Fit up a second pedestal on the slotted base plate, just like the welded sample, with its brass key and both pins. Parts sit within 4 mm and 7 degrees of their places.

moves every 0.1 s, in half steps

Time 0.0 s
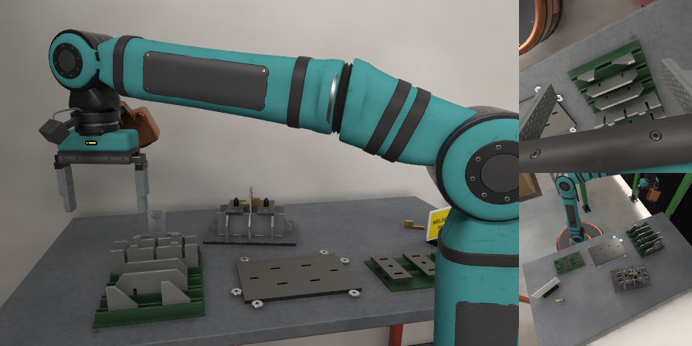C516 R438556392499600500400499502110

R502498498
E505510
E518535
E536569
E552600
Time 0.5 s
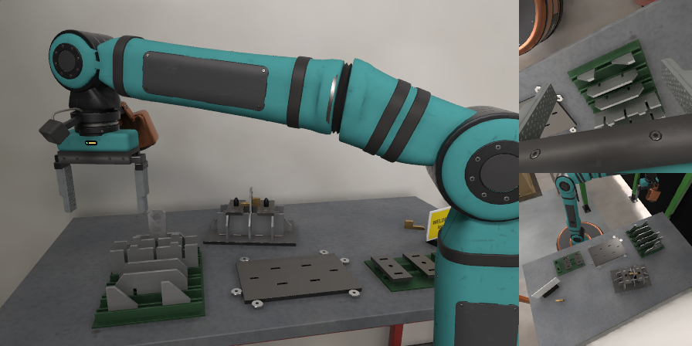C516 R438556392499600500400499502110

E561617
E560614
E548592
E530557
hold
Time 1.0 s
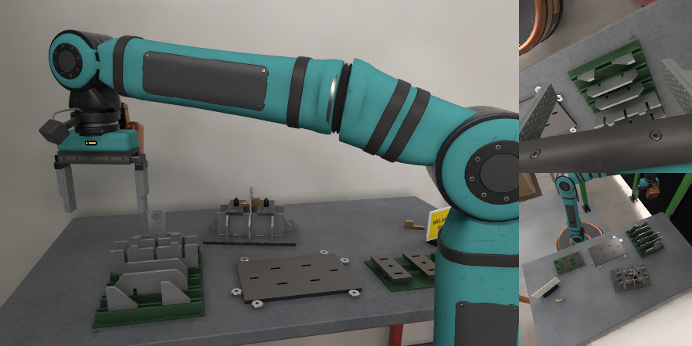C516 R438556392499600500400499502110

hold
hold
hold
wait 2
R502504514500502500460
R503512530500508500460
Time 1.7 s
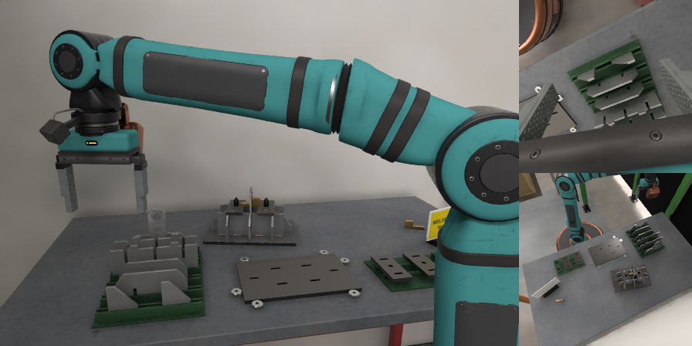C516 R438556393499600500400499503096

R502524556500522500460
R501532576500538500460
R503542594500556500460
R501548607502572500477
R503554614502584500500
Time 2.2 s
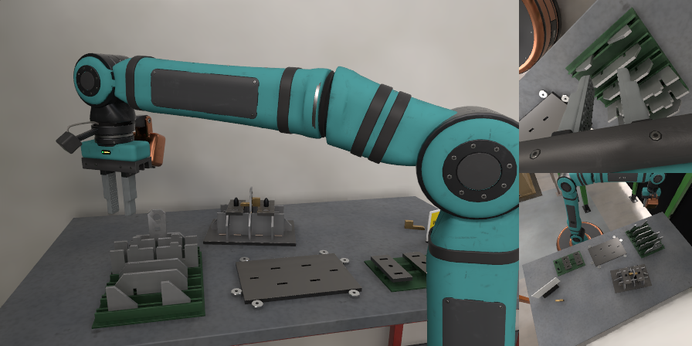C516 R438564409499600500406500534026

R501556619502590499500
R503562619500592500500
R506564618501592502500
R508570616503592500500
R510574613503590500500
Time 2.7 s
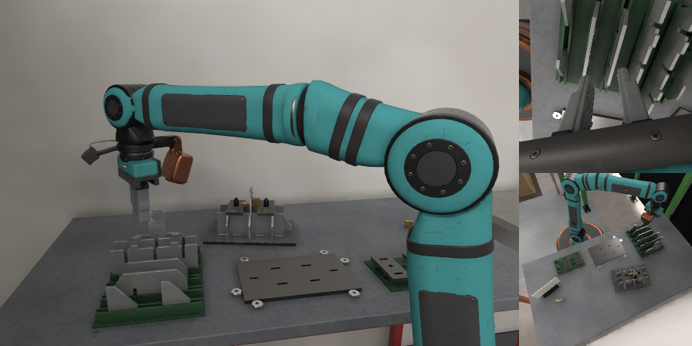C516 R438575430499600500438500579026

R507578603501582498500
R504580588500570500500
R501576564500548500500
R500566538502528501500
R500552518
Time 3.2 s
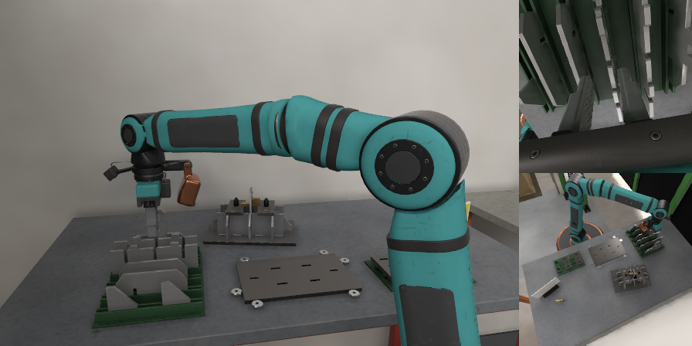C516 R439592447500600500479500598026

R499534506
R500518500
R500508498500500500500
hold
hold
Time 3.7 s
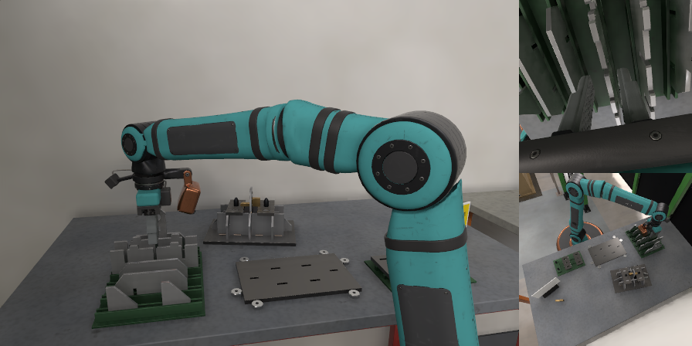C516 R439596448500600500480500598026

hold
hold
hold
R502496498
R503494496
R503492496
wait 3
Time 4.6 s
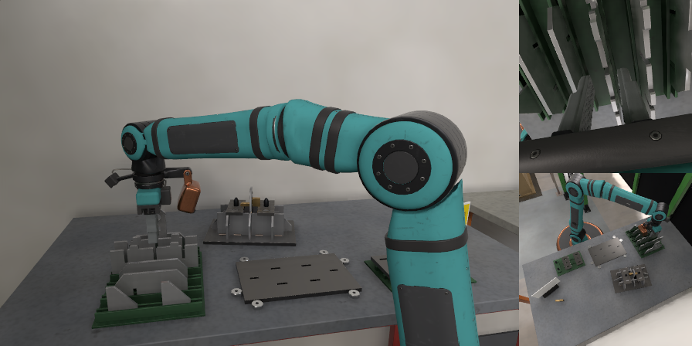C516 R439595447500600500480499598026

R502512498
R502526498
R502540498500502500500
R502544498
R502542498
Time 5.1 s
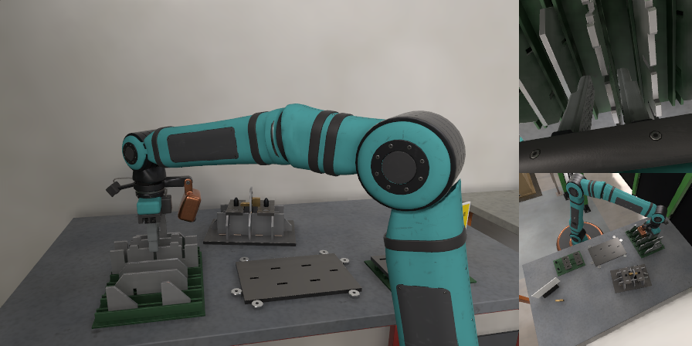C516 R439601447500600500480500598026

R502536498
R502528498
R502520498
R500510498
hold
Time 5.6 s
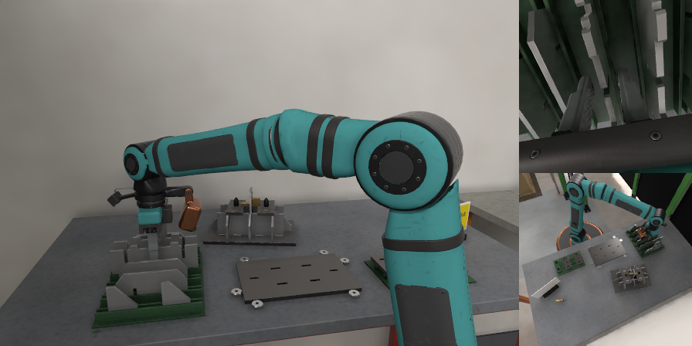C516 R439606447500600500481500598026

hold
hold
R502498498502500500474
hold
hold
R502498498500500500500
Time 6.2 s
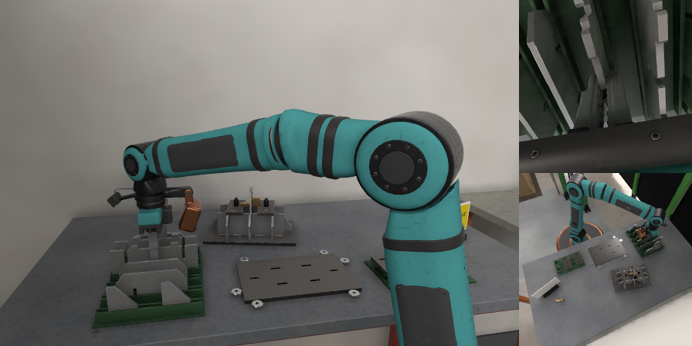C516 R439607447499600501480499598006

R502494498
R502482498
R502462498
R500434498
R503412496
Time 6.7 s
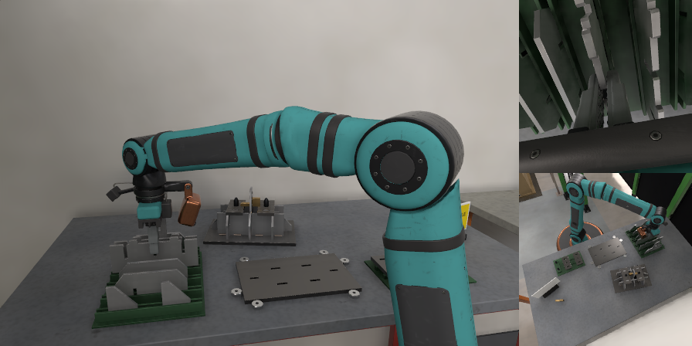C516 R439601448500600501481499598006

R521402496
R548408495
R585424491
R614444487
R635462484
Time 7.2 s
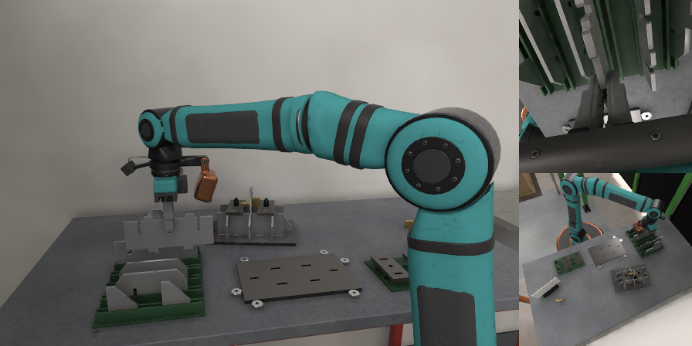C516 R451587446500600501480499598006

R645476484
R649488485
R651498487
R653506486
R653512486
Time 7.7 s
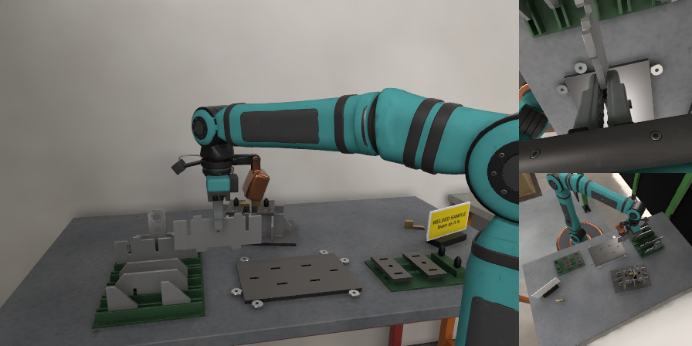C516 R480587444499600501480499598006

R654516484
R654520484
R649524485
R645530484
R635536486
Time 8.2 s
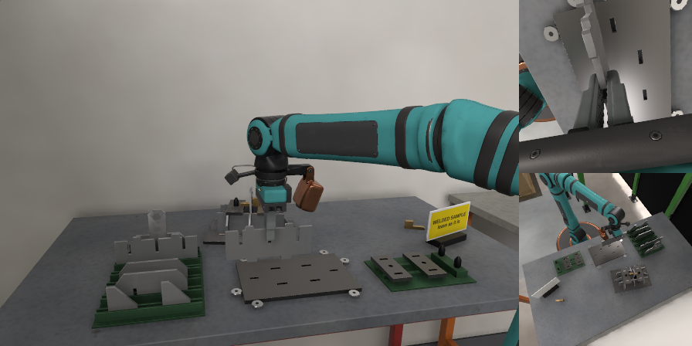C516 R509592441499600501480499598006

R620540488
R591544493
R562546497
R535540500
R516530501
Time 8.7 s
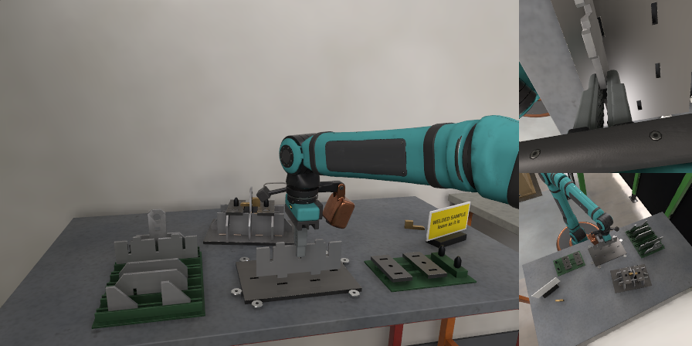C516 R524601441500600501480499598006

hold
hold
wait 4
R500496500
hold
hold
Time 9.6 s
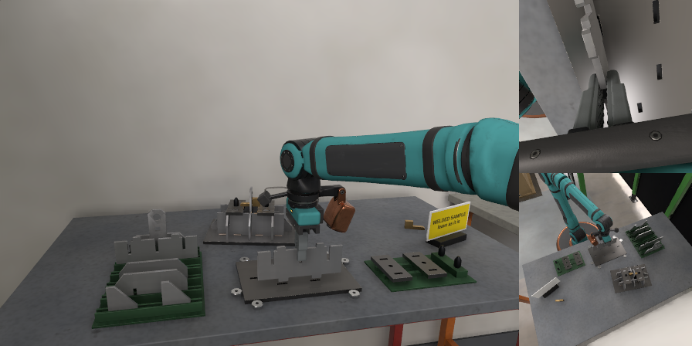C516 R524604441500600501480499598006

R498496500
hold
R496496499
hold
R498494500
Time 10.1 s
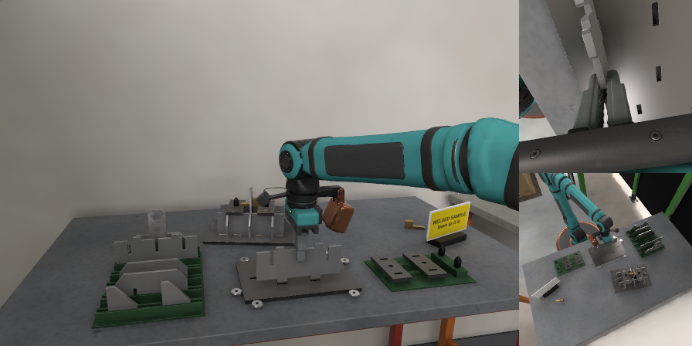C516 R524604441500600501480499598006

R498494500
hold
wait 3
R502496498500498500500
R503498496
R503500496
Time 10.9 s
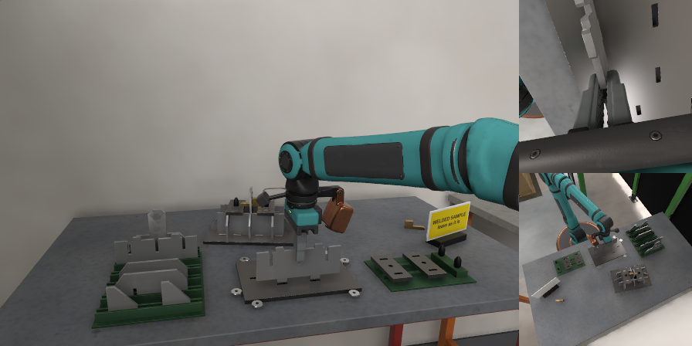C516 R524604441500600501480499598006

R503502496
R502502498
R500502498
R500504498
R500504498
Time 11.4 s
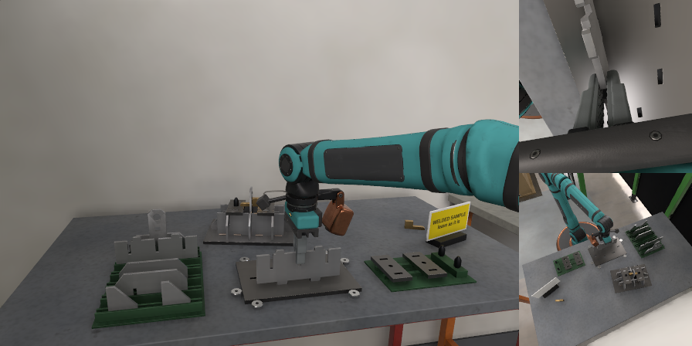C516 R524606441500600501480499598006

R500506498
R502508498
hold
hold
hold
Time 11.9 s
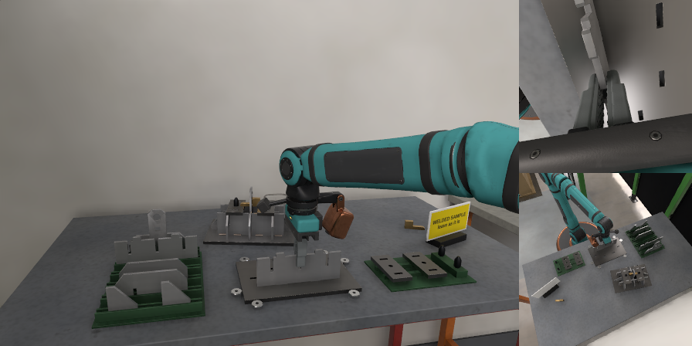C516 R524608441500600501480499598006

R500502498500500498520
hold
hold
R500500498500500500500
R500496498
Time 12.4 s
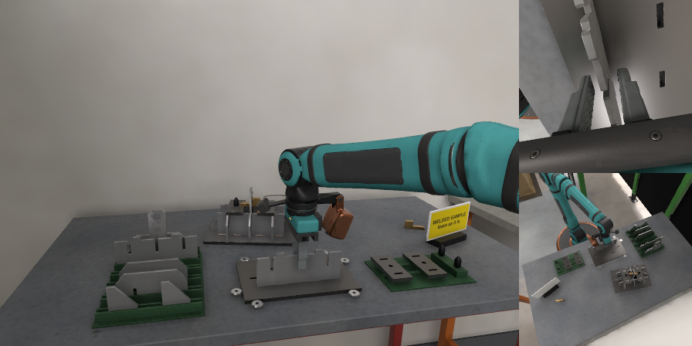C516 R524608441500600501480499598026

R500480498
R500462498
R494440501
R481424504
R451422511
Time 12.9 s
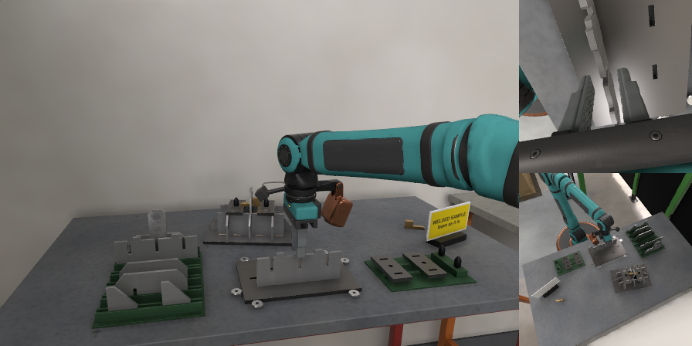C516 R522599442500600501480499598026

R419426517
R388442521
R367456523
R357472525
R350482528
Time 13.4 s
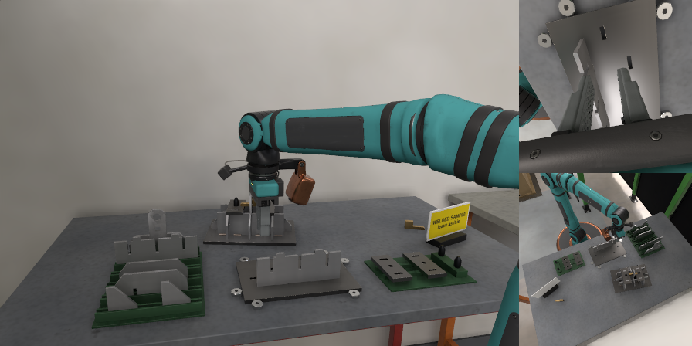C516 R500589446501600501480499598026

R346490529
R343496531
R344498529
R344502527
R346506527
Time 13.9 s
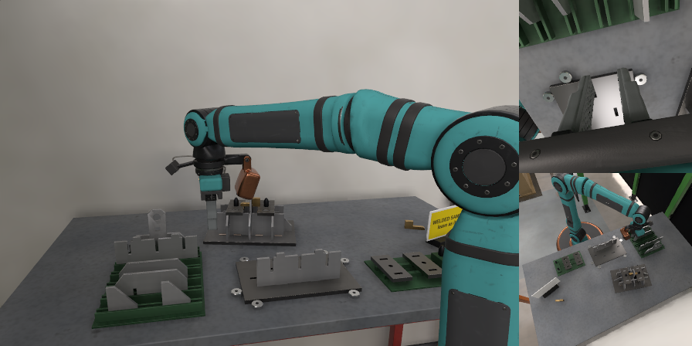C516 R469589452501600501480500598026

R348510528
R354514527
R367514523
R386516519
R409516517
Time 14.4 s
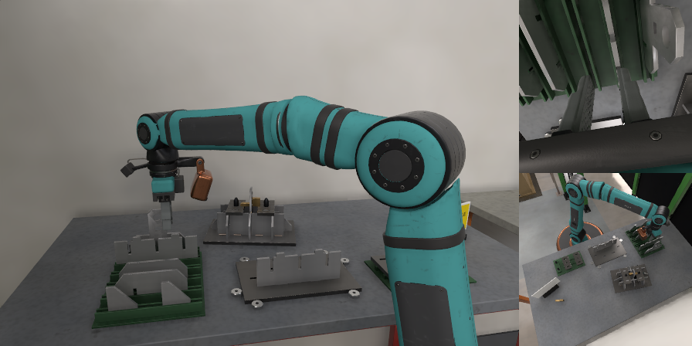C516 R443592457501600501480500598026

R435516512
R460514509
R479510504
hold
hold
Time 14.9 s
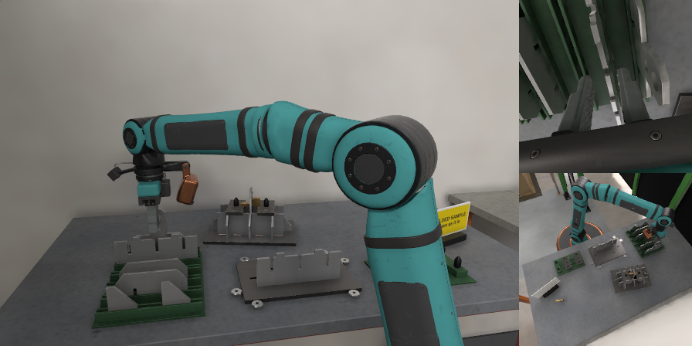C516 R436594459501600501480500598026

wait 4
R502496498
hold
hold
R506508499
R506522499500500502500
R508536500
R506542501
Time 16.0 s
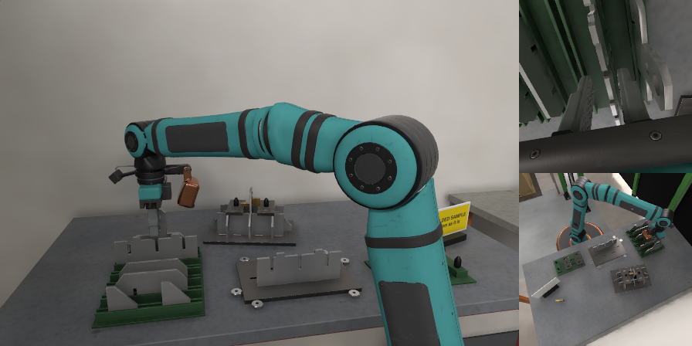C516 R436596459500600501480499598026

R504540501
R504536499
R505528497
R505518497
hold
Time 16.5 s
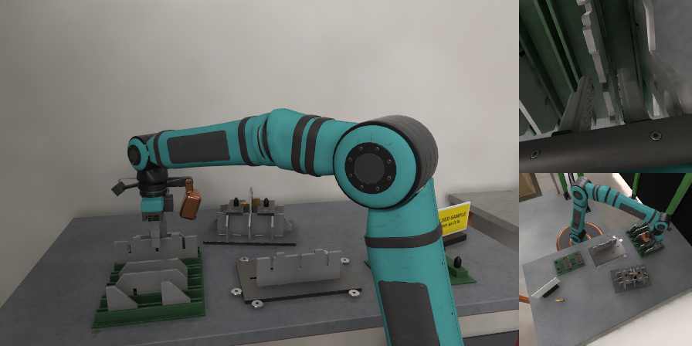C516 R437604460499600500480500598026

R502504498
hold
hold
hold
hold
R503496496500500500474
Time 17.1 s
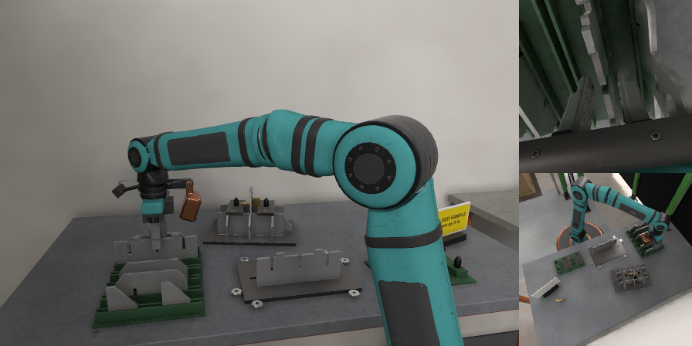C516 R437605460500600500480500598026

hold
hold
hold
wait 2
R500488498
R500472498
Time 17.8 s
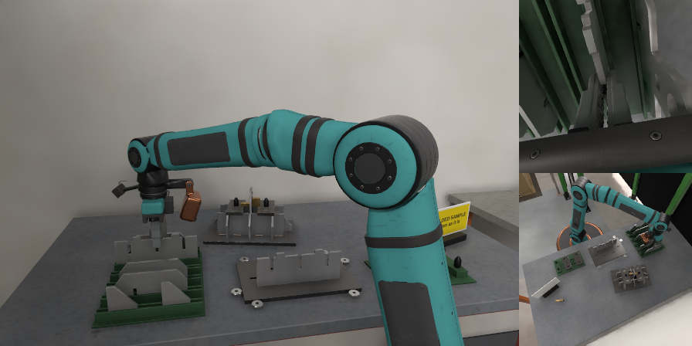C516 R437605459500600500480500598006

R502450498
R505424497
R515406495
R534402494
R562414494
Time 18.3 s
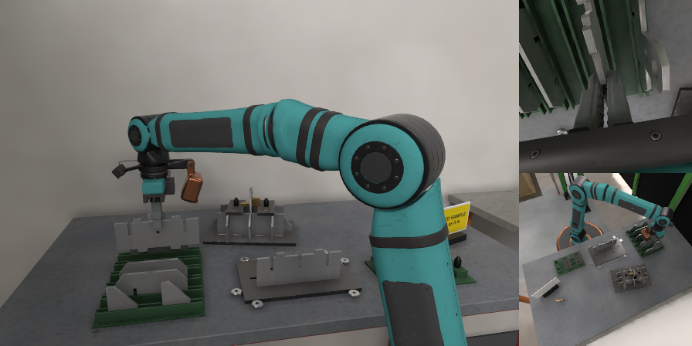C516 R439591459500600500480500598006

R596432496
R623452495
R642468495
R651482497
R655494499
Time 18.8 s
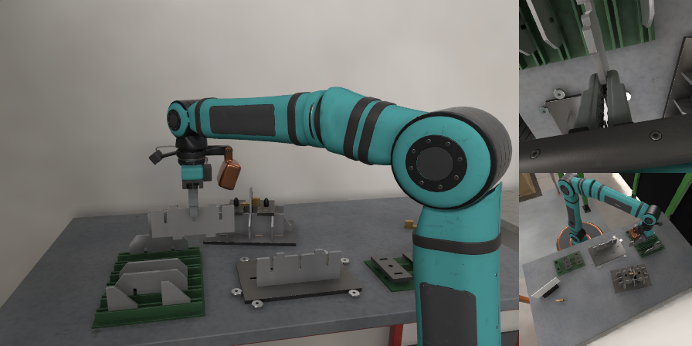C516 R464584459499600500480500598006

R655504500
R653510501
R649514498
R647516498
R647520496
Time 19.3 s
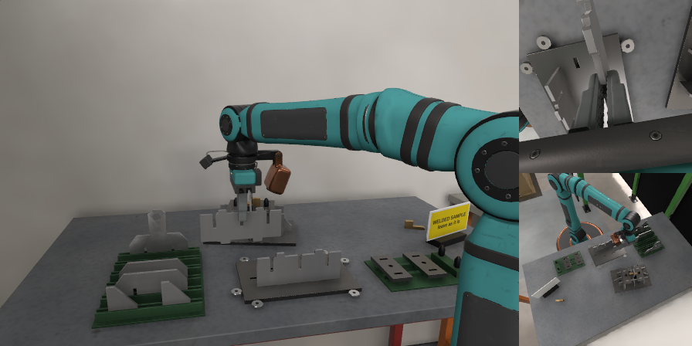C516 R493588459499600500480500598006

R646524494
R638530494
R625536494
R601542495
R572546496
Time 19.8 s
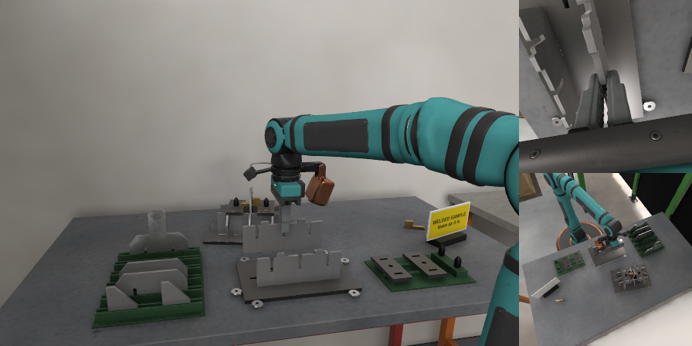C516 R517595458499600500480500598006

R544544496
R523536496
R511522498
R504510499
hold
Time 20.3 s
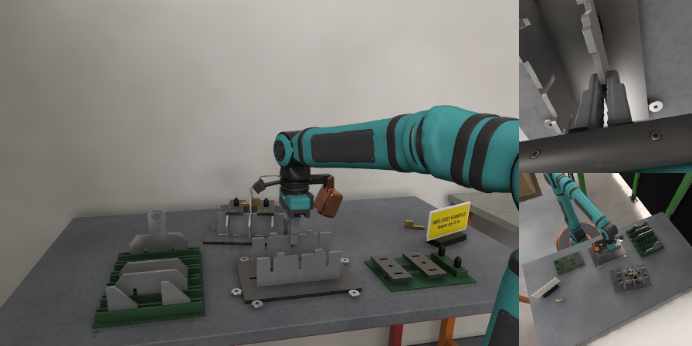C516 R521602458500600500480500598006

R500496498
hold
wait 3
R500498500502500500500
R500500500
R500502500
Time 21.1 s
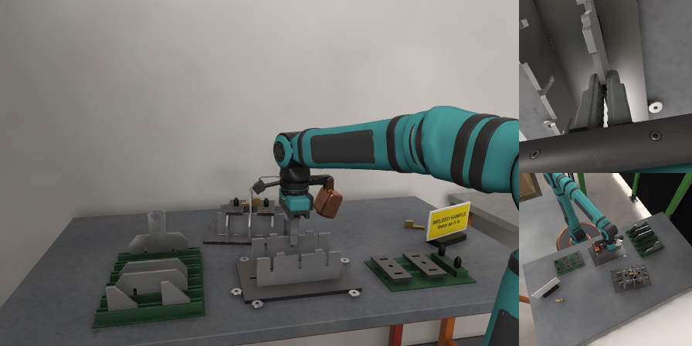C516 R521603458500600501480499598006

R500502500
R502502500
R502504500
R502504498
R500506498
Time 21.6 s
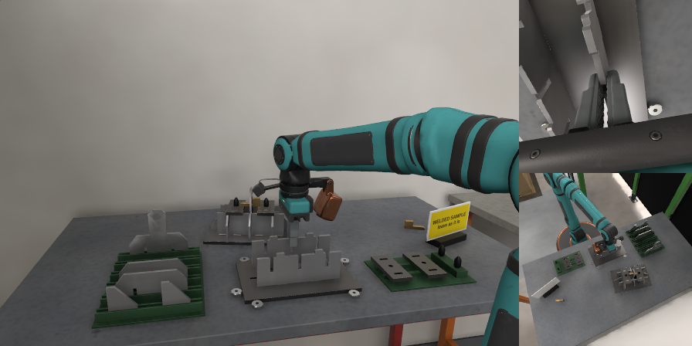C516 R521604459500600501480499598006

R500510498
R500494498
hold
hold
hold
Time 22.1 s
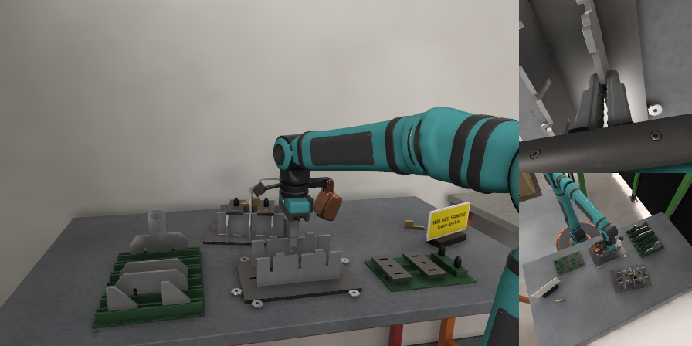C516 R521604459500600501480499598006

hold
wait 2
R500492498500502498500
R501488496
hold
hold
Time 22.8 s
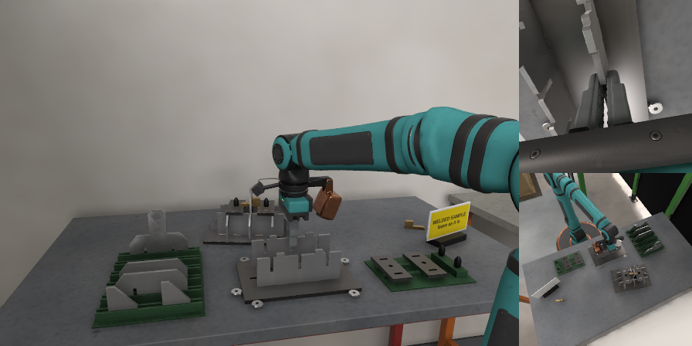C516 R521603458500600501481499598006

R502494498
R502498498
R502498500
hold
hold
R501494496
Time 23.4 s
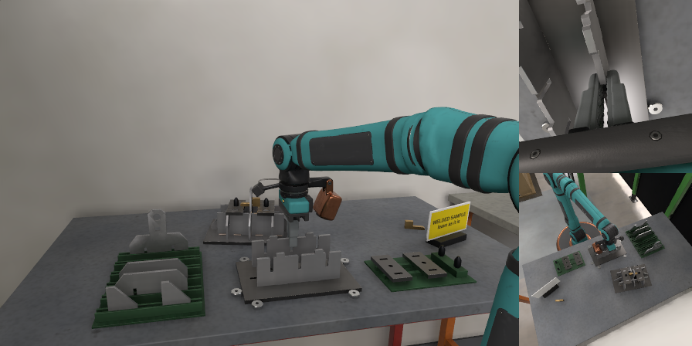C516 R521604459500600501481499598006

hold
R501496496
hold
R502500498
R502500498
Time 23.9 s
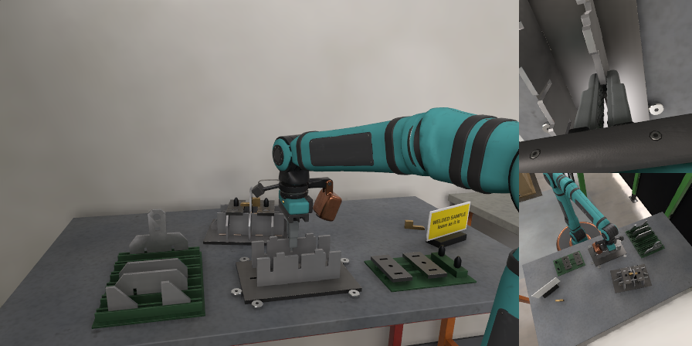C516 R521604458500600501480499598006

R502502498
R502502498
R500502500
hold
hold
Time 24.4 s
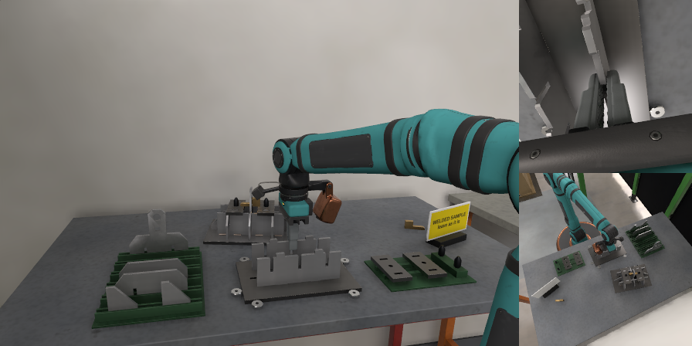C516 R521606458500600501480499598006

hold
R502494498
hold
hold
R500498498500500500520
hold
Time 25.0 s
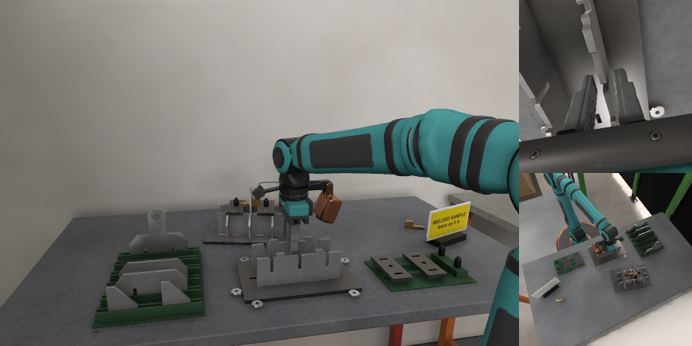C516 R521606458500600501480499598026

hold
hold
R502490498
R500472498
R491450496
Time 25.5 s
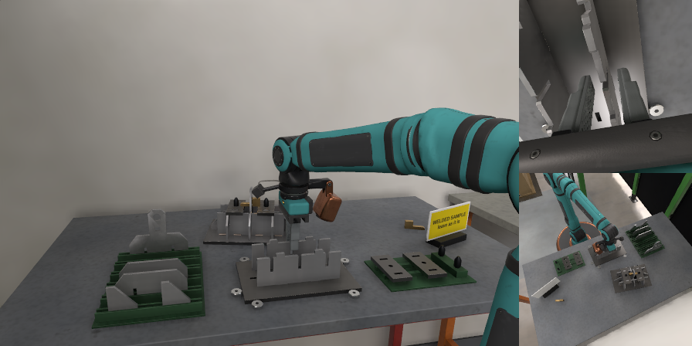C516 R521604459500600501480499598026

R468434488
R439432478
R404440470
R379454463
R363470458
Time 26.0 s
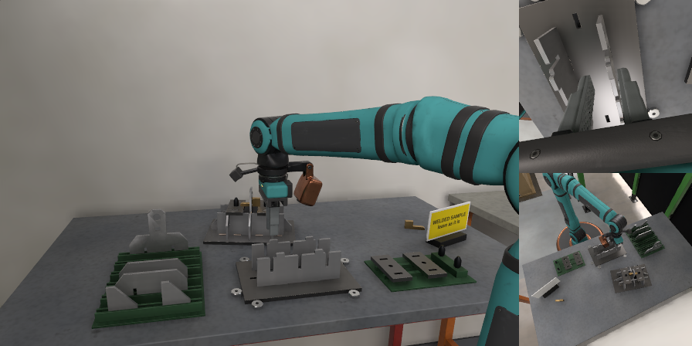C516 R506593454501600501480499598026

R356484455
R354496455
R352502452
R352506454
R352510454
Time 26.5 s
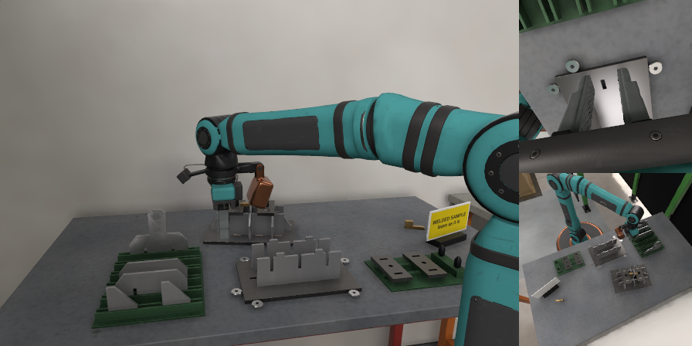C516 R477592446501600501480499598026

R353512457
R358516455499498504500
R366520457
R379522461
R396524468
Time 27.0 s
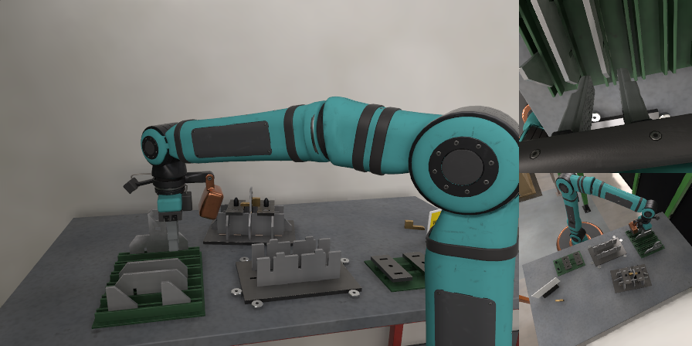C516 R450596438500600501480499598026

R419522476
R444520483
R465516489
hold
hold
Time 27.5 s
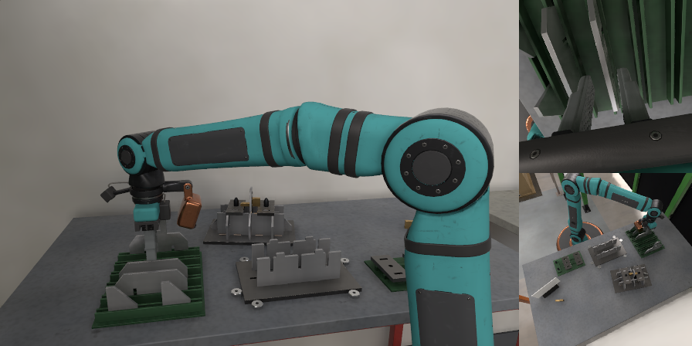C516 R441599435500600501480499598026

hold
R500498498
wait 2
R502512498
R504528501
R506540501500502500500
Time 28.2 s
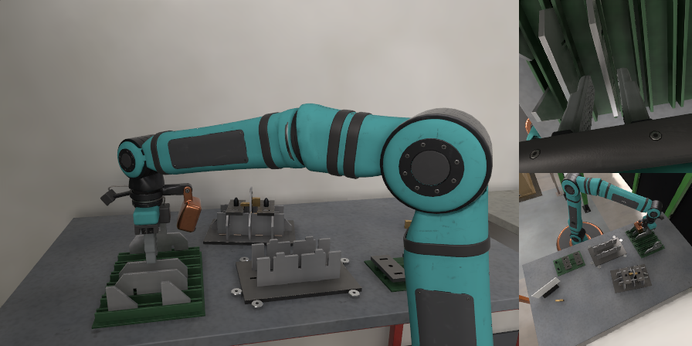C516 R441601436500600501480499598026

R504544501
R504538501
R502530500
R500518500
hold
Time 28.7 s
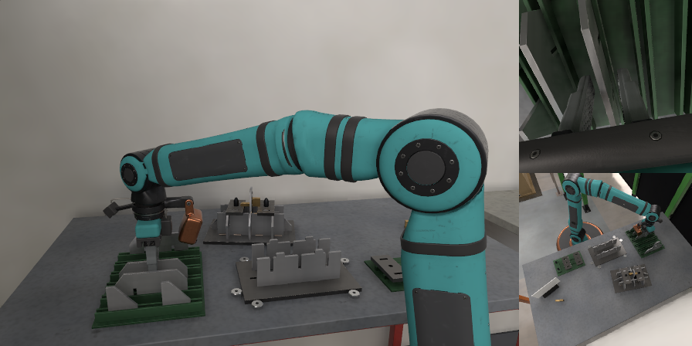C516 R441609436500600501480499598026

hold
R502498498
hold
hold
R502498498500500500474
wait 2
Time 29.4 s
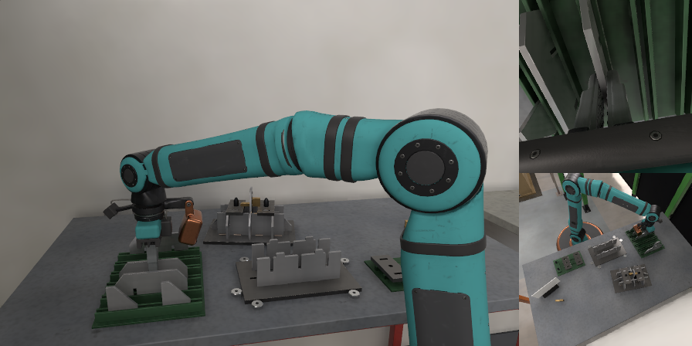C516 R441609436500600501480499598006

hold
R502488498
R502472498
R502446498
R501420496502500500500
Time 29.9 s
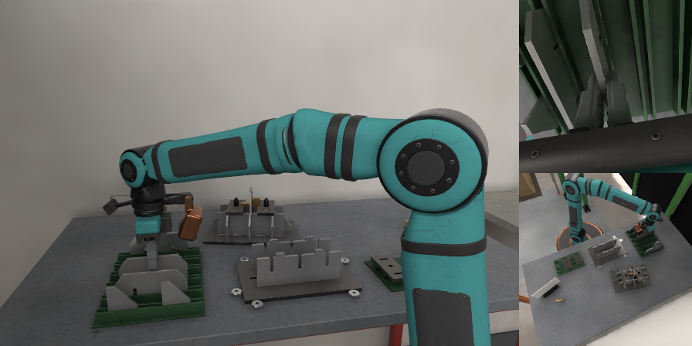C516 R441605436500600500480500598006

R514400499502494500500
R538384505500484500500
R575384512500466500500
R615390519500448500500
R645408524500432500500
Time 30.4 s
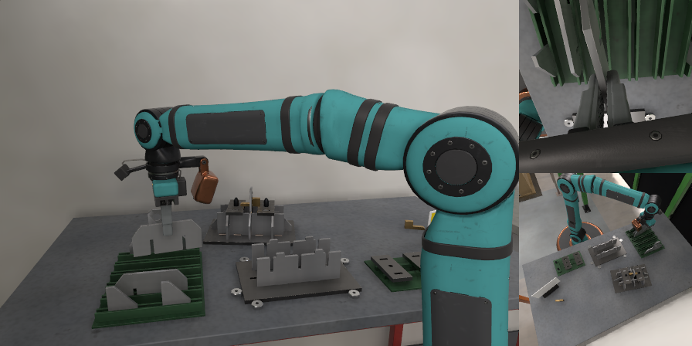C516 R452585438500600501462499593006

R663424524500422500500
R670440527500416500500
R674454528503414499500
R675464530503414500500
R676472531501414499500
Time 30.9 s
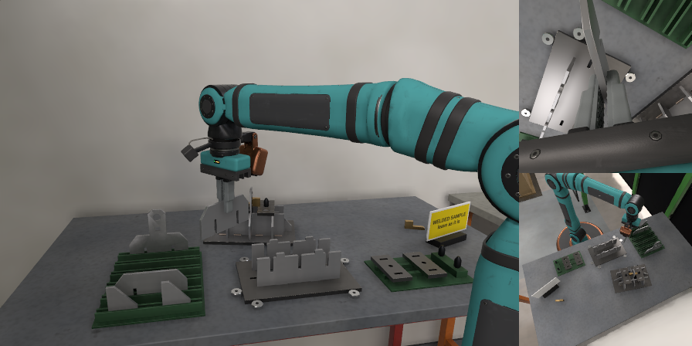C516 R485575444499600500418499558006

R679482529502414499500
R681492526502414499500
R681502525502416499500
R679512526502418499500
R664526526502426500500
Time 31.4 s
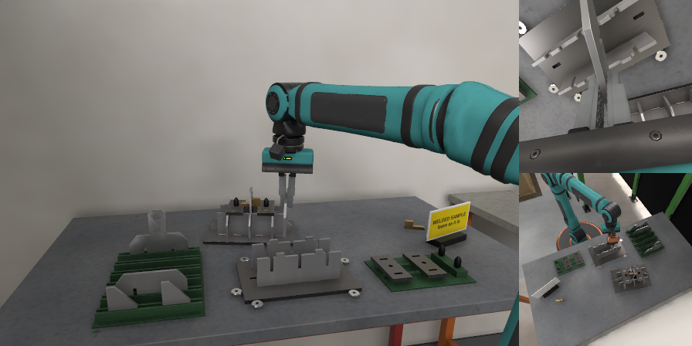C516 R519575450498600500400498505006

R645538522500440498500
R614550515500458498500
R578556510500476498500
R546554504
R522544502
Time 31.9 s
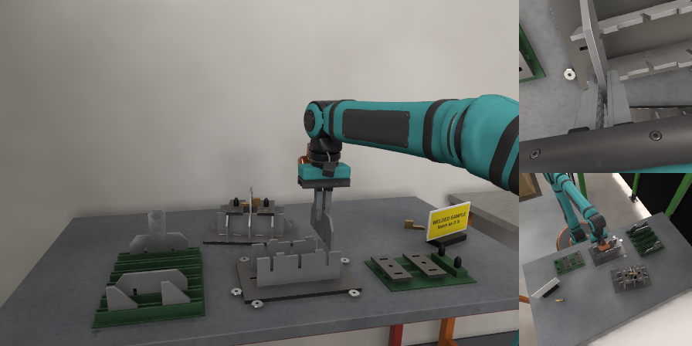C516 R537584453499600500402499481006

R508528499
R502514498
R500504498502498500500
hold
hold
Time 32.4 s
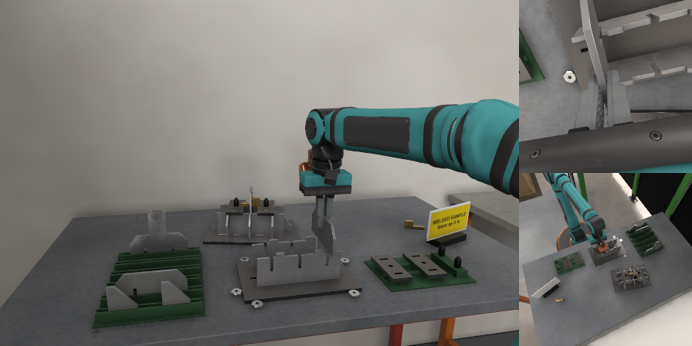C516 R538589453499600500402499480006

R500496498500500500500
hold
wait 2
R498496498
hold
hold
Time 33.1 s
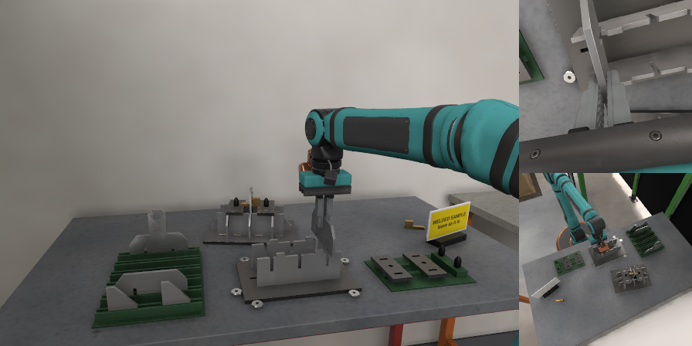C516 R538589453499600500402499480006

hold
hold
R500500498
R500502498
R500508498
R500510498
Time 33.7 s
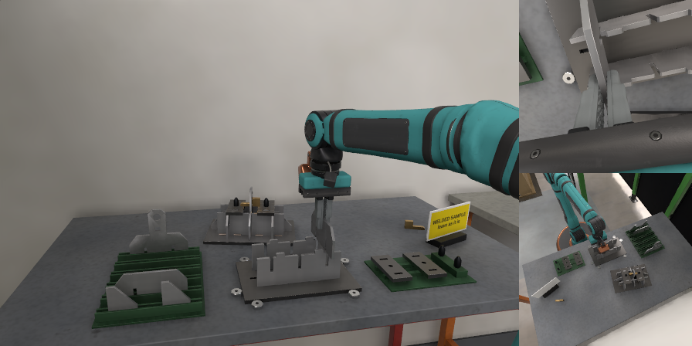C516 R537590453499600500402499480006

R500518498
R500524498
R500528498
R500530498
R500530498
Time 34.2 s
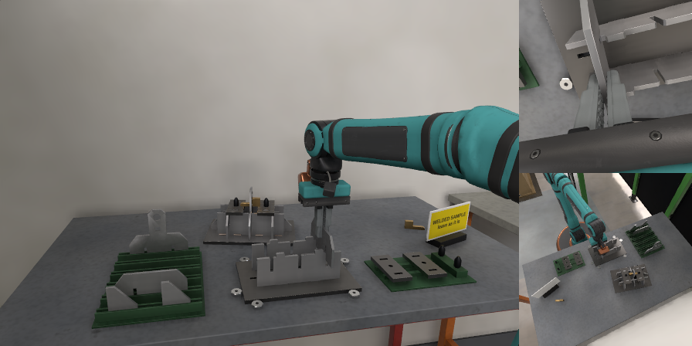C516 R537596453499600500402499480006

R500528498
R500526498
R501526496
R501528496
R500532498
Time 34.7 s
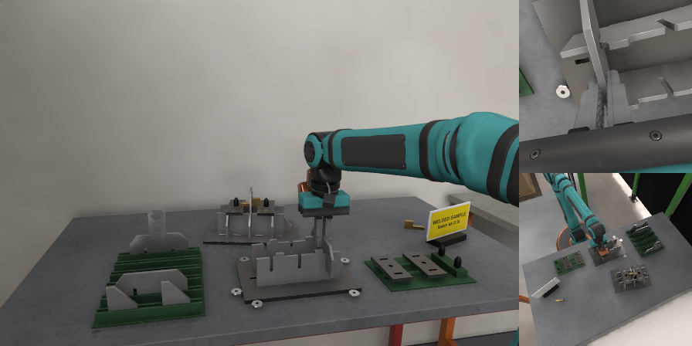C516 R537601453499600500402499480006

R500530498
R502526500
R502520500
R502514498
R500508498
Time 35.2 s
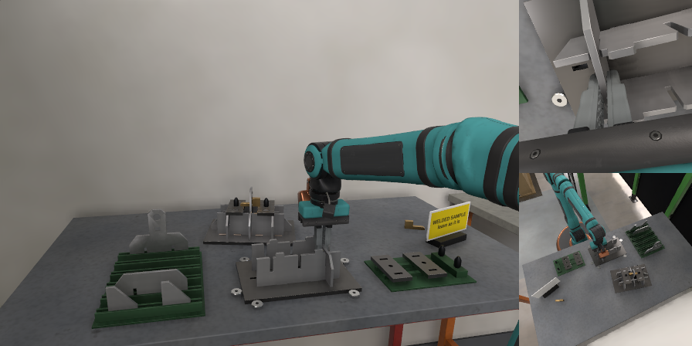C516 R538607453499600500402499480006

hold
hold
hold
R500498498500500500520
hold
hold
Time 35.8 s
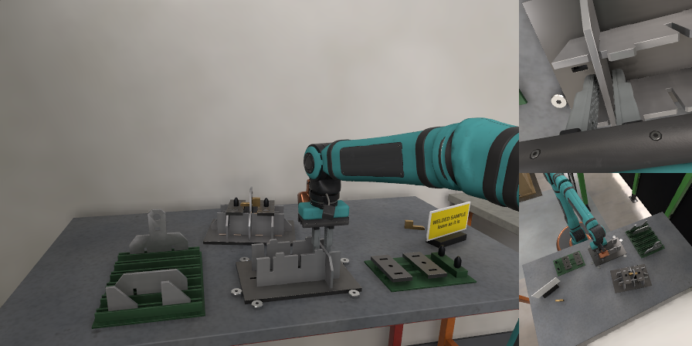C516 R538608453499600500402499480026

hold
R500496498
R500482498
R500462498
R494436497
R485418495500504500500
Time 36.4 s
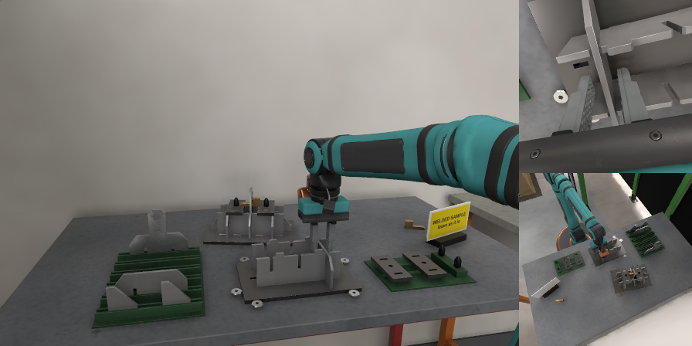C516 R537604453499600500402499480026

R456408486500518500500
R423408476500532500500
R388422464500552500500
R364438454500568500500
R348460451498578500500
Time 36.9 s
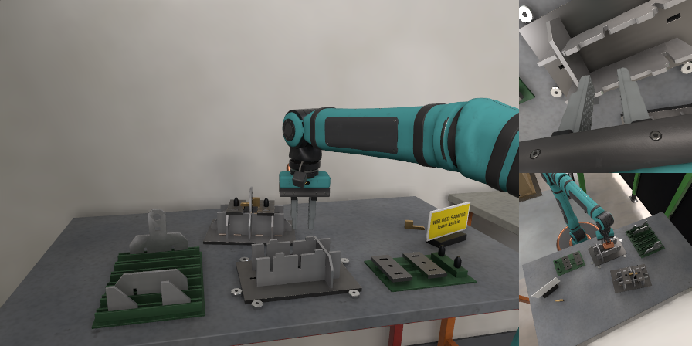C516 R523588449500600501400500504026

R339474448498582502500
R336490447498584502500
R336498446501584502500
R336508445498584501500
R334516446498584501500
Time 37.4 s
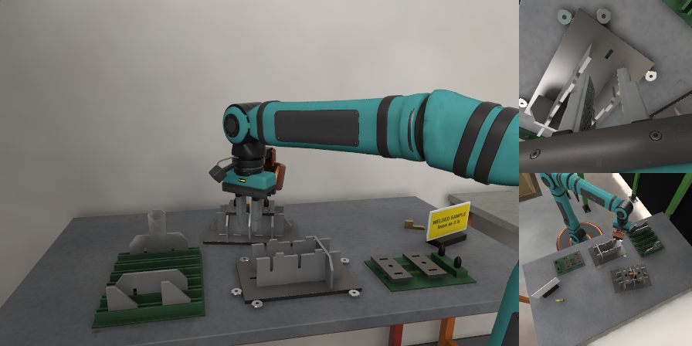C516 R492585439500600501417500556026

R333520446498584501500
R335524446500584503500
R341528446500580503500
R352534448499574502500
R371538455499560502500
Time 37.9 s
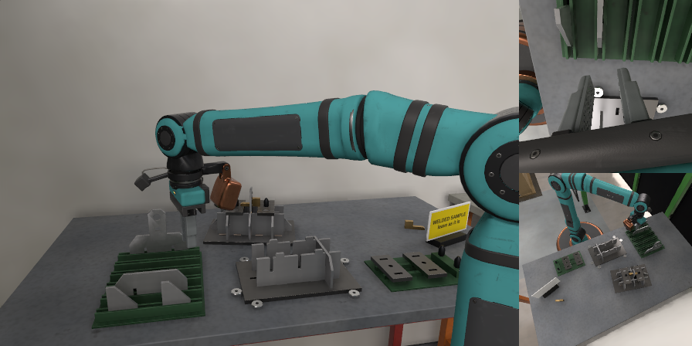C516 R460590429500600501459499591026

R392542464499546502500
R419540472499530502500
R441538482499518502500
R463532490
R481522494
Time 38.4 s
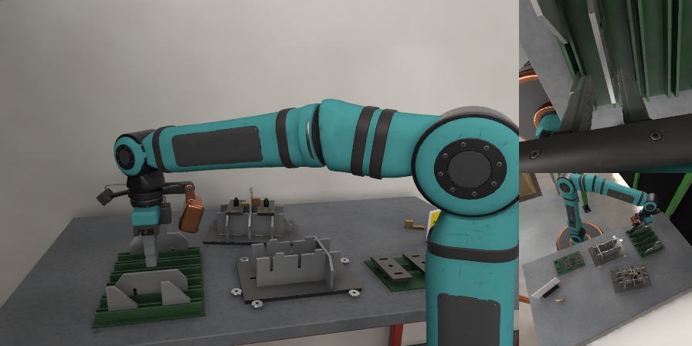C516 R444597424500600501480499598026

R493512497
hold
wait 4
R502498498
hold
hold
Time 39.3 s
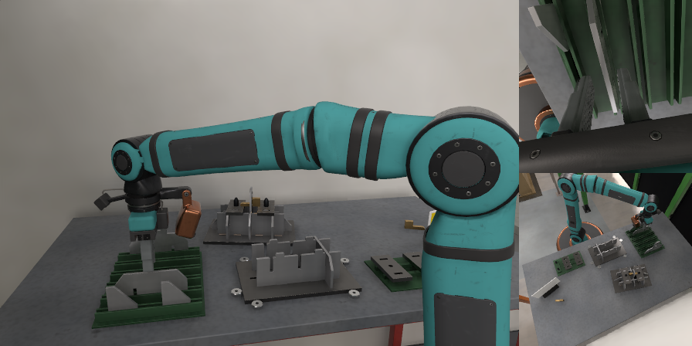C516 R443599424500600501480499598026

R504514499
R505528497
R505542497
R502546498
R502540498
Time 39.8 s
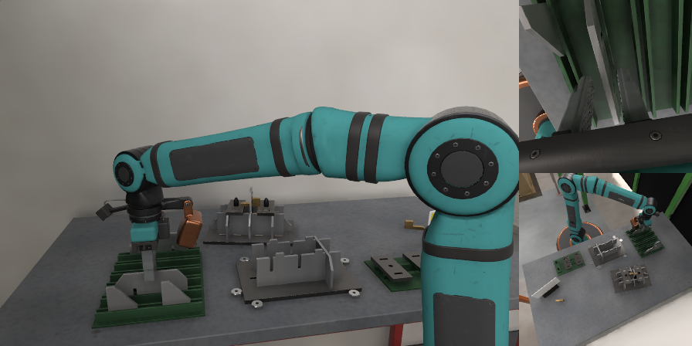C516 R443606424500600501480499598026

R502530498
R502516498
hold
R502502498
hold
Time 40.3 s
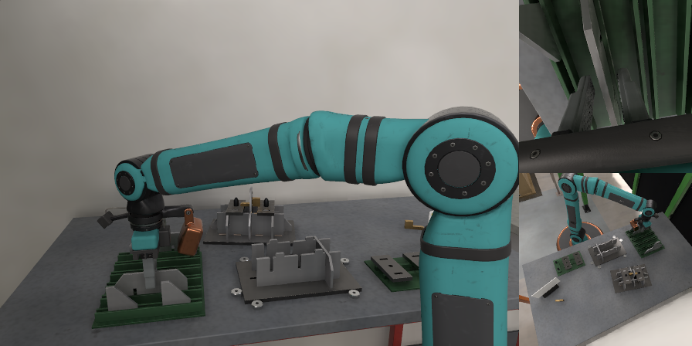C516 R443609424500600501480499598026

hold
hold
R502496498500500500474
hold
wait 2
R500494498
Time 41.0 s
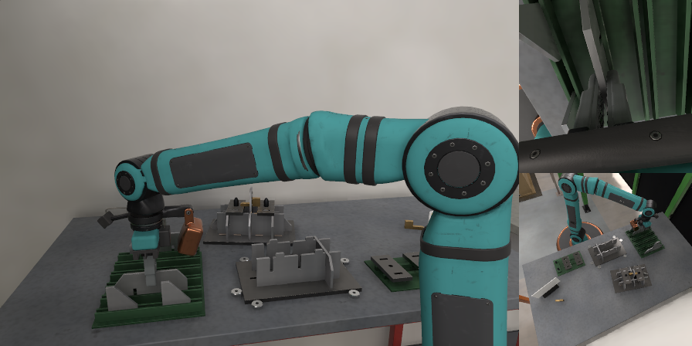C516 R443609424500600501480500598006

R502480498
R502462498
R504436501500498500500
R508416502500492500500
R519392506500476500500
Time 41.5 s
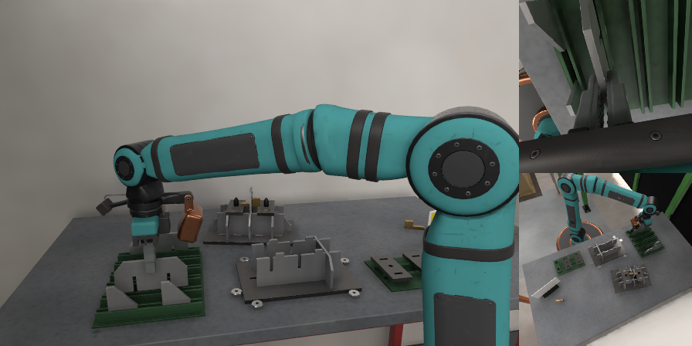C516 R444600424500600500478500597006

R534378511500456500500
R559378520501436502500
R581390529501422502500
R604412535502414501500
R620434542500412500500
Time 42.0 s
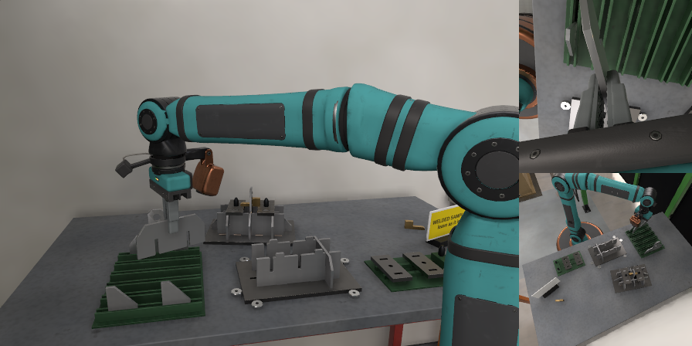C516 R457580430499600501437499577006

R631456543501410498500
R637476545501410499500
R640490545502410499500
R639502546502410499500
R637516545500410500500
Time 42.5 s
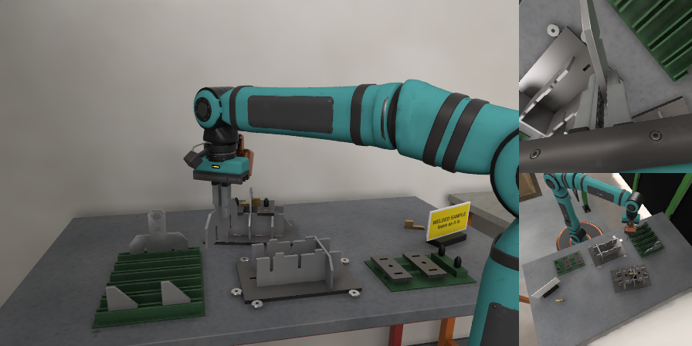C516 R483577439499600500404499527006

R630526542502414499500
R617536537502426500500
R600540532502442500500
R576542526500460500500
R553540518500476500500
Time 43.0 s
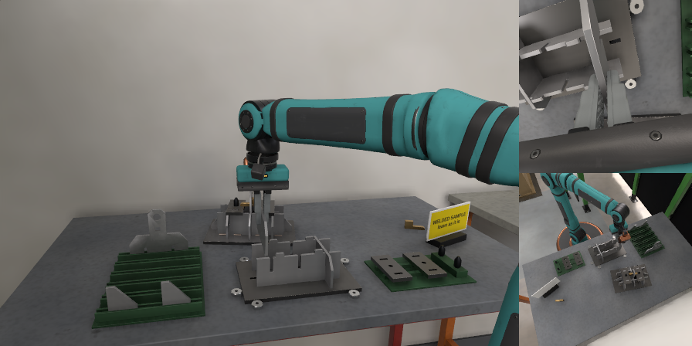C516 R503584446499600500401499484006

R531532510
R517522505
hold
hold
hold
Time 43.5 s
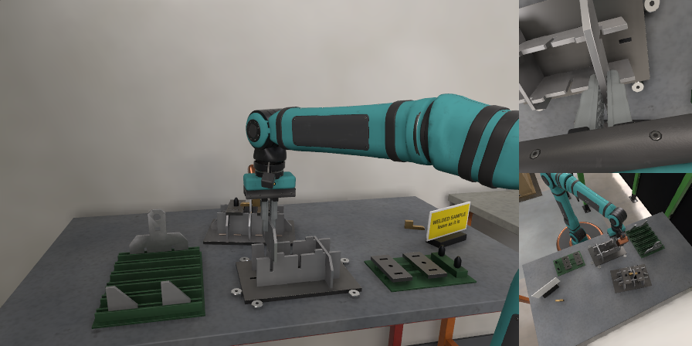C516 R505589447499600500402499480006

R500496498
R500496498
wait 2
R500500498
R500504498
R500510498
R500512498502500500500
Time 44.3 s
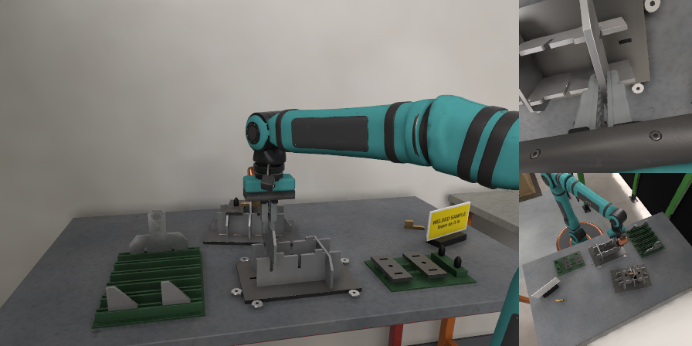C516 R505590447499600500402499480006

R500518498
R500524498
R500528498
R500530498
R500530498
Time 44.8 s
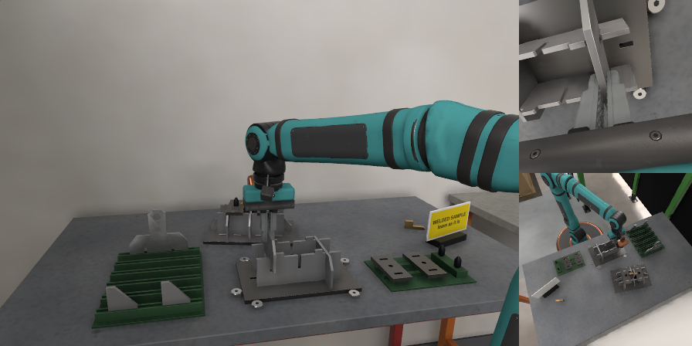C516 R505596447499600501402499480006

R501528496
R502526498
R502528498
R502530500
R502532500
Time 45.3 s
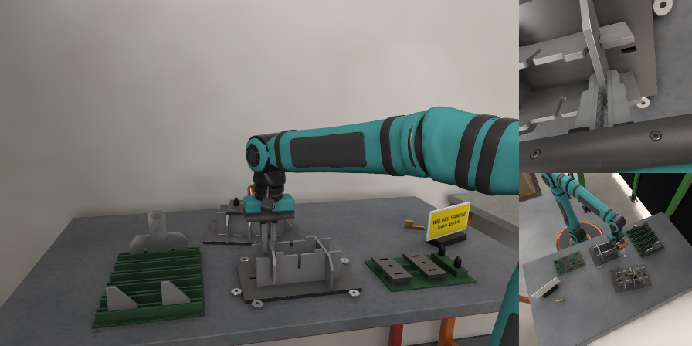C516 R505602447499600500402499480006

R502530498
R502526498
R500520498
R500516500
hold
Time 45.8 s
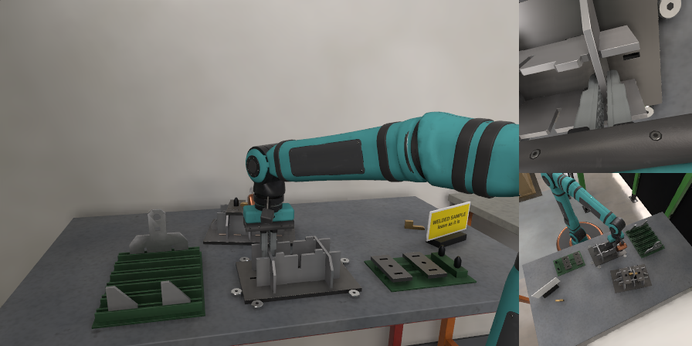C516 R505608447499600500402499480006

hold
hold
R500496498500500500500
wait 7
R500496498500500500520
R500498498
hold
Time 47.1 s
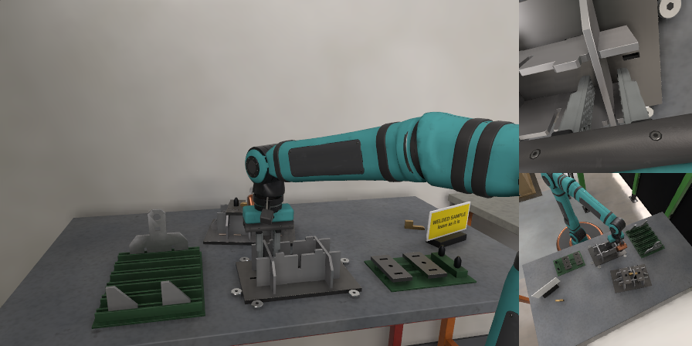C516 R505608447499600500402499480026

hold
R502498498
R502488498
R502470498
R501444496502502500500
R499420494502506500500
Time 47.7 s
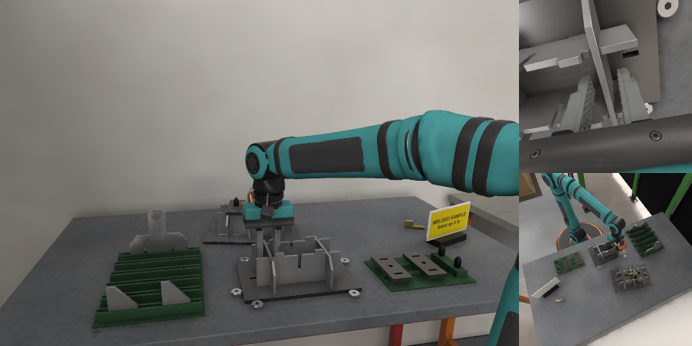C516 R505605447499600500402499481026

R481406484500524500500
R457402470500550500500
R428416455500572500500
R410434441500586500500
R398460433498592500500
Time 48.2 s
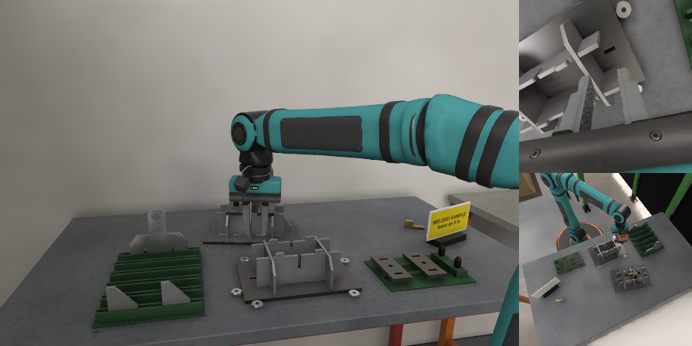C516 R496588442500600501401499513026

R390480427498596500500
R386496426498598501500
R385508423499598503500
R388518425499598503500
R389528424498596501500
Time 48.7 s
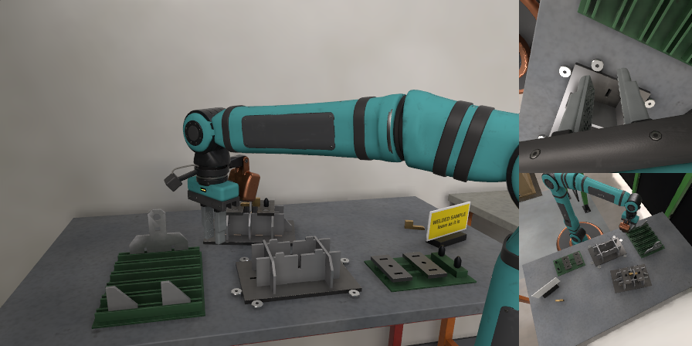C516 R475587428500600501429499571026

R397538428499592501500
R404544434499582502500
R422548447499566502500
R443548461499544502500
R464542474499526502500
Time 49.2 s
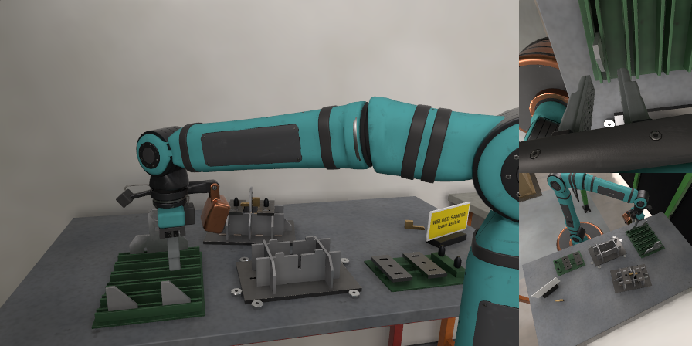C516 R457595416500600501474499597026

R482532483
hold
R499508496
R500502498
R500500498500500500500
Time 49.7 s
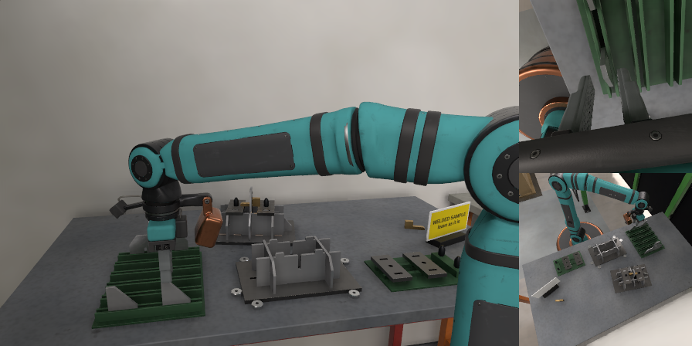C516 R454600414500600501480499598026

hold
hold
R502500498
R504512499
R507526497
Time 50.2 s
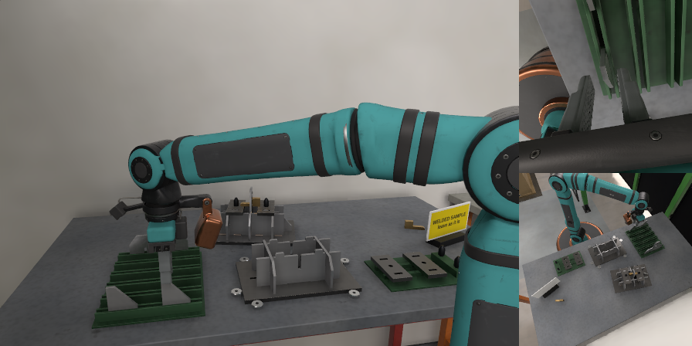C516 R454601414500600501480499598026

R507536497
R505540497
R503536496
R500528498
R502518498
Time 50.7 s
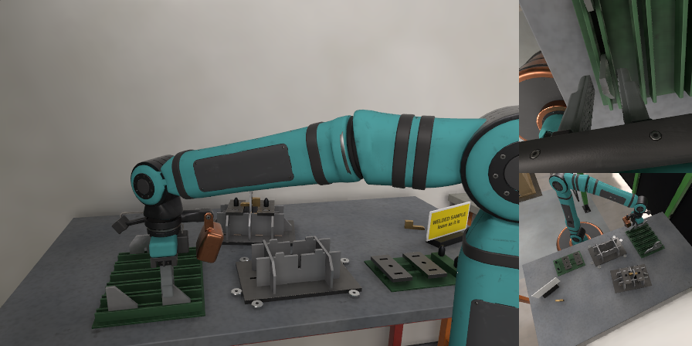C516 R455608414500600501480499598026

hold
hold
hold
hold
R500496498500502500474
hold
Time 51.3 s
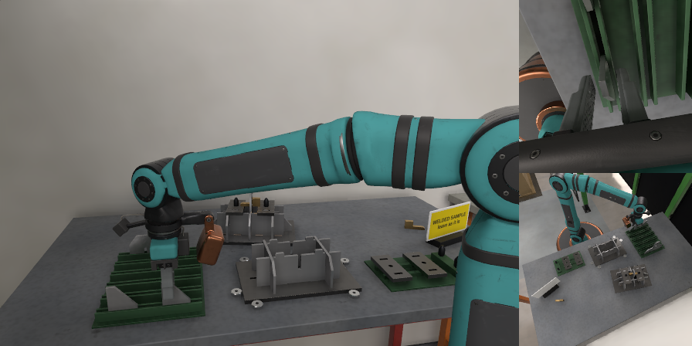C516 R455609414500600501480499598014

hold
hold
R502488498
R502474498
R504450501
R504426501
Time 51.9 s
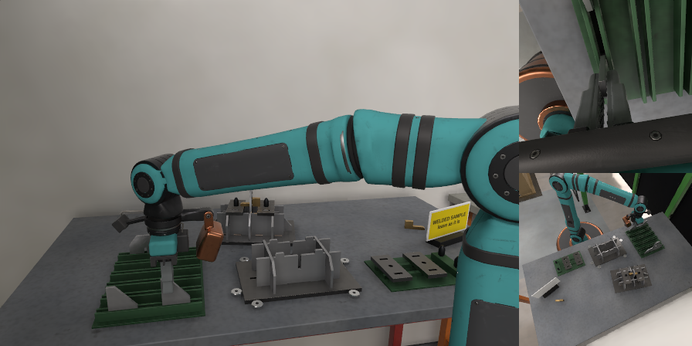C516 R455606414500600501480499598006

R513410506
R534404514
R562406526
R591410535
R612416543
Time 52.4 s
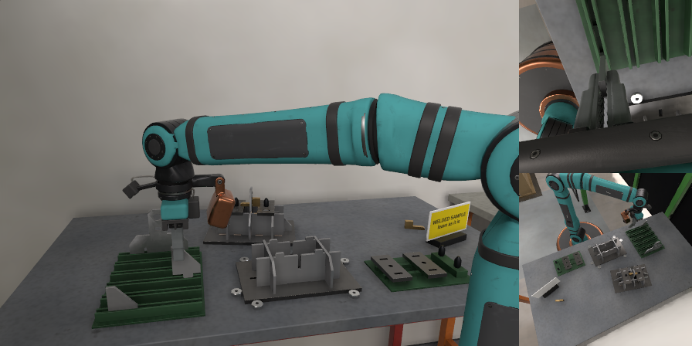C516 R462589418500600500480500598006

R625424548
R633434549
R635442551
R637450552
R638458554
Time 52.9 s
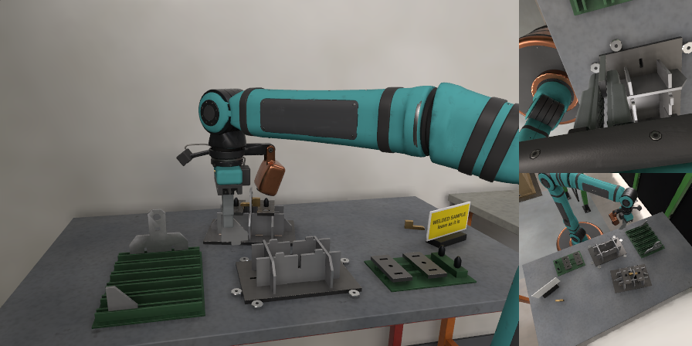C516 R487576428499600500480500598006

R640466557
R644470559
R646478560
R648488560
R647504562
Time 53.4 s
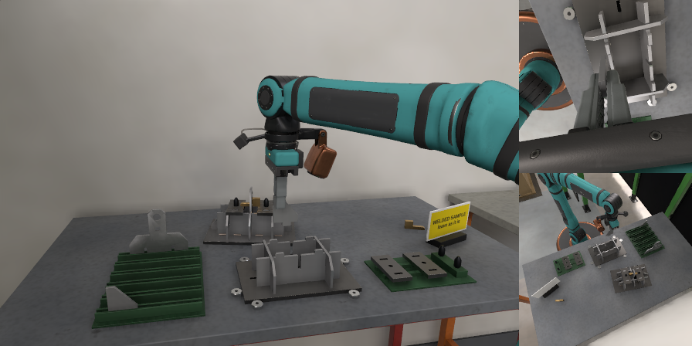C516 R515571439499600500480500598006

R643520561
R635544560
R624570556
R603594548
R576616539
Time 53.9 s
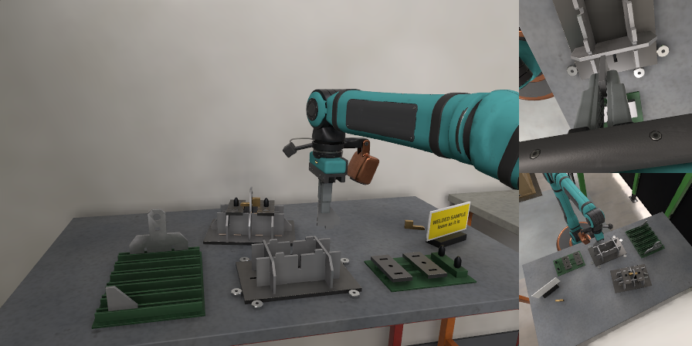C516 R540580451499600500480500598006

R546622525
R520618512
R502602502
R492580499
R491556496
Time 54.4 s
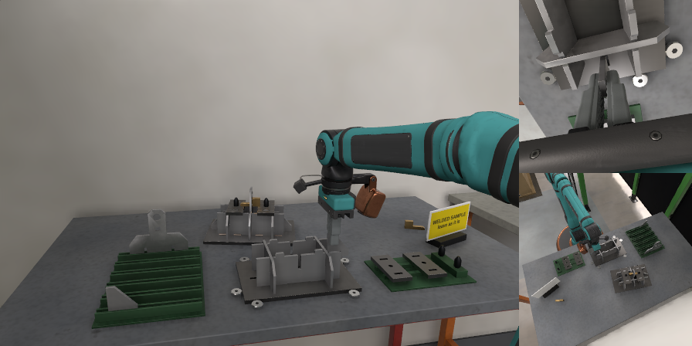C516 R545602454500600500481500598006

R492534497
R494516497
hold
hold
hold
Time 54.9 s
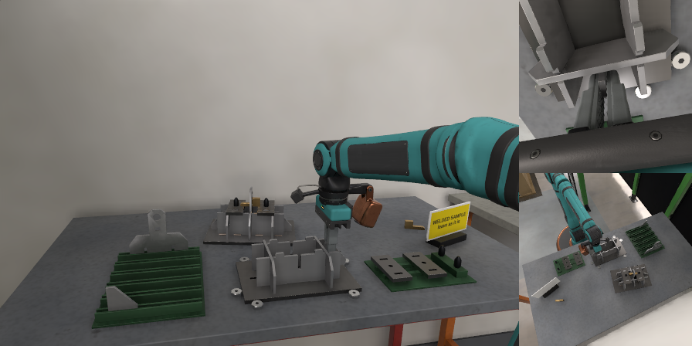C516 R544606454500600501480499598006

R500498498
hold
hold
hold
hold
R498498498
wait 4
R498498498
R497500495
hold
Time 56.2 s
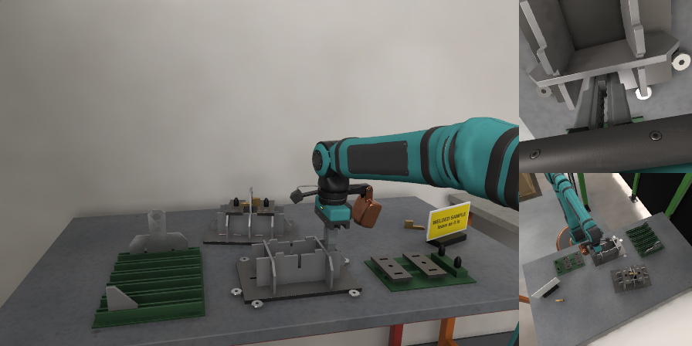C516 R543607454500600501480499598006

R496502497
R498504498
R498506498
R498508498
R498508498
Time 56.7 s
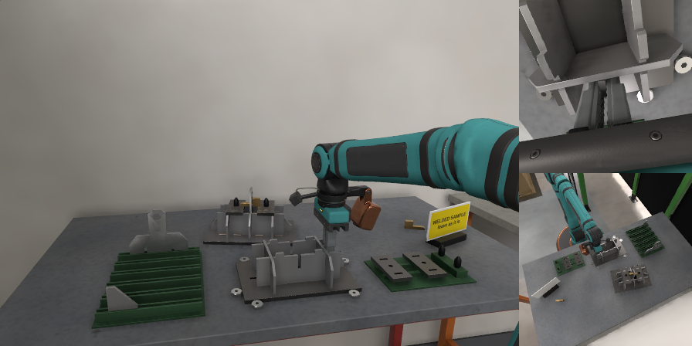C516 R543608454500600501481499598006

R500510498
R500510498
R500508498
hold
hold
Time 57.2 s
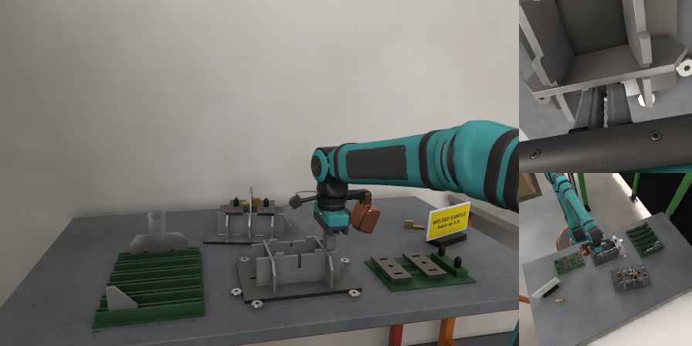C516 R543610454500600501480499598006

R500502500500500500520
hold
hold
R500498498
R501496496
R502480498
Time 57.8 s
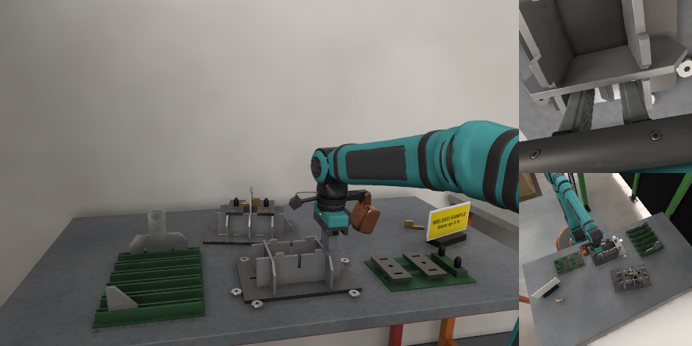C516 R543610454500600501480499598026

R502460498
R502432498
R499410496
R474396485
R444392473
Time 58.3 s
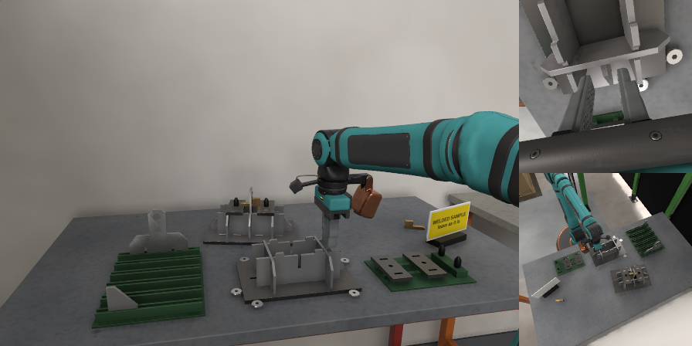C516 R542598453500600501481499598026

R410406459
R385426450
R366450445
R356468443
R350480440
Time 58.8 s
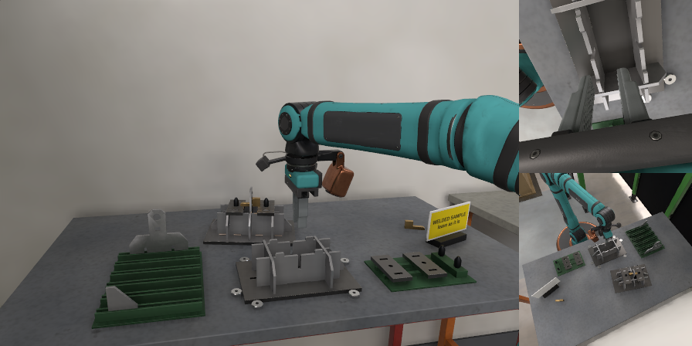C516 R521584445501600501481499598026

R351490438
R351496438500498502500
R351504436
R351508436
R353514438
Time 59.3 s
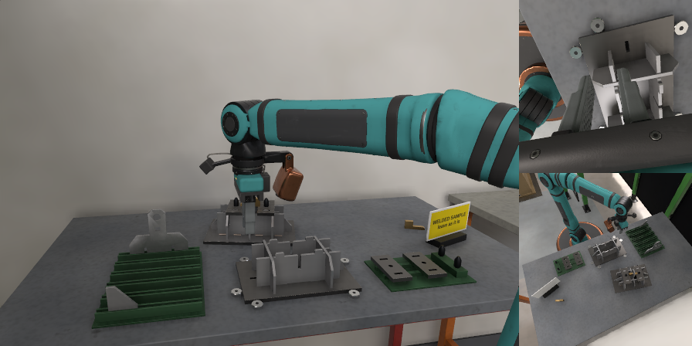C516 R492583433501600502480499598026

R355520440
R354522442
R352526443
R350530445
R352532443
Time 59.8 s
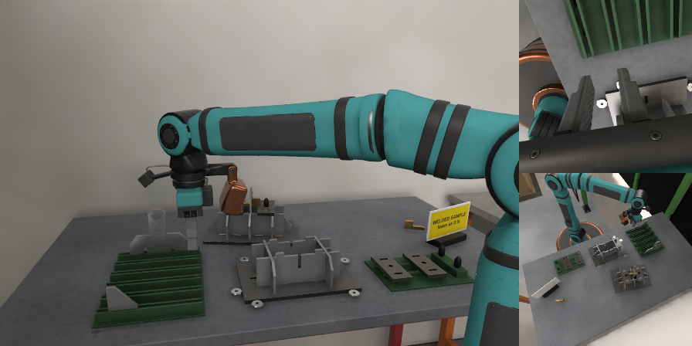C516 R463588423501600501480499598026

R354536442
R364536443
R375536450
R396534458
R415532465
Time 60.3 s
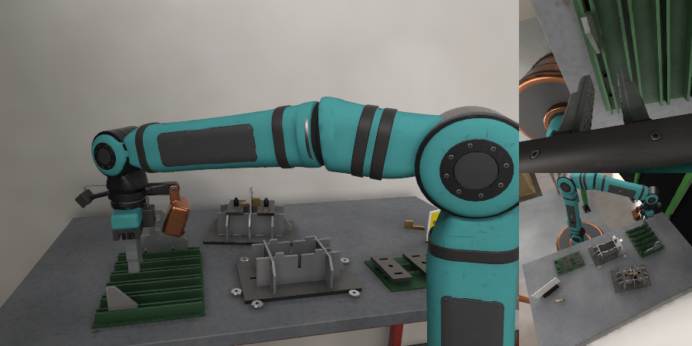C516 R437594413501600501480499598026

R438528474
R459522480
R478514488
hold
hold
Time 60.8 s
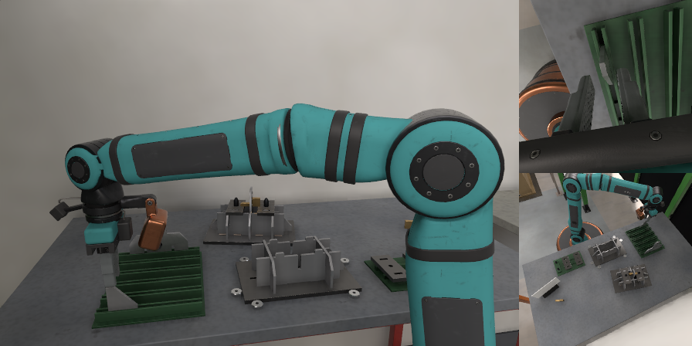C516 R429599409500600501480499598026

hold
R500498498
hold
R500500498
R502512498
R502528498
R502542498
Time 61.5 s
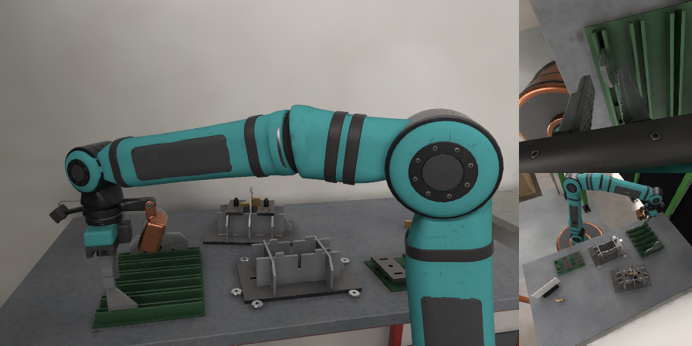C516 R429601409500600501480499598026

R502548498
R503542496
R503532496
R503518496
hold
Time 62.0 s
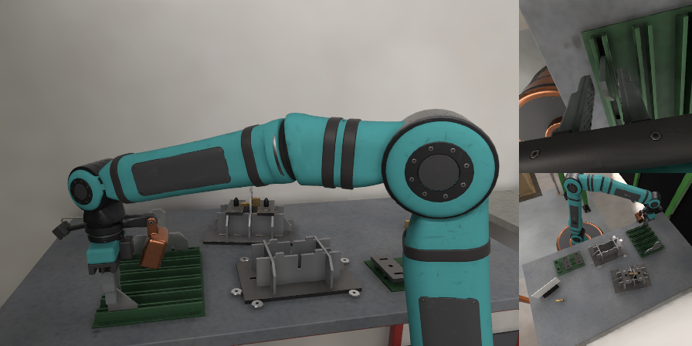C516 R429609409500600501480499598026

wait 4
R502498498
hold
hold
R502496498500500502474
hold
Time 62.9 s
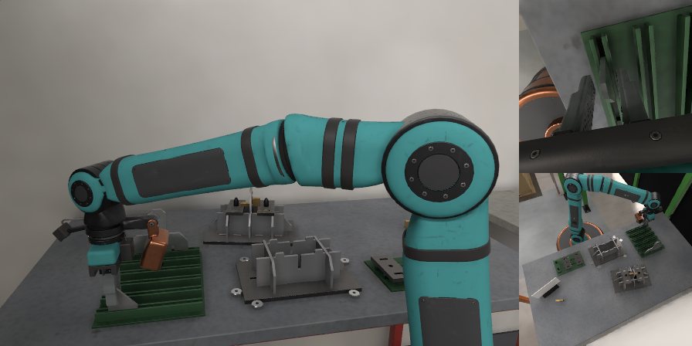C516 R429609409500600501480499598013

hold
R502498498500500500500
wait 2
R502488498
R502470498
R502446498500498500500
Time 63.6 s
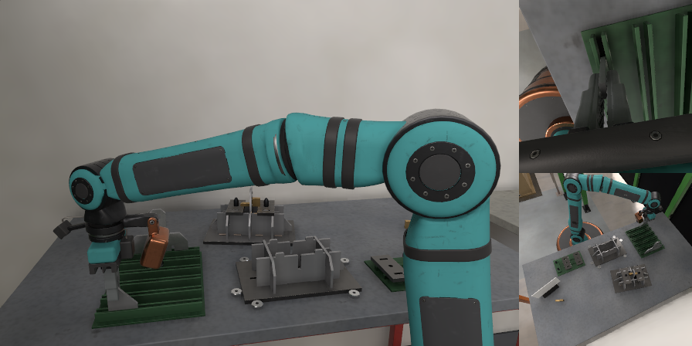C516 R429607409500600501480499598006

R506420499500494500500
R515404505500478500500
R528398512500456500500
R543404518500434500500
R553418524500418500500
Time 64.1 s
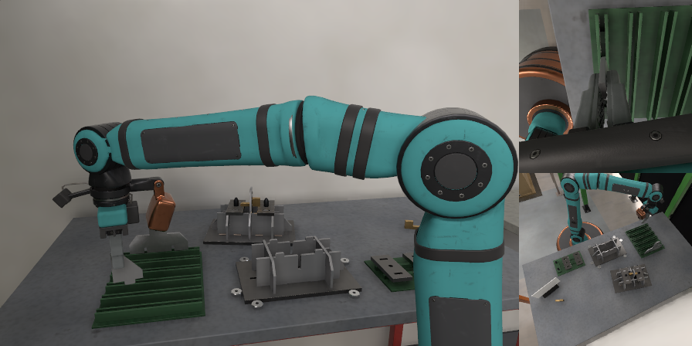C516 R433590411500600500457500590006

R562436529502408501500
R570452531502404501500
R576466535503404500500
R578478537501404499500
R577488540502404499500
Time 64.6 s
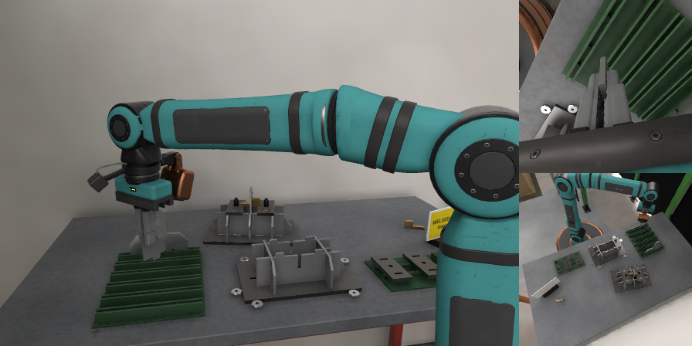C516 R446582418499600500411499546006

R578496539502404499500
R578500537502404499500
R582502536502404499500
R581506537500404500500
R581510537500404500500
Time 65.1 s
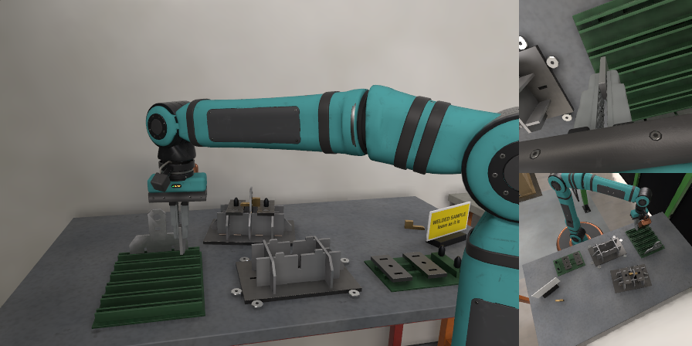C516 R461583426499600500402499482006

R579514538500402500500
R579518539502402500500
R580520539502402501500
R578522537502404501500
R576522535502404501500
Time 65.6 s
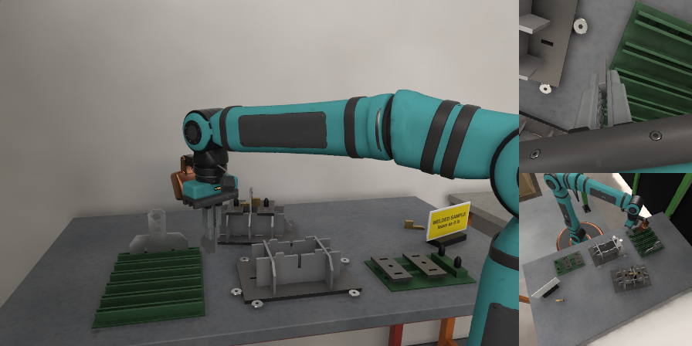C516 R476588434499600500433499426006

R574524535501404501500
R573528536500404500500
R573534535502402499500
R575540534502406499500
R577548535502412499500
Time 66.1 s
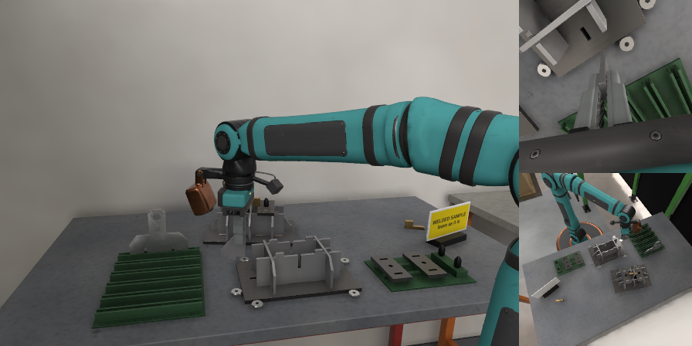C516 R488593440499600499486499401006

R572552535500428500500
R561556530500452500500
R545552519500472500500
R529542510
R516528503
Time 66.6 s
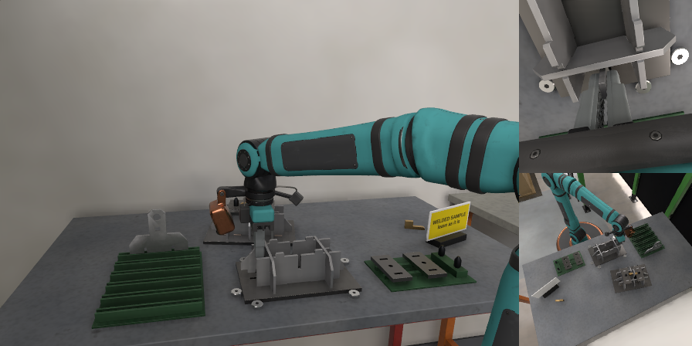C516 R499604446499600499519499402006

hold
hold
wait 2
R502498498
R505502497
R505504497502500498500
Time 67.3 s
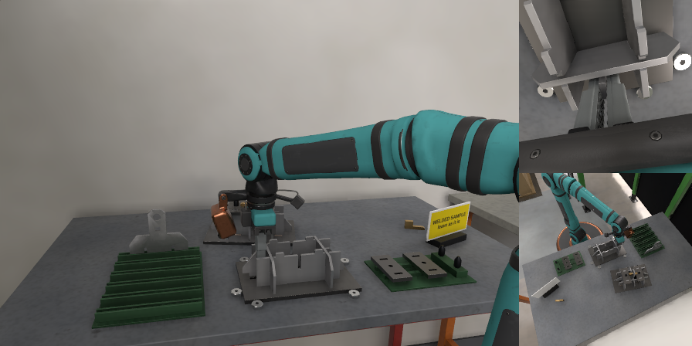C516 R500607446499600499520499402006

R505506497
R503506496
R502506498
R502506498
R502508498
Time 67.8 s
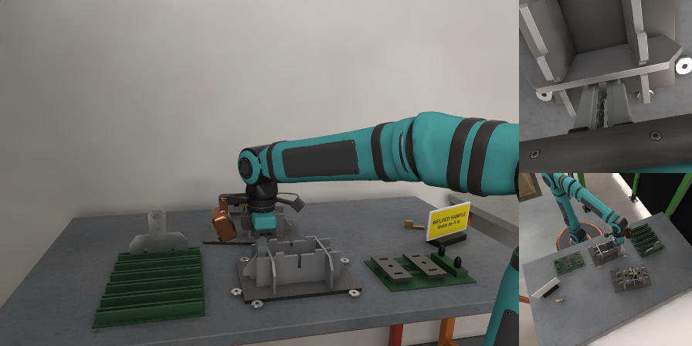C516 R501608446500600500520500402006

R502510498
R501514496
R501512496
hold
hold
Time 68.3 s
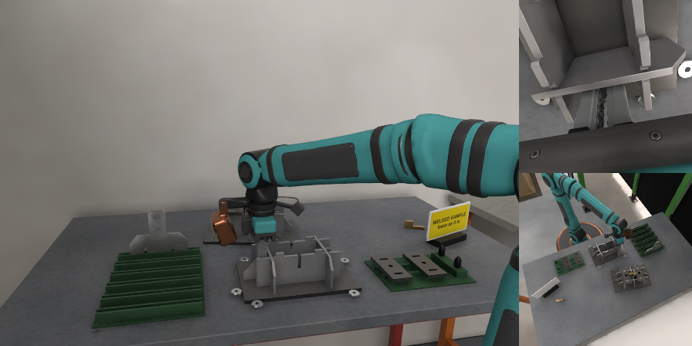C516 R501610445500600500520500402006

hold
R500498498500500500500
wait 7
R500498498500500500520
hold
hold
hold
R502496498
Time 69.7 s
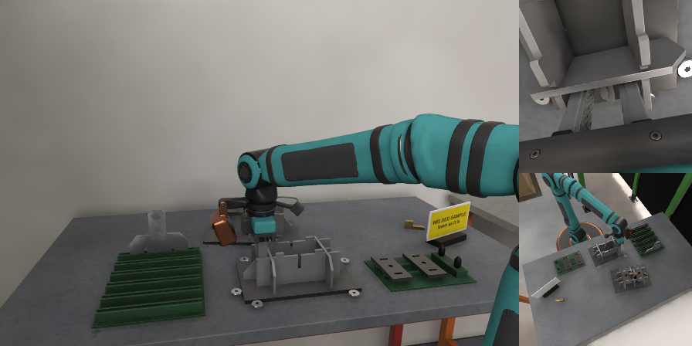C516 R501610445500600500520500402026

R502484498
R502468498
R500442498
R503418496498504502500
R524398500498514502500
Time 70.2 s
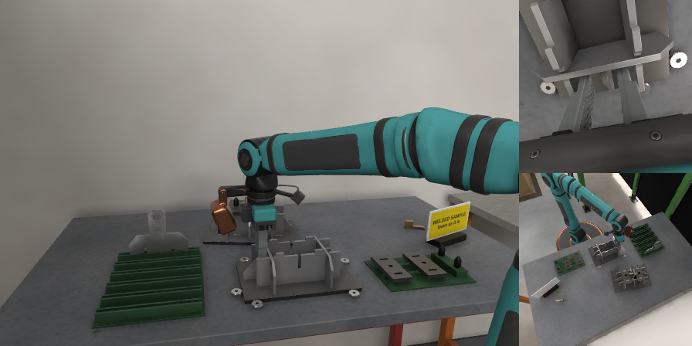C516 R501602445500600500519500402026

R554390504500530500500
R596402508500548500500
R632424509500564500500
R658454511500574500500
R670478513500578500500
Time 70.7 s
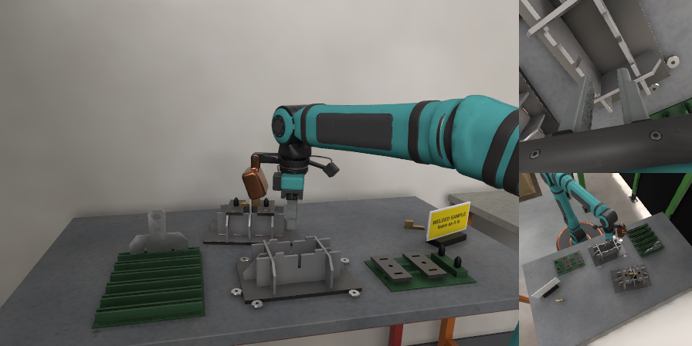C516 R518586447499600499488499401026

R675500515500580498500
R677514517500580498500
R676524517499582498500
R675534517501582497500
R674540517501582497500
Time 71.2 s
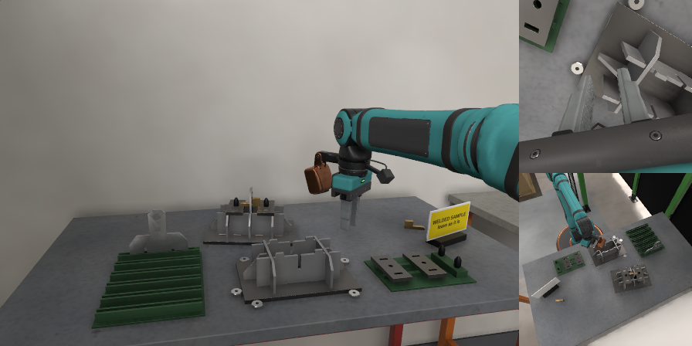C516 R556589452498600499434498425026

R674544519500580497500
R671550518500580497500
R666554517500576497500
R651556516500566496500
R634554513500554496500
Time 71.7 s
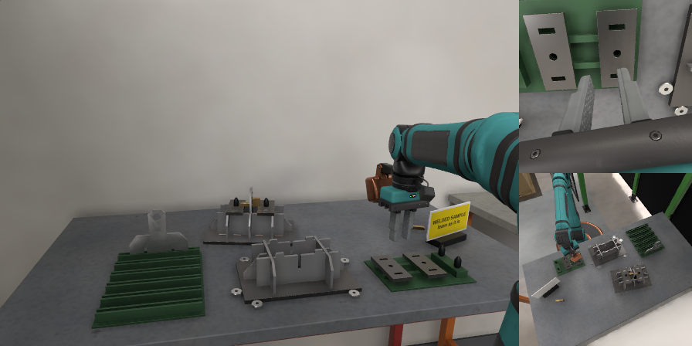C516 R587599456498600500406498466026

R609548512500538496500
R587542510501524496500
R560532507500512498500
R538524504500506498500
R520514500
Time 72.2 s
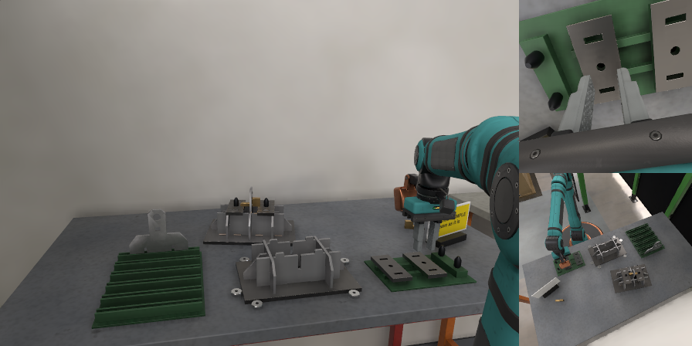C516 R602606457499600500402499480026

R510508500
hold
hold
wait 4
R496498497
hold
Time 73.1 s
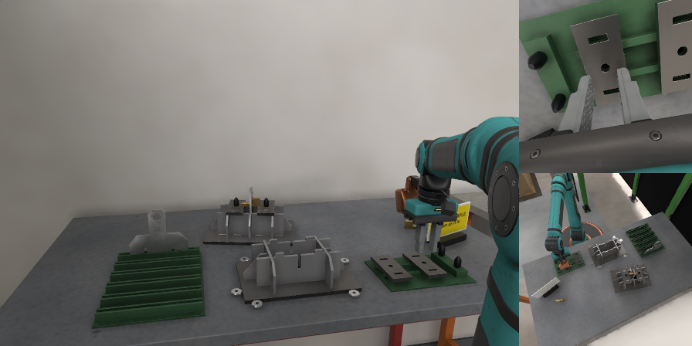C516 R603607458499600500402499480026

hold
hold
hold
R500502500500500500538
R502508500
R502514500
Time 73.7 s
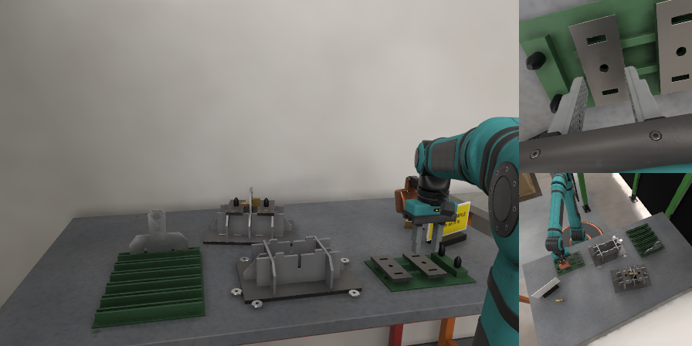C516 R602608458499600500402499480051

R502518500
R502524500
R502530498
R500534498
R500536498
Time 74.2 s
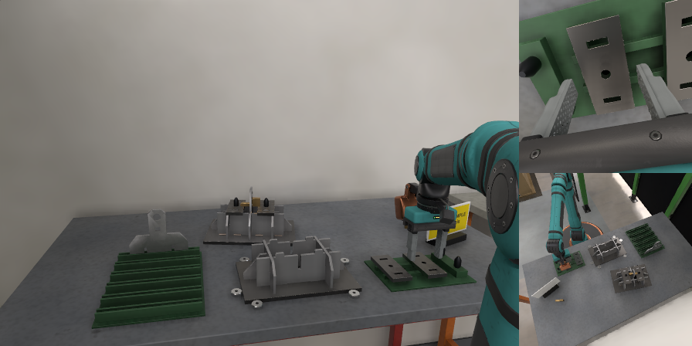C516 R603613458499600500402499480064

R500534498
R500526498
R500516498
hold
hold
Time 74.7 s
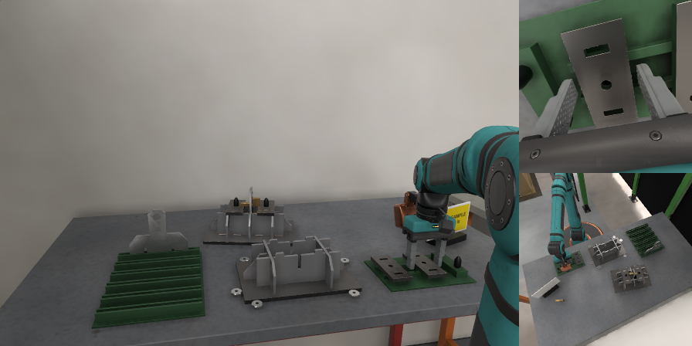C516 R603618458499600500402499480064

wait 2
R498498498500500500460
R498498498500500500460
R500498498500500500460
R500498498500500500490
R496490497500500500490
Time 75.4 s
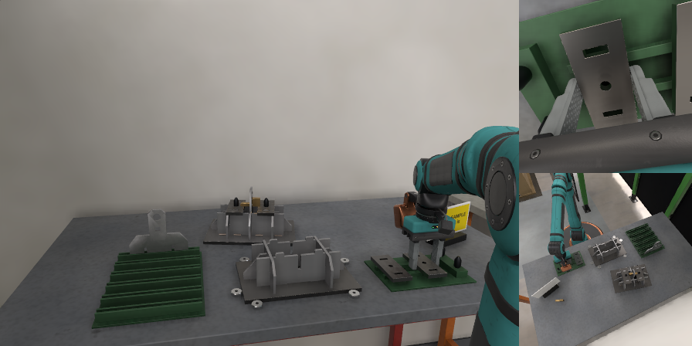C516 R603618458499600500402499480050

R487474495500500500490
R471458494
R449444492
R424436492
R404432492
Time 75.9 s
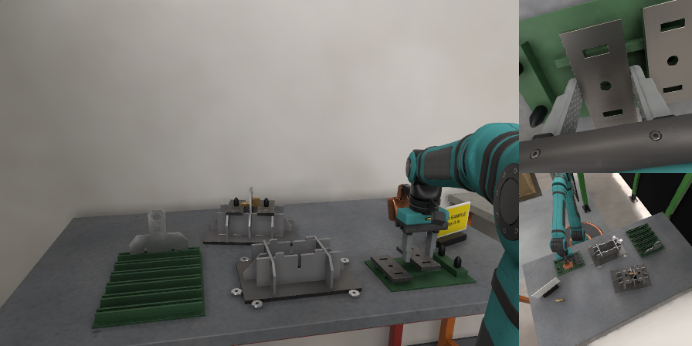C516 R596611457500600500402500480050

R386432491
R374434489
R368438487
R364442487
R364448489
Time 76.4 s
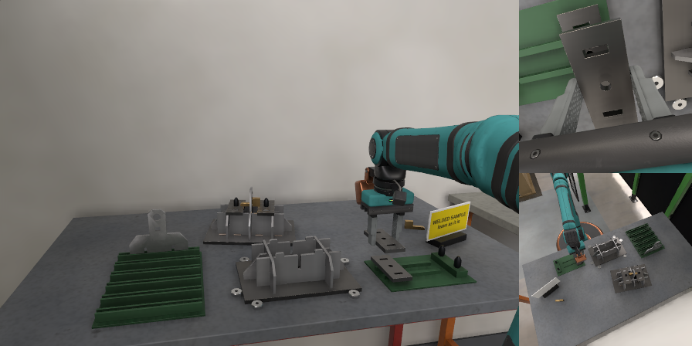C516 R573600455500600500402500480050

R362454488
R362460488502500502500
R364466489
R370474488
R378486487
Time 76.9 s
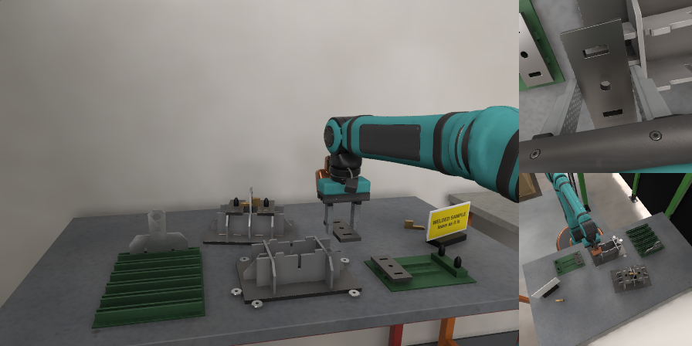C516 R549593454500600501402500480050

R400500489
R430518491
R458528494
R480528496
R492520499
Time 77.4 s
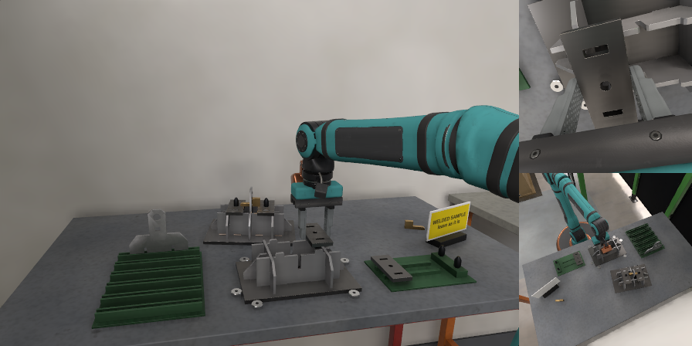C516 R533596452499600500402500480050

R498510500
hold
hold
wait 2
R502498498
R503500496
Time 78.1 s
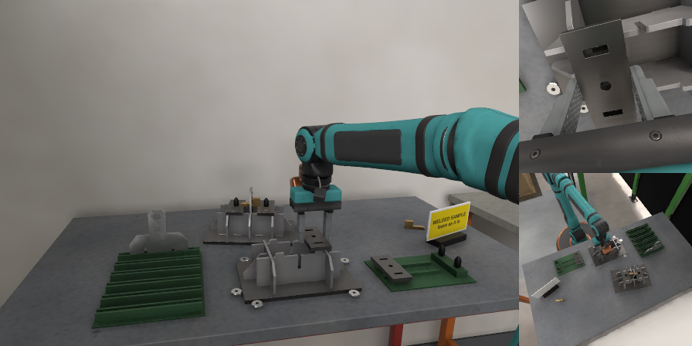C516 R532598452499600501402499480050

R503502496
R503504496
hold
R500504498
R500504498
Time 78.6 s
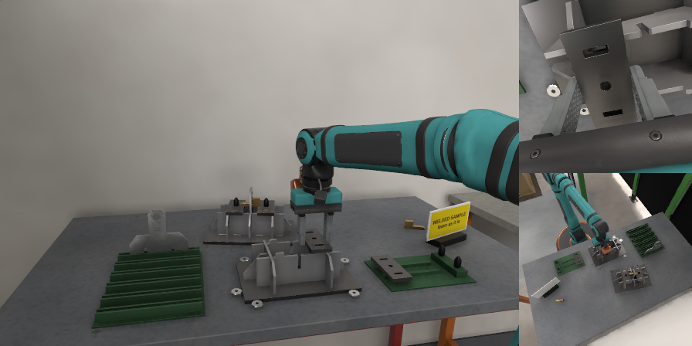C516 R533599452499600500402499480050

R500506498
R501506496
R501508496
R501508496
R500504498
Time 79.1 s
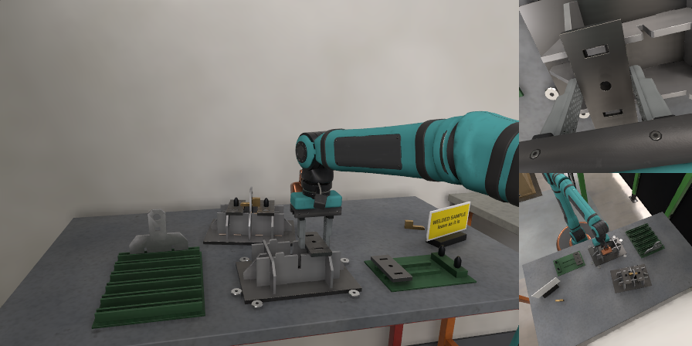C516 R533601452499600501402499480050

hold
hold
R500500498500500500515
R500500498500500500514
hold
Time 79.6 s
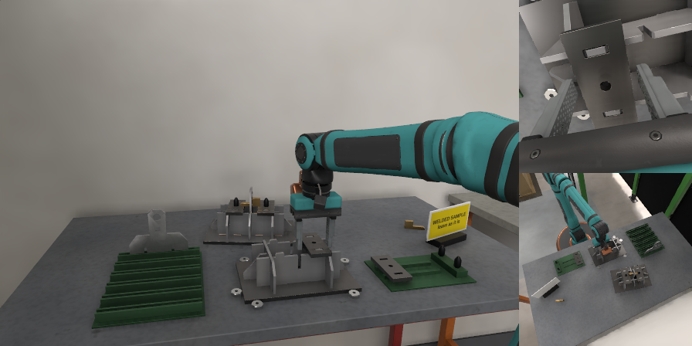C516 R533602452499600500402499480064

hold
R500490498
R502470498
R513450498
R531434500
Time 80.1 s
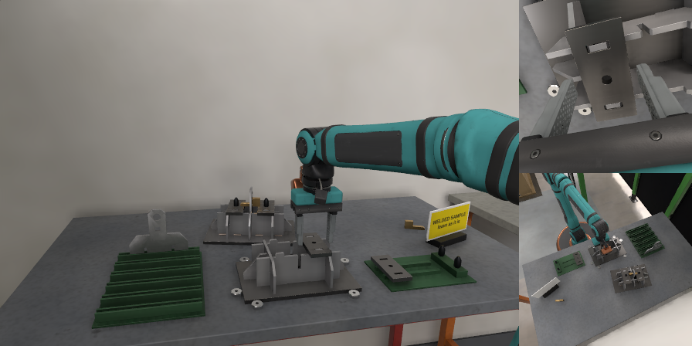C516 R533598452499600500402499480064

R559436499
R592452499
R620478500
R636504501
R644526503
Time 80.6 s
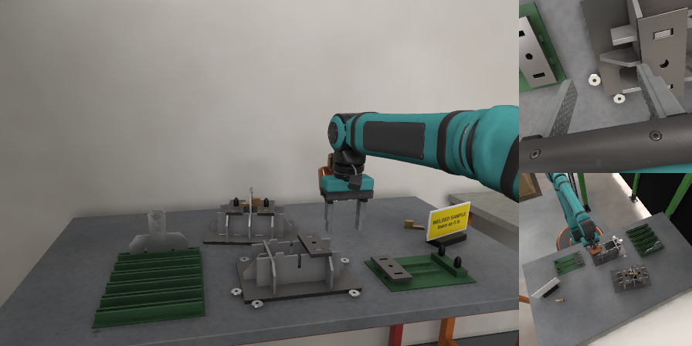C516 R550591453499600500402499480064

R644544501
R638556501
R624568501
R600572500
R567572500
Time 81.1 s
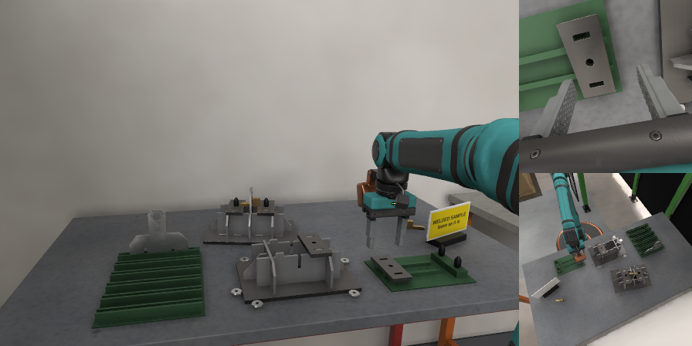C516 R577603453498600500402498480064

R539564499
R518550499
R507534497
hold
hold
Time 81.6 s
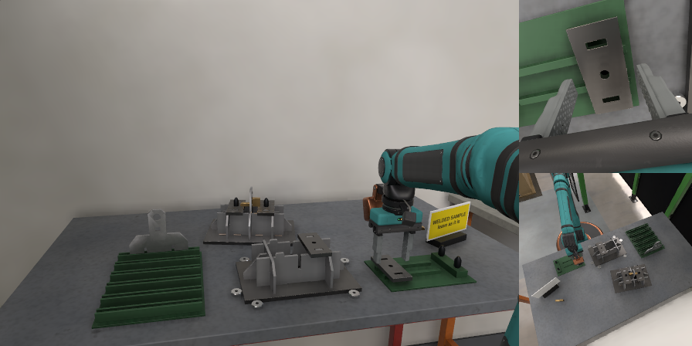C516 R580611453499600500402499480064

hold
hold
R500508500
R502518500
R502528500
R502530500
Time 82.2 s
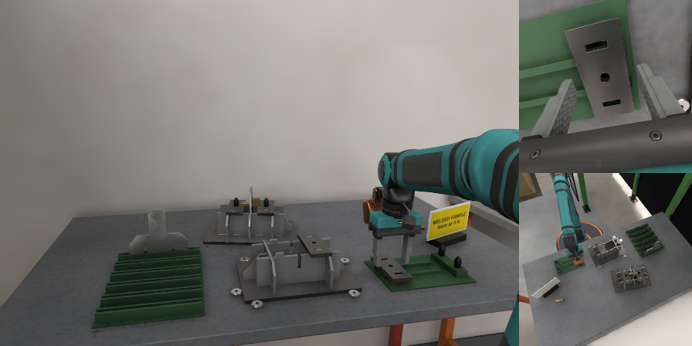C516 R580614453499600500402499480064

R502524500500500500500
R502518498
R500510498
hold
hold
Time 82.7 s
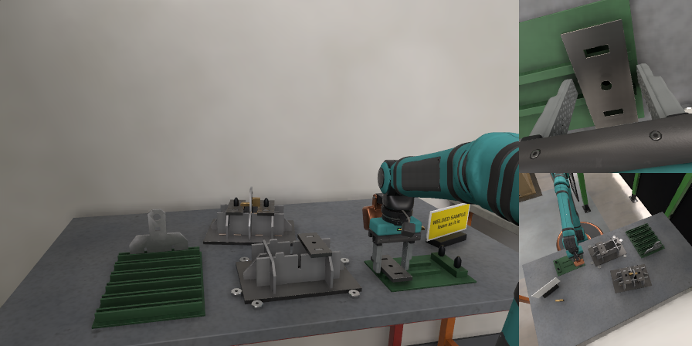C516 R581618454499600500402499480064

hold
R500498498500500500460
R500498498500500500460
R500498498500500500460
R500498498500500500490
R500494498500500500490
R500480498500500500490
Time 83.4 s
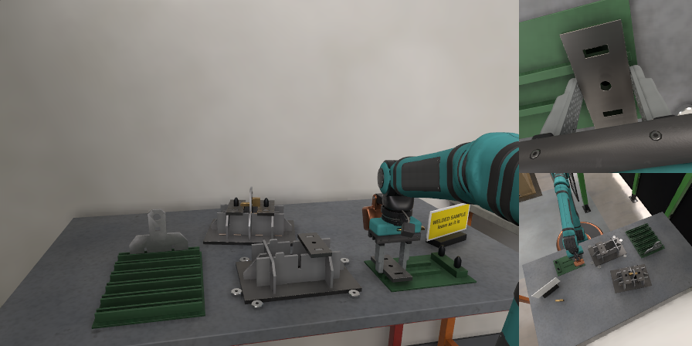C516 R581618454499600500402499480050

R496460497
R482434497
R463420493
R434412494
R408416493
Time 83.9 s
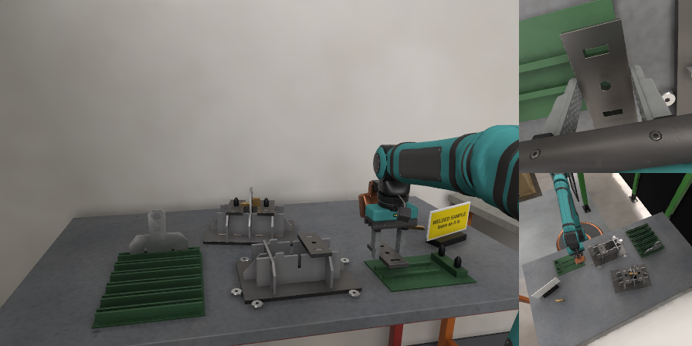C516 R577609453500600500402500480050

R384424490
R368434487
R358442488
R354450487
R352458488
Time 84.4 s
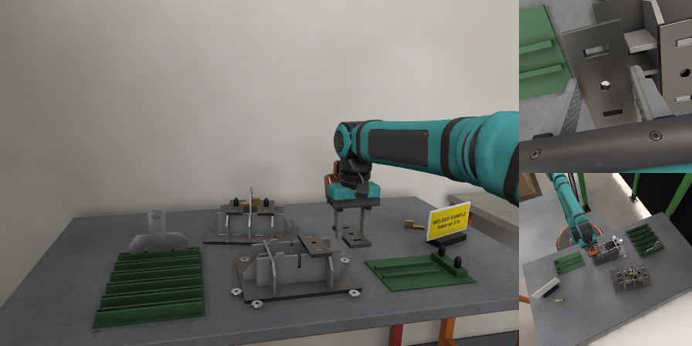C516 R551595451500600500402500480050

R350464488
R350474486
R352484484
R364496487
R380506488
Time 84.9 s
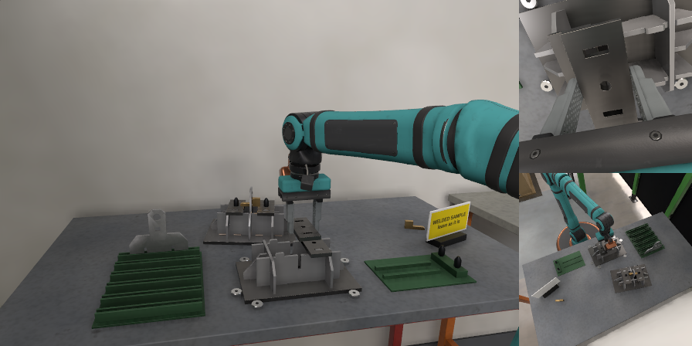C516 R523590449500600500402500480050

R410522491
R438532492
R464532495
R482526497
R494514497
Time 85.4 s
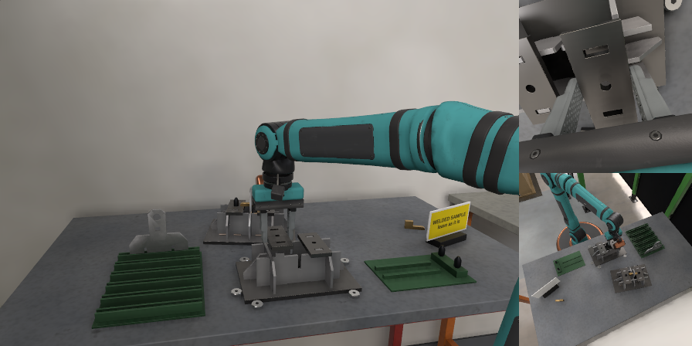C516 R510596448500600500402500480050

hold
hold
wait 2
R500496498
R500498498
R502502498502500500500
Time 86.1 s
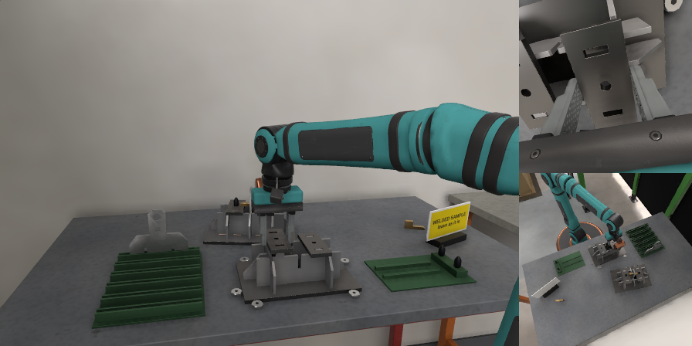C516 R510597448499600500402499480050

R503504496
R503506496
R501504496
R500504498
R500504498
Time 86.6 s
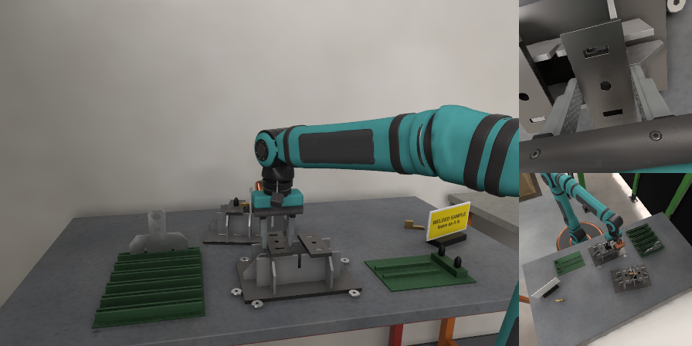C516 R510599448499600500402499480050

R500506498
R500508498
R500510498
R500510498
R500506500
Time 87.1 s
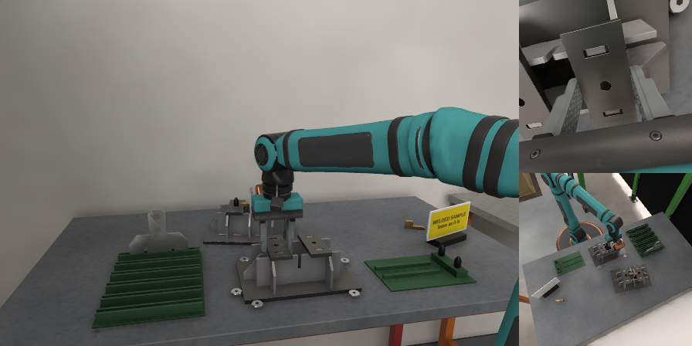C516 R510602448499600500402500480050

hold
hold
hold
R500502498502500500514
hold
hold
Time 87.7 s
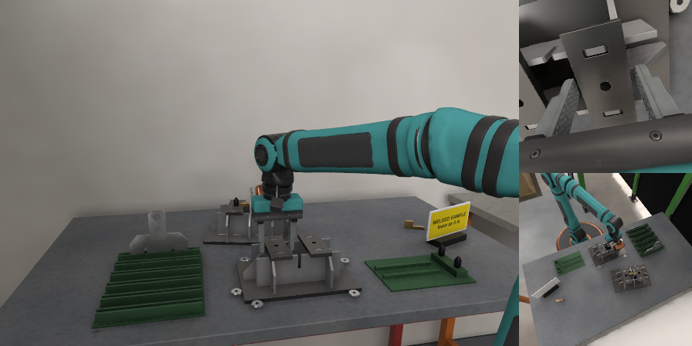C516 R510602448499600500402499480064

hold
R502488498
R502470498
R492448500500504500500
R472432507500514500500
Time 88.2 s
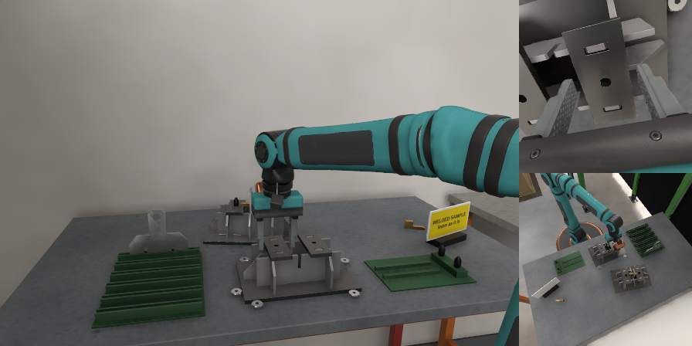C516 R510599448499600501402499481064

R440424516500530500500
R407424525500554500500
R381430532500574500500
R364440537498588500500
R354450540498594500500
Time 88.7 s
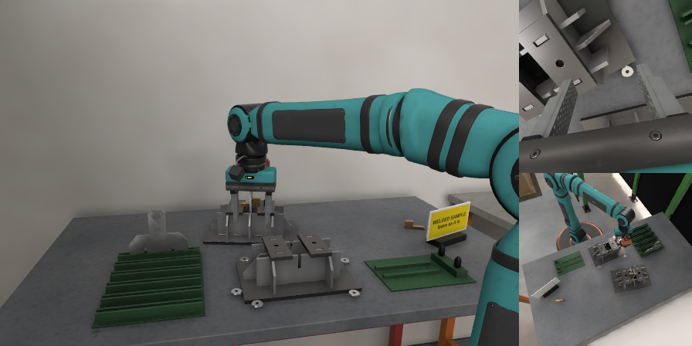C516 R493585453500600501401500516064

R349460541498596502500
R346468542501598502500
R344476544501598502500
R345482547500598500500
R347488548498596501500
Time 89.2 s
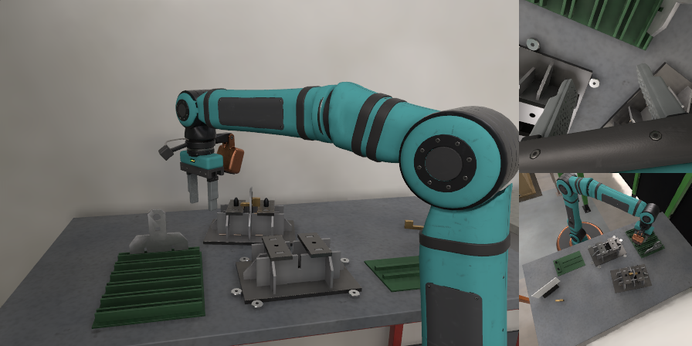C516 R466579461500600501427499569064

R355496544499590501500
R369502541501576503500
R389510532501558503500
R415518525499540502500
R441522515
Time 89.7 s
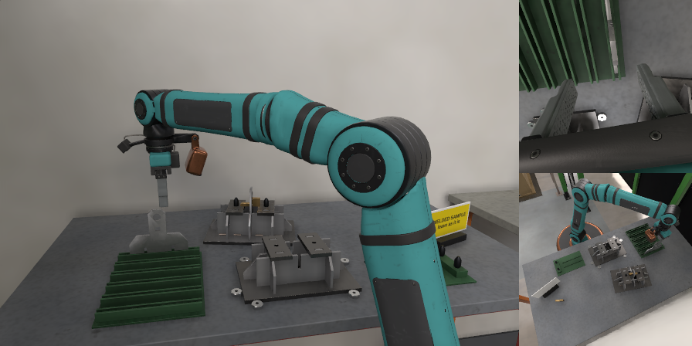C516 R438580470500600501475499597064

R465522508500512500500
R483514504
hold
R500502500
hold
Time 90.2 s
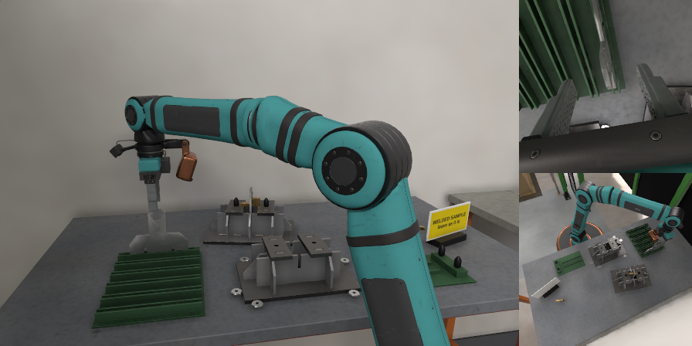C516 R433583471500600501480499598064

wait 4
R502496498
R505494497
hold
hold
hold
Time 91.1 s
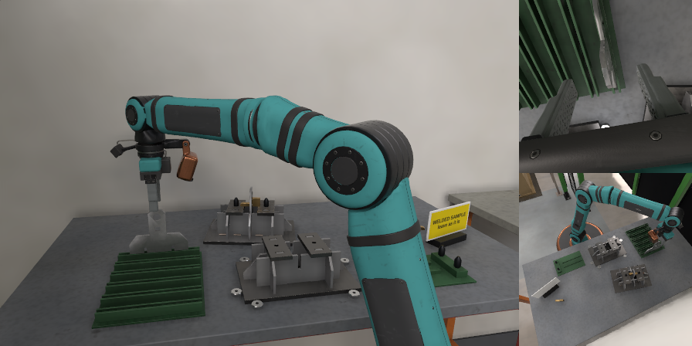C516 R434583471500600501480499598064

hold
R504512501500500500462
R504528501
R504544501500500502500
R502550498
R502550498
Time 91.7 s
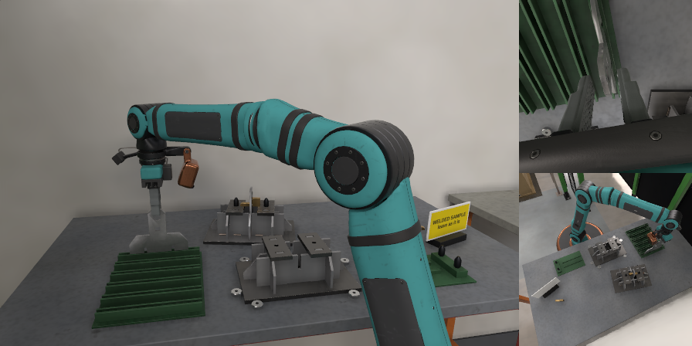C516 R434589471500600500480500598026

R500542498
R500532498
R501522496
hold
hold
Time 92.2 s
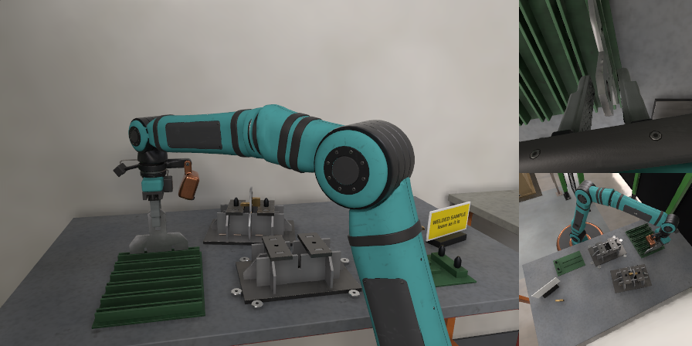C516 R434596471500600500480500598026

hold
hold
R502496498500500500474
hold
hold
hold
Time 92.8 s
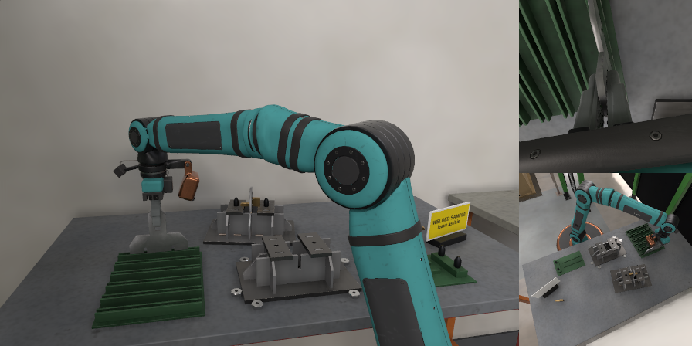C516 R434596471500600500480500598006

R502488498
R502474498
R502450498
R503426496
R514408492502496500500
R529402489502490500500
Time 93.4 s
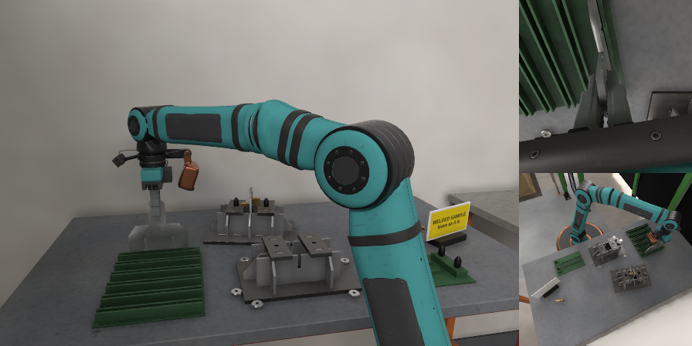C516 R434587471500600500480500598006

R558408483502476500500
R593418477500458500500
R624430470500438500500
R645440464500424500500
R656450461500416500500
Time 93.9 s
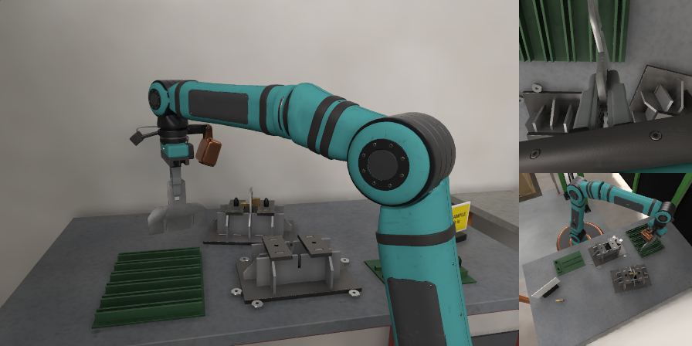C516 R452573467500600501452499588006

R659458456500412500500
R660466455500410500500
R660470455501408501500
R660476458501408502500
R663482459501410502500
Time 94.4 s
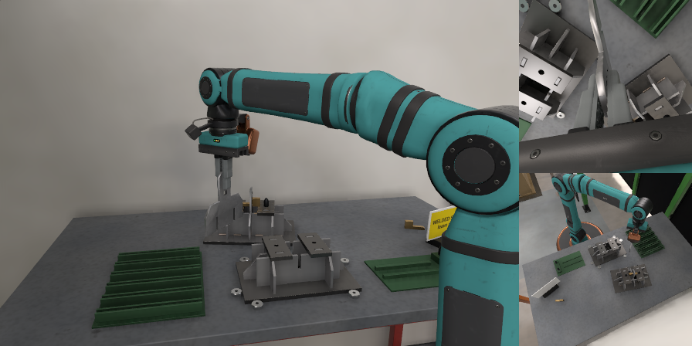C516 R482567459499600500410499544006

R662488461502412499500
R658496460502414499500
R647504462502424500500
R633514467500440500500
R608524474500460500500
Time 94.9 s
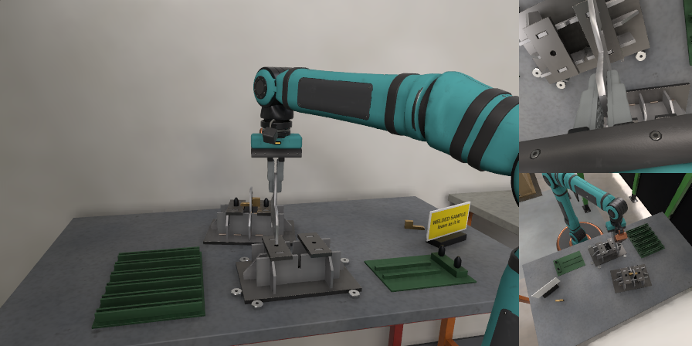C516 R512567452499600500400498490006

R576534482500478498500
R546536488500488498500
R523532494
R509522496500498500500
hold
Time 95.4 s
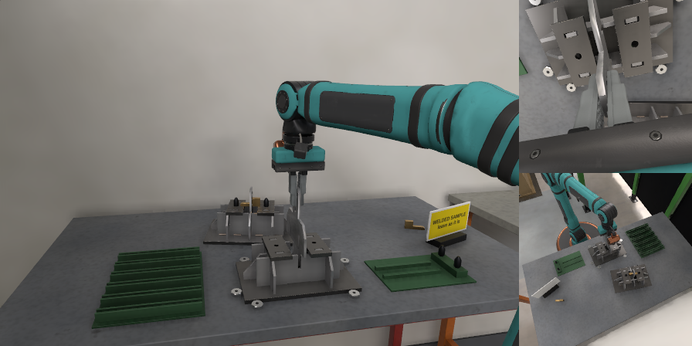C516 R522574450499600499402499480006

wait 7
R500496498
hold
hold
R500498498
R501502496
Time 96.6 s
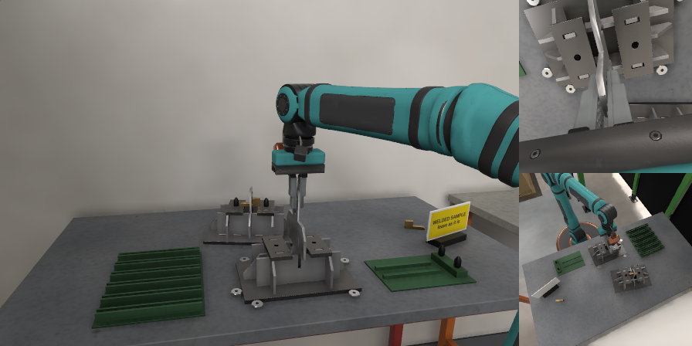C516 R521575450499600500402499480006

R502508498
R502512498
R502518498
R503524496
R501528496
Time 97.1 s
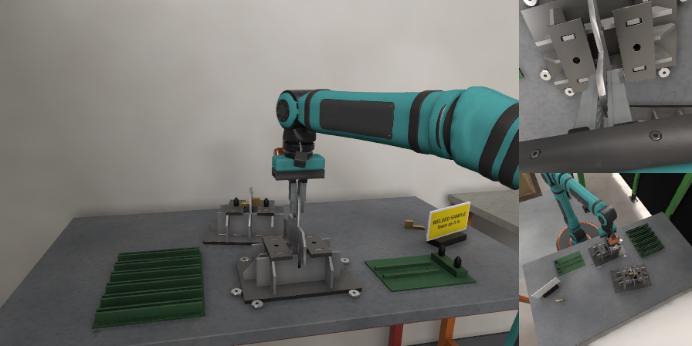C516 R522579450499600500402499480006

R501532496
R500530498
R500528498498500500500
R500528498
R500528498
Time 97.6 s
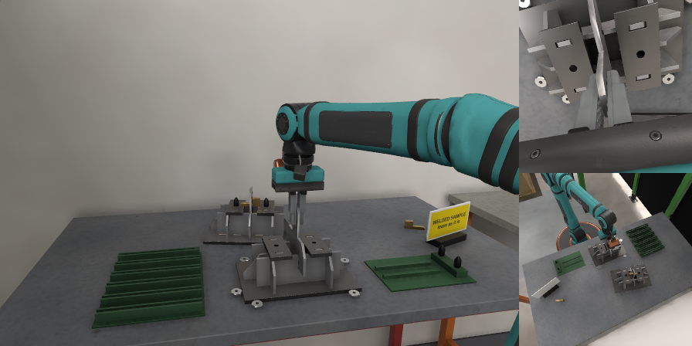C516 R521586450499600499402499480006

R500530498
R502532498
R502530498
R502524498
R500518498
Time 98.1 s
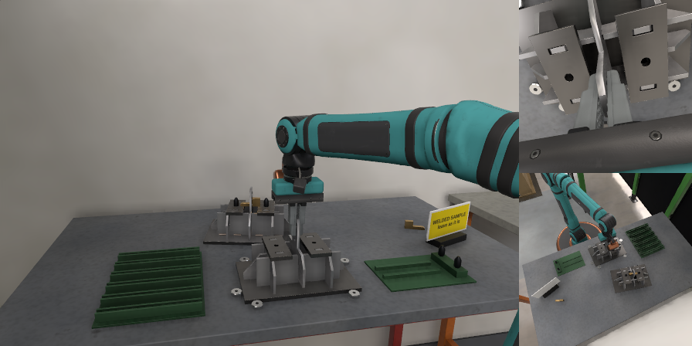C516 R521593450499600499402499480006

R501512496
R501506496
hold
hold
R500494498
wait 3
R500498498500500500520
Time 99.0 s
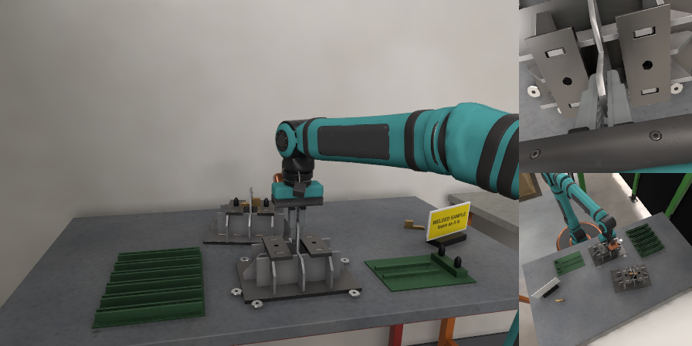C516 R521595450499600499402499480006

hold
hold
hold
hold
R502488498
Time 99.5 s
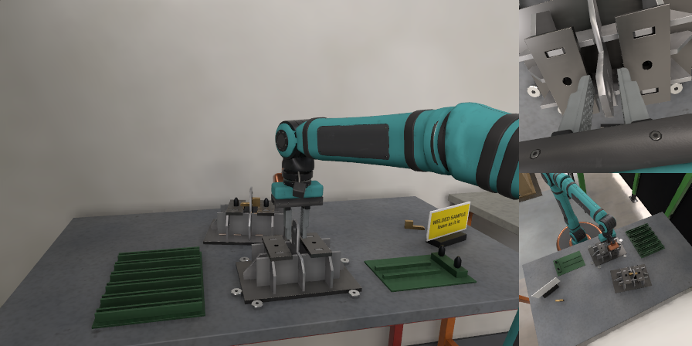C516 R521595450499600499402499480026

R502474498
R500450498
R500430498
R502410500
R509396504500498500500
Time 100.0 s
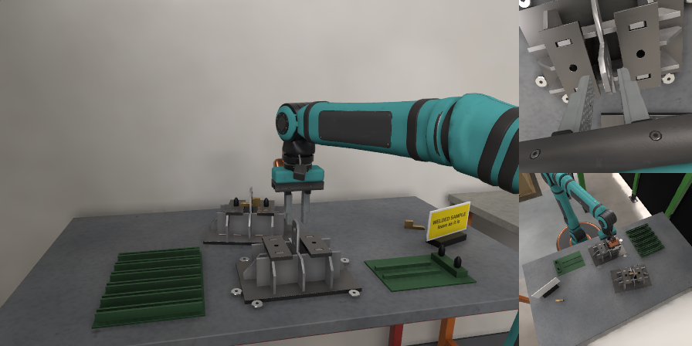C516 R522583450499600499402499480026

R529402518500494500500
R554420537500490500500
R588448560500480500500
R614472579500470500500
R630496593500460500500
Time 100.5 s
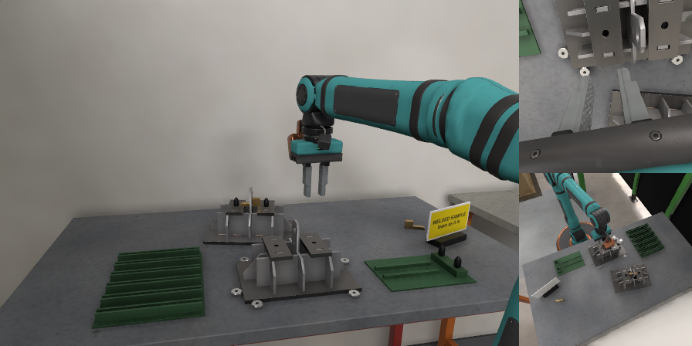C516 R535571460499600499405498469026

R636512601501454498500
R638524604503450499500
R637530602503448499500
R637536602503448499500
R634542600501448498500
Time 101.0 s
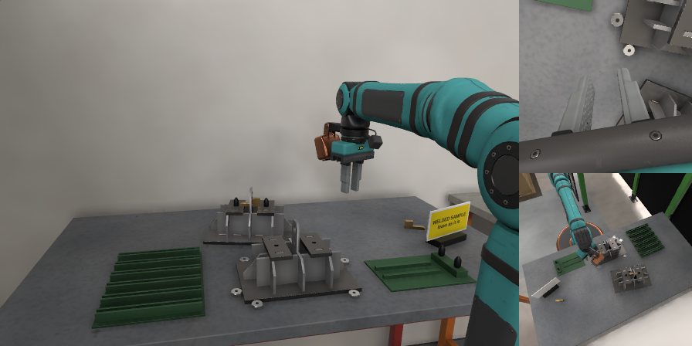C516 R561576480498600499420498439026

R632546601501450498500
R630550600501450498500
R632552599501450499500
R632556600501448499500
R633562600502448499500
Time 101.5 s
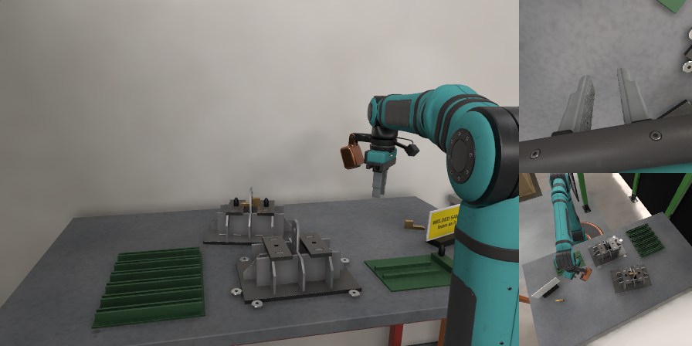C516 R586586499499600499445498416026

R633564598502448499500
R630566596502452499500
R623568591502454499500
R609568582501462497500
R595568571501472497500
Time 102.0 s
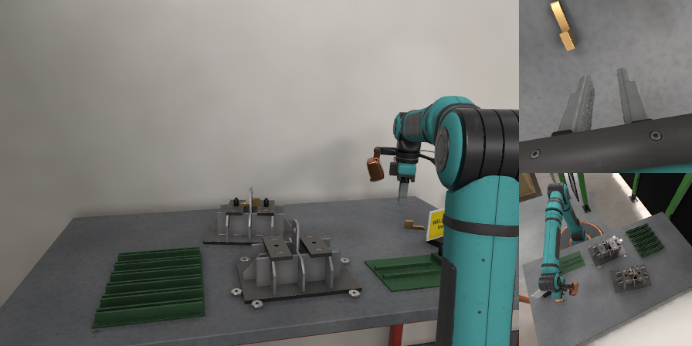C516 R610599517499600499473499404026

R572564555501482497500
R550560538
R528550522
R513536509
R505522503
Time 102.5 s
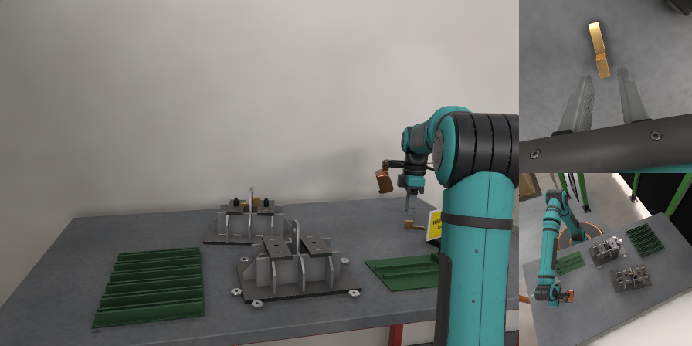C516 R618609524499600499479499402026

hold
hold
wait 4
R496496499
hold
hold
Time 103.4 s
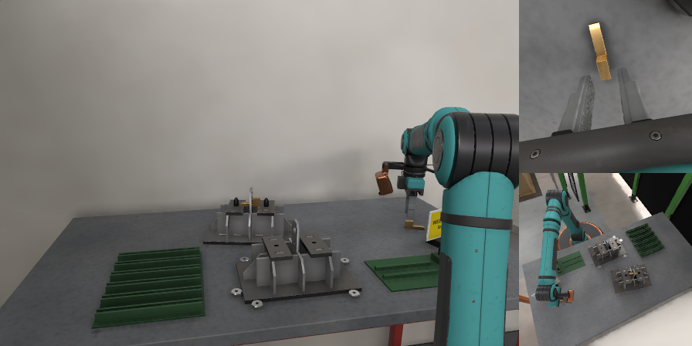C516 R618610524500600499479499402026

hold
hold
R500510498
R502524500
R502536500
R504540499
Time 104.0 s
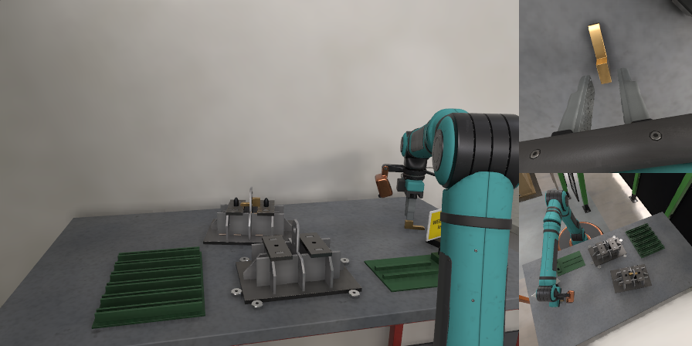C516 R618613524500600499479499402026

R501538498
R501534498
R502526500
R500518500
hold
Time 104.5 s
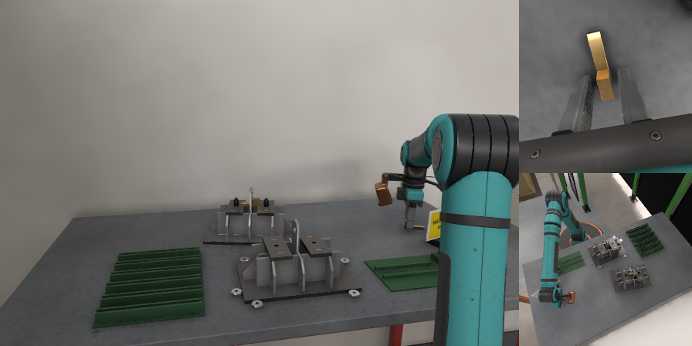C516 R619620524500600499479499402026

hold
hold
hold
R500498498500500500474
hold
hold
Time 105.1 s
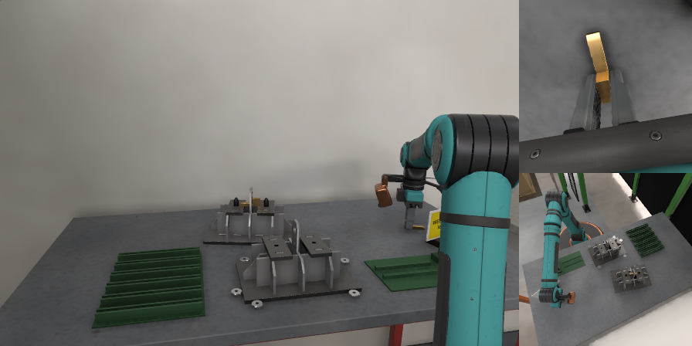C516 R619620524500600499479499402012

hold
R497496495
R487486487500504500500
R471474474500508500500
R451462456500522500500
R434456440500538500500
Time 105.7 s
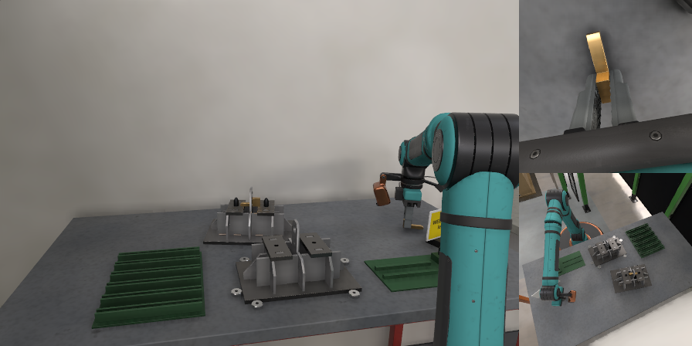C516 R616618521500600499475499403011

R421454433500560500500
R416456427500578500500
R414458426500590500500
R410458422500594500500
R409458421500596500500
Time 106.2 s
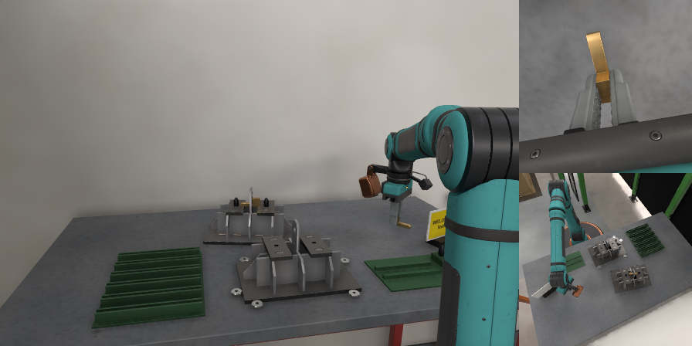C516 R600610508500600500431499427011

R409460418500596500500
R411462419502598501500
R413462420502598501500
R414464422500598500500
R414466420499598502500
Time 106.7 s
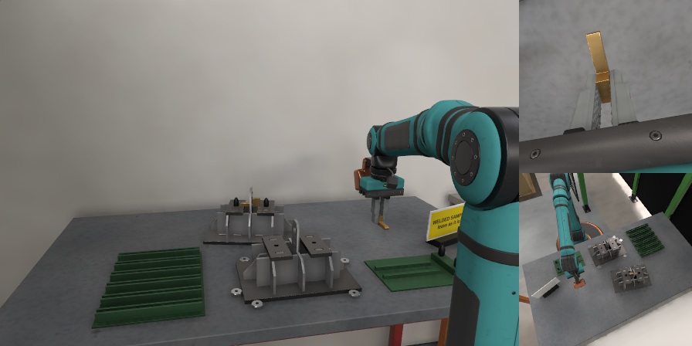C516 R583603493500600501401500485011

R414468421500598502500
R415466419500598502500
R413466420500598500500
R412466418500598500500
R412470418498598501500
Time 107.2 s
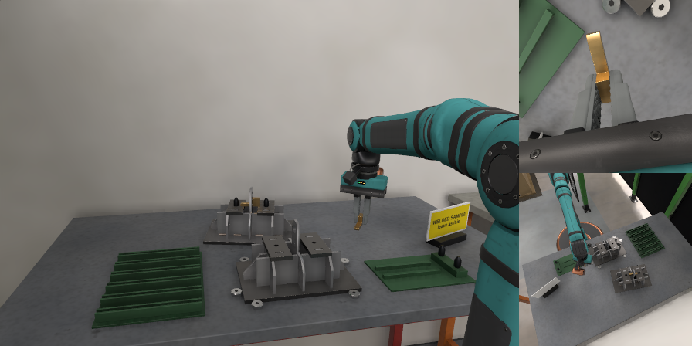C516 R566597478500600501413500549011

R411470418498598501500
R411476417498596501500
R410480417499594501500
R410484417500584500500
R409488421500568500500
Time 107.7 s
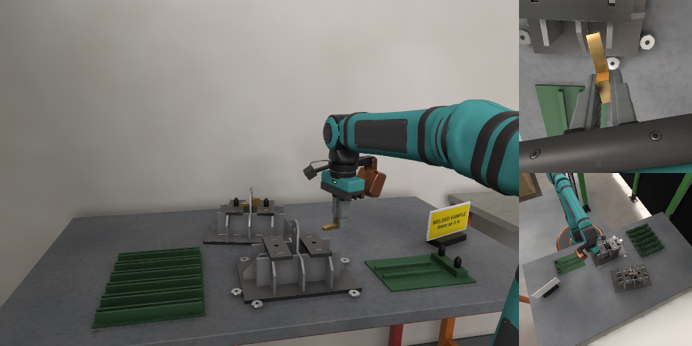C516 R549593462501600501460499592011

R421502434499546502500
R438516451499526502500
R460526471
R479524485
R491516494
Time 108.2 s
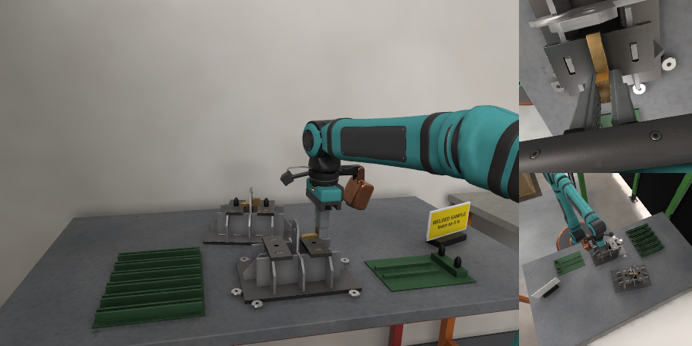C516 R537595453501600501479499598011

hold
R498502498
hold
R500498498500502500500
hold
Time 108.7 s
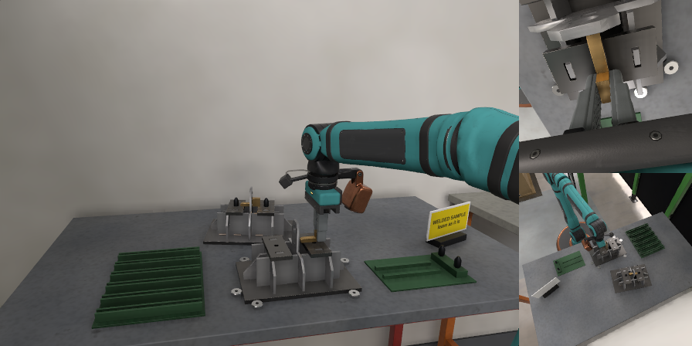C516 R537597452500600501480499598011

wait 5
R502498498
hold
hold
hold
hold
R496500497
R492504497
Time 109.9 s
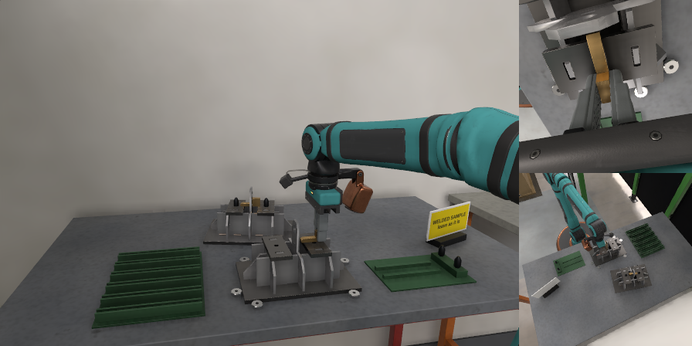C516 R537597452500600501480500598011

R491506496
R489504494
R489502494
R487500495
R487498495
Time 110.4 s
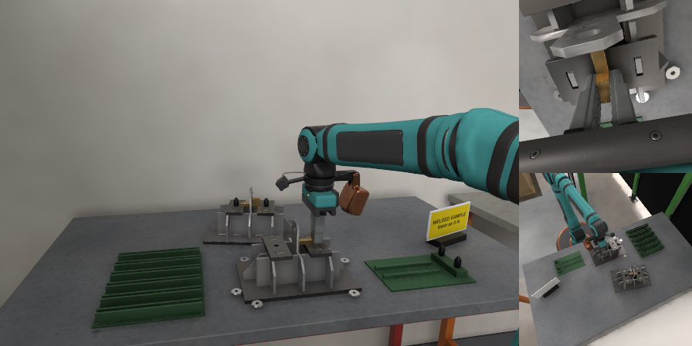C516 R534598452500600501480499598011

R487498495500500502500
R487498495
R487496495
R485496495
R485496495
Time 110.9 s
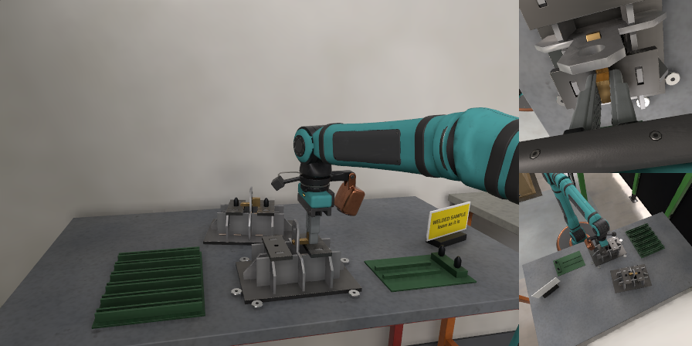C516 R532598451500600500481500598011

R485498495
R485498495
R485498495
R485498495
R485498495
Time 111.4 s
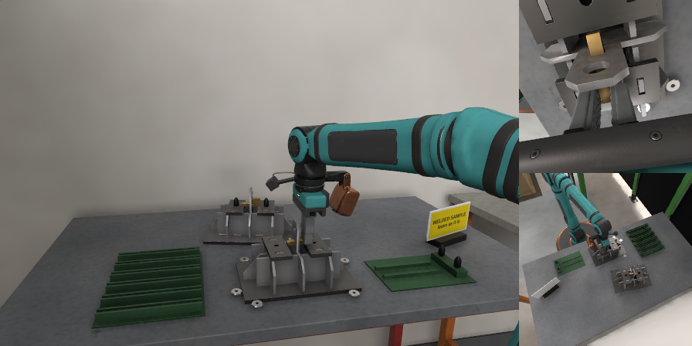C516 R529598451500600500481500598011

R485498495
R487496495
R489496496
R492496499
hold
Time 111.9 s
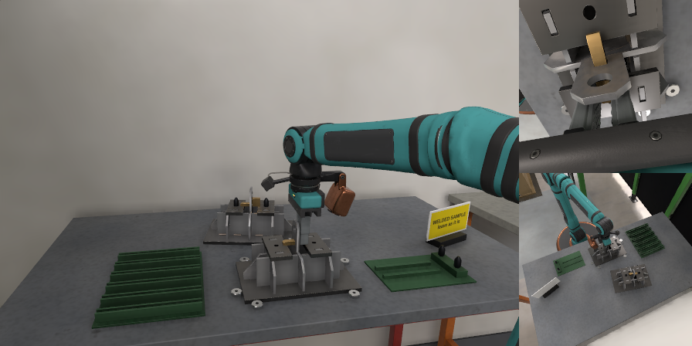C516 R526598450500600500480500598011

hold
hold
hold
R500498498502500500515
hold
hold
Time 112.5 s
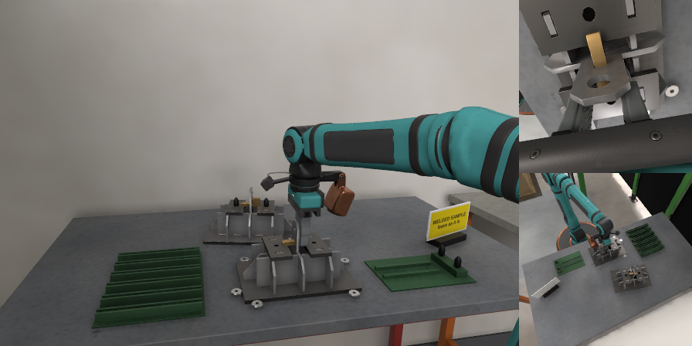C516 R526598450500600501480499598026

hold
R502488498
R506472499
R514448501
R526426501
R550416503
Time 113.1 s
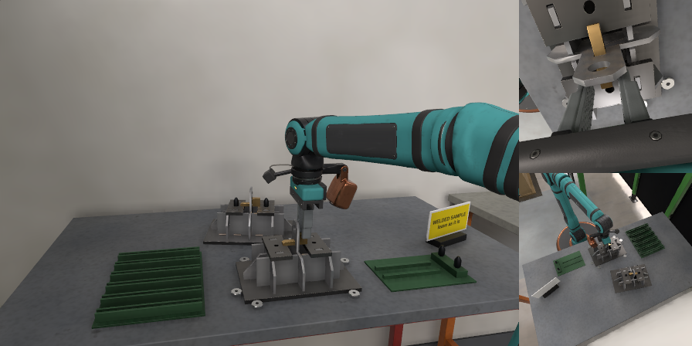C516 R528592451499600501481499598026

R581416503
R613432503
R636452503
R648474501
R654492502
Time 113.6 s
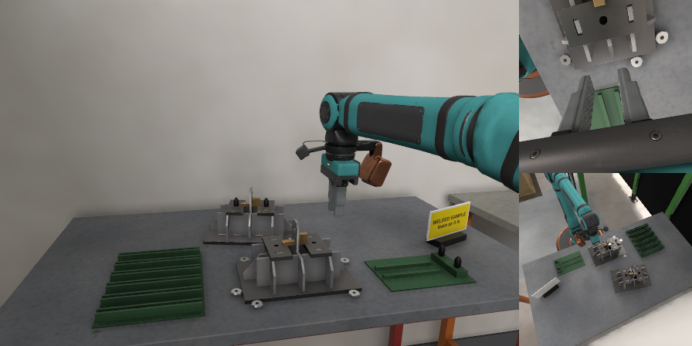C516 R548580452499600501480499598026

R657506501
R658516501
R658526503
R656534505
R654540504
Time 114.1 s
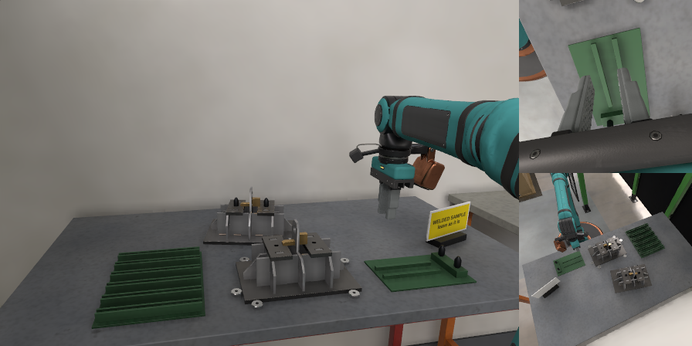C516 R578583453498600501480499598026

R650544501
R648550501
R645554498
R636560499
R625564495
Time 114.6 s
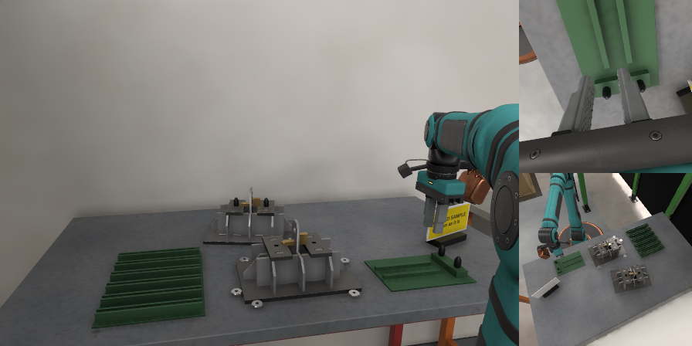C516 R607592453498600501481499598026

R603566495
R576564496
R549556499
R525546498
R511530498
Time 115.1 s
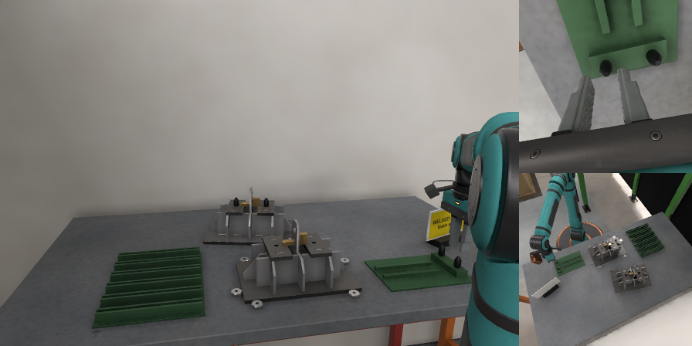C516 R621604453499600501480499598026

hold
R500506498
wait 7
R498498498
hold
hold
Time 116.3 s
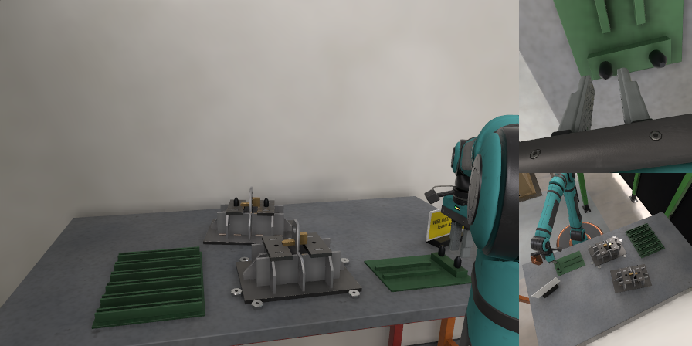C516 R622606453499600501480499598026

R498510500
R496522499498500498500
R498534500
R498538500
R498534500
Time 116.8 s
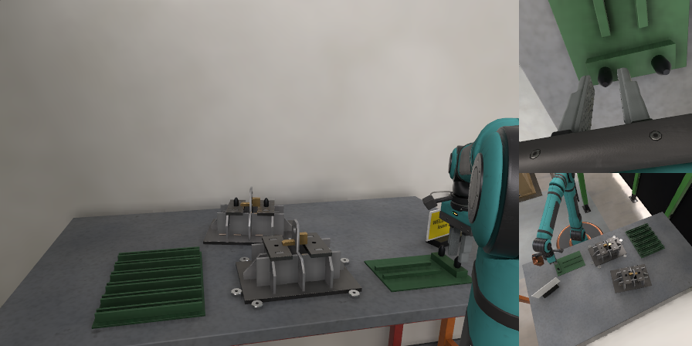C516 R621611453500600500481500598026

R498526498
R500514498
hold
hold
R498500498
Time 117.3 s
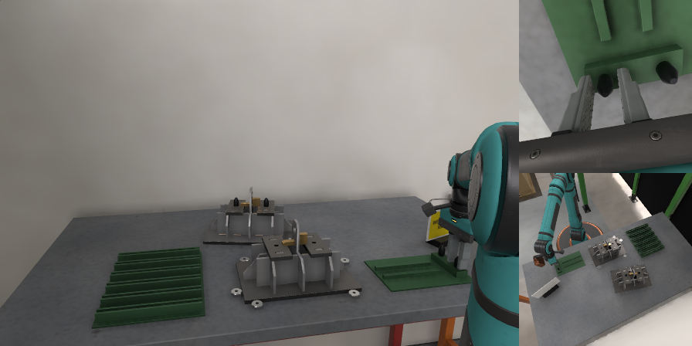C516 R621614453500600500480500598026

hold
hold
R498498498500500500474
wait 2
R500498498
R500496498
R500482498
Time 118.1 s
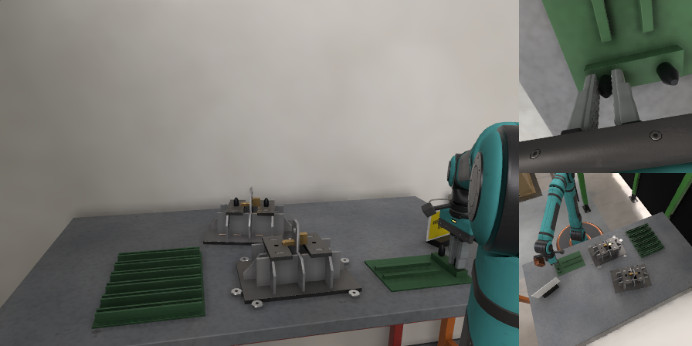C516 R621614453500600500480500598015

R498462498
R494440499
R482422497
R456416496
R428416493
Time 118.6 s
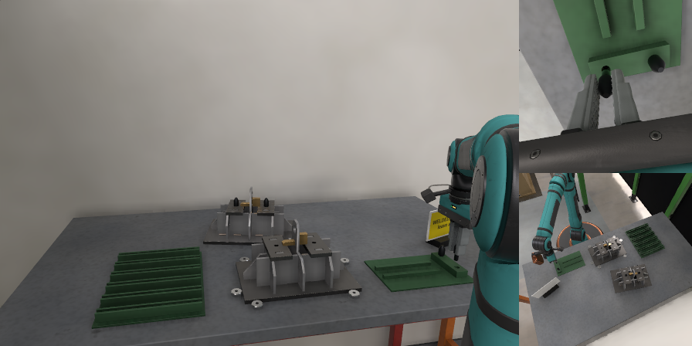C516 R619604453501600500480500598015

R399426496
R380436498
R366448500
R360456499
R356464496
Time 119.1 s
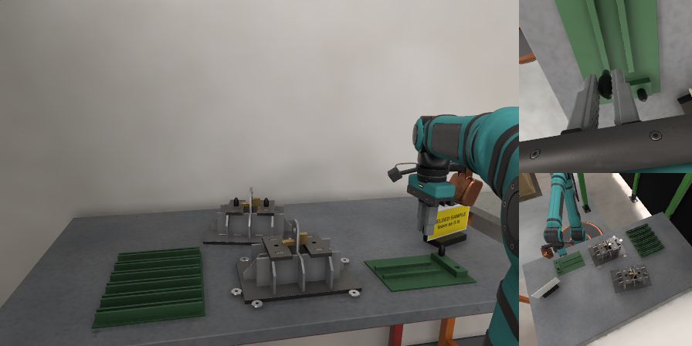C516 R597592453501600500481500598015

R355472494
R355478494
R353482493
R355484494
R355488494
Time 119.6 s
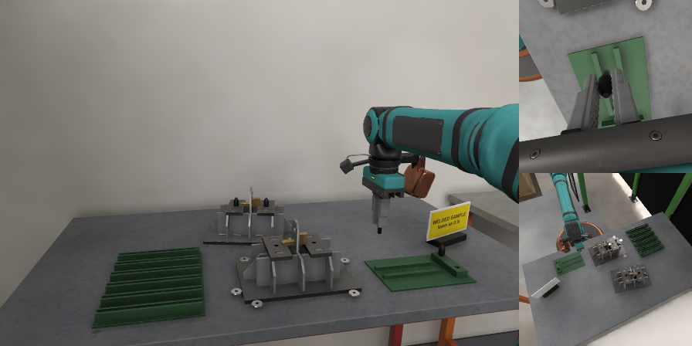C516 R569587452502600500481500598015

R355496493
R357502494
R369508494
R385514495
R411518498
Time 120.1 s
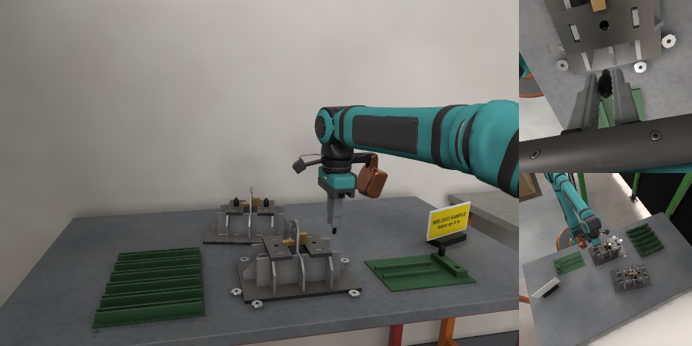C516 R544587452501600500480500598015

R433522500
R457522500
R476516498
R490510498
hold
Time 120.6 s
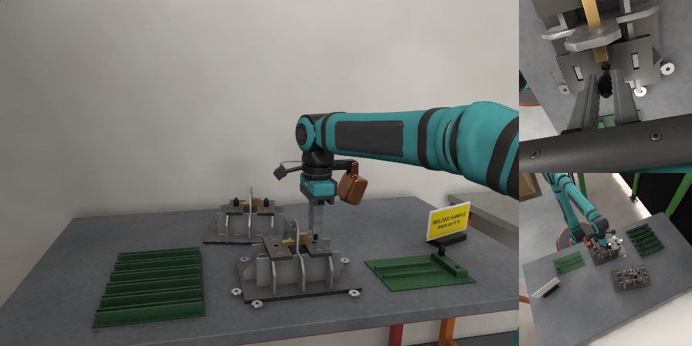C516 R533591452501600500480500598015

hold
R500498498
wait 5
R502498498
hold
hold
R500498498502500500500
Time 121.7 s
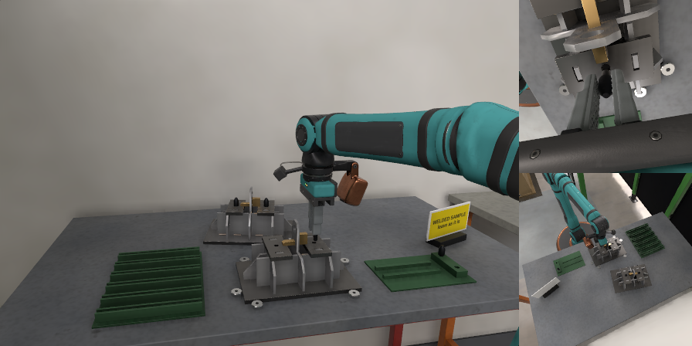C516 R533592452500600500480500598015

R498498498
R496500497
R496504497
R498506498
R498510498
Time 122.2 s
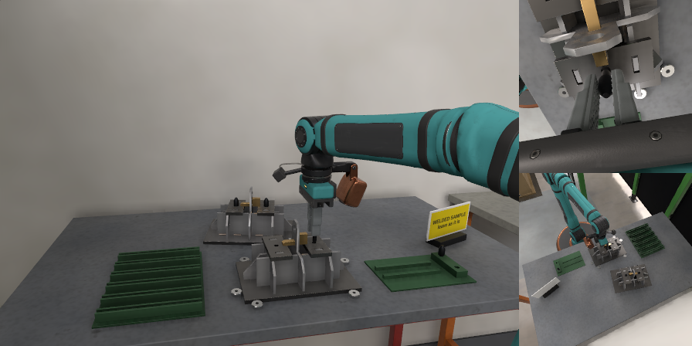C516 R533593452500600501480499598015

R498512498
R498514498
R500514498
R500512498
R500512500
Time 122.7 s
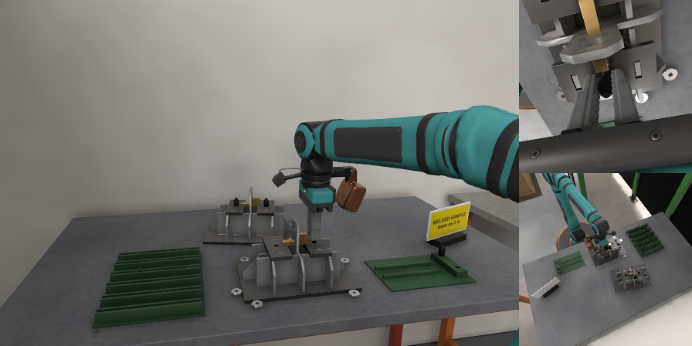C516 R533596452500600501480499598015

R500512500
R500512498
R500508498
hold
hold
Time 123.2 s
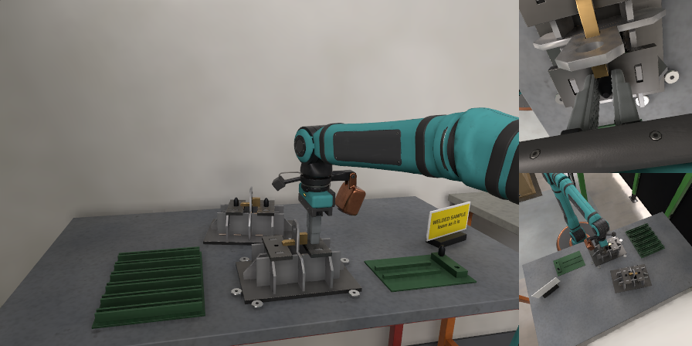C516 R533598452500600501480499598015

hold
R500498498500500500514
R500498498500500500511
hold
hold
R500494498
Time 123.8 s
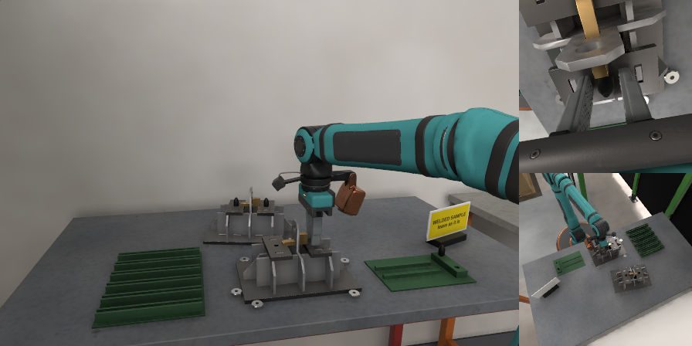C516 R533598452500600501480499598029

R500480498500500500507
R500460498
R506438499
R518426501
R548430507
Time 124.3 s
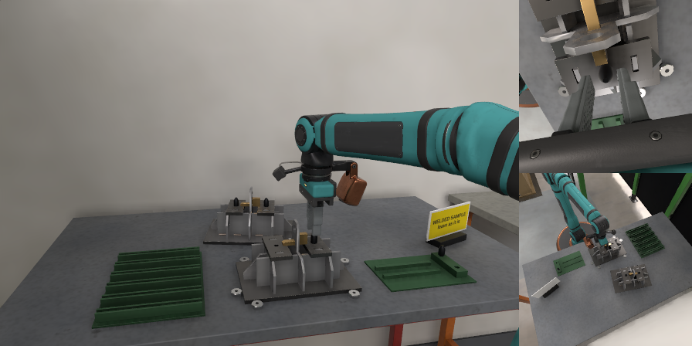C516 R533590452500600501480499598026

R579442513
R610460518
R630476522
R640494524
R644504523
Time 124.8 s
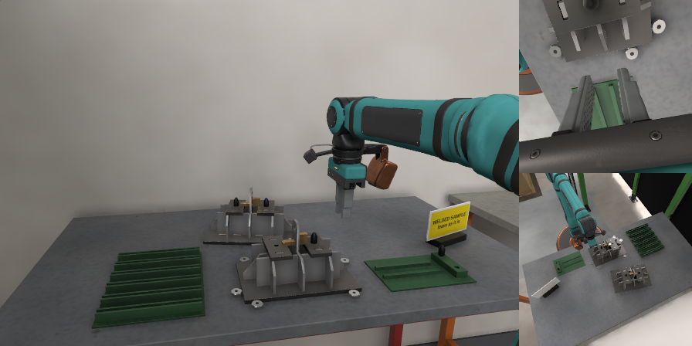C516 R553583456500600501480499598026

R646512523
R648516523
R648522525
R646528525
R644532525
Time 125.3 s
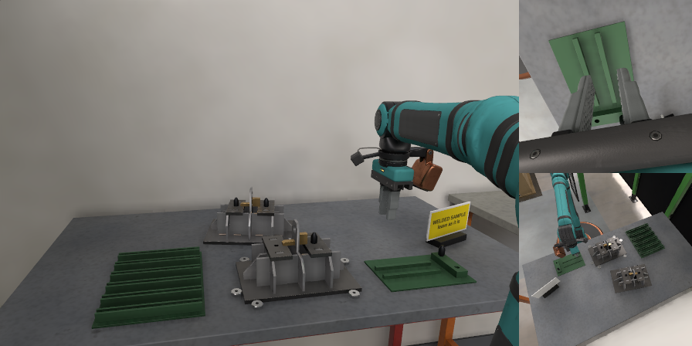C516 R581586461499600501480499598026

R644536525
R642540526
R636546525
R622550521
R605556517
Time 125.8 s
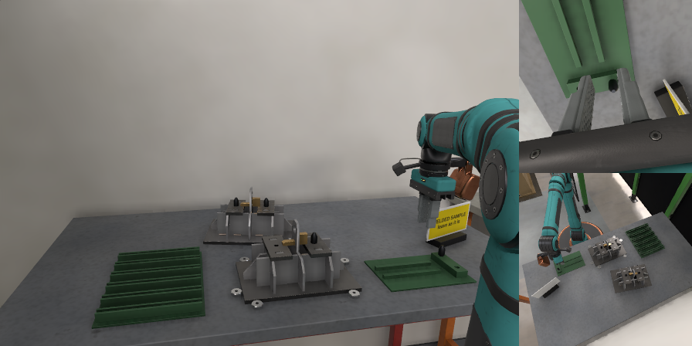C516 R608594466499600501480499598026

R579558513
R551558508
R528548503
R512534500
R504518499
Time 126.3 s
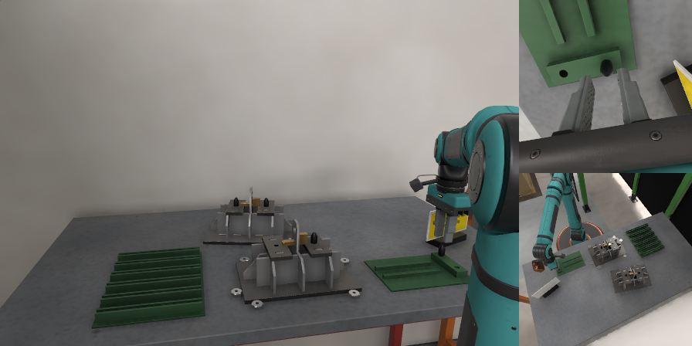C516 R618604468500600501480499598026

hold
R498502498
hold
hold
hold
R500512500
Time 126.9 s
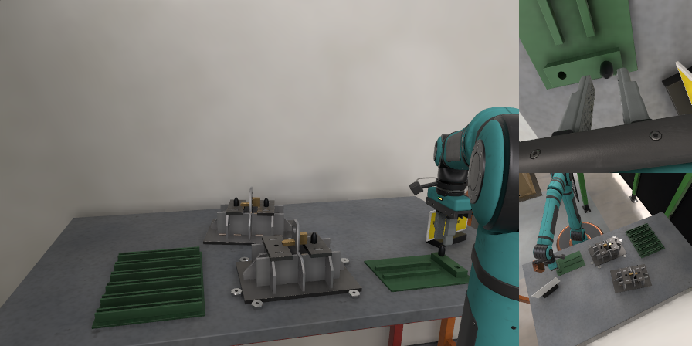C516 R619606468500600501480499598026

R500526500
R500538500500498502500
R500542500
R500536500
R500526498
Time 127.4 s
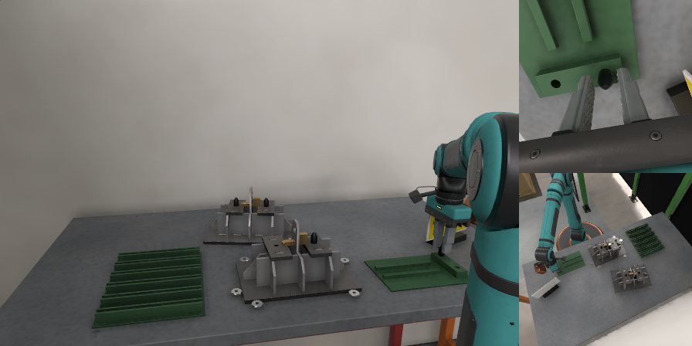C516 R619612468499600500480499598026

R498514498
R498506498
hold
hold
hold
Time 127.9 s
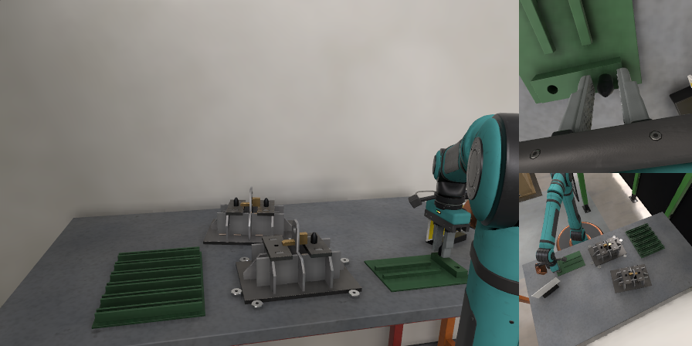C516 R619614468499600500480499598026

R500498498500500500474
hold
hold
R498496498
R498494498
R498480498
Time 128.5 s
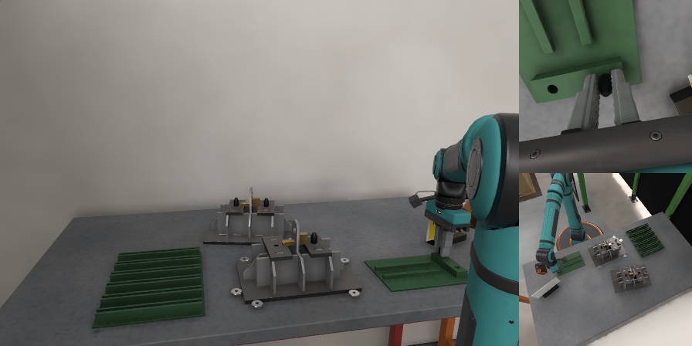C516 R619614468499600500480499598015

R498462500
R496434499
R493412497500494500500
R475390493502478500500
R458380487500458500500
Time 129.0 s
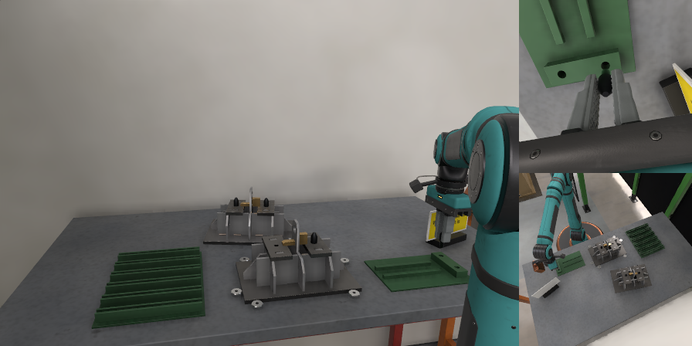C516 R618602468499600501477499597015

R436384483500436500500
R421394479500422500500
R409410480500412500500
R402420480499408502500
R398430479501406503500
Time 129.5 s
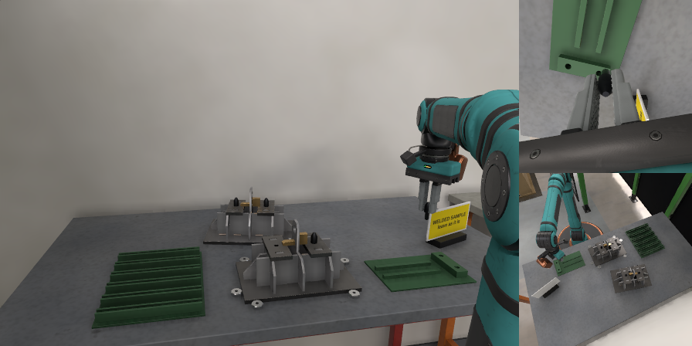C516 R603582465500600500433500574015

R392440477500404503500
R388446475500404503500
R384450477501404502500
R382454477498404501500
R380460477498406501500
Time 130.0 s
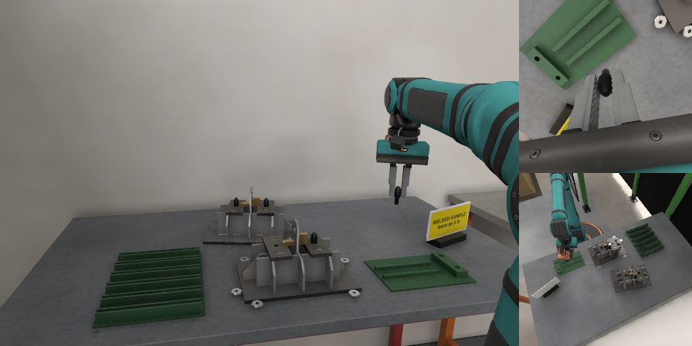C516 R581572461500600500402500518015

R381466477498406502500
R380472476500406502500
R379480477500404502500
R378486477500404502500
R377490476499404502500
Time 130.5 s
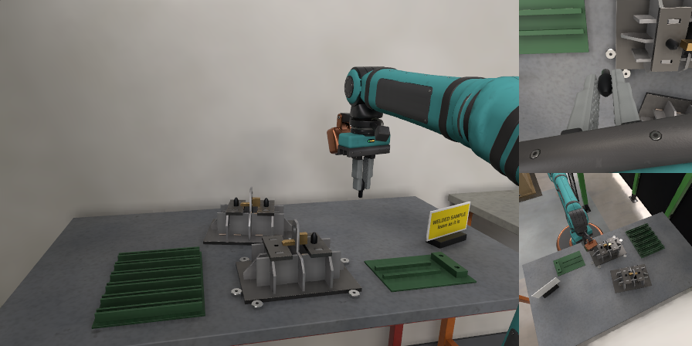C516 R557566457500600499411500455015

R376494476499404502500
R376500474499406502500
R377508474499406502500
R378518472499406501500
R379530472498404501500
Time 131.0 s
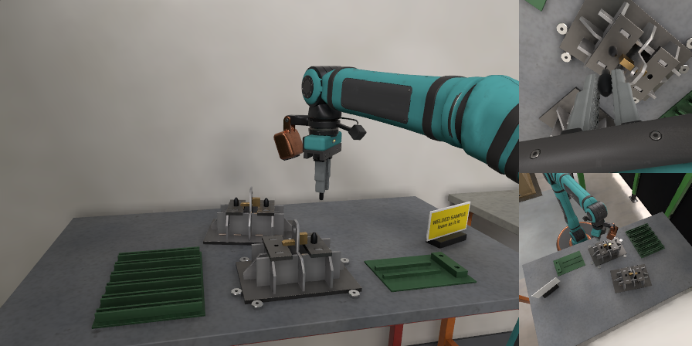C516 R533567452501600499455500411015

R382548473500406500500
R387564477500410500500
R406578482500424502500
R426588485498440502500
R454586490500462502500
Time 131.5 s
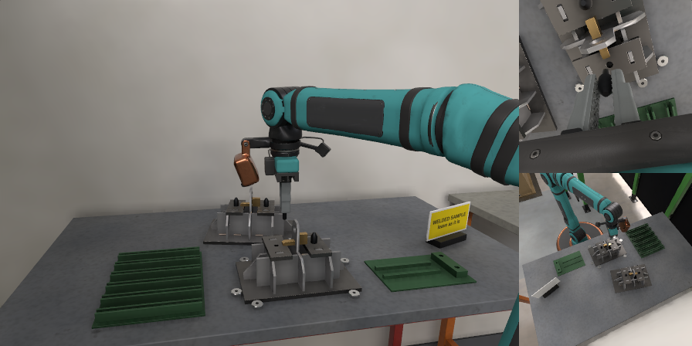C516 R513579448502600500510500401015

R474580494500478502500
R490560497
R496540497
R499522496
hold
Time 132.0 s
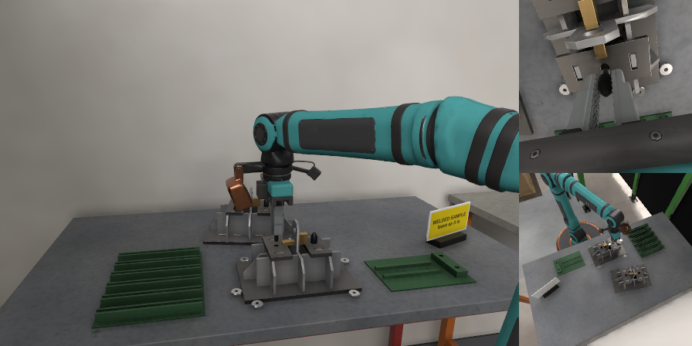C516 R510591447501600500520500402015

hold
hold
hold
R502500500
R502504502500500498500
R502506502
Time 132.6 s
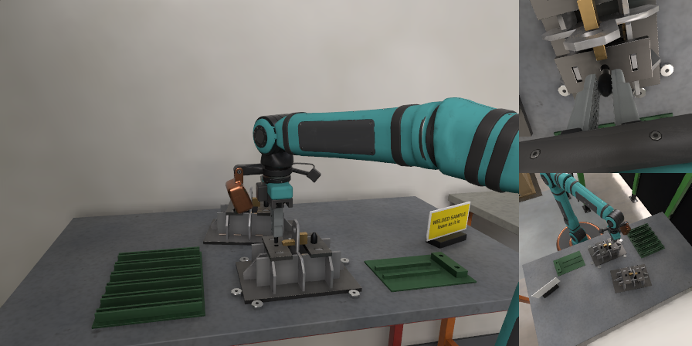C516 R510592447501600500520500402015

R502508502
R502510500
R502512498
R500512498
R500512498
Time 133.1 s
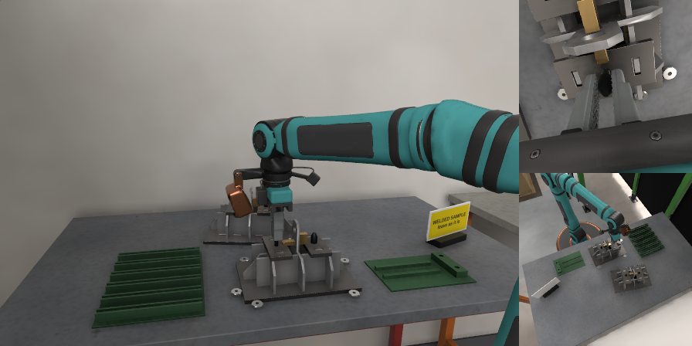C516 R510594448502600500520499402015

R500512498500500500500
R500512500
R500512500
R500514498
R500512498
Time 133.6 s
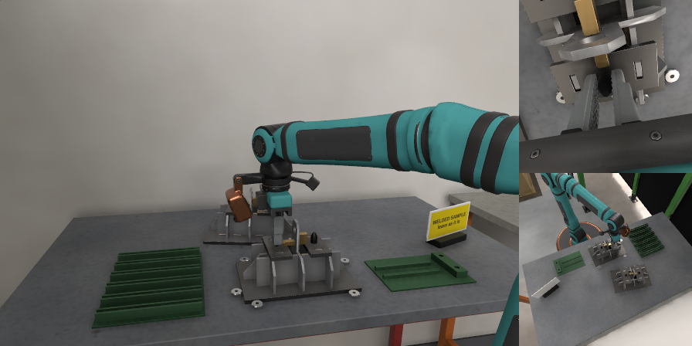C516 R510597448502600500520499402015

R500508498
hold
R500500498
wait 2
R500498498500500500515
R500498498500500500511
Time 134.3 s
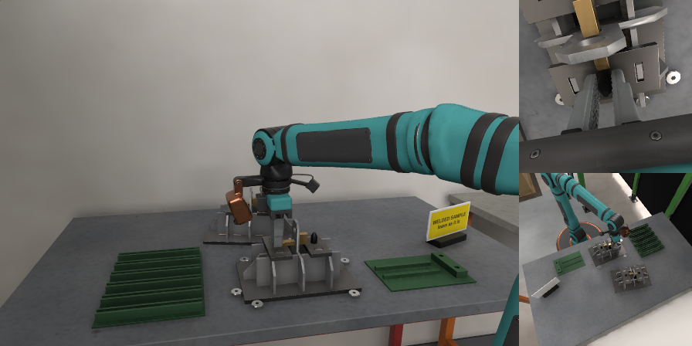C516 R510598448502600500520499402018

hold
R500498498
R500494498
R500482498
R500464498
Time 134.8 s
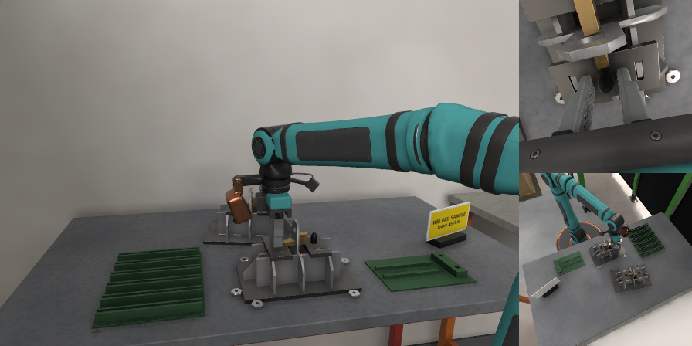C516 R509597448502600500520499402026

R500440498
R500418498
R500400498
R502392498
R503398496
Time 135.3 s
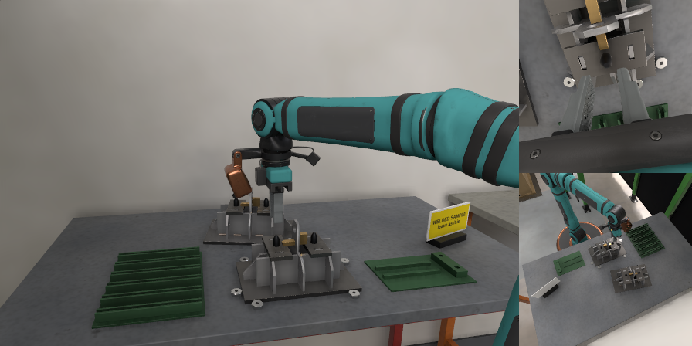C516 R509580448502600500520499402026

R505412497
R505434497
R502454498
hold
R500486498
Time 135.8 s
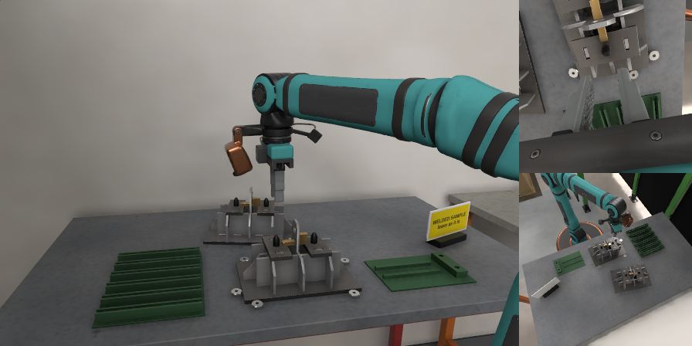C516 R510570448502600500520499402026

hold
hold
hold
hold
hold
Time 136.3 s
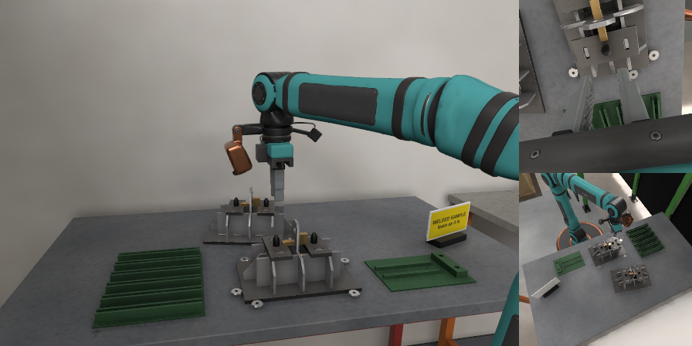C516 R510569447502600500520499402026

hold
hold
hold
hold
hold
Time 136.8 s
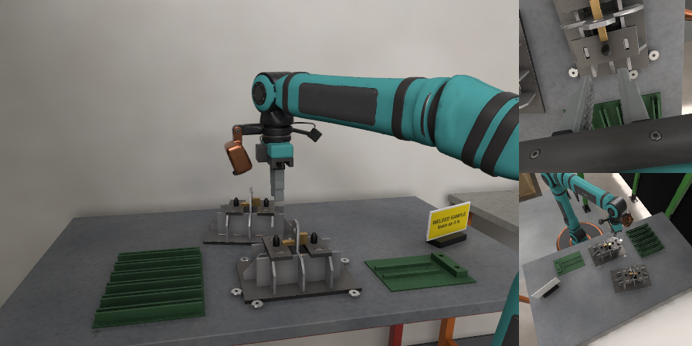C516 R510569447502600500520499402026

done
